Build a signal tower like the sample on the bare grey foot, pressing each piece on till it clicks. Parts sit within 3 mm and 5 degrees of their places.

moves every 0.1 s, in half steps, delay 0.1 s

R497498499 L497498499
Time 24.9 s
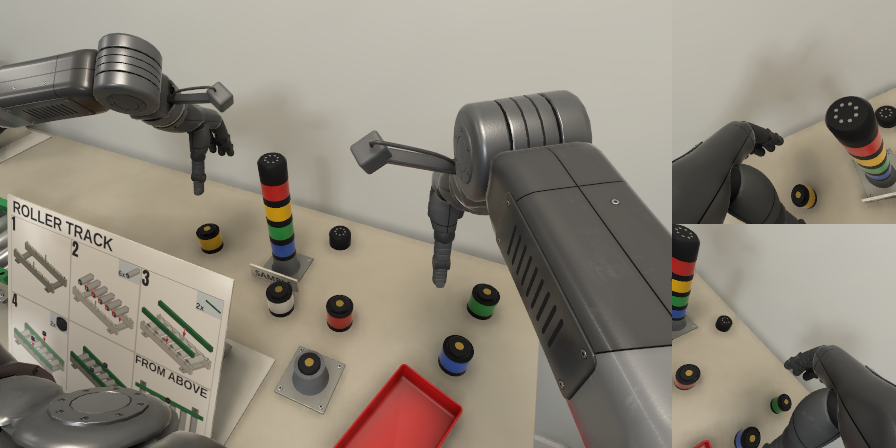C543 R538586334500600500516500599096t515488623i521606624m504606625r487607622l472604602e535544232 L453594386500600500483500401096t515512623i521394624m504394625r487393622l472396602e370560364

hold
Ri501500500r500489501l500498501
Ri502500500m501500500r500458494l502476507
Ri502500500m502500500r502437467l506446496
Rm502500500r503451448l507440468
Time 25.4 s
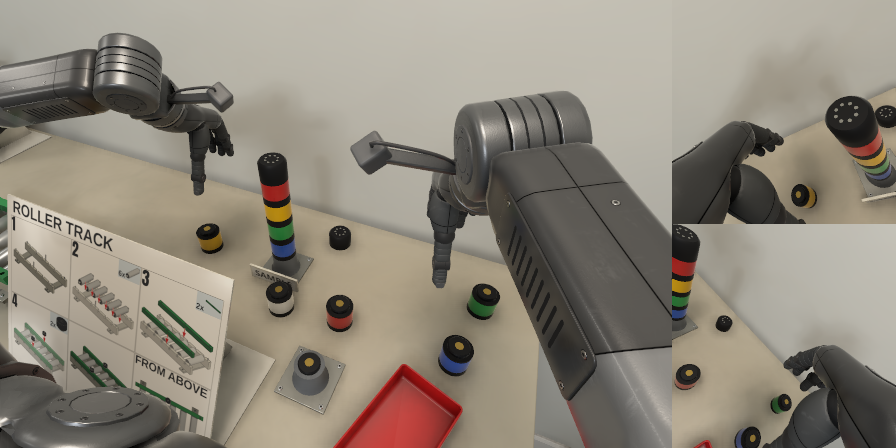C543 R538586334500600500516500599096t515488623i523605624m505606625r487576620l473588608e535544232 L453594386500600500483500401096t515512623i521394624m504394625r487393622l472396602e370560364

Rl505463455
Rl501490465
Rl500500486
Rr500500495l500501495
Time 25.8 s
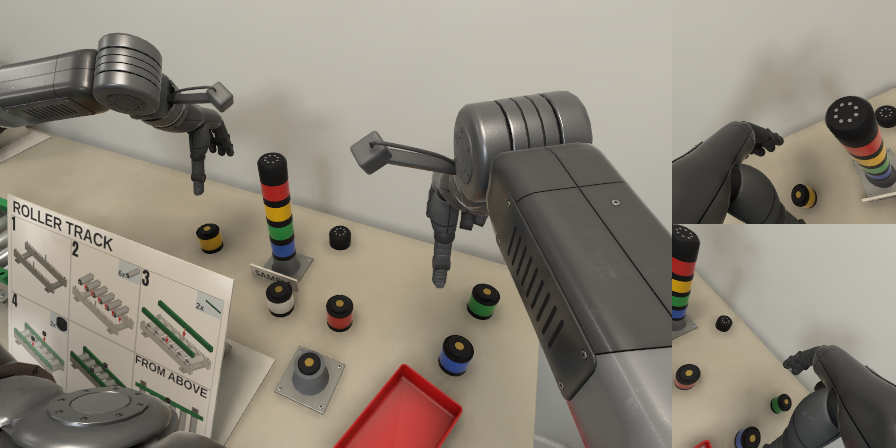C543 R538586334500600500516500599096t515488623i523606624m506606625r490540571l478538564e535544232 L453594386500600500483500401096t515512623i521394624m504394625r487393622l472396602e370560364

Rl501501497
R504500498l501500498
R511504495502502499500l500500499e502512495
R520510491502504499500e504522489
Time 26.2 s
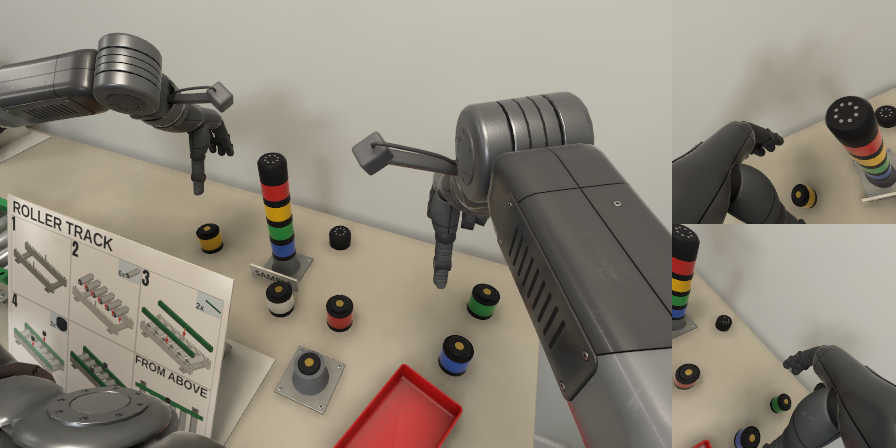C543 R539586334500600500517500599096t515488623i523606624m506606625r490540566l479539560e535544232 L453594386500600500483500401096t515512623i521394624m504394625r487393622l472396602e370560364

R527516487503504501500e505530487
R532522484503506501500e506536488
R535528485503506501500e507542486
R535534485e507548488
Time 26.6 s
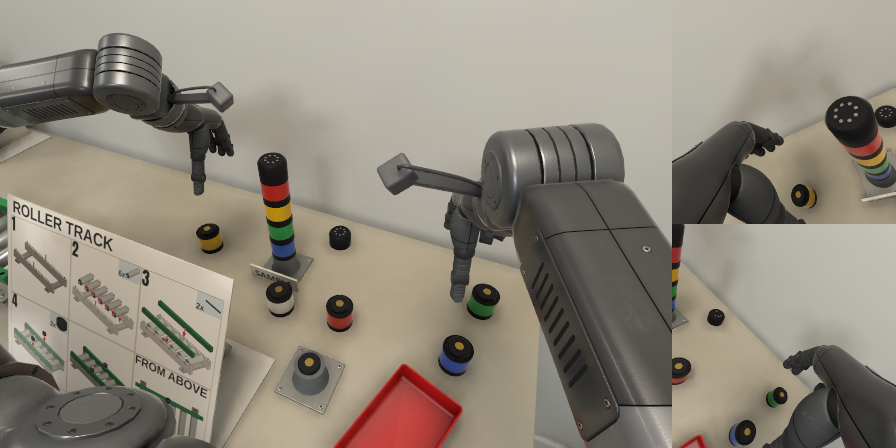C543 R545590331499600502520498598096t515488623i523606624m506606625r490540566l479539560e536549229 L453594386500600500483500401096t515512623i521394624m504394625r487393622l472396602e370560364

R536540487501504502500e508552489
R532544489e509556491
R528548493e510554497
R523550498e510554502
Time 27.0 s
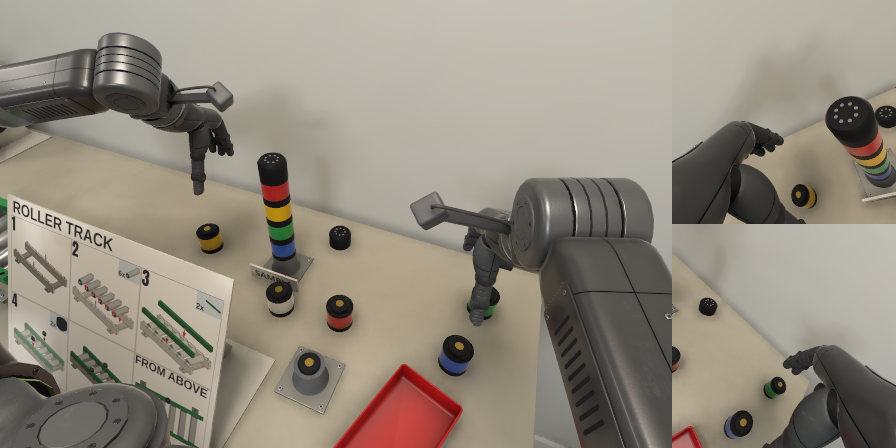C543 R552598329498600503522498597096t515488623i523606624m506606625r490540566l479539560e538559227 L453594386500600500483500401096t515512623i521394624m504394625r487393622l472396602e370560364

R519550502497498499500e510552506
R514548507497496499500e509546509
R509544509497496499500e509542514
R505538511499496498500e508534516
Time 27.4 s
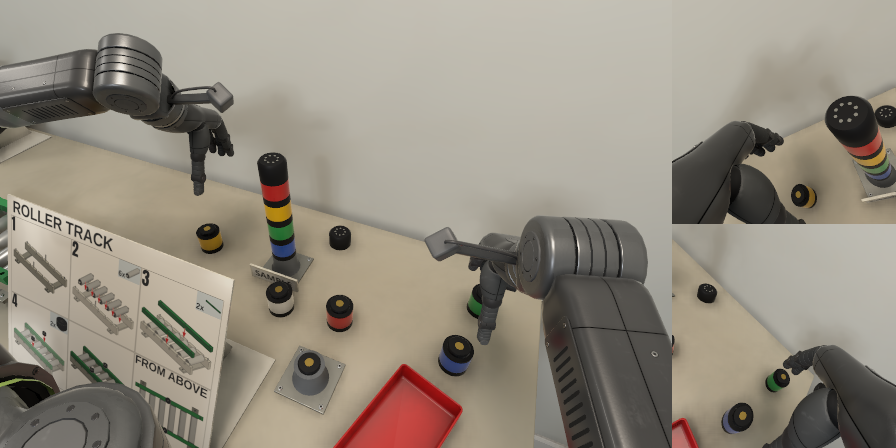C543 R556609329498600502521499598096t515488623i523606624m506606625r490540566l479539560e540569228 L453594386500600500483500401096t515512623i521394624m504394625r487393622l472396602e370560364

R503532512498494496500e507528514
R501526511e506524513
R500518509499496498500e505520511
R500510504499498498500e503512505
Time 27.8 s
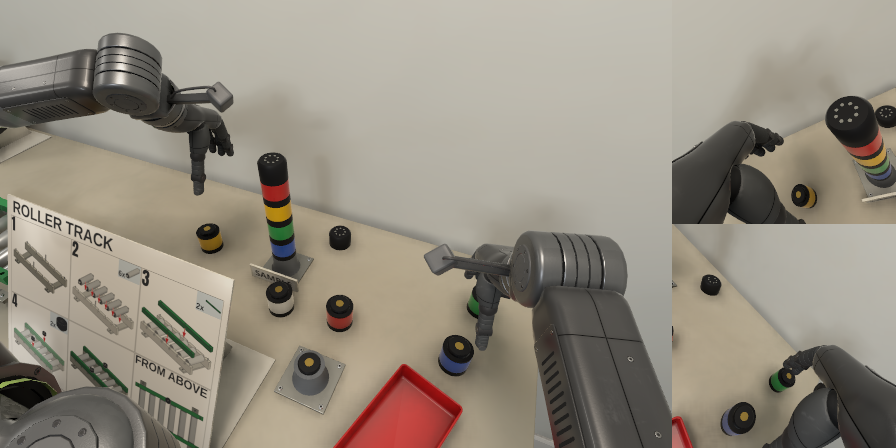C543 R557615332499600501517500598096t515488623i523606624m506606625r490540566l479539560e541575231 L453594386500600500483500401096t515512623i521394624m504394625r487393622l472396602e370561364

R498504501e501508502
Re500504500
hold
hold
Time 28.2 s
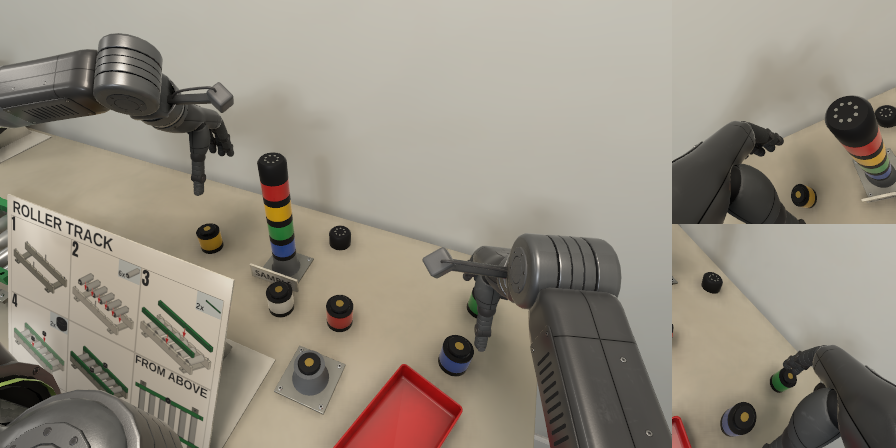C543 R557616332500600500517500599096t515488623i523606624m506606625r490540566l479539560e541577232 L453594386500600500483500401096t515512623i521394624m504394625r487393622l472396602e370560364

hold
hold
R497496499
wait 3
R500522500502490508500t500505501i500492501m500495500
R503548501501480515500t500510501m500489500
R504568500501474520500t500508501i501493500m500489500
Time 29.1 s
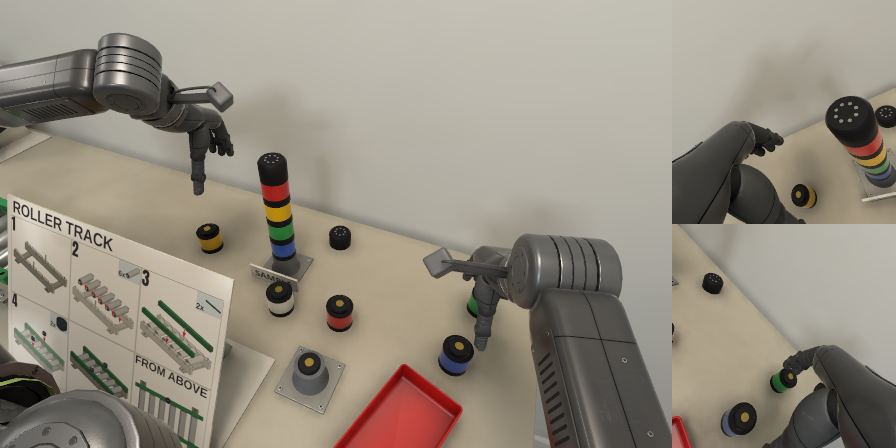C543 R557617332498600500515500599096t515489623i523603625m506605625r490540566l479539560e541577232 L453594386500600500483500401096t515512623i521394624m504394625r487393622l472396602e370560364

R504572500501472521500t500506500i501496500m500495500
R504568500501474521500t500505501m500499500
R503558501500478518500t500514501i499493501m500494500r500501498l500500498
R501534502501486511500t500501500i500499500m500499500r500501500l501500500
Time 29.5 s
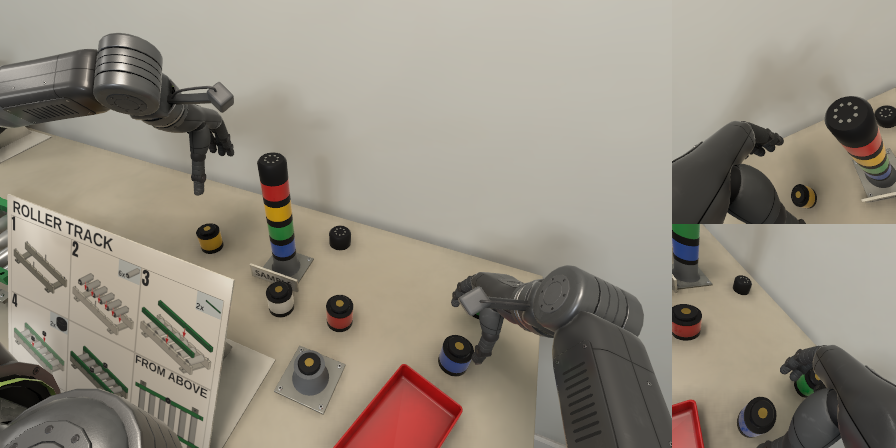C543 R557632332484599499496501600081t515499624i524595625m506595625r490540566l479539560e543577236 L453594386500600500483500401096t515512623i521394624m504394625r487393622l472396602e370560364

Rt500497499i500501500
Rr500500501l500500501
R496496497
hold
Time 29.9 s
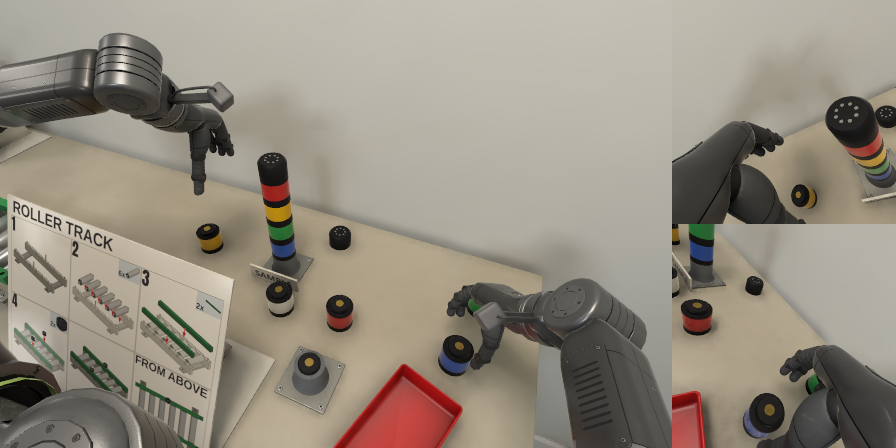C543 R558636332479598498490500600079t515501624i524594626m506594625r490541566l479539560e544577239 L453594386500600500483500401096t515512623i521394624m504394625r487393622l472396602e370560364

R497512499t500506500i500495500m500494500
R496536500t500512500i500489500m500489500
R493554499t500513500i500489500m500488500
R495556498t500512500i500489500m500488500
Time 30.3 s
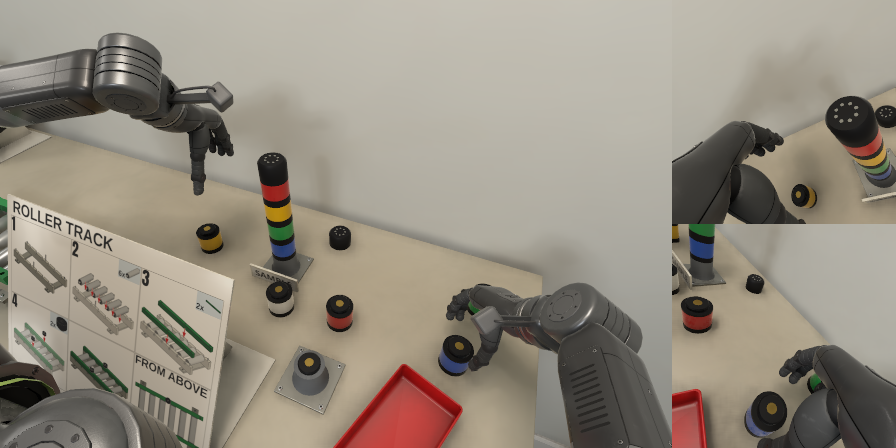C543 R557639332479598498490500600068t515505624i524589626m506588625r490541566l478539560e544577239 L453594386500600500483500401096t515512623i521394624m504394625r487393622l472396602e370560364

R497544499t500511500i500489500m500488500
R497526499t500499500i500499500m500499500
Rt501511498i499495499m500495498r500500499l500500499
R497502499t502529493i498487498m500487496r500500497l501500497
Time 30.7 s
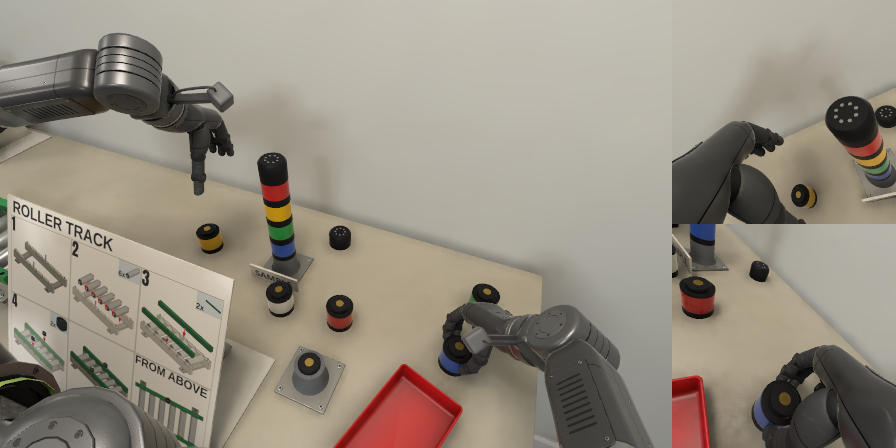C543 R557648332479598498490500600046t515516624i524577626m506577626r490541566l478539560e545577241 L453594386500600500483500401096t515512623i521394624m504394625r487393622l472396602e370560364

Rt504543485i498478495m500479493
Rr500500497l501501497
R497490499t504544483i498475494m499476492r500500497l501500497
R497478499l500500498e495506494
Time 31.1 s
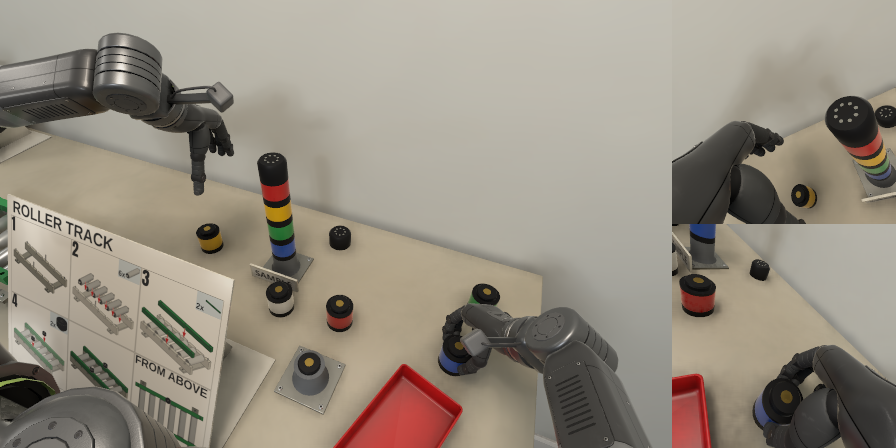C543 R557649332479598498490500600042t516519624i524576625m506576625r490541563l479539557e545577241 L453594386500600500483500401096t515512623i521394624m504394625r487393622l472396602e370560364

R489462505500498500500t504542484i497476494r500500497l500500498e498506492
R474448515500494500500t503539486i498480495m500480494l500500498e498504496
R450436521500490500500t503534489i498483496m500484495r499500497l500501498
R429428523500488500500t502530492i498486497m500486496l500501498
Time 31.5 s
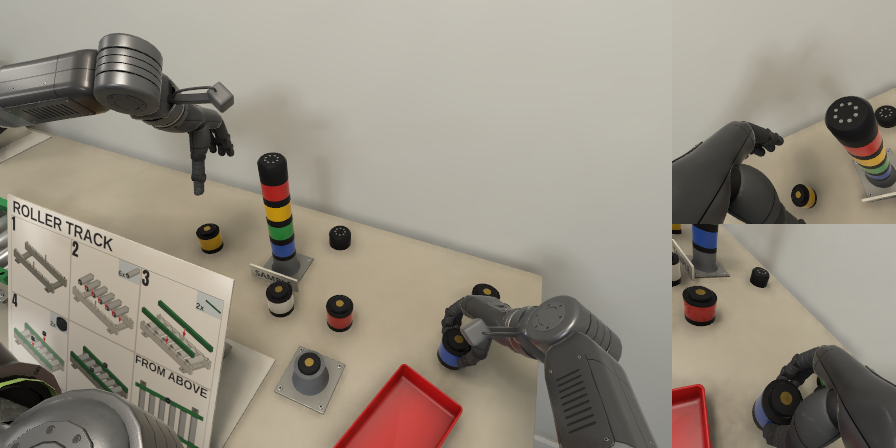C543 R555643333479598498489500599042t515518624i524575625m505575625r491540560l479539554e545578240 L453594386500600500483500401096t515512623i521394624m504394625r487393622l472396602e370560364

R412434515500488500500t501526493i498487497m500487496r500501498
R400446504500488500500t501524494i499488498m500488497l500501499
R391462490500490500500t501523495i499489498m500489497
R389476480500490500500t501525494i499488498m500488497r500501499l500501499
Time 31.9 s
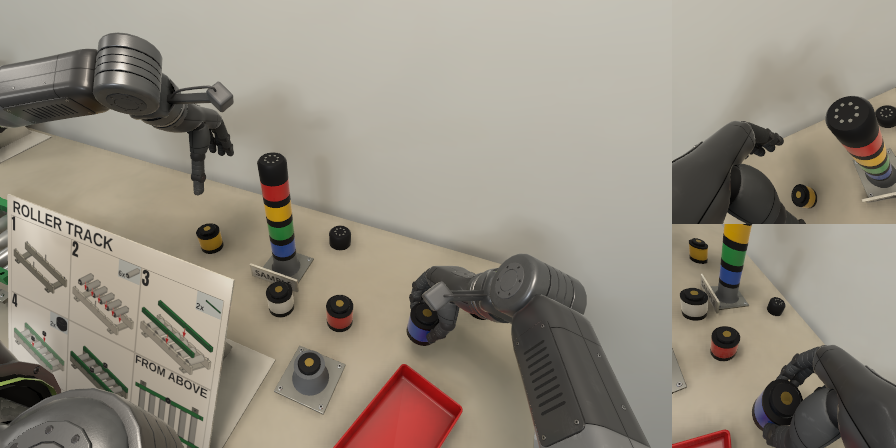C543 R539631336480598496481500598042t515518624i524576625m506575625r490541557l478541552e544577239 L453594386500600500483500401096t515512623i521394624m504394625r487393622l472396602e370560364

R387488472500490500500t502529492i499486497m500486496e492506475
R387496468500490500500t502532491i498485497m500485496r499501499e491508477
R391500468501488502500t503535489i498483496m500483494r499501499
R391506466499486503500t503536488i498482496m500482494
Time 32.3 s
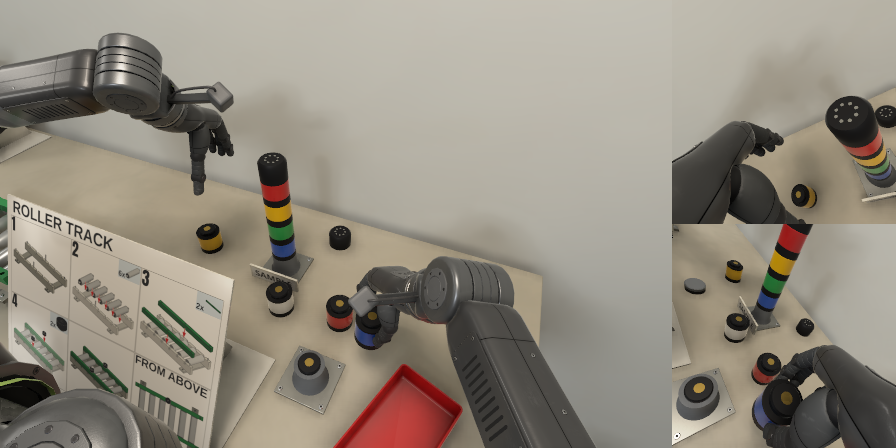C543 R517628331481598495474500597042t515518624i524576625m506575625r490542556l478542551e542578234 L453594386500600500483500401096t515512623i521394624m504394625r487393622l472396602e370560364

R400510468498488501500
R422510475500490500500
R448508485t502535489
R475504494501496502500t502533490i498483496m500483495
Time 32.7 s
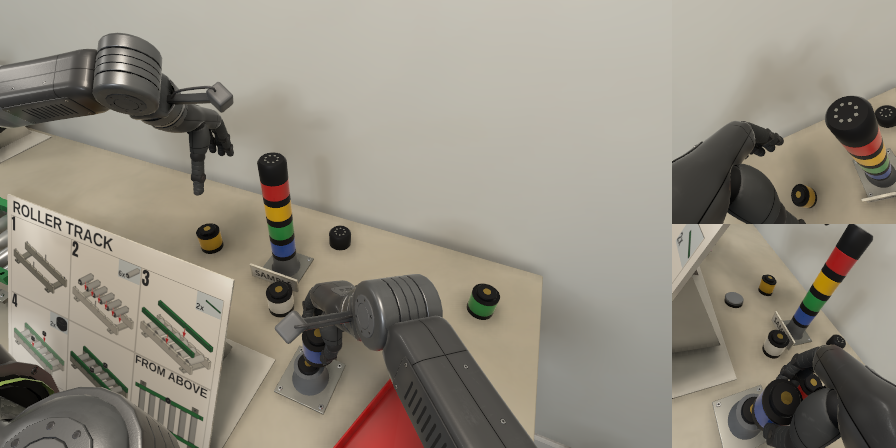C543 R498630325481598493466500594042t515519624i524576625m506575625r490543556l478542551e542577233 L453594386500600500483500401096t515512623i521394624m504394625r487393622l472396602e370560364

Rt502531491i498484497m500484495
Rt502530492i498485497m500485496
Rt502528492i498486497m500486496
R497500499t502527493i498487497
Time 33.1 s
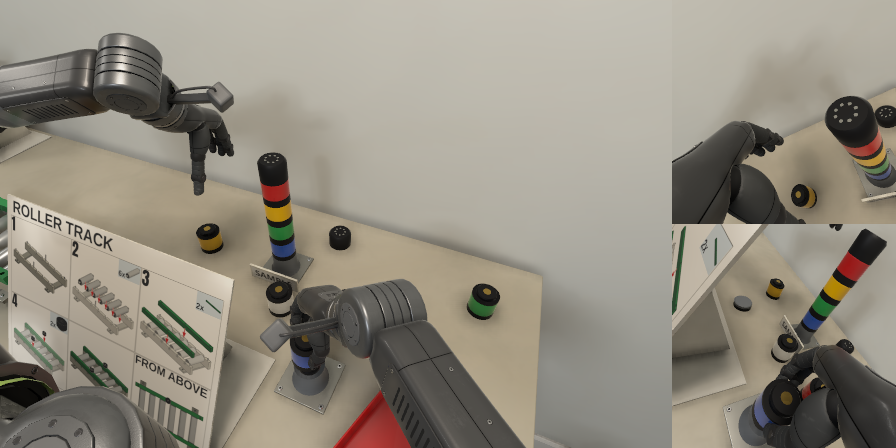C543 R496631325480598493465500594042t515518624i524576625m506575625r490543556l478542551e542576234 L453594386500600500483500401096t515512623i521394624m504394625r487393622l472396602e370560364

R497512499
R499524498
R499528498t502529492i498486497
R499526498t502530491i498485497m499485495
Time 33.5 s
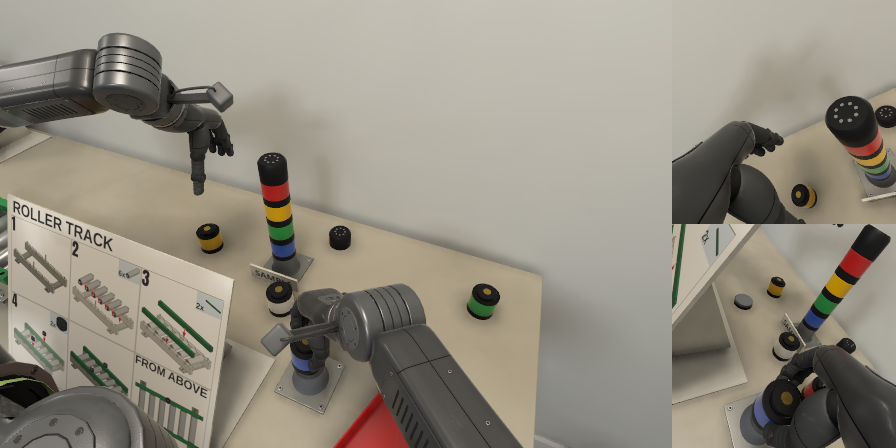C543 R496633324480598493465500594042t515518624i524576625m506575625r490543556l478542551e542576234 L453594386500600500483500401096t515512623i521394624m504394625r487393622l472396602e370560364

R497524499t502531491m499484495e502504504
R497526499t503532491i499484497e502508504
R499526498t503537488i498482496m500483495e501504506
R499522498t503538487i498481495m500482494
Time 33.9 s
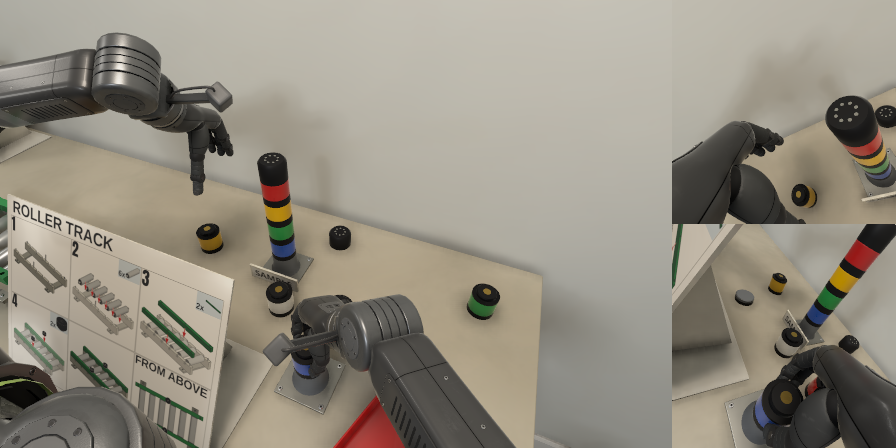C543 R495637324480598494465499594042t515518624i524575625m505575625r490543556l478542551e543576235 L453594386500600500483500401096t515512623i521394624m504394625r487393622l472396602e370560364

R497520499i498481496
hold
R498510496t503540487i498481496m500482495
R498498496
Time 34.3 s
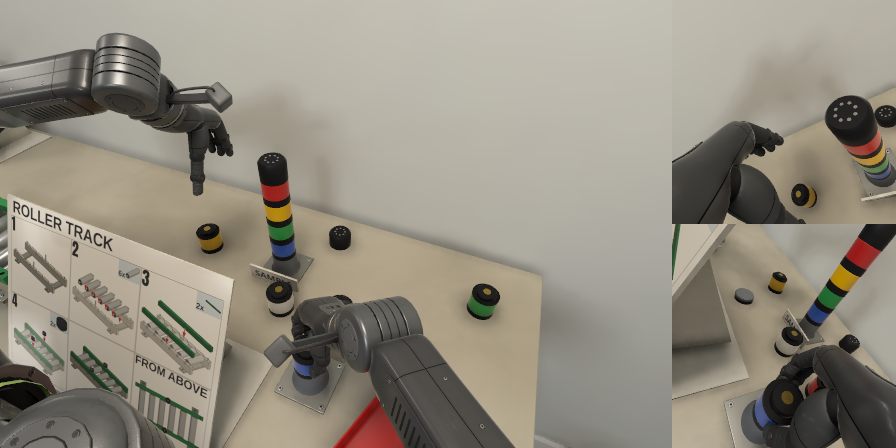C543 R496638325480598494465499594042t516518624i524574625m506574624r490543556l478542551e543576235 L453594385500600500483500401096t515512623i521394624m504394625r487393622l472396602e370560364

R496492497
R496486497t503537488i498481496
Rt503534490i498483496m500483495
Rt502530491i498484496m500484495
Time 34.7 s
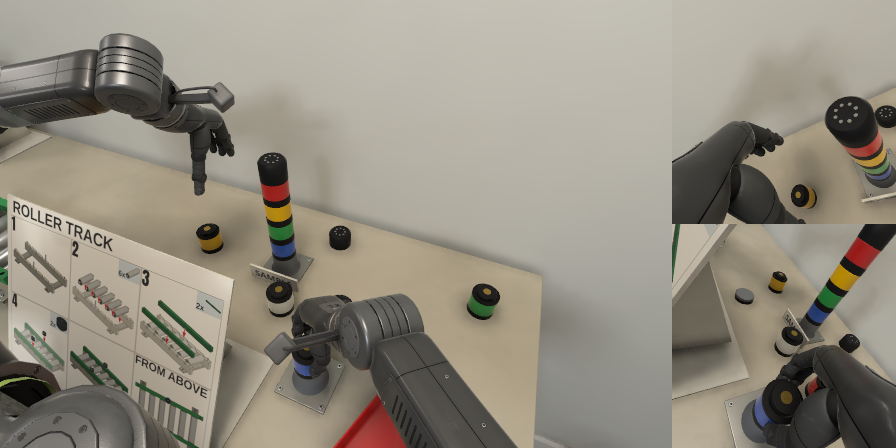C543 R496637324480598493465500594042t516519624i524576626m506575625r490543556l478542551e542576234 L453594386499600500483500401096t515512623i521394624m504394625r487393622l472396602e370560364

Rt502526493i498485497m500486496
Rt502524494i498487497
R497488499t502523495m500487496
R497490499t501512498i499493499m500493498
R497494499t500501500i501500500m500499500
R497488499t500499500i500501500m500501500
R497476499i500502500m500502500
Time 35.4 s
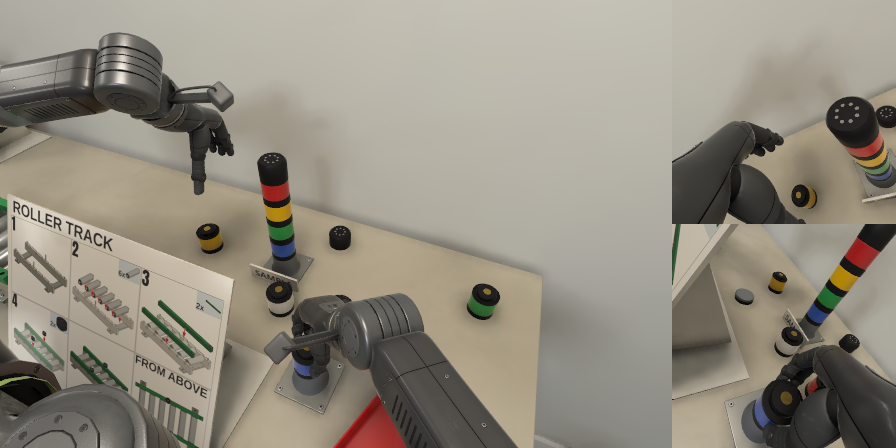C543 R496637324480598493465500594044t515517624i524577626m506576625r490543556l478542551e542576234 L453594386500600500483500401096t515512623i521394624m504394625r487393622l472396602e370560364

R497460499t500499500i500502500m500502500
R500448500t500498500i500503500m500502500
R518454509499498498500t500491500i500507500m500507500r500500503l500499503
R551472524500496496500t500488500i500512500m501512500r500499504
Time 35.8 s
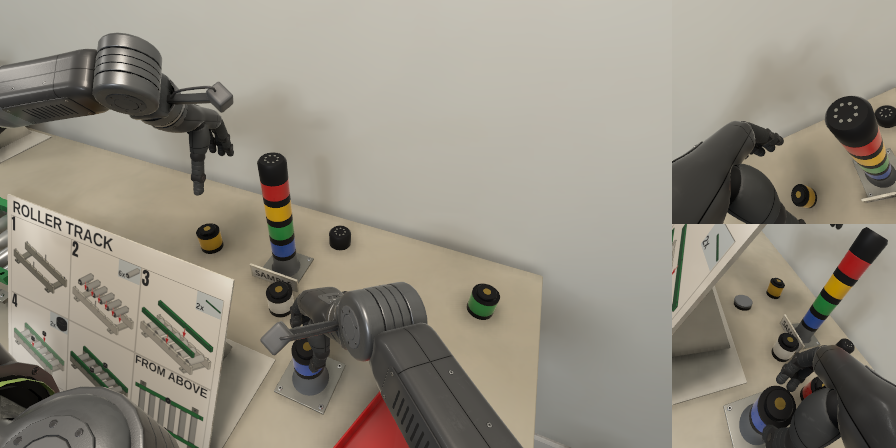C543 R496630324480598493465500594049t515516625i524579626m505579626r490543556l478542551e542576233 L453594386500600500483500401096t515512623i521394624m504394625r487393622l472396602e370560364

R582492536502492495500t500485500i500515500m501516500r500498507l501498506e509504518
R597502545504490494500t500490500i500509500m501510500l501499504e511506528
R605506548503488492500i500503500m500504500r500500503l500500503
R607506548503486492500t500499500r500500502l500500502
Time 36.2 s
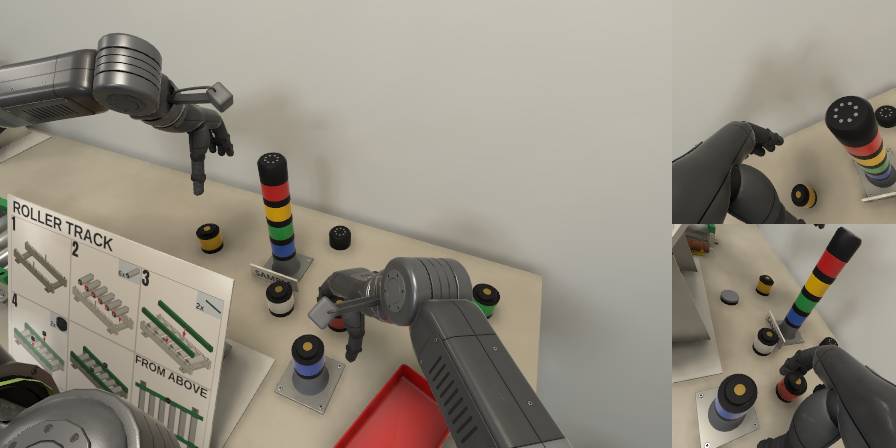C543 R510627331484598493461500592080t515500625i524595626m506595626r490541563l478540556e543577237 L453594386500600500483500401096t515512623i521394624m504394625r487393622l472396602e370560364

R606508549505484491500r500500502
R605510548505484491500
R604514546505484491500r500500502l501500501
R605514548505484491500
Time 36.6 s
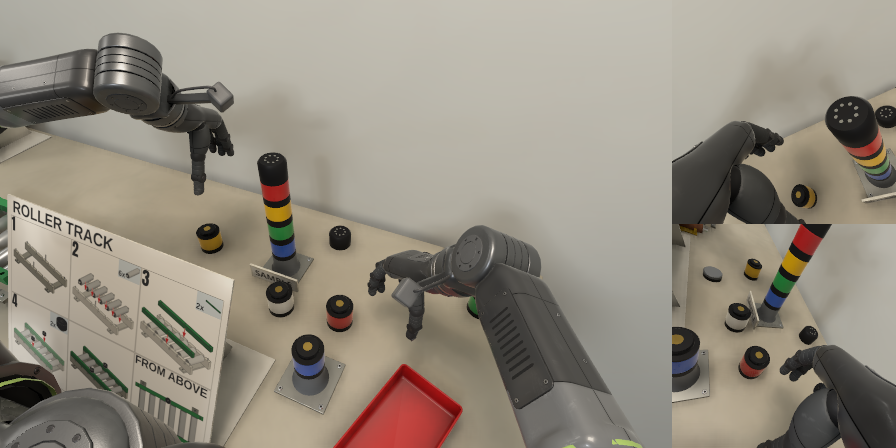C543 R531629340489599494451500587081t515499625i524595626m506595626r490541565l478540558e546576247 L453594386500600500483500401096t515512623i521394624m504394625r487393622l472396602e370560364

R605514548505486491500
R605512548505490491500
R604512546505494491500
R607512547505496491500e498492594
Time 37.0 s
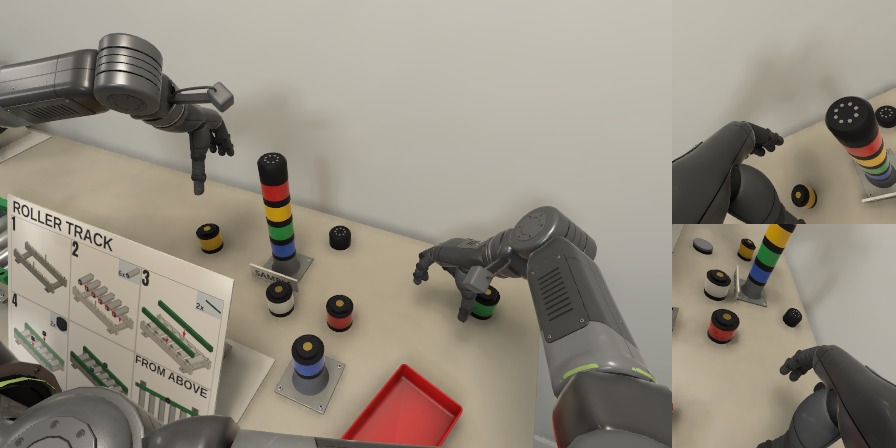C543 R553633350494600496443500582081t515499625i524595626m506595626r490541566l479540559e549574261 L453594386500600500483500401096t515512623i521394624m504394625r487393622l472396602e370560364

R598512542505498491500e493496592
R579510535505500493500e490500585
R552508522
R524502508
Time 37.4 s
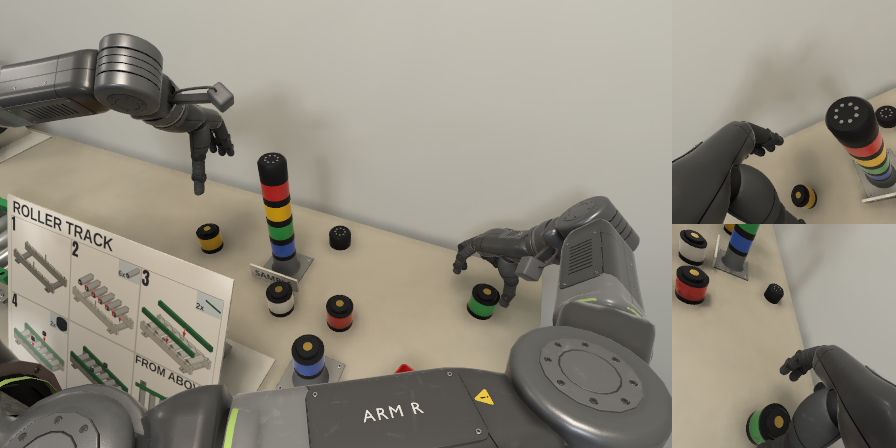C543 R572636359498600499442500581081t515499625i524595626m506595626r490541566l479540559e548573279 L453594386500600500483500401096t515512623i521394624m504394625r487393622l472396602e370560364

hold
R496496497501500497500
hold
R497496499
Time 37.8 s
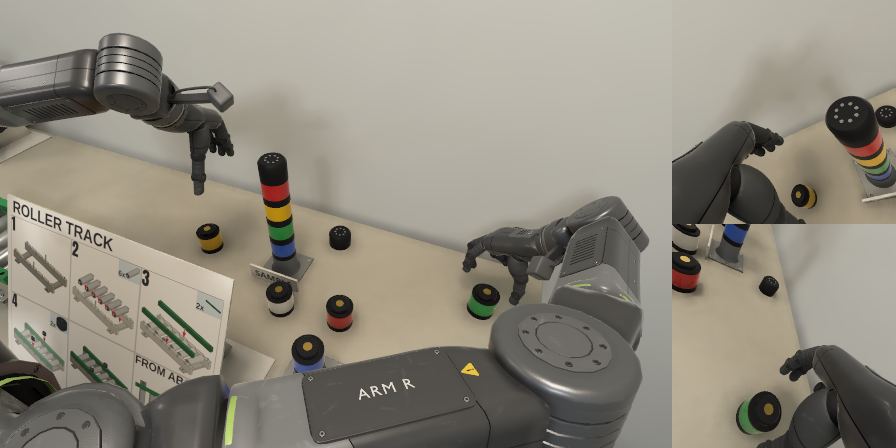C543 R576636360500600500442500581081t515499625i524595626m506595626r490541566l479540559e547574283 L453594386500600500483500401096t515512623i521394624m504394625r487393622l472396602e370560364

R499500498t500501500i500499500m500498500
R499522498t500507500i500493500m500492500
R497546499t500511500i500490500m500489500
R497558499t500510500i500490500m500489500
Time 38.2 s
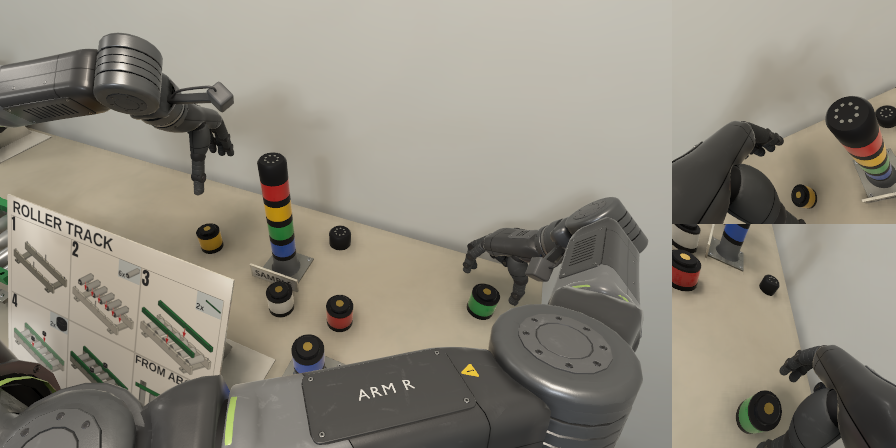C543 R576638360500600500442500581076t515501625i524592626m506592626r490541566l479540559e547574283 L453594386500600500483500401096t515512623i521394624m504394625r487393622l472396602e370560364

R497552499t500510500i500490500m500488500
R499534498t500509500i500489500m500487500
R497514499t500509500i500489500m500494500
Rt500508499i500494499m500498499
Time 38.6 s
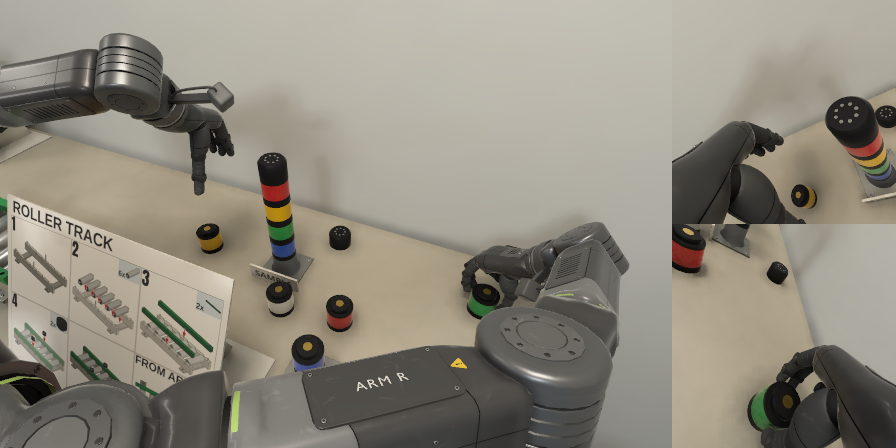C543 R576649360500600500442500581048t515514625i524578626m506576626r490541566l479540559e546578286 L453594386500600500483500401096t515512623i521394624m504394625r487393622l472396602e370560364

Rt500507499i499496499m500494498r500500499
Rt502524494i498488497m500485495r500500497l500500498
R496496497t504540487i497479495m499478492
R496486497t505544484i498477494m499477491r500500497l501500497
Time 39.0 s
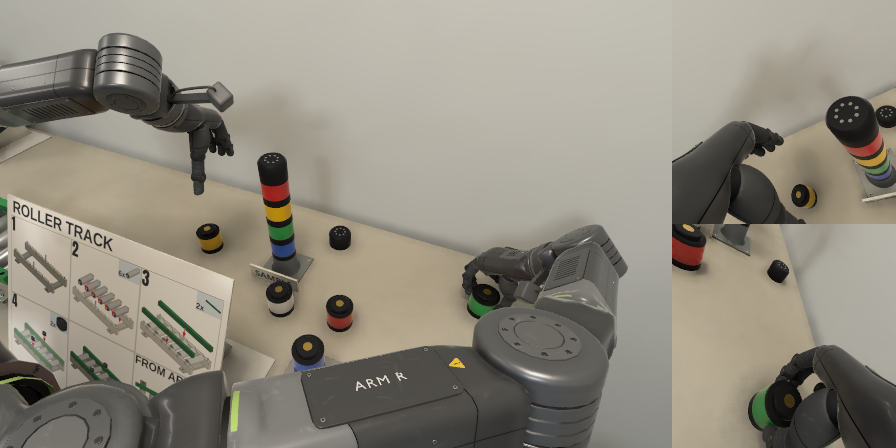C543 R576649360500600500442500581043t515516624i524575625m506574625r490541565l479540559e546579286 L453594386500600500483500401096t515512623i521394624m504394625r487393622l472396602e370560364

R494474496t505545483i498475493m499475491r500500497
R474466488t505543484i497476493m500476491l501501498
R450464479500496500500t504539486i497478494m500478492r500500497l500500498
R425462467500494500500t503534490i497482496m500482494l500500498
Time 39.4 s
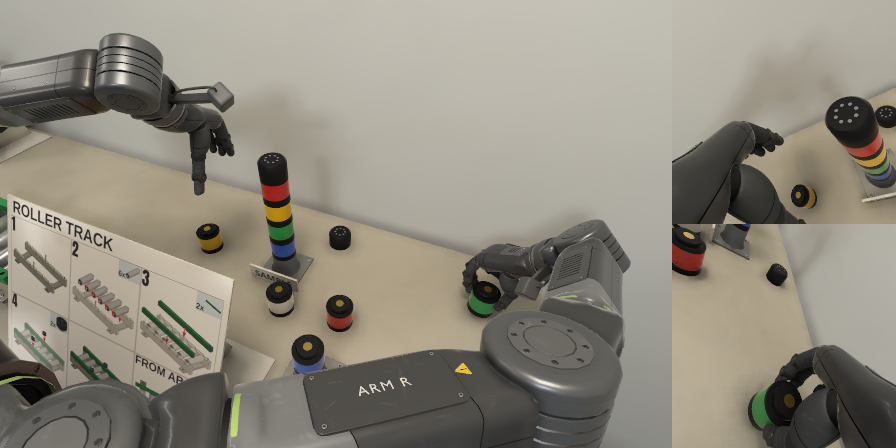C543 R574646360500600500442500581041t515517624i524574625m506573625r490541562l479540555e547577283 L453594386500600500483500401096t515512623i521394624m504394625r487393622l472396602e370560364

R407458463500494500500t502527493i498486497m500485495r500501497l500500498
R399454460t501522496i498488498m500487497r500501497l500501498
R396454459t501519496i499490498m500489497l500501498
R396452459t501517497m500490497r500501498
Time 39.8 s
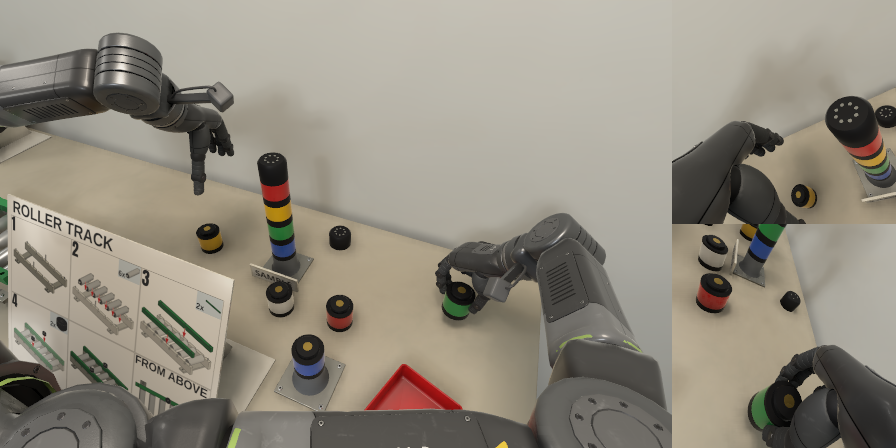C543 R558638353501600500439501579042t515516624i524574625m506573626r490541558l479540553e549574265 L453594386500600500483500401096t515512623i521394624m504394625r487393622l472396602e370560364

R396450459t501517497i499492498l500501499
R399446460501502502500t502524495i498488498m499487496r500501499
R401444459t503533492i498485497m499484495e489510445
R404442457499504503500t503537489i498482496m499482494r500501499e488516452 Le506502499
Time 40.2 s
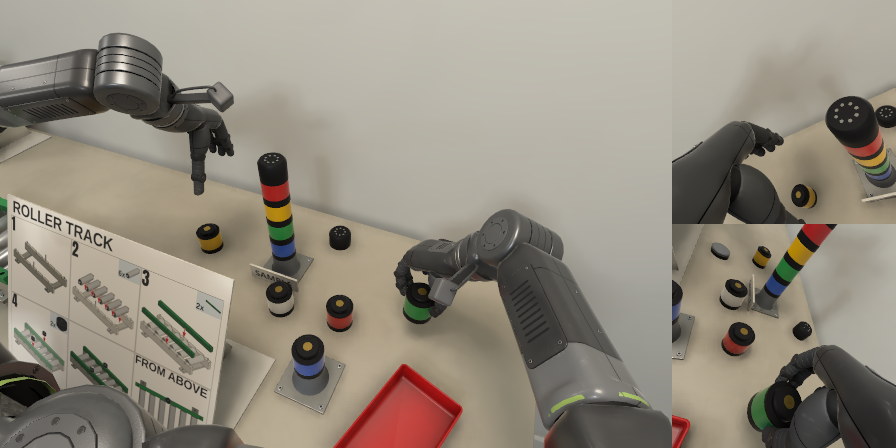C543 R538629345501600500439500580043t515515624i524573625m506573626r490542556l478542551e547574251 L453594386500600500483500401096t515512623i521394624m504394625r487393622l472396602e370560364

R405446454498504501500
R402458452498504501500t503535490i498483496
R395476448t503533491i498484496m500483494
R395490448t502530493i498485497m500485495
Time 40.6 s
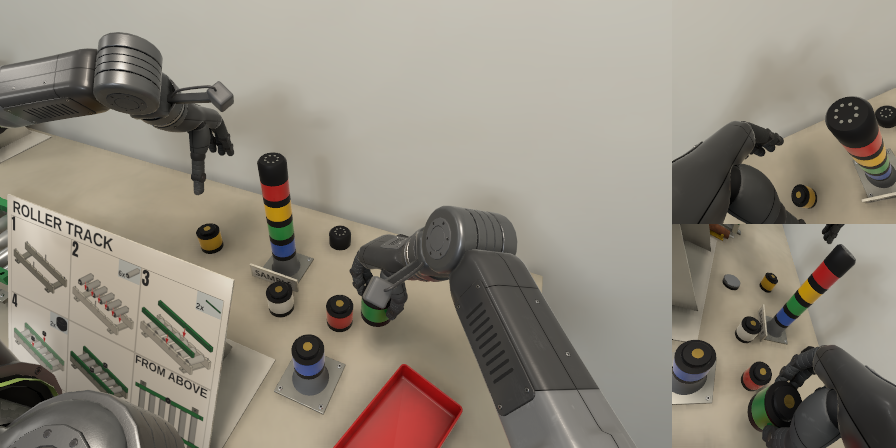C543 R519619336501600500442500581042t515516624i524573625m506572626r490543556l478542551e545576242 L453594386500600500483500401096t515512623i521394624m504394625r487393622l472396602e370561364

R397496452501500502500t502526494i498487497m500486496
R412502460t502524495i498488497m500488496e494508483
R433504467t501521496i498489498m500489497
R463502482t501520496i499490498
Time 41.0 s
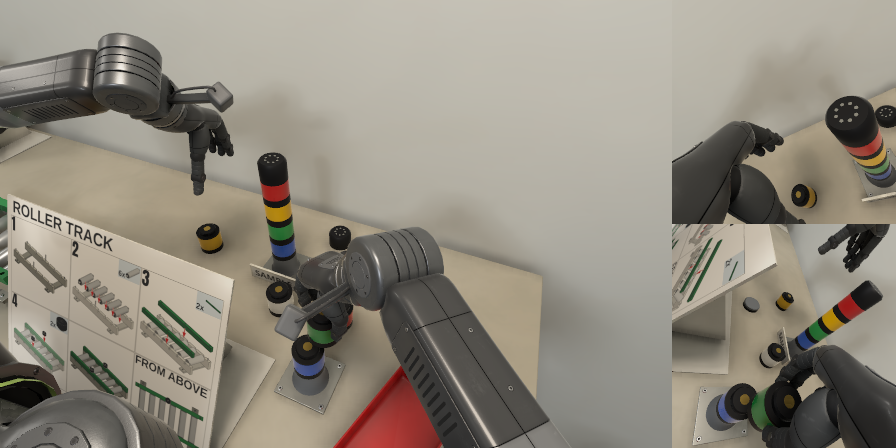C543 R500618327500600500442500582042t515516624i524573625m506573626r490543556l478542551e543577237 L453594386500600500483500401096t515512623i521394624m504394625r487393622l472396602e370561364

Rt501521496
Rt501525495i499488498m500487496
Rt502529493i498486497m500485495
Rt502530493i498485497
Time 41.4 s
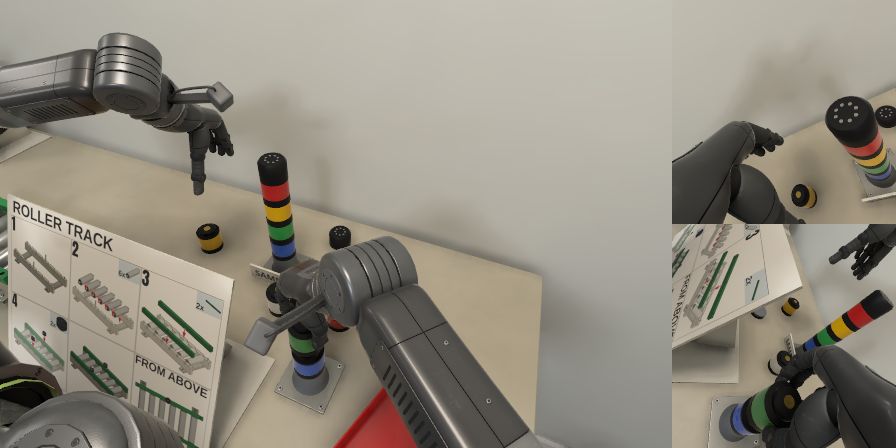C543 R495619325500600500442500582043t515516624i524573626m506573626r490543556l478542551e543578236 L453594386500600500483500401096t515512623i521394624m504394625r487393622l472396602e370561364

R497506499
R498520501i498486497
R498530501t502528493
R498528501
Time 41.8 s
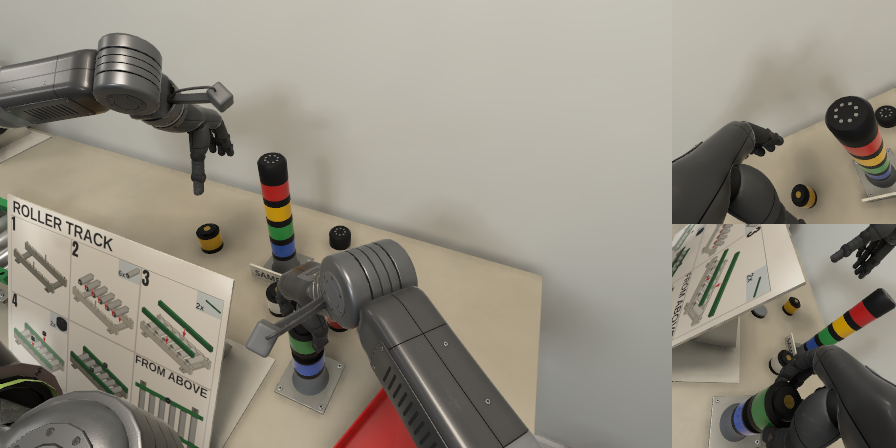C543 R495621325500600500442500581042t515516624i524573626m506573626r490543556l478542551e543578236 L453594386500600500483500401096t515512623i521394624m504394625r487393622l472396602e370561364

R497524499t502527494i498487497m500486496
R497524499t502526494m500487496
R499526498
R499526498t502528494i499486497m500486496
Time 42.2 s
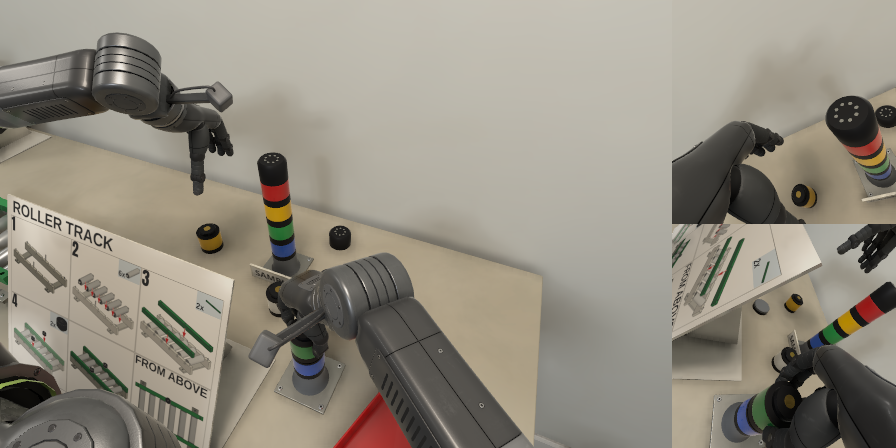C543 R495625325500600501442499582042t515515624i524573625m506572625r490543556l478542551e543577236 L453594386500600500483500401096t515512623i521394624m504394625r487393622l472396602e370561364

R499522498t503531493i499485497m500484495
Rt504536490i498483495m500483494
R499514498
R500502496
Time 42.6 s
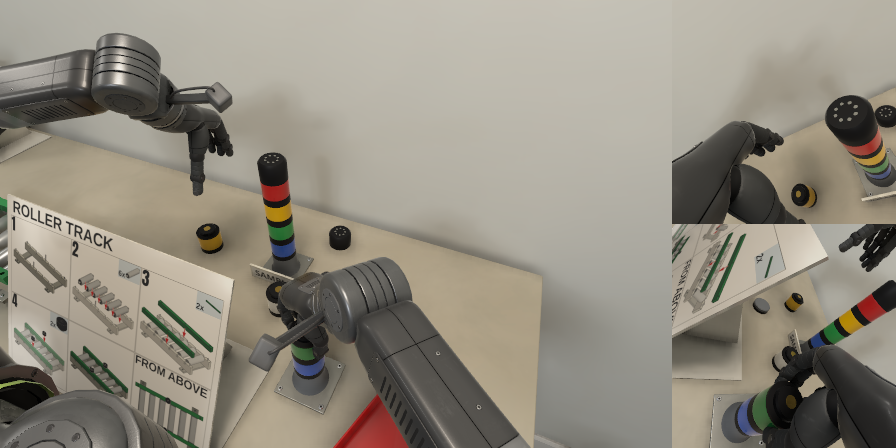C543 R495626325500600501442499582042t514515624i524572625m506571625r490543556l478542551e543577236 L453594385500600500483500401096t515512623i521394624m504394625r487393622l472396602e370561364

R500494496t504538489i498482496m500482494
R499488498t503537490
R496484497t503534491i498482496m500482494
R496486497t502530492i497484496m499484495
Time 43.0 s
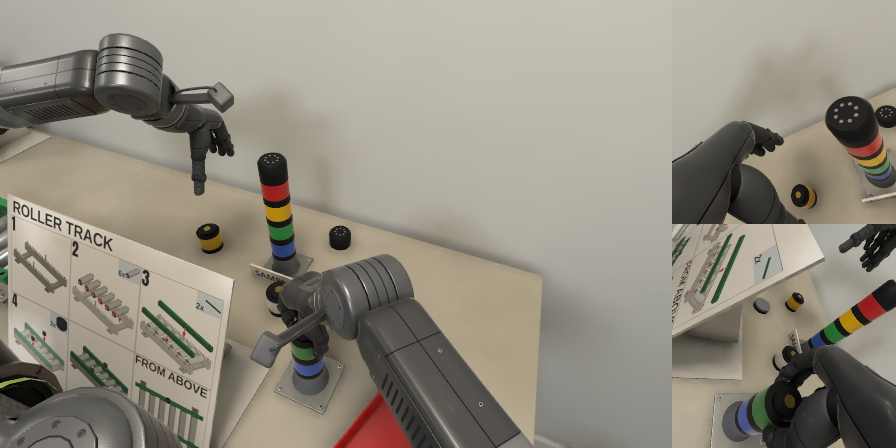C543 R495625325500600500442500581042t515516624i525573625m506572625r490543556l478542551e543577236 L453594386500600500483500401096t515512623i521394624m504394625r487393622l472396602e370561364

Rt501524495i497487497m499486496
Rt501519497i498490498m500489497
Rt501516497i499491498m501490497
Rt501512499i499494499m500493498 L494496501
R497494499t500504500i499498500m500497500 L470488512
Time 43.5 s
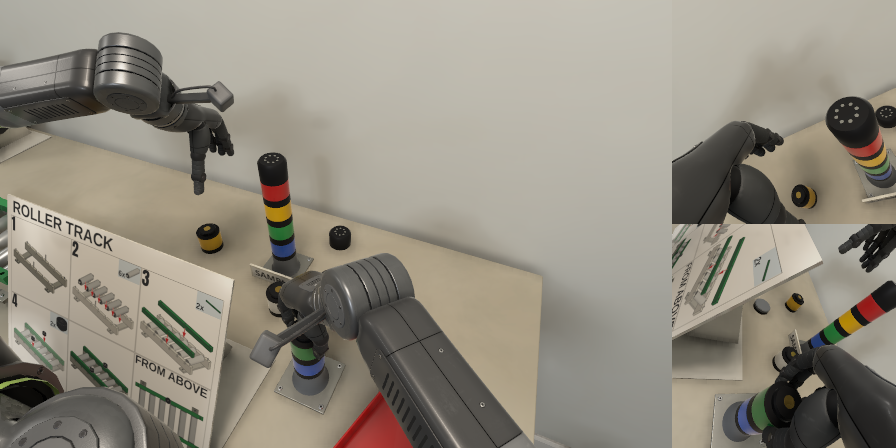C543 R495625325500600500442500581043t515515625i524573626m506573626r490543556l478542551e543577236 L453594386500600500483500401096t515512623i521394624m504394625r487393622l472396602e370561364

Rt499500500i500501500m499500500 L443476525
R497484499t500499500i500501500m500501500 L416466538e427488504
R497470499t500499499i500502499m500502499e501508502 L400460546e411486500
R498454501499498498500t500498500i500502500m500502500 L394460548e410488497
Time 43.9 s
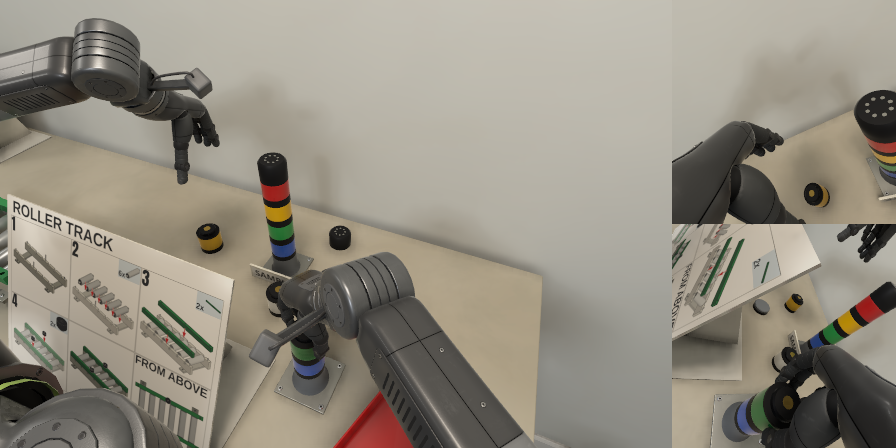C543 R495624325500600500442499581046t514513625i524575626m505574626r490543556l478542551e543577236 L444590390500600500483500401096t515512623i521394624m504394625r487393622l472396602e361560365

R494444505500496500500t500496500i500505500m500506500r500499501l500499501 L393462549e412494493
R475442532500484500500t500493500i500510500m500510500r500499502l500500503 L394460548e417494489
R455446559498472501500t500490500i500514500m500514500r500498506l500499504 L396458547e422496486
R433458578497466499500t500490500i500514500m500514500r500499504l501497504 L410464543e438494485
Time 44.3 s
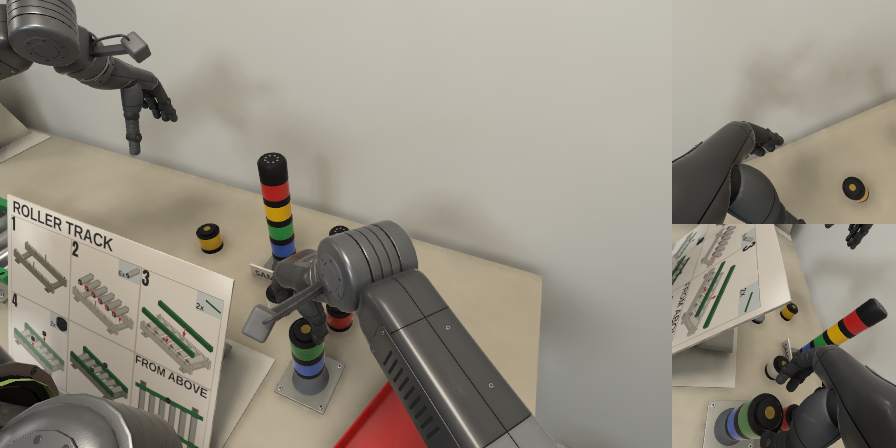C543 R494614327500600501439499579057t514509625i524581626m506580626r490542557l478541552e545577241 L423582400500600500483500401096t515512623i521394624m504394625r487393622l472396602e344558363

R423466585499466498500r500497504l501498505 L427472537
R416476584500472500500m501504499r500498503 L457482521
R414486579501480502500r500499503 L483492506
R410494576501490502500l500500502
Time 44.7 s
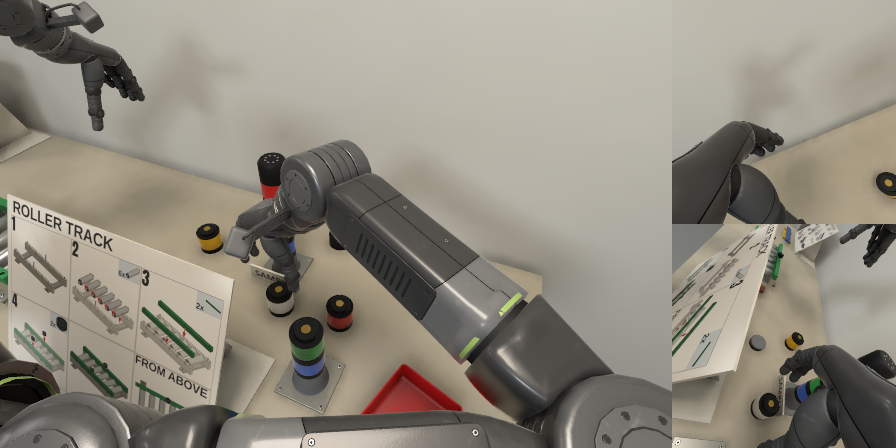C543 R480607343501600499423501563080t514499625i524594626m506594626r490539563l479539558e548568271 L408577407500600500483500401096t515512623i521394624m504394625r487393622l472396602e334557361

R411500578e466470625
R413508582502506499500r500501501e455472619
R414512585502514499500r500501501e449478611
R420518587503522501500r500501501e443486603
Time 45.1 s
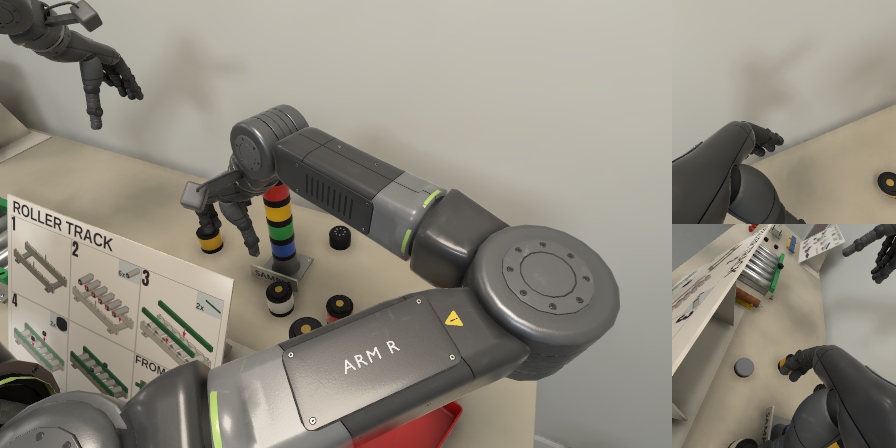C543 R462607359500600499420501560081t514499625i524594626m507594625r490539565l478539560e542562297 L409577407499600500483500401096t515512623i521394624m504394625r487393622l472396602e334557361

R425522589503528501500e436486597
R432528590503534501500
R437534595502538499500
R444542596503540501500
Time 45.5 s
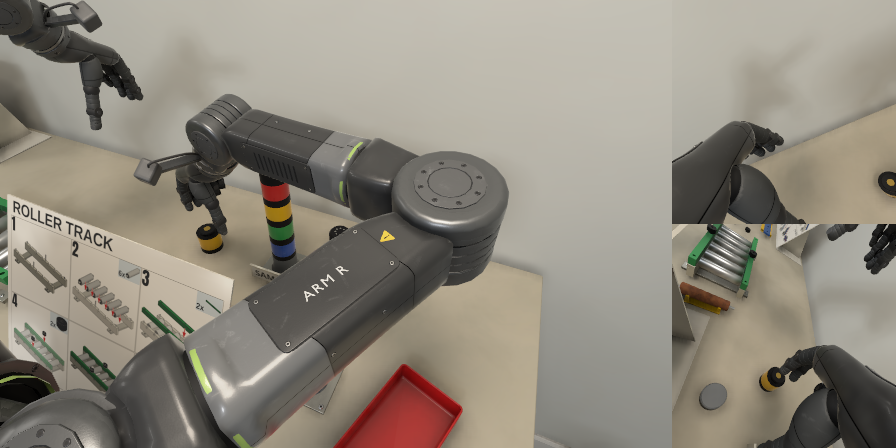C543 R447611377500600499432501573081t514499625i524594626m507594625r490540566l478539560e529560317 L408577407499600500483500401096t515512623i521394624m504394625r487393622l472396602e334557361

R450552590503542501500
R461568581504542500500
R470578567504540498500e432532552
R481580544502536499500e447538538
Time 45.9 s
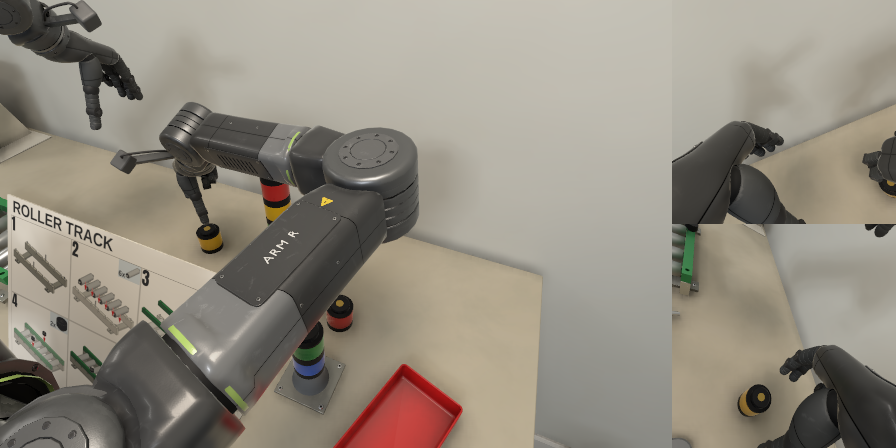C543 R436622395500600499454501589081t514499625i524594626m507594625r490540566l478539560e514563332 L408577407500600500483500401096t515512623i521394624m504394625r487393622l472396602e334557361

R492570524503530501500e468534522
R502548508503518501500e484530512
hold
hold
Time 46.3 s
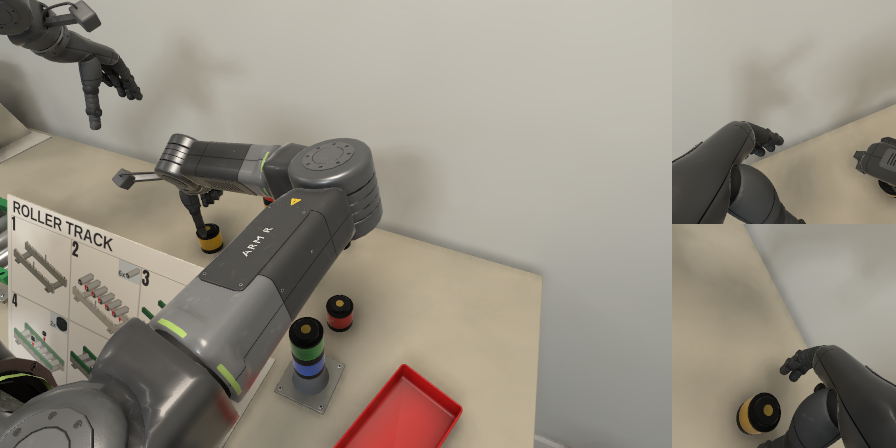C543 R433636402500600500472500596081t514499625i524594626m507594625r490540566l478539560e506569337 L408577407500600500483500401096t515512623i521394624m504394625r487393622l472396602e334557361

hold
R501498497 L499498498
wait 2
R503500496 L500496496
hold
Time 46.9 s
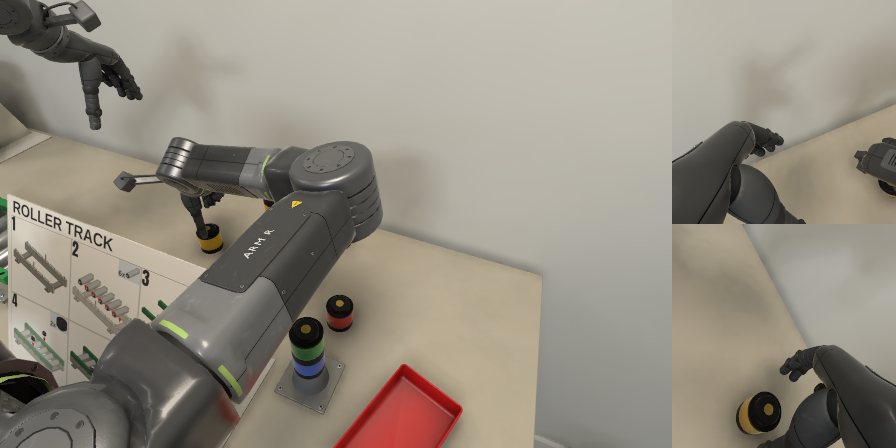C543 R434636402500600500473500596081t514499625i524594626m507594625r490540566l478539560e507570337 L408577407500600500483500401096t515512623i521394624m504394625r487393622l472396602e333557361

hold
hold
R500524500t501502500i500498500m500497500
R500548500t501507500i500493500m500491500
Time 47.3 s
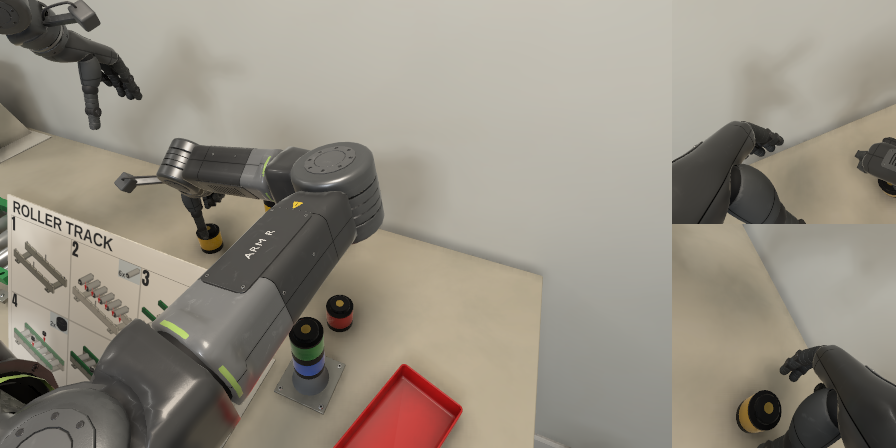C543 R434636402500600500473500596081t514499625i524594626m507594625r490540566l478539560e507570337 L408576407500600500483500401096t515512623i521394624m504394625r487393622l472396602e333557361

R499562498t500511500i500489500m500488500
R500552500t500510500i500489500m500488500
R502534499t500510500i500489500m500488500e493516503
R501516497t500510500i500489500m500489500
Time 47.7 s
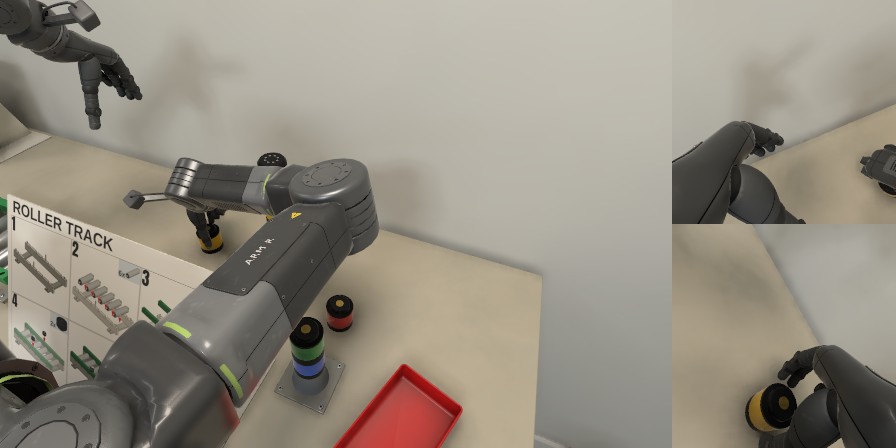C543 R434647402500600500473500596059t515509625i524584626m507582625r490540566l478539560e506576338 L408577407500600500483500401096t515512623i521394624m504394625r487393622l472396602e333557361

Rt500509500i500495500m500495500
Rt500497500i500494500m499500500
Rt501515497i499492498m499492497r500500499l500500499
R499498498t503533491i498484496m499483494r500500497l501500497
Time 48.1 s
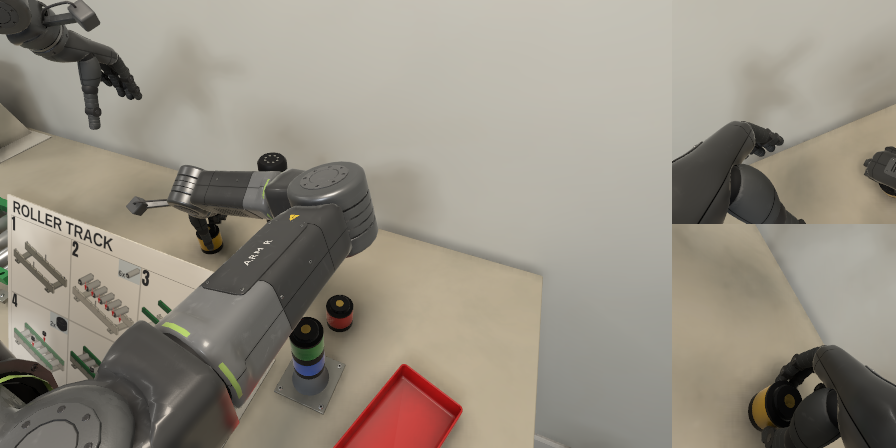C543 R434649402500600500473500596046t515514625i524575626m506575626r490540566l478539560e505577338 L408576407500600500483500401096t515512623i521394624m504394625r487393622l472396602e333557361

R499484498t505546484i497479494m500478492
R501466497i497478494r500500497l501501497
R504442489t504546483i497475493m500476492r500500497l501500497
R507426477500498500500t504542486i498477494m499478493l500500498
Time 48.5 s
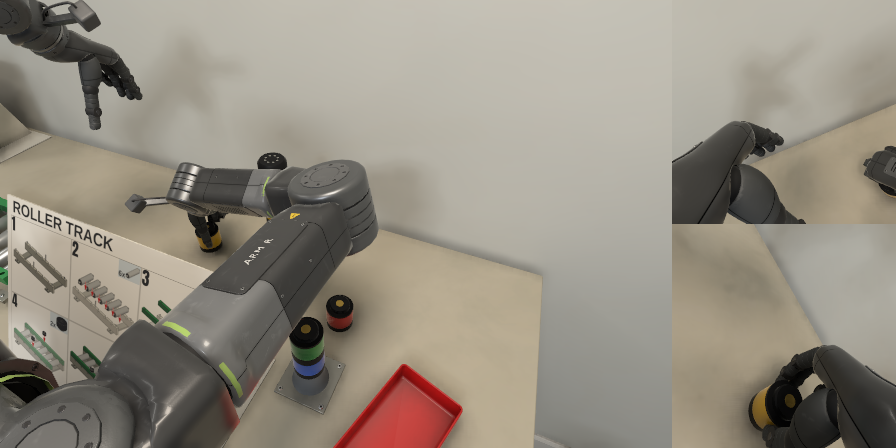C543 R434647402500600500473500596042t515517624i524574625m506573625r491540562l479539557e506576338 L408577407500600500483500401096t515512623i521394624m504394625r487393622l472396602e333557361

R515414457500496500500t503534490i498481495m499482494r499500497l500500498
R522412439500494500500t502526494i498486497m499486496l500500498e544446468
R532420423499492498500t501518496i498491498m500491497r500501497l500501498e554446456
R537428416499490498500t501516498i498492499m500492498l500501498e561454447
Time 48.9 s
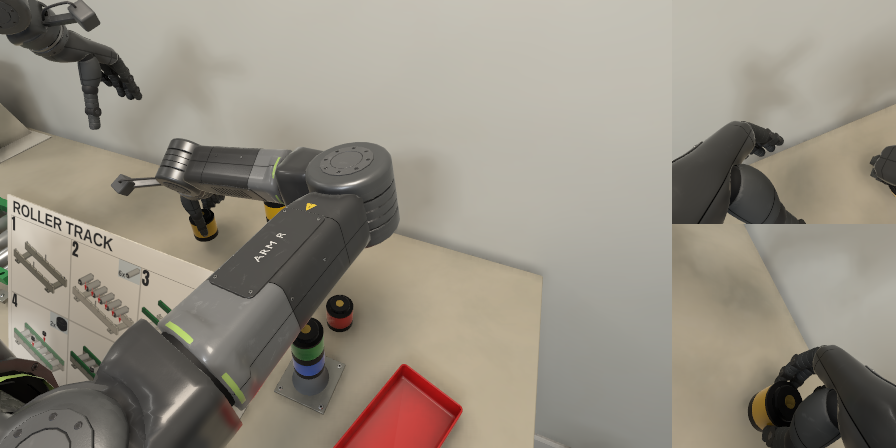C543 R437631395500600501471499596042t515516625i524573625m506573625r490540559l479540554e513567333 L408577407500600500483500401096t515512623i521394624m504394625r487393622l472396602e333557361

R544436410498490501500t501515498i499492499r500501498l500501498e564468439
R550444410498488501500t502522496i499490498m500490497r499501499e569470427
R557452411498488501500t502529493i498487497m500487496r499501499l500501499e570480420
R564454412499486498500t503532492i498485496m500485495r500502499e571484406
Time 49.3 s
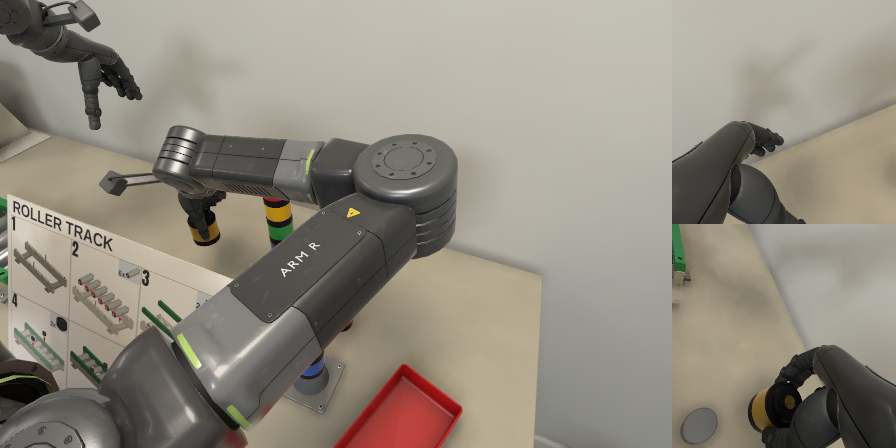C543 R445619378500600500464499593043t515515625i524573626m506573625r490541557l478541552e525559321 L408577407500600500483500401096t515512623i521394624m504394625r487393622l472396602e333557361

R570460414497486499500t503534491i498484496m500484495 L499500498
R575462420497484499500
R584468425498484501500t503533492
R591472430500486500500t503531492i498485496m500485495
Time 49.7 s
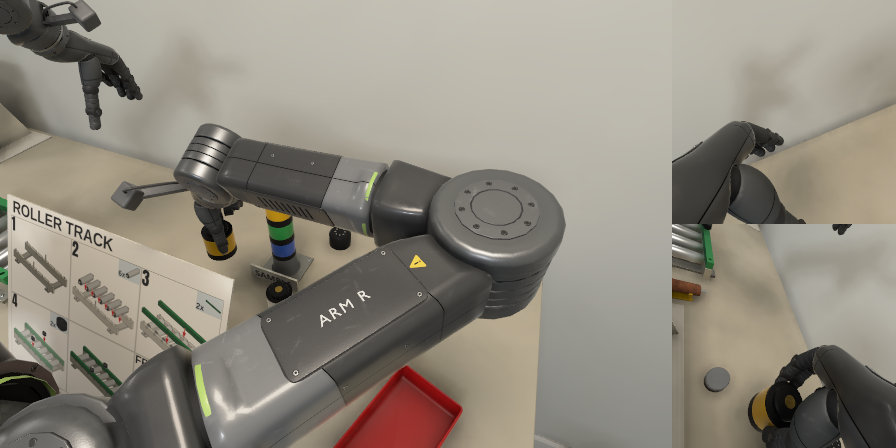C543 R458611362500600500456500590042t515516624i524573626m506572625r490543556l478542551e539558301 L408577407500600500483500401096t515512623i521394624m504394625r487393622l472396602e333557361

R595478435500488500500t502529493i498486497m500486496
R595482439497488499500t502527494i498487497m500487496
R593488435497488499500t502525494i498488497m500488496
R591492430498490501500t502524495
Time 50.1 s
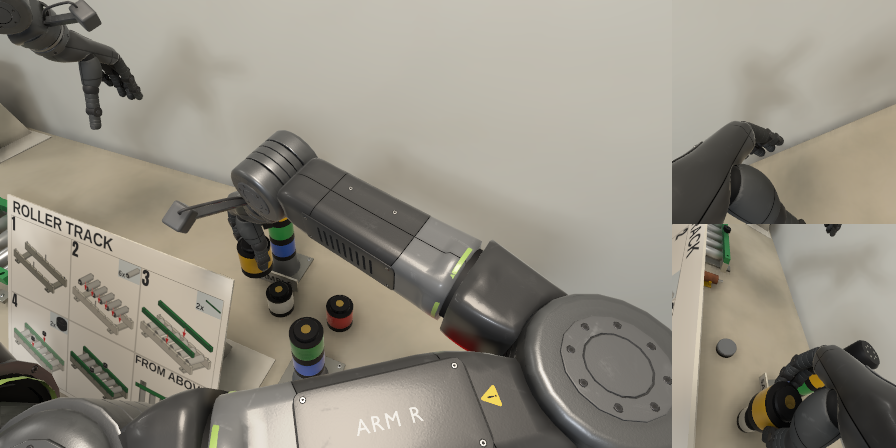C543 R477606349500600501448499585042t515515624i524573626m506572625r490543556l478542551e548565275 L408576407500600500483500401096t515512623i521394624m504394625r487393622l472396602e333557361

R576498417500492500500i499489497m500489496
R559502410499494498500t502527494i499488497m500488496
R537506416499496498500t502529493i498487497m500487496e476550398
R518506436497496499500t503531492i498485497m500485495
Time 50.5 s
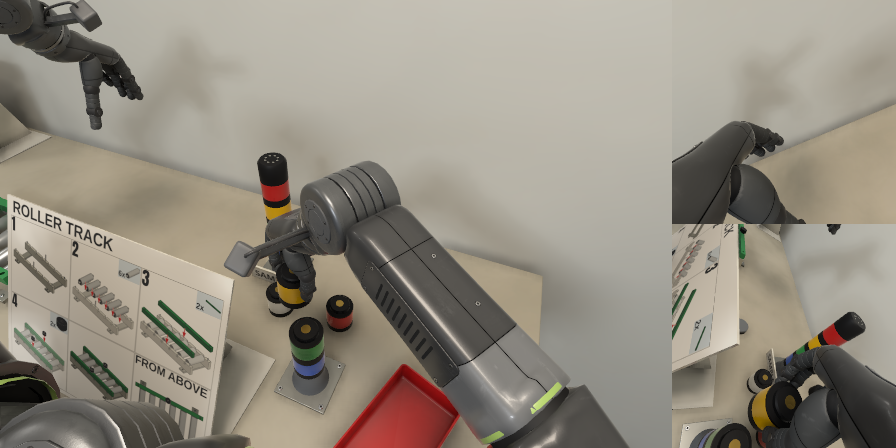C543 R493606333500600501443499582042t515515624i524573625m506572625r490543556l478542551e547575250 L409576407500600500483500401096t515512623i521394624m504394625r487393622l472396602e334557361

R505504464t503532492
hold
R499500498t502528494i498486497m500486496
Rt502521496i498490498m500490497
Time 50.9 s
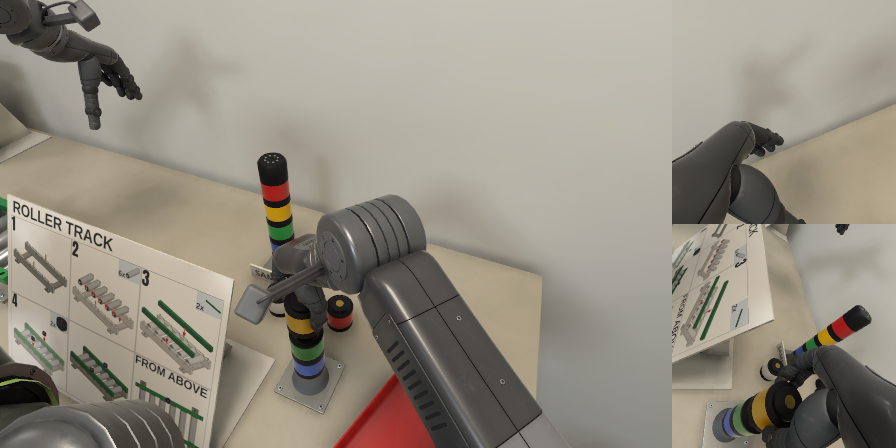C543 R495607325500600500442500581042t515516624i524573625m506572625r490543556l478542551e544580240 L408576407500600500483500401096t515512623i521394624m504394625r487393622l472396602e333557361

Rt502520496
hold
hold
R496496502t501523496i499489498m500489497
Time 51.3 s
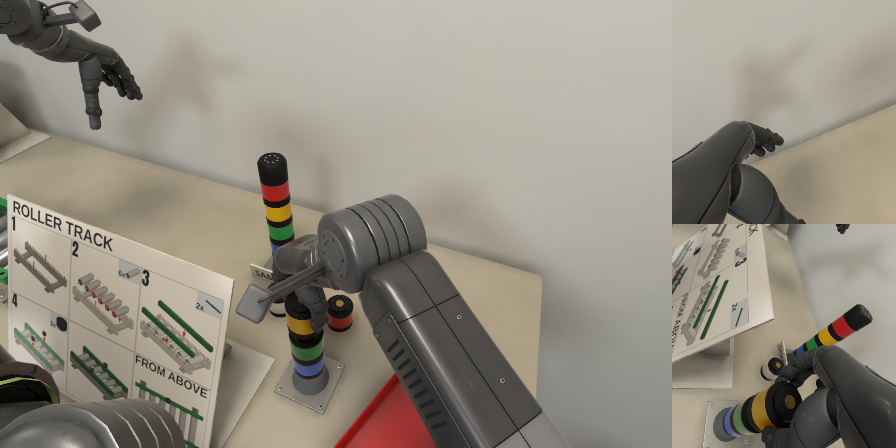C543 R495607324500600500442500581043t515515624i524573625m506572625r490543556l478542551e544580240 L408576407499600500483500401096t515512623i521394624m504394625r487393622l472396602e333557361

Rt501525495i498488497m500488496
Rt501526494
hold
hold
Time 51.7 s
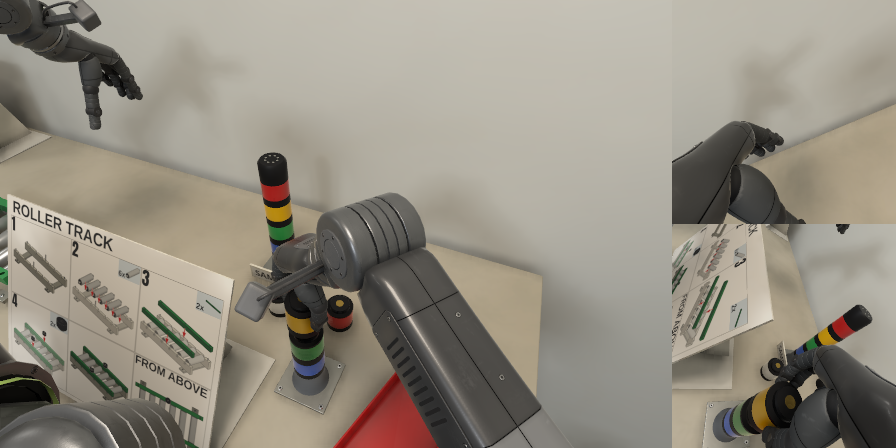C543 R495607325500600500442500581043t515515624i524573625m506572625r490543556l478542551e544580241 L408576407500600500483500401096t515512623i521394624m504394625r487393622l472396602e334557361

R497512499t502527494i499487497m500487496
R497526499
R497530499
R497526499
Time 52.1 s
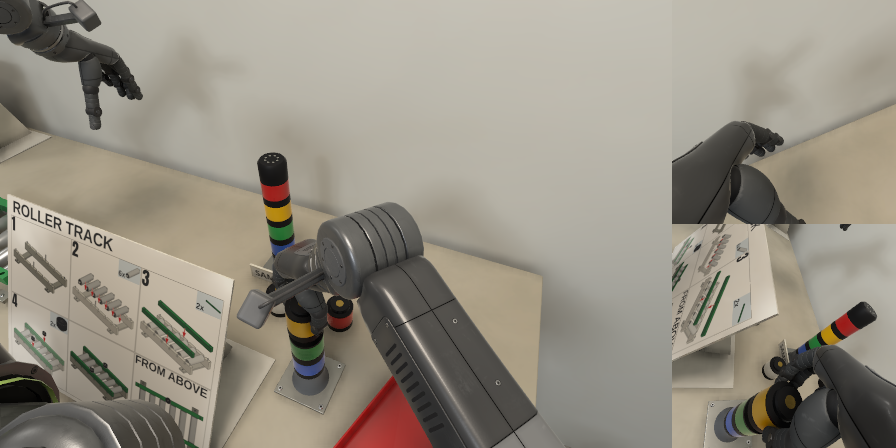C543 R495610325500600499442501581042t515515624i524573625m506572625r490543556l478542551e544580240 L408576407500600500483500401096t515512623i521394624m504394625r487393622l472396602e334557361

R497524499
R497526499500500500500
R499526498t503531493i498486497m500486496
R499524498t503535491i498483496m500484495
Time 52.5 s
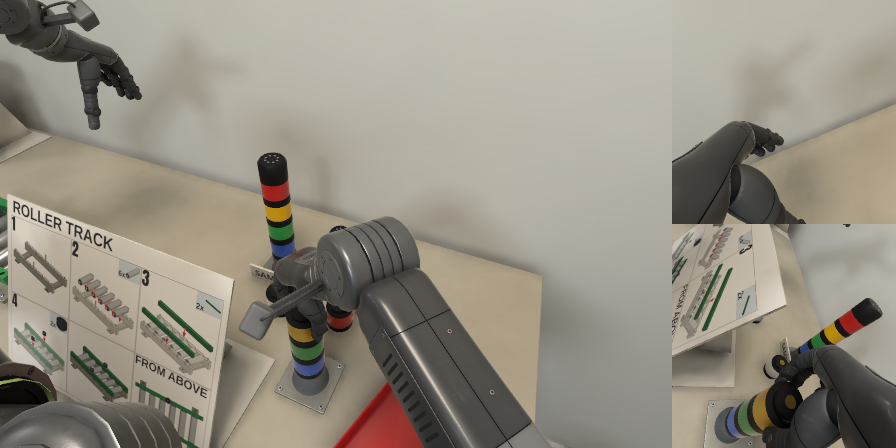C543 R495614325500600501442499581042t514515624i524572625m506572625r490543556l478542551e544580238 L408576407500600500483500401096t515512623i521394624m504394625r487393622l472396602e334557361

Rt504537489i498482495m500482494
R499518498
R501508497
R500498496
R498490496
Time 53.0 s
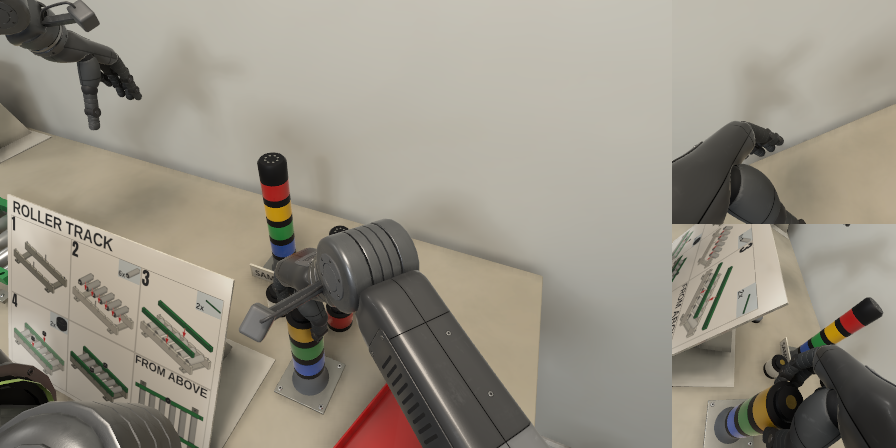C543 R495614325500600501442499582042t514515624i525572625m506572624r490543556l478542551e544580238 L408576407500600500483500401096t515512623i521394624m504394625r487393622l472396602e334557361

R498486496t503534491i497484496m500484495
R498486496t503531493i497485497m500485495
R496486497t502528494i497486497m500486496
Rt502524495i498487497m500487496
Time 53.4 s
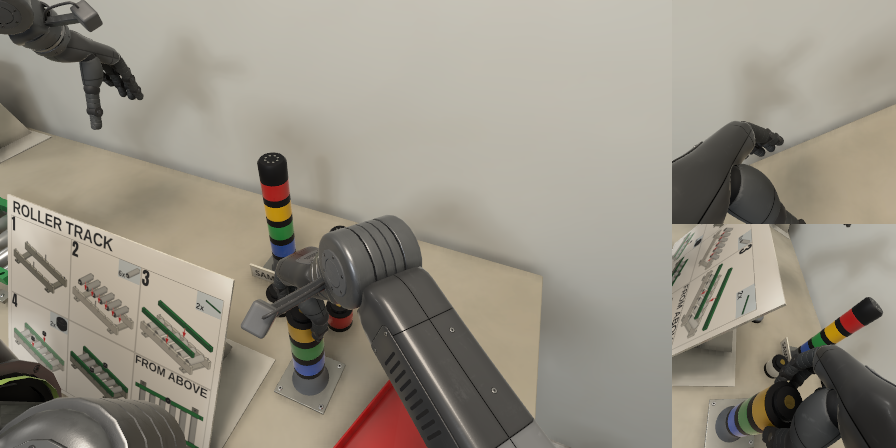C543 R495613325500600500442500581042t515516624i525573625m506572625r490543556l478542551e544580238 L409577407499600500483500401096t515512623i521394624m504394625r487393622l472396602e334557361

Rt501521496i498489497m500489496
Rt501518497i499490498m500490497
R497492499t501510499i499495499m500495499
R497496499t500501500i500501500m500500501
R497490499t500500499m500501500
R497478499t500499500i500502500m500502500
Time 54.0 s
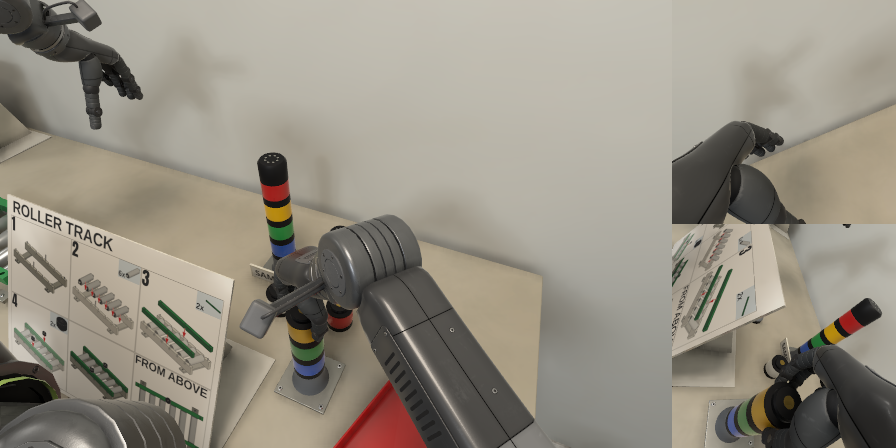C543 R495613325500600500442500581045t515514625i524573625m506573626r490543556l478542551e544580238 L408576407500600500483500401096t515512623i521394624m504394625r487393622l472396602e333557361

R499462498t500499500i500502500m500502499
R500450500t500498500i500503500m500503499
R510460511500496500500t500495500i500508500m500508500r500499504l500499503
R528490526500488500500t500492500i500512500m500512500
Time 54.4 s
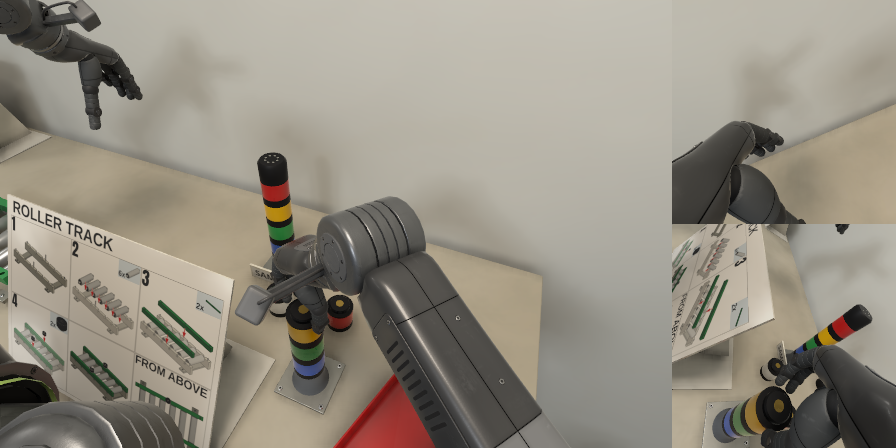C543 R495606325500600500442500581049t515512624i524576625m506576625r490543556l478542551e544579240 L408576407500600500483500401096t515512623i521394624m504394625r487393622l472396602e333557361

R544524546500478500500t500488500i499515500m500516500r500498507l501498506
R551552560500470500500i499511500
R540568570500466500500r500500503l500500503
R522580574499464498500t500499500r500500502l500500502
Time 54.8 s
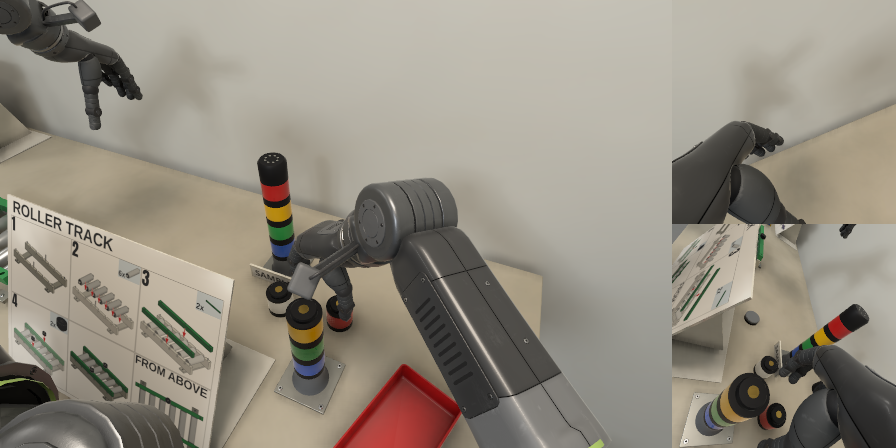C543 R503609333499600500432500573077t515500624i524592626m506592626r490541563l479539557e546576246 L408576407499600500483500401096t515512623i521394624m504394625r487393622l472396602e334557361

R505586571501464497500r500500502
R498588565502464499500
R499582554502466499500r500500502l500500501e504486587
R506568541502472499500e499490572
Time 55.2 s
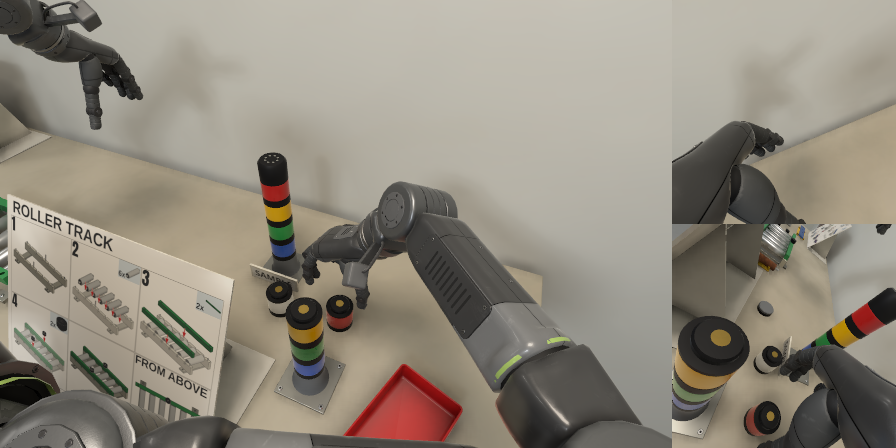C543 R506626347500600499416500554080t514499624i523594626m506594625r490541565l478539559e549572263 L408577407499600500483500401096t515512623i521394624m504394625r487393622l472396602e333557361

R509544524502482499500
R506520508
hold
R497496499502500499500
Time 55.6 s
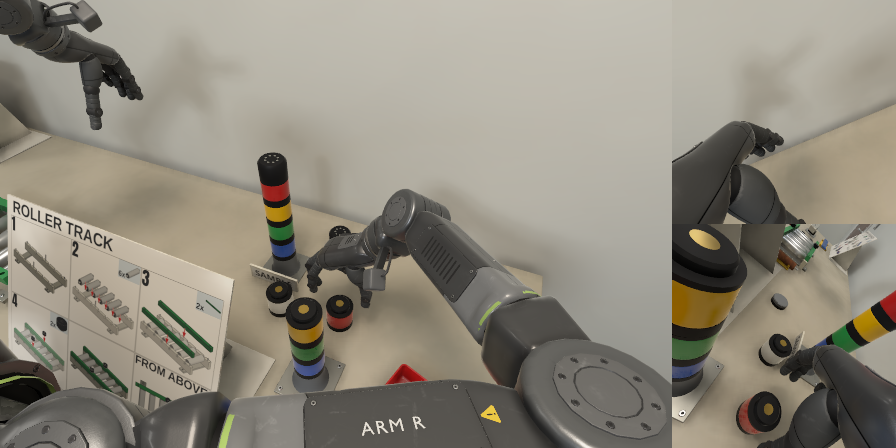C543 R507636353500600499409500542080t514499624i523594626m506594625r490541566l478539560e548571273 L408577407499600500483500401096t515512623i521394624m504394625r487393622l472396602e333557361

hold
R497502499t501503500i500498500m500497500
R497524499t501508500i500493500m500492500
R497546499t500512500i500489500m500488500
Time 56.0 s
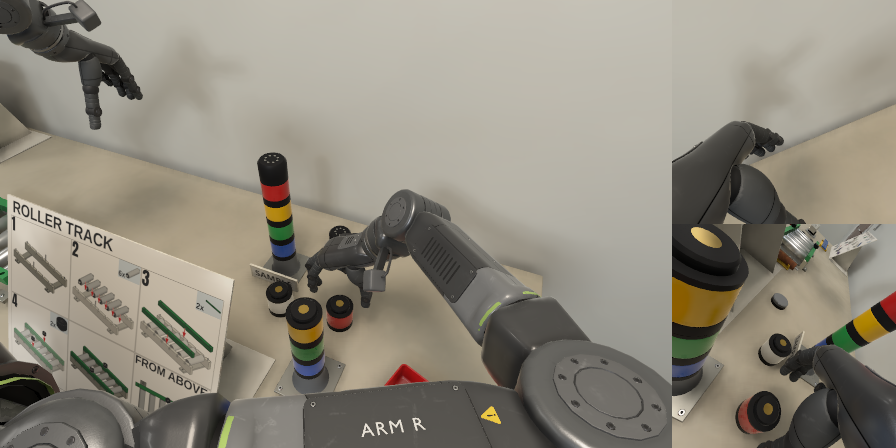C543 R507637353500600500409500542079t515500624i523593626m506594625r490541566l478539560e548571273 L408576407500600500483500401096t515512623i521394624m504394625r487393622l472396602e333557361

R499558498t500512500i500489500m500488500
R499552498t500511500i500489500m500488500
R497534499t500510500i500488500m500489500
R496516497t500509500i500495500m500495500
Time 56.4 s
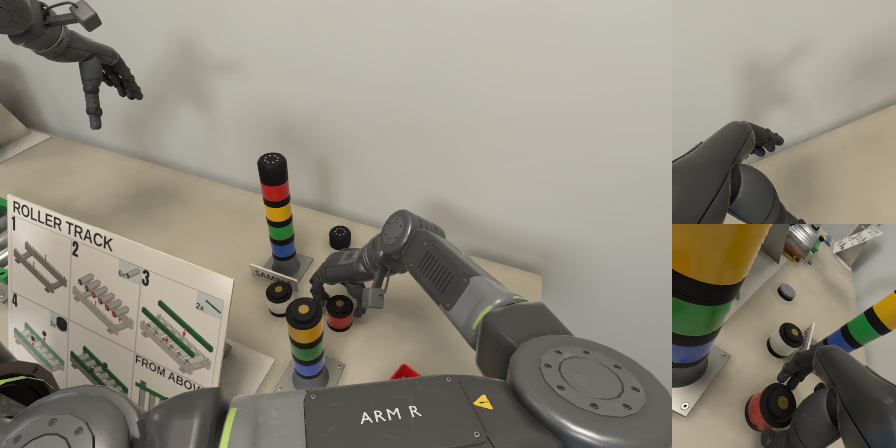C543 R507647353500600500409500542051t515514624i523580626m506579626r490541566l478539560e548573275 L408577407499600500483500401096t515512623i521394624m504394625r487393622l472396602e334557361

Rt500499500i500499500m500499500
Rt501516497i499492498m500492497r500500498l501500499
Rt503533491i498483496m500484494r500500497l501500497
R499498498t505545483i498477493m499478491
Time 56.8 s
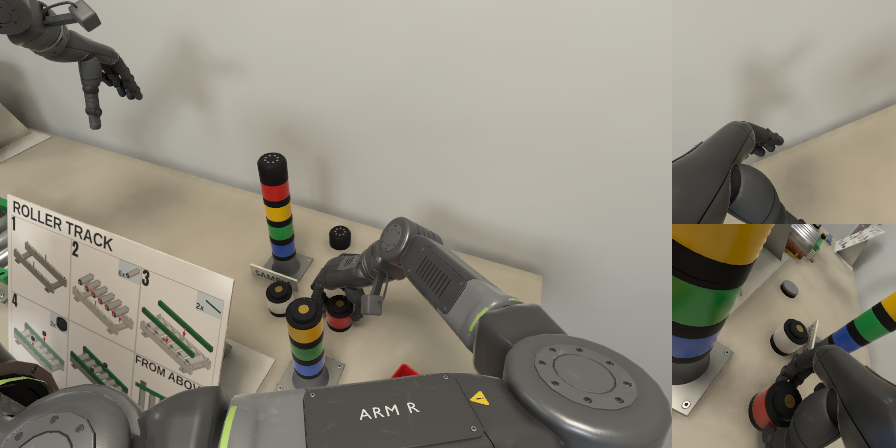C543 R507649353500600500409500542044t515516625i524575626m506575625r490541566l478539559e548574276 L408576407500600500483500401096t515512623i521394624m504394625r487393622l472396602e333557361

R499484498i498478494r500500497l501500497
R497468499500502500500t505545482i498475493m499476491r500500497
R496442497500510500500t504543484i497476494m500477492l500500498
R496420495500518500500t504539486i497478494m500479493r500500497l500500498
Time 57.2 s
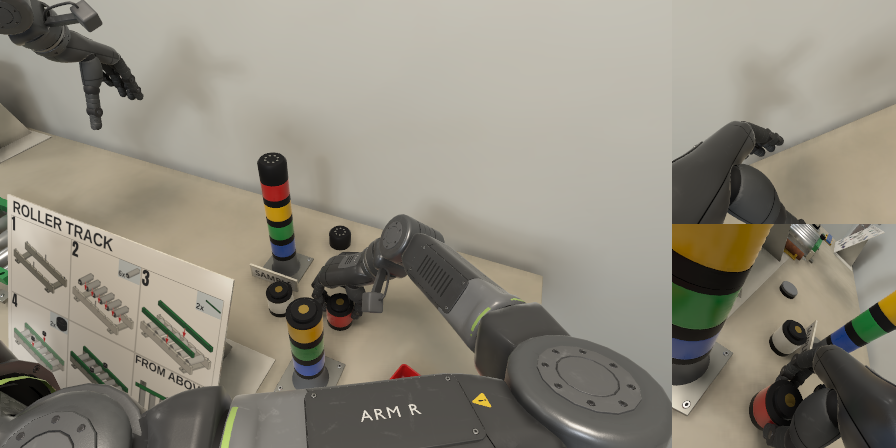C543 R507647353500600500409500542041t515518624i524575625m505574625r490541562l479539556e548574275 L408577407499600500483500401096t515512623i521394624m504394625r487393622l472396602e334557361

R494400492500526500500t503533490i498482496m500482495l500500498
R492390488500530500500t502527493i499485497m500485496r499500497l500501498
R492384484500530500500t502522495i499487498m500488497r499501497l500501498
R493384481500530500500t501518496i498489498m500489497
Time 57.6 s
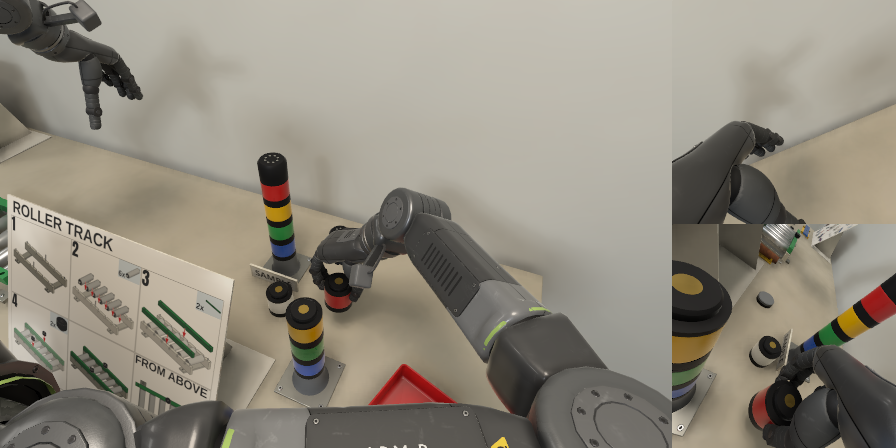C543 R507629352500600500417500556042t515517624i524574625m506574625r490540559l479540553e549572267 L408576407500600500483500401096t515512623i521394624m504394625r487393622l472396602e333557361

R492386475500530500500t501516497i498491498m500491497l500501499
R490392465500528500500t501518497i498490498m500490497r500501499l500501499
R483402450500524500500t502526494i498487497m500487496
R473416435498520501500t503536489i498483496m499483495r500502499
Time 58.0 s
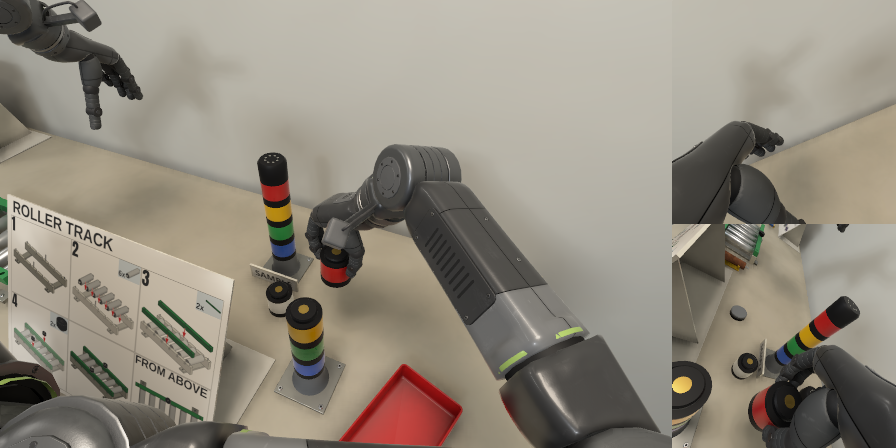C543 R506607347500600501430499571043t515516624i524574625m506574625r490541557l478541551e548572259 L408577407500600500483500401096t515512623i521394624m504394625r487393622l472396602e333557361

R462440421497516499500t504540487i498481495m499482494
R453462411497514499500t504541487i498480495m500480494e493528452 Le502500499
R458486421500510500500t504539487m500481493
R468502442500506500500t503537489i498481496m500482494
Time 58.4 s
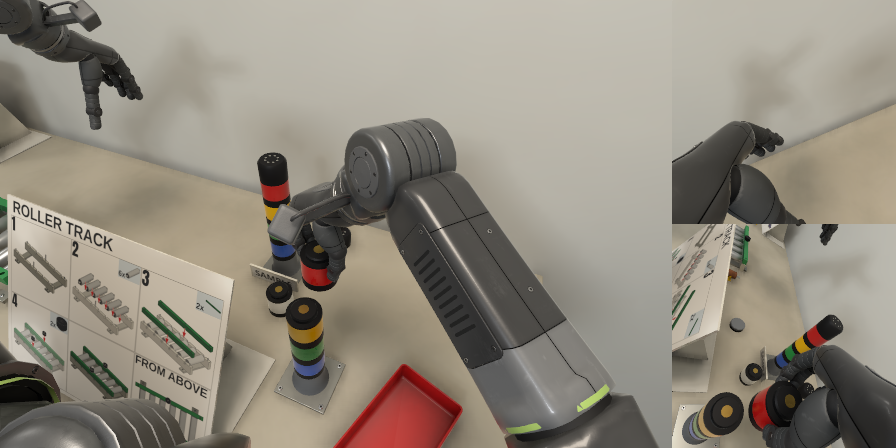C543 R499594332500600500440500580042t515517624i524574625m506573625r490543556l478541551e547575250 L408577407500600500483500401096t515512623i521394624m504394625r487393622l472396602e334557361

R481504469t503532491i498483496m500484495
Rt502529493i498485497m500486496
R496500500498500501500t502525494i498487497m500488496
Rt502522496i498489498m500489497
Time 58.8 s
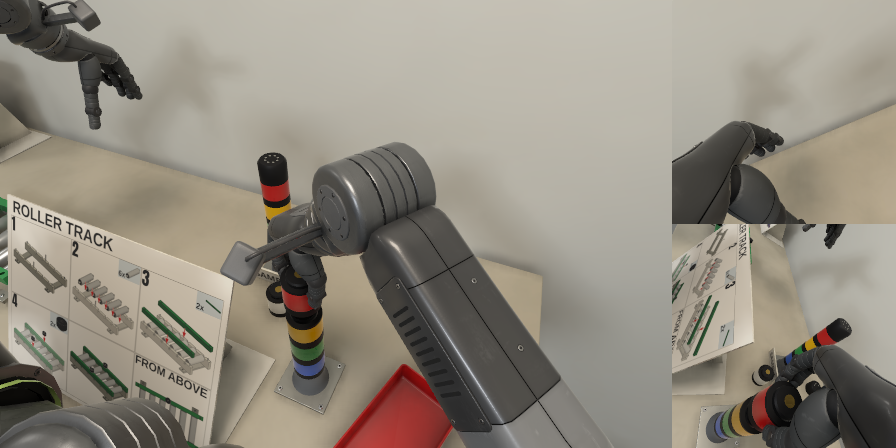C543 R495595325500600501442500581042t515517624i524574626m507574626r490543556l478541551e546578245 L408576407500600500483500401096t515512623i521394624m504394625r487393622l472396602e334557361

Rt502520496m500490497
R497506499i499490498
R498518496t502524495i499489498m500489497
R498526496t502529493i498486497m499486496
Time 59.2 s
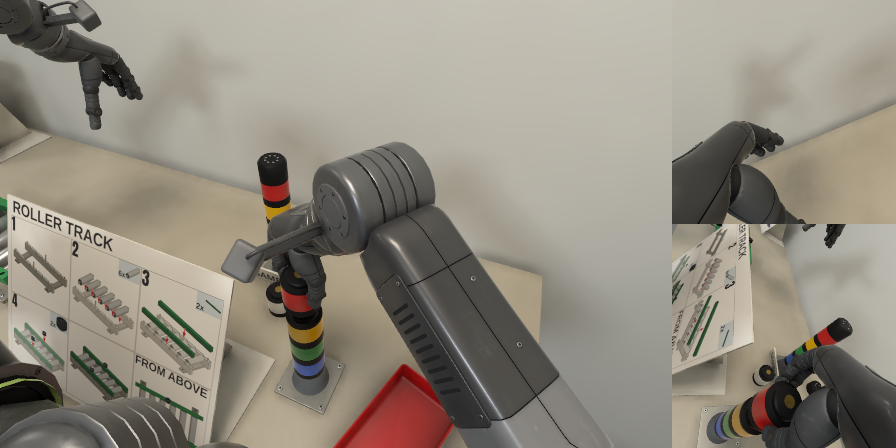C543 R495595325500600500442500581043t516516624i524574626m507574626r490543556l478541551e546578245 L408576407500600500483500401096t515512623i521394624m504394625r487393622l472396602e334557361

R497526499t502533491i498484496m499484495
R498524501
R497526499
R499528498
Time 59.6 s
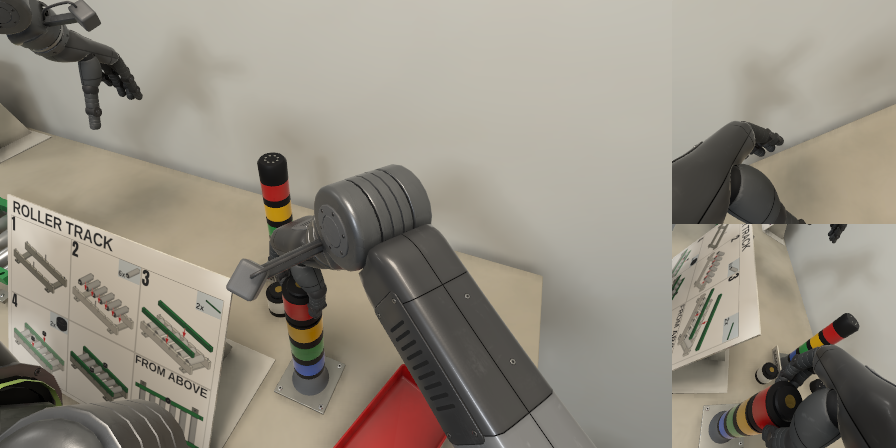C543 R495600325500600500442500582042t515516624i524573625m506573625r490543556l478541551e545579243 L408576407500600500483500401096t515512623i521394624m504394625r487393622l472396602e334557361

R499526498
R499522498
hold
R499516498i498483496m500484495
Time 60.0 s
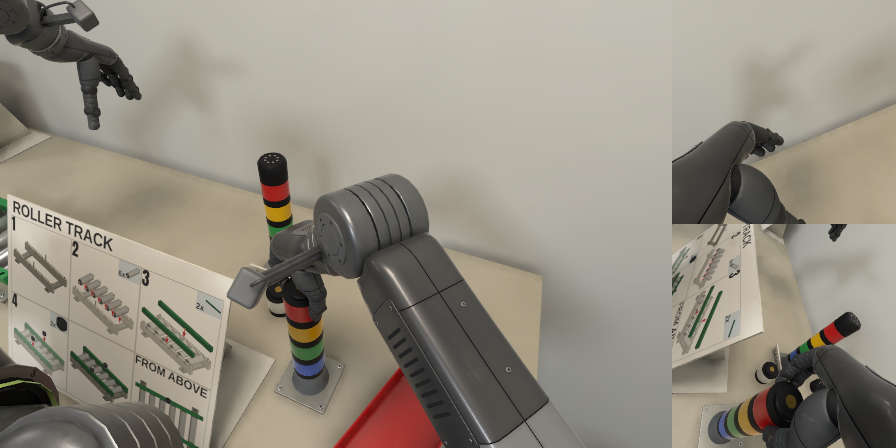C543 R495601325500600501442499582042t515516624i524573625m506573625r490543556l478541551e545579242 L408576407500600500483500401096t515512623i521394624m504394625r487393622l472396602e334557361

R499504498t503534491
R499496498
R499490498
R498486496t503533491i498484496
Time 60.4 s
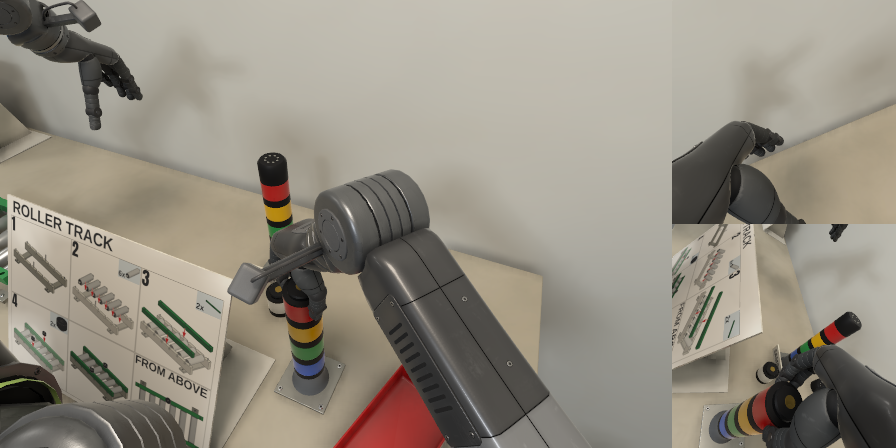C543 R495601325500600500442500581042t515516624i524573625m506573625r490543556l478541551e545579243 L408577407499600500483500401096t515512623i521394624m504394625r487393622l472396602e334557361

Rt502532492m500485495
Rt502530493i498485497
Rt502528494i499486497m500486496
Rt502526494i499487497m500487496
Rt501519497i499490498m500491497
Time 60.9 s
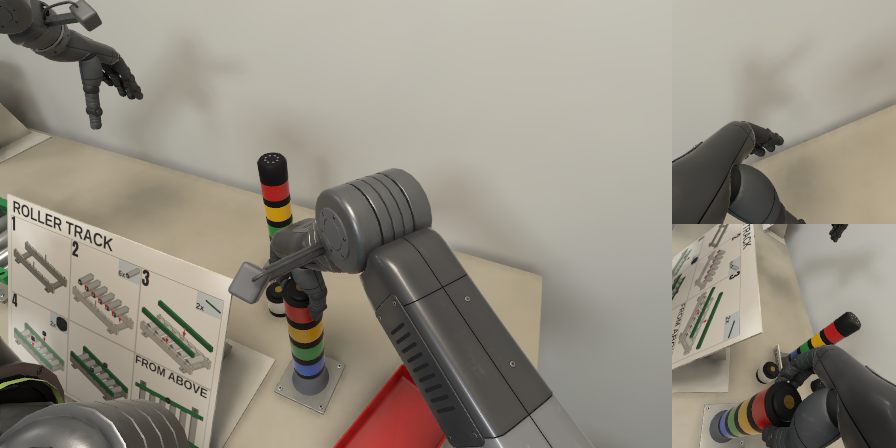C543 R495601325500600500442500581042t515516625i524573626m506573626r490543556l478541551e545579242 L408576407499600500483500401096t515512623i521394624m504394625r487393622l472396602e333557361

R497494499t500506499i499497499m500497499
R497496499t500499500i499501500m500501500
R497484499
R497468499t500499500i500502500m500502500
R498454501t500499500i500502500m500502500
R504450505t500496500i500505500m500505500r500499501l500499501
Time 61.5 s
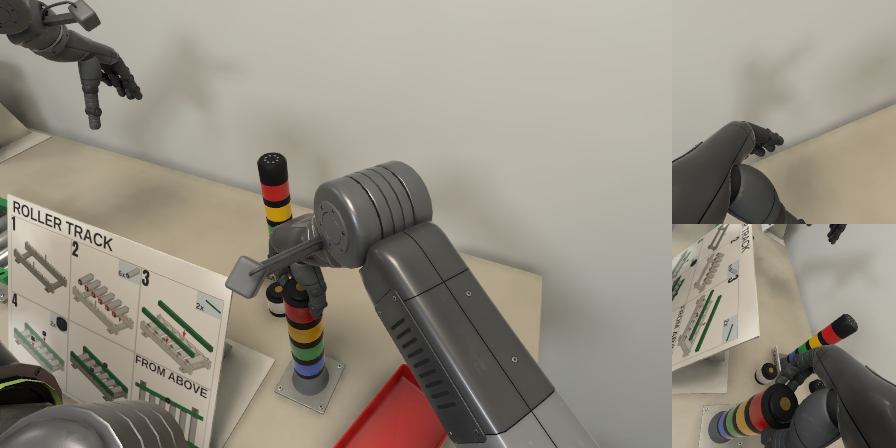C543 R495598325500600500442500581047t515513625i524575626m506575626r490543556l478541551e546578244 L408576407500600500483500401096t515512623i521394624m504394625r487393622l472396602e333557361

R525470526t500492500i500510500m500510500r500500503l501498503
R546496549t500489500i500514500m500514500r500499504l501498505
R557524573t500489500i500513500m500514500r500497505l500499503
R552540586m500509499r500498505l500500502
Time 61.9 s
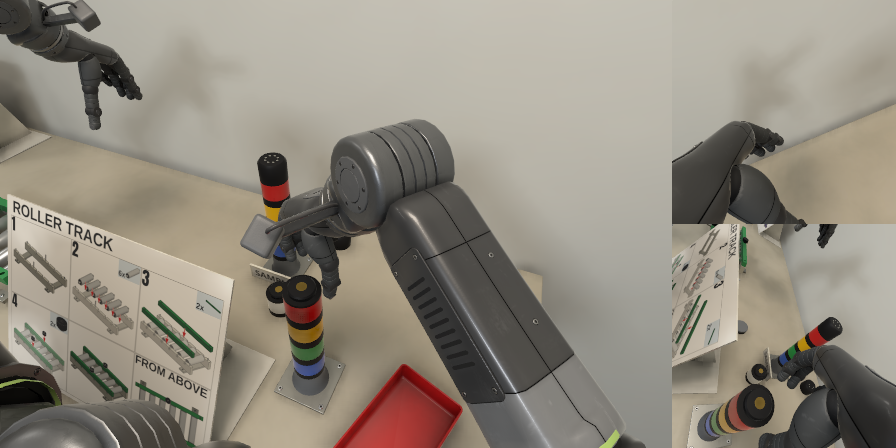C543 R500592329500600500442500581065t515506625i524586626m506586626r490542559l479539554e547576248 L408576407500600500483500401096t515512623i521394624m504394625r487393622l472396602e334557361

R537554595r500499505l500500502
R519562600
R501566599t500501500r500500502l501500502
R493568596r500500501e503484581
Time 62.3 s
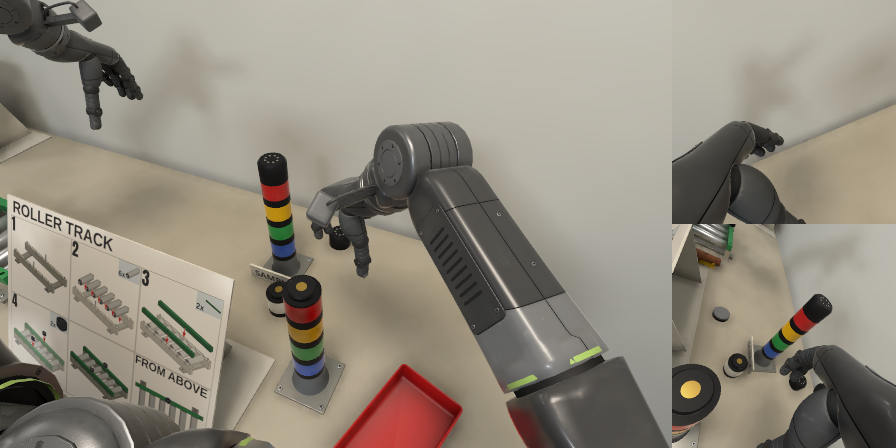C543 R508602348500600499442500581081t515498625i524594626m506594625r490540565l478539557e548572259 L408576407499600500483500401096t515512623i521394624m504394625r487393622l472396602e333557361

R489566598l500500502e498486585
R489566598l500500502e492486590
R489566598
R491564597
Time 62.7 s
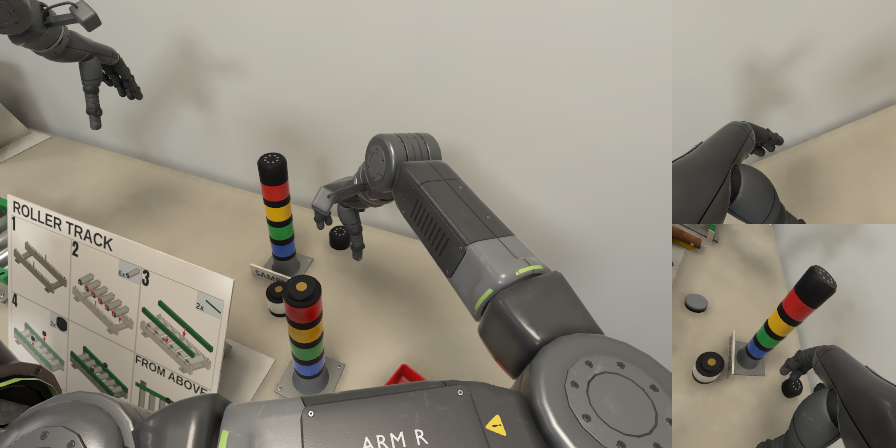C543 R507616367500600499442501581080t515500625i524594626m506594625r490540566l478539559e548569276 L408577407499600500483500401096t515512623i521394624m504394625r487393622l472396602e333557361

R492566599
R494564598
R498562598
R501562595e457524591
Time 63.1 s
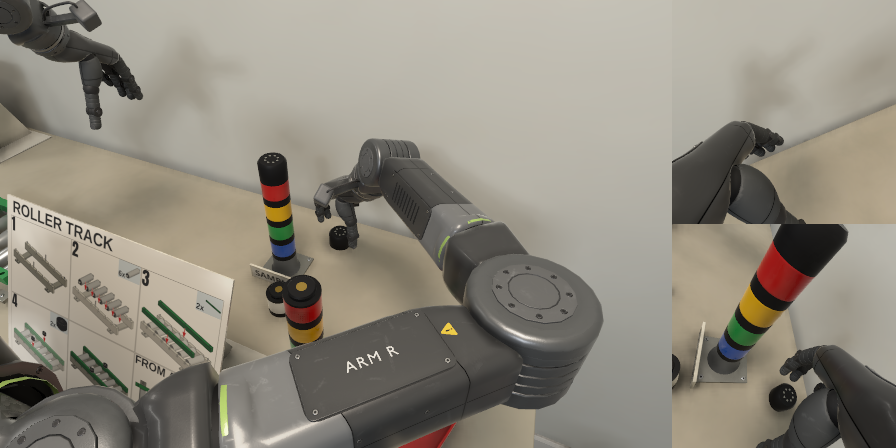C543 R506629387500600499442501581079t515500625i524594626m506594625r490540566l479539560e543571295 L408576407499600500483500401096t515512623i521394624m504394625r487393622l472396602e333557361

R503554581
R503542563
R501524535
hold
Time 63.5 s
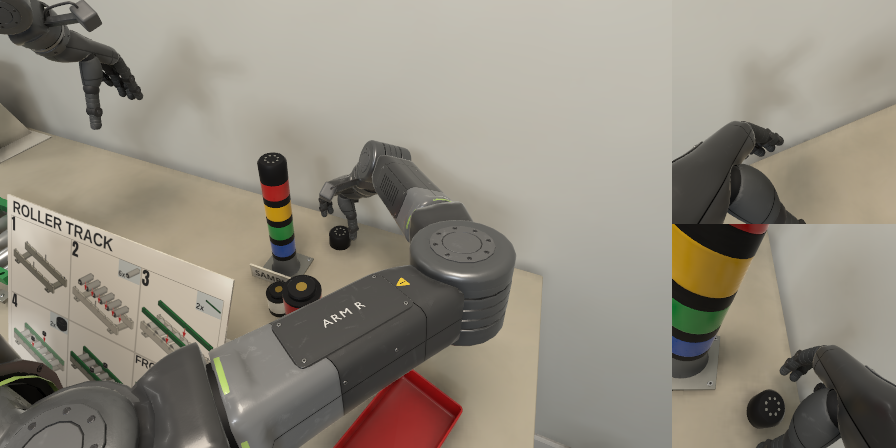C543 R507640404500600499442501581079t515500625i524594626m506594625r490540566l479539560e535576311 L408577407499600500483500401096t515512623i521394624m504394625r487393622l472396602e333557361

hold
hold
hold
R500522500t500504500i500496500m500494501
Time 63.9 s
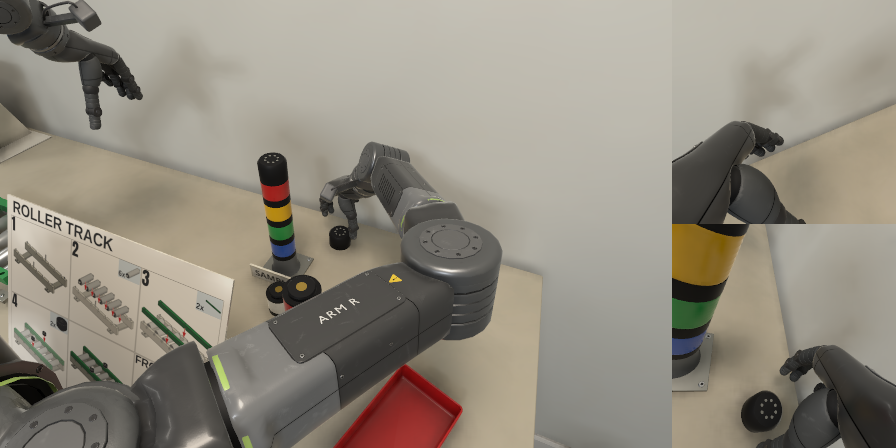C543 R507641405500600500442500581079t515500625i524594626m506594625r490540566l479539560e534577312 L408576407500600500483500401096t515512623i521394624m504394625r487393622l472396602e333557361

R500544500t500509500i500490500m500489501
R497556499t500510500i500489500m500488500
R497546499t500509500i500490500m500488500
R497530499t500509500i500489500m500487500
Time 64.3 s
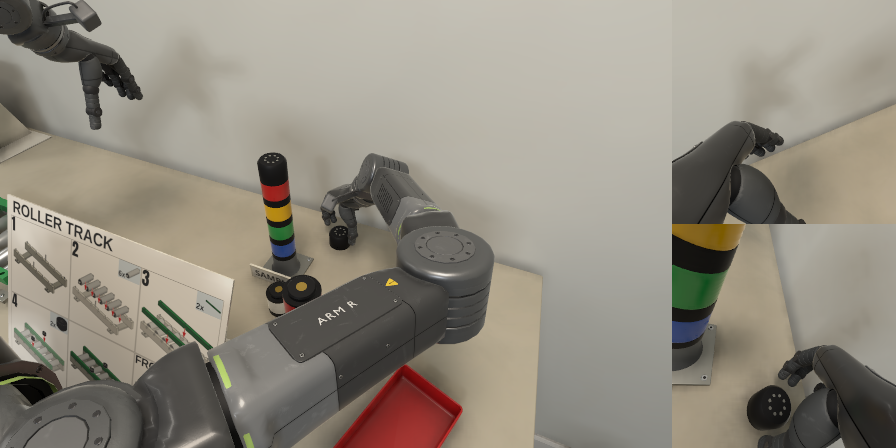C543 R508649406500600500442500581062t515507625i524585626m506584626r490540566l479539560e533581313 L408577407500600500483500401096t515512623i521394624m504394625r487393622l472396602e333557361

R499514498t500509500i500489500m500495500
Rt500509500i500494500m500494500
Rt500505499i500496499m500494498
Rt502523495i499488497m500486495r500500498l500500498
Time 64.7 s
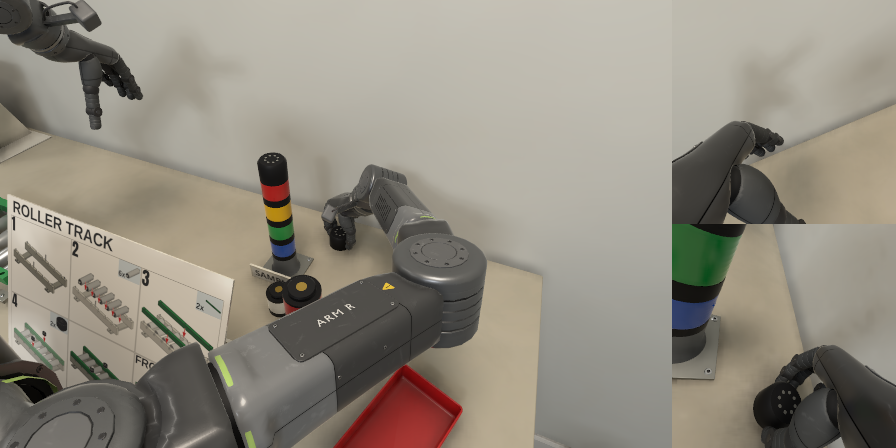C543 R507653406500600500442500581045t515515625i524575626m506575626r490540566l479539560e533584313 L408576407500600500483500401096t515512623i521394624m504394625r487393622l472396602e333557361

R497498499t504539487i498479494m500479491r500500497l501500497
R497484499t504544484i497478494m499478492r500500497
R498466496t504546483i497475493m499476491r500500497l501501497e504480498
R498440486t504544484i497476493r500500497e514464487
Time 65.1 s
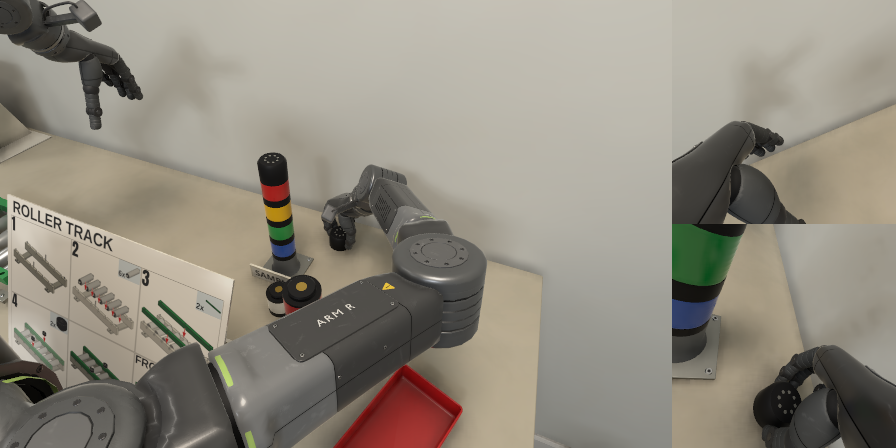C543 R507653406500600500442500581041t516517624i525573625m506573625r490540563l479539557e533583313 L408577407499600500483500401096t515512623i521394624m504394625r487393622l472396602e333557361

R495422471t503539487i497478494m500478492r500500497l500500498
R494412450t503533490i497482495m500482494r500500497l500500498
R494412432t502525494i498486497m500486496l500500498
R493414417t501518496i498490498m500489497r500501497l500501498
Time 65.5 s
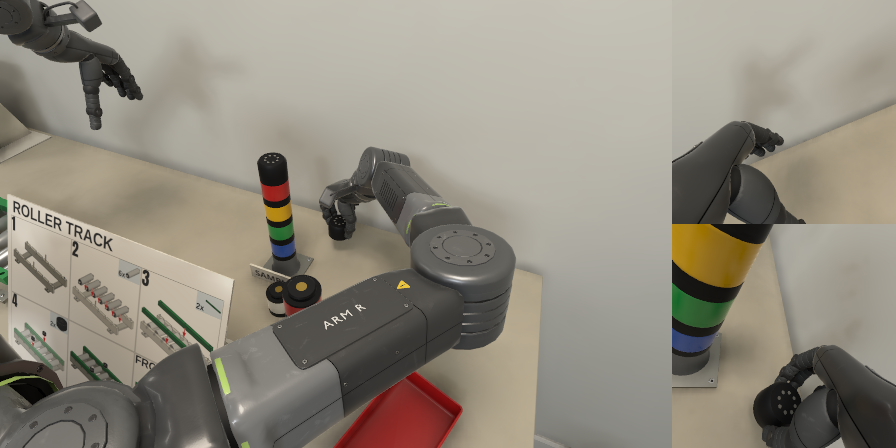C543 R507639401500600500442500581042t515516625i524573625m506572625r490540560l479540554e537576307 L408577407500600500483500401096t515512623i521394624m504394625r487393622l472396602e333557361

R493420410t501515498i498492499m500491498l500501498
R491422407t501513498i498493499m500492498e530476419
R488424406t502520497i499490498m500490497r499501499l500501499e525478417
R486424407t503529494i499487497m500487496
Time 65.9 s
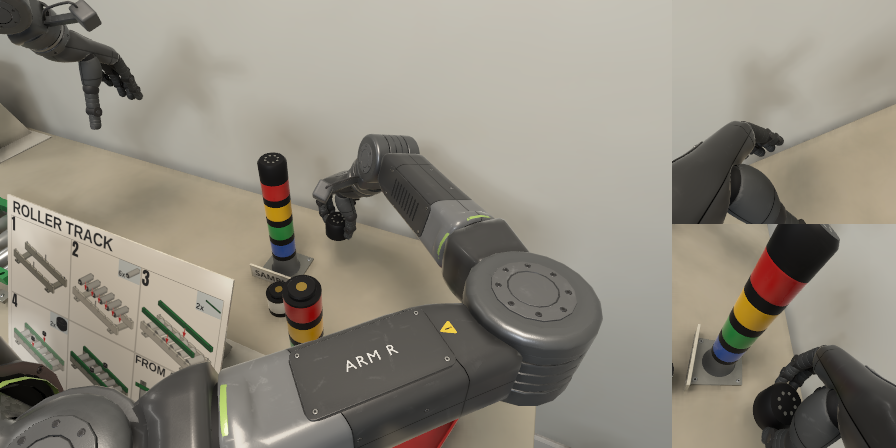C543 R506623384500600501442500582043t515514624i524572626m506572625r490541557l478541552e545570291 L408576407500600500483500401096t515512623i521394624m504394625r487393622l472396602e334557361

R487420409t503534491i498484496m500484495r500502499
R486420409t503534491
R485418414
R482416416t503531492
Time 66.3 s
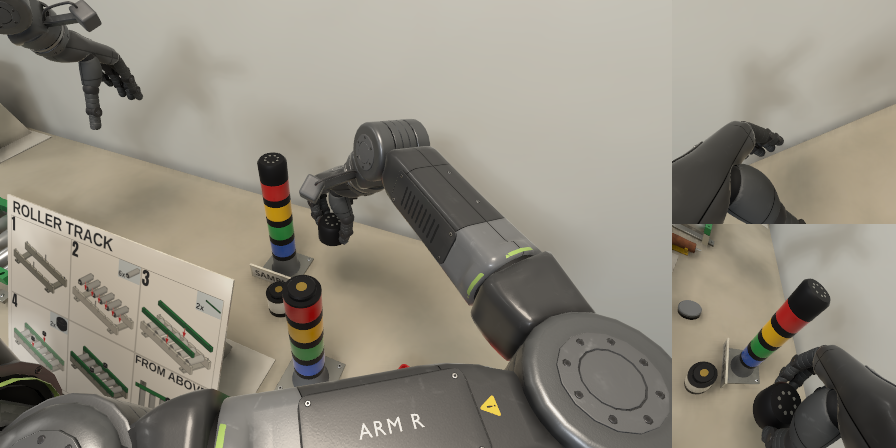C543 R504608366500600501442499582042t515515624i524572625m506572626r490543556l478542551e548568275 L408577407500600500483500401096t515512623i521394624m504394625r487393622l472396602e333557361

R480414416t502529493i498485496m500485495
R478418413t502527494i498487497m500486495
R476428407t502524495i498488497m500487496
R473448398t501523496m500488497
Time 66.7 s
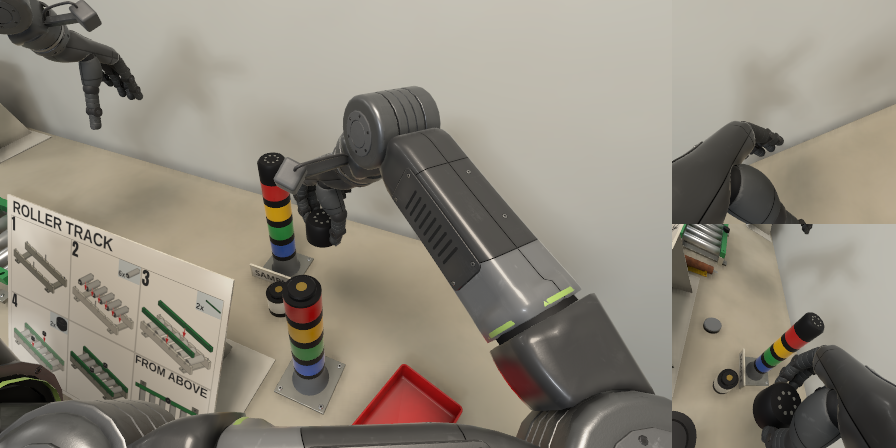C543 R500593349500600501442499582042t516515624i524572625m506572626r490543556l478542551e548569265 L408577407500600500483500401096t515512623i521394624m504394625r487393622l472396602e333557361

R473470393t501522496i499489498m500489497
R478490407
R484502430t501522496
R491504462t501524495m500488496
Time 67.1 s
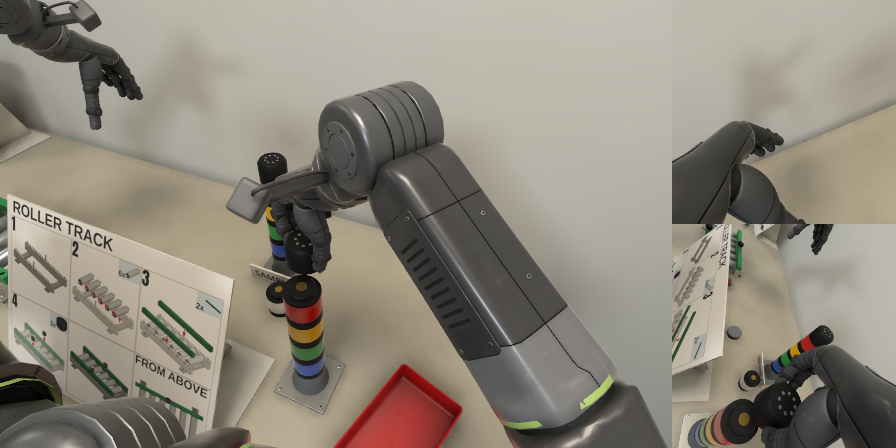C543 R496586330500600501442500582042t516515624i524572626m506572626r490543556l478542551e548573253 L408576407500600500483500401096t515512623i521394624m504394625r487393622l472396602e334557361

R495502485t502525495i498488497
Rt502526495
R498498501t502527494i498487497m500487495
hold
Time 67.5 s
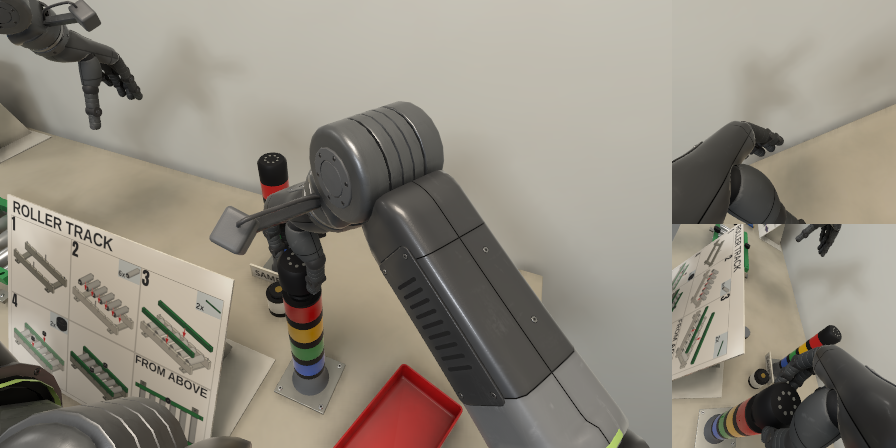C543 R495587325500600500442500581042t516515624i524572625m506572626r490543556l478542551e547575249 L408576407500600500483500401096t515512623i521394624m504394625r487393622l472396602e333557361

R498504501t502528494e500506500
R497516499t502529494m500486496e497510495
R497526499i498486497e497512488
R497526499t502528494e497512488 Le502500499
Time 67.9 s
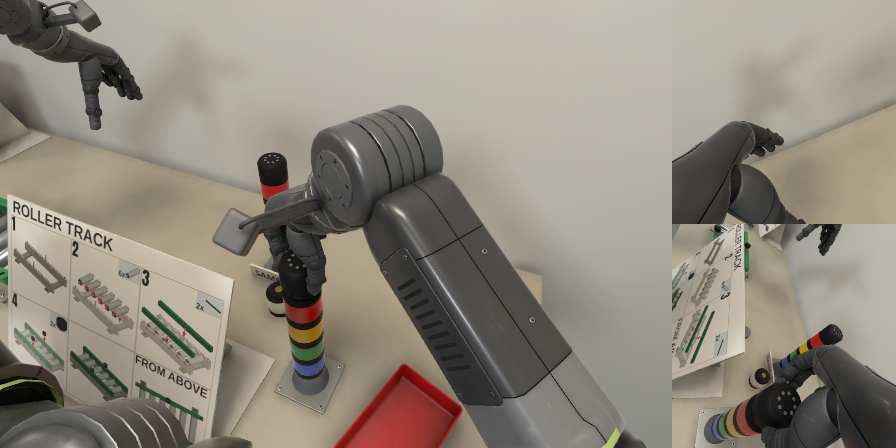C543 R495589325500600500442500581042t516515624i524572625m506572626r490543556l478542551e547576249 L408577407499600500483500401096t515512623i521394624m504394625r487393622l472396602e334557361

R497524499
R497522499t502525495i498487497m500487496
R497520499
R499520498t502524495i498489497m500488496
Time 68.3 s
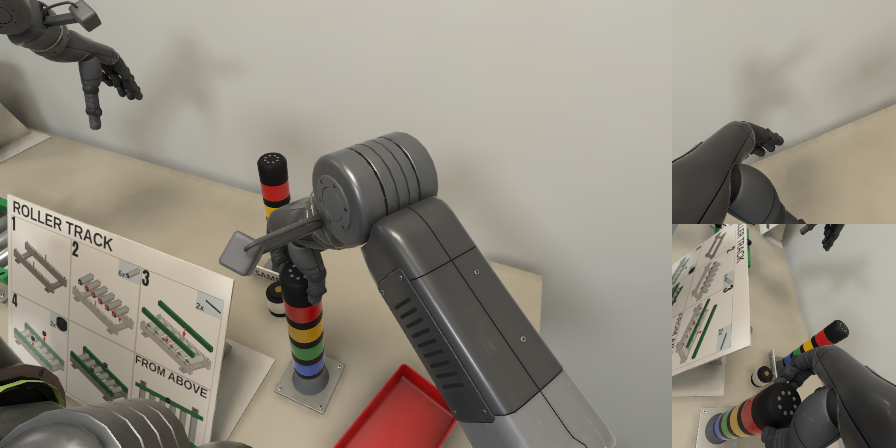C543 R495593325500600501442499581042t515515624i524572626m506572626r490543556l478542551e546578246 L408576407500600500483500401096t515512623i521394624m504394625r487393622l472396602e334557361

R499520498t501525495i498488497m500487496
Rt502529494i498486497m500486496
R499512498t503536491i498483496m499483494
R501502497t503539489i498481495m499481493
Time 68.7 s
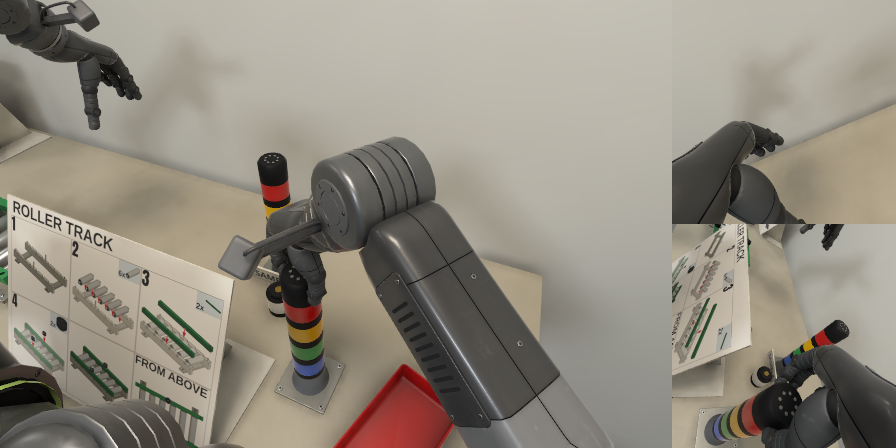C543 R495594325500600501442499582042t515514624i524571625m506571625r490543556l478542551e546578246 L408576407500600500483500401096t515512623i521394624m504394625r487393622l472396602e334557361

R501492497
R499486498t503538489i497482495m500482493
R497484499t503536490i497483496m500483494
R496484497t502532492i497485496m500485495
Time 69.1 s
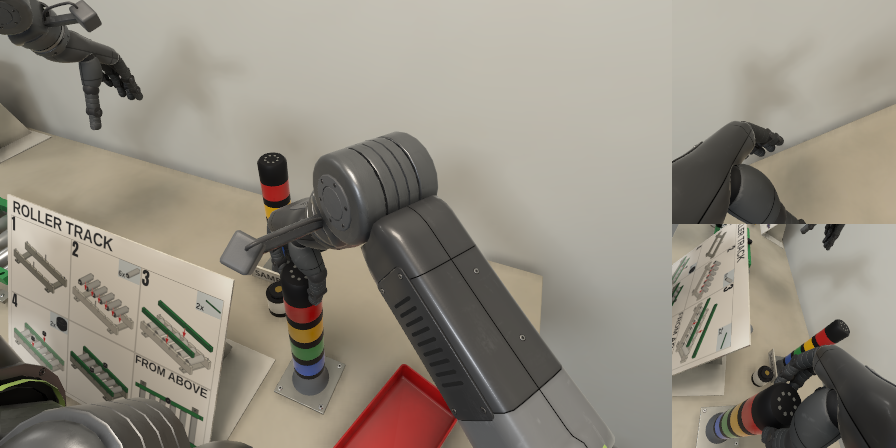C543 R495593325500600500442500581042t515515624i525571625m505571625r490543556l478542551e546578247 L408577407499600500483500401096t515512623i521394624m504394625r487393622l472396602e334558361

Rt502527494i498487497m501487496
Rt501522496i499489498m501488497
Rt501519497i499491498m501490497
R497488499t500513499i499493499m500493498
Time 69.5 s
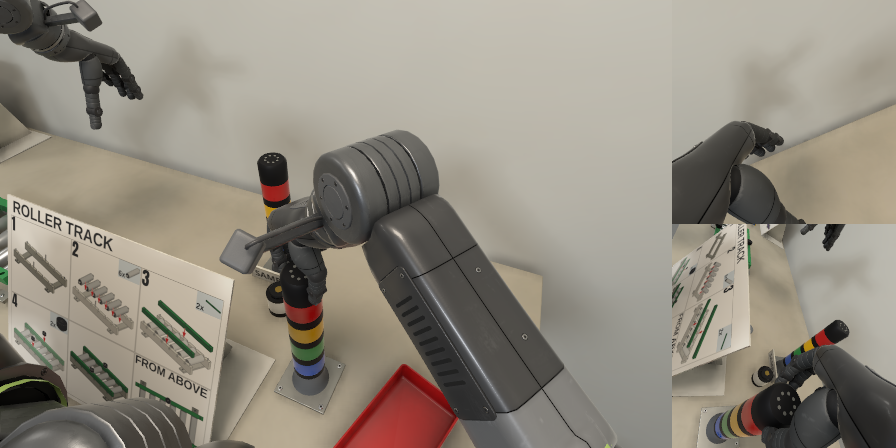C543 R495593325500600500442500581042t515515624i524572626m506572626r490543556l478542551e546578247 L408576407499600500483500401096t515512623i521394624m504394625r487393622l472396602e334557361

R497494499t500505500i499498500m500497499
R497500499t500500499i499500500m499500500
Rt500500499i500501500m500501500
R499496498t500499500i500502500m500502500
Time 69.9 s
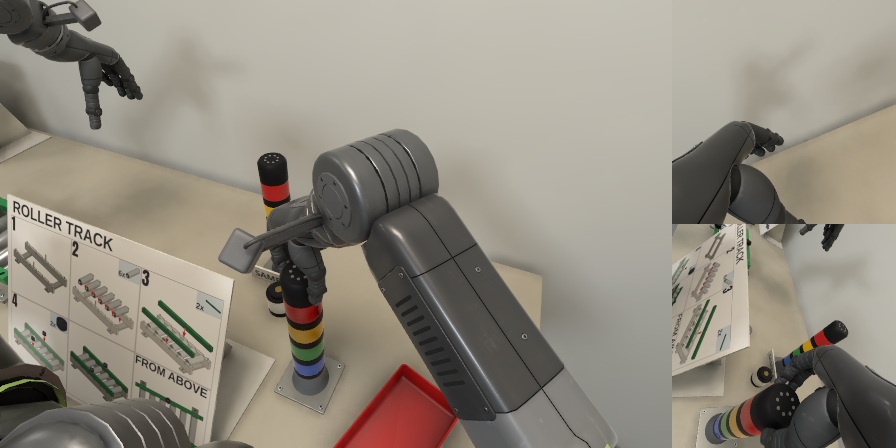C543 R495592325500600500442500582045t515513625i524573626m506572626r490543556l478542551e546578247 L408576407500600500483500401096t515512623i521394624m504394625r487393622l472396602e334557361

R499484498t500499500i500503500m500503500
R497472499t500496500i500506499m500507499r500499501l500499501
R500456500t500494499i500510499m500511499r500497503l500500503
R505444502t500490500i500514500m500514499r500498506l500499504
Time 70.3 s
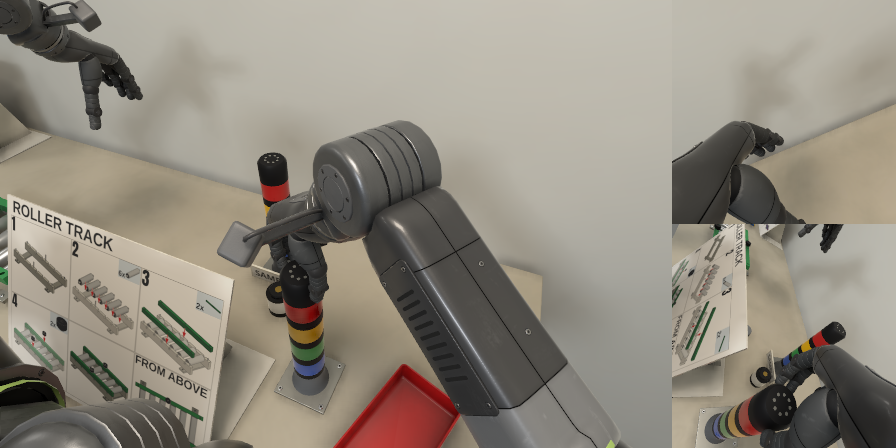C543 R495590325500600500442500581051t515511624i524577626m506576626r490543556l478541551e547577248 L408576407499600500483500401096t515512623i521394624m504394625r487393622l472396602e334558361

R535436503t500490500i500514500m500514500r500499504
R563436503500498500500r500500503l501498504
R587436492r500500502
R587442478500496500500r500500502l501499503
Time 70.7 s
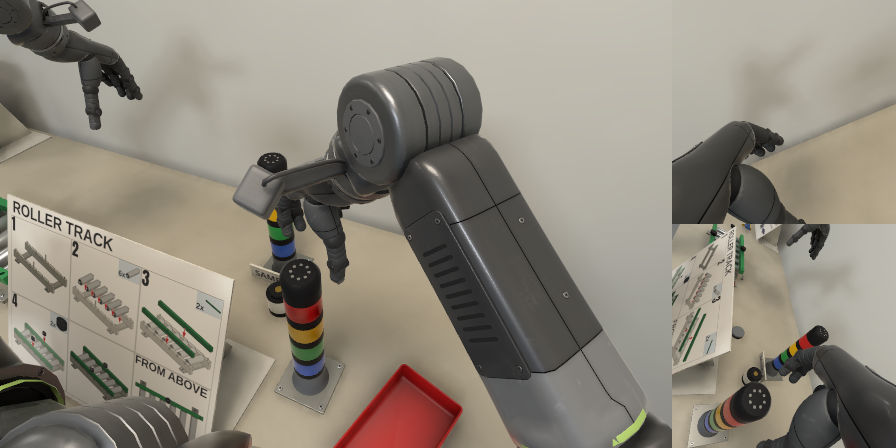C543 R502578326500600500442500581078t515500624i524593625m506593626r490540561l478540556e547574252 L408577407500600500483500401096t515512623i521394624m504394625r487393622l472396602e334558361

R577450472499500498500r500500502
R562460477499502498500t500501500r500500502l500500502
R536476487r500500502l500500501
hold
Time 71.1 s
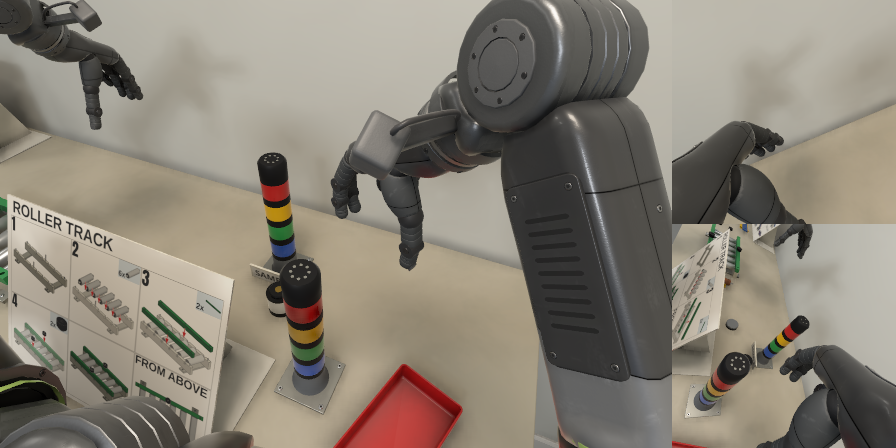C543 R518569321500600500441499581081t515499624i524594625m506594626r490540564l479539559e547574251 L408576407499600500483500401096t515512623i521394624m504394625r487393622l472396602e334558361

R499498498
hold
hold
hold
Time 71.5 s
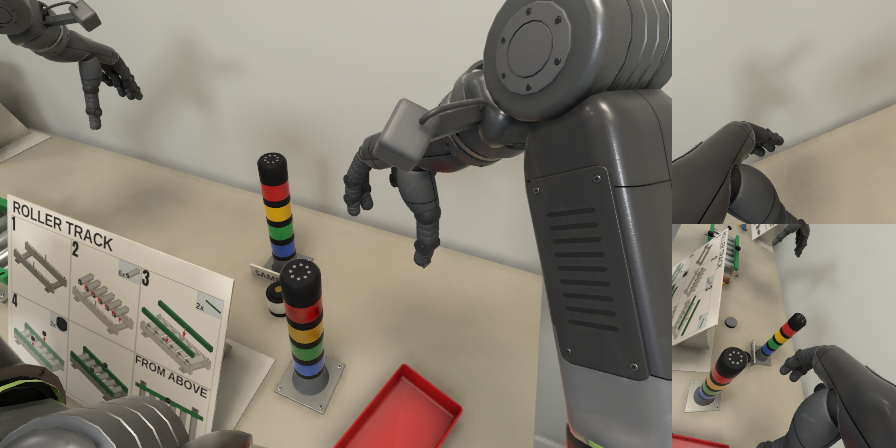C543 R520568321500600500442500581080t515499624i524594625m506594626r490540565l479539559e547574251 L408576407500600500483500401096t515512623i521394624m504394625r487393622l472396602e334558361

hold
hold
hold
hold
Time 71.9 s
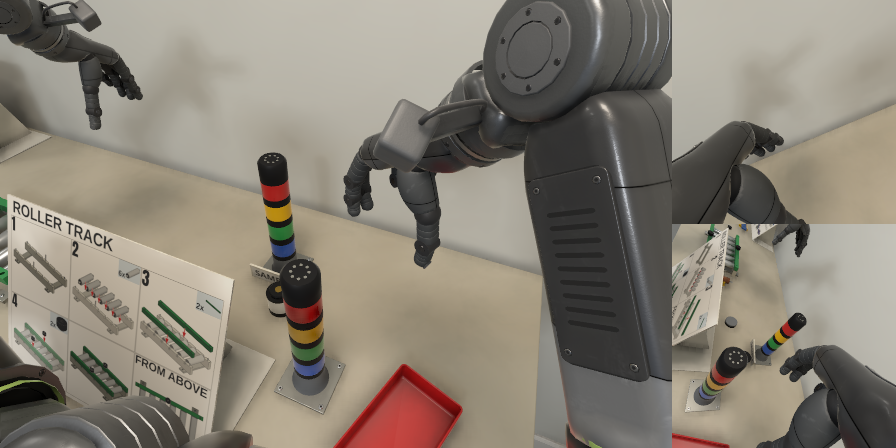C543 R520568321500600500442500581080t515499624i524594625m506594626r490540565l479539559e547574251 L408576407499600500483500401096t515512623i521394624m504394625r487393622l472396602e334558361

hold
hold
hold
hold
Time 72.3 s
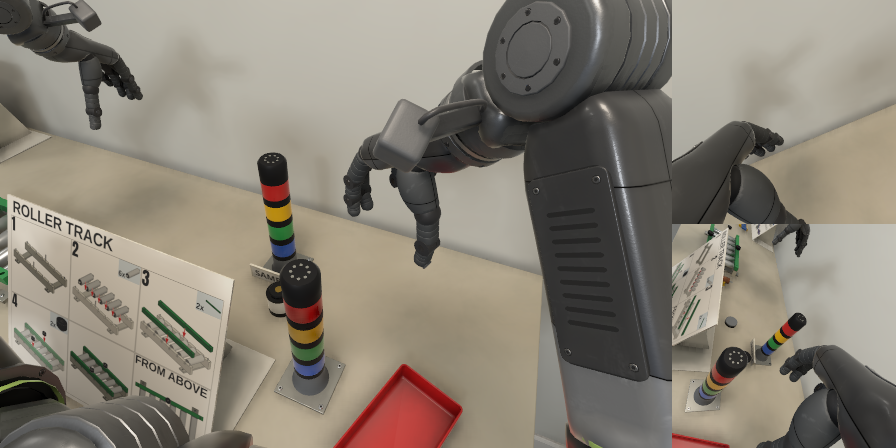C543 R520568321500600500442500581080t515499624i524594625m506594626r490540565l479539559e547574251 L408576407500600500483500401096t515512623i521394624m504394625r487393622l472396602e334558361

done
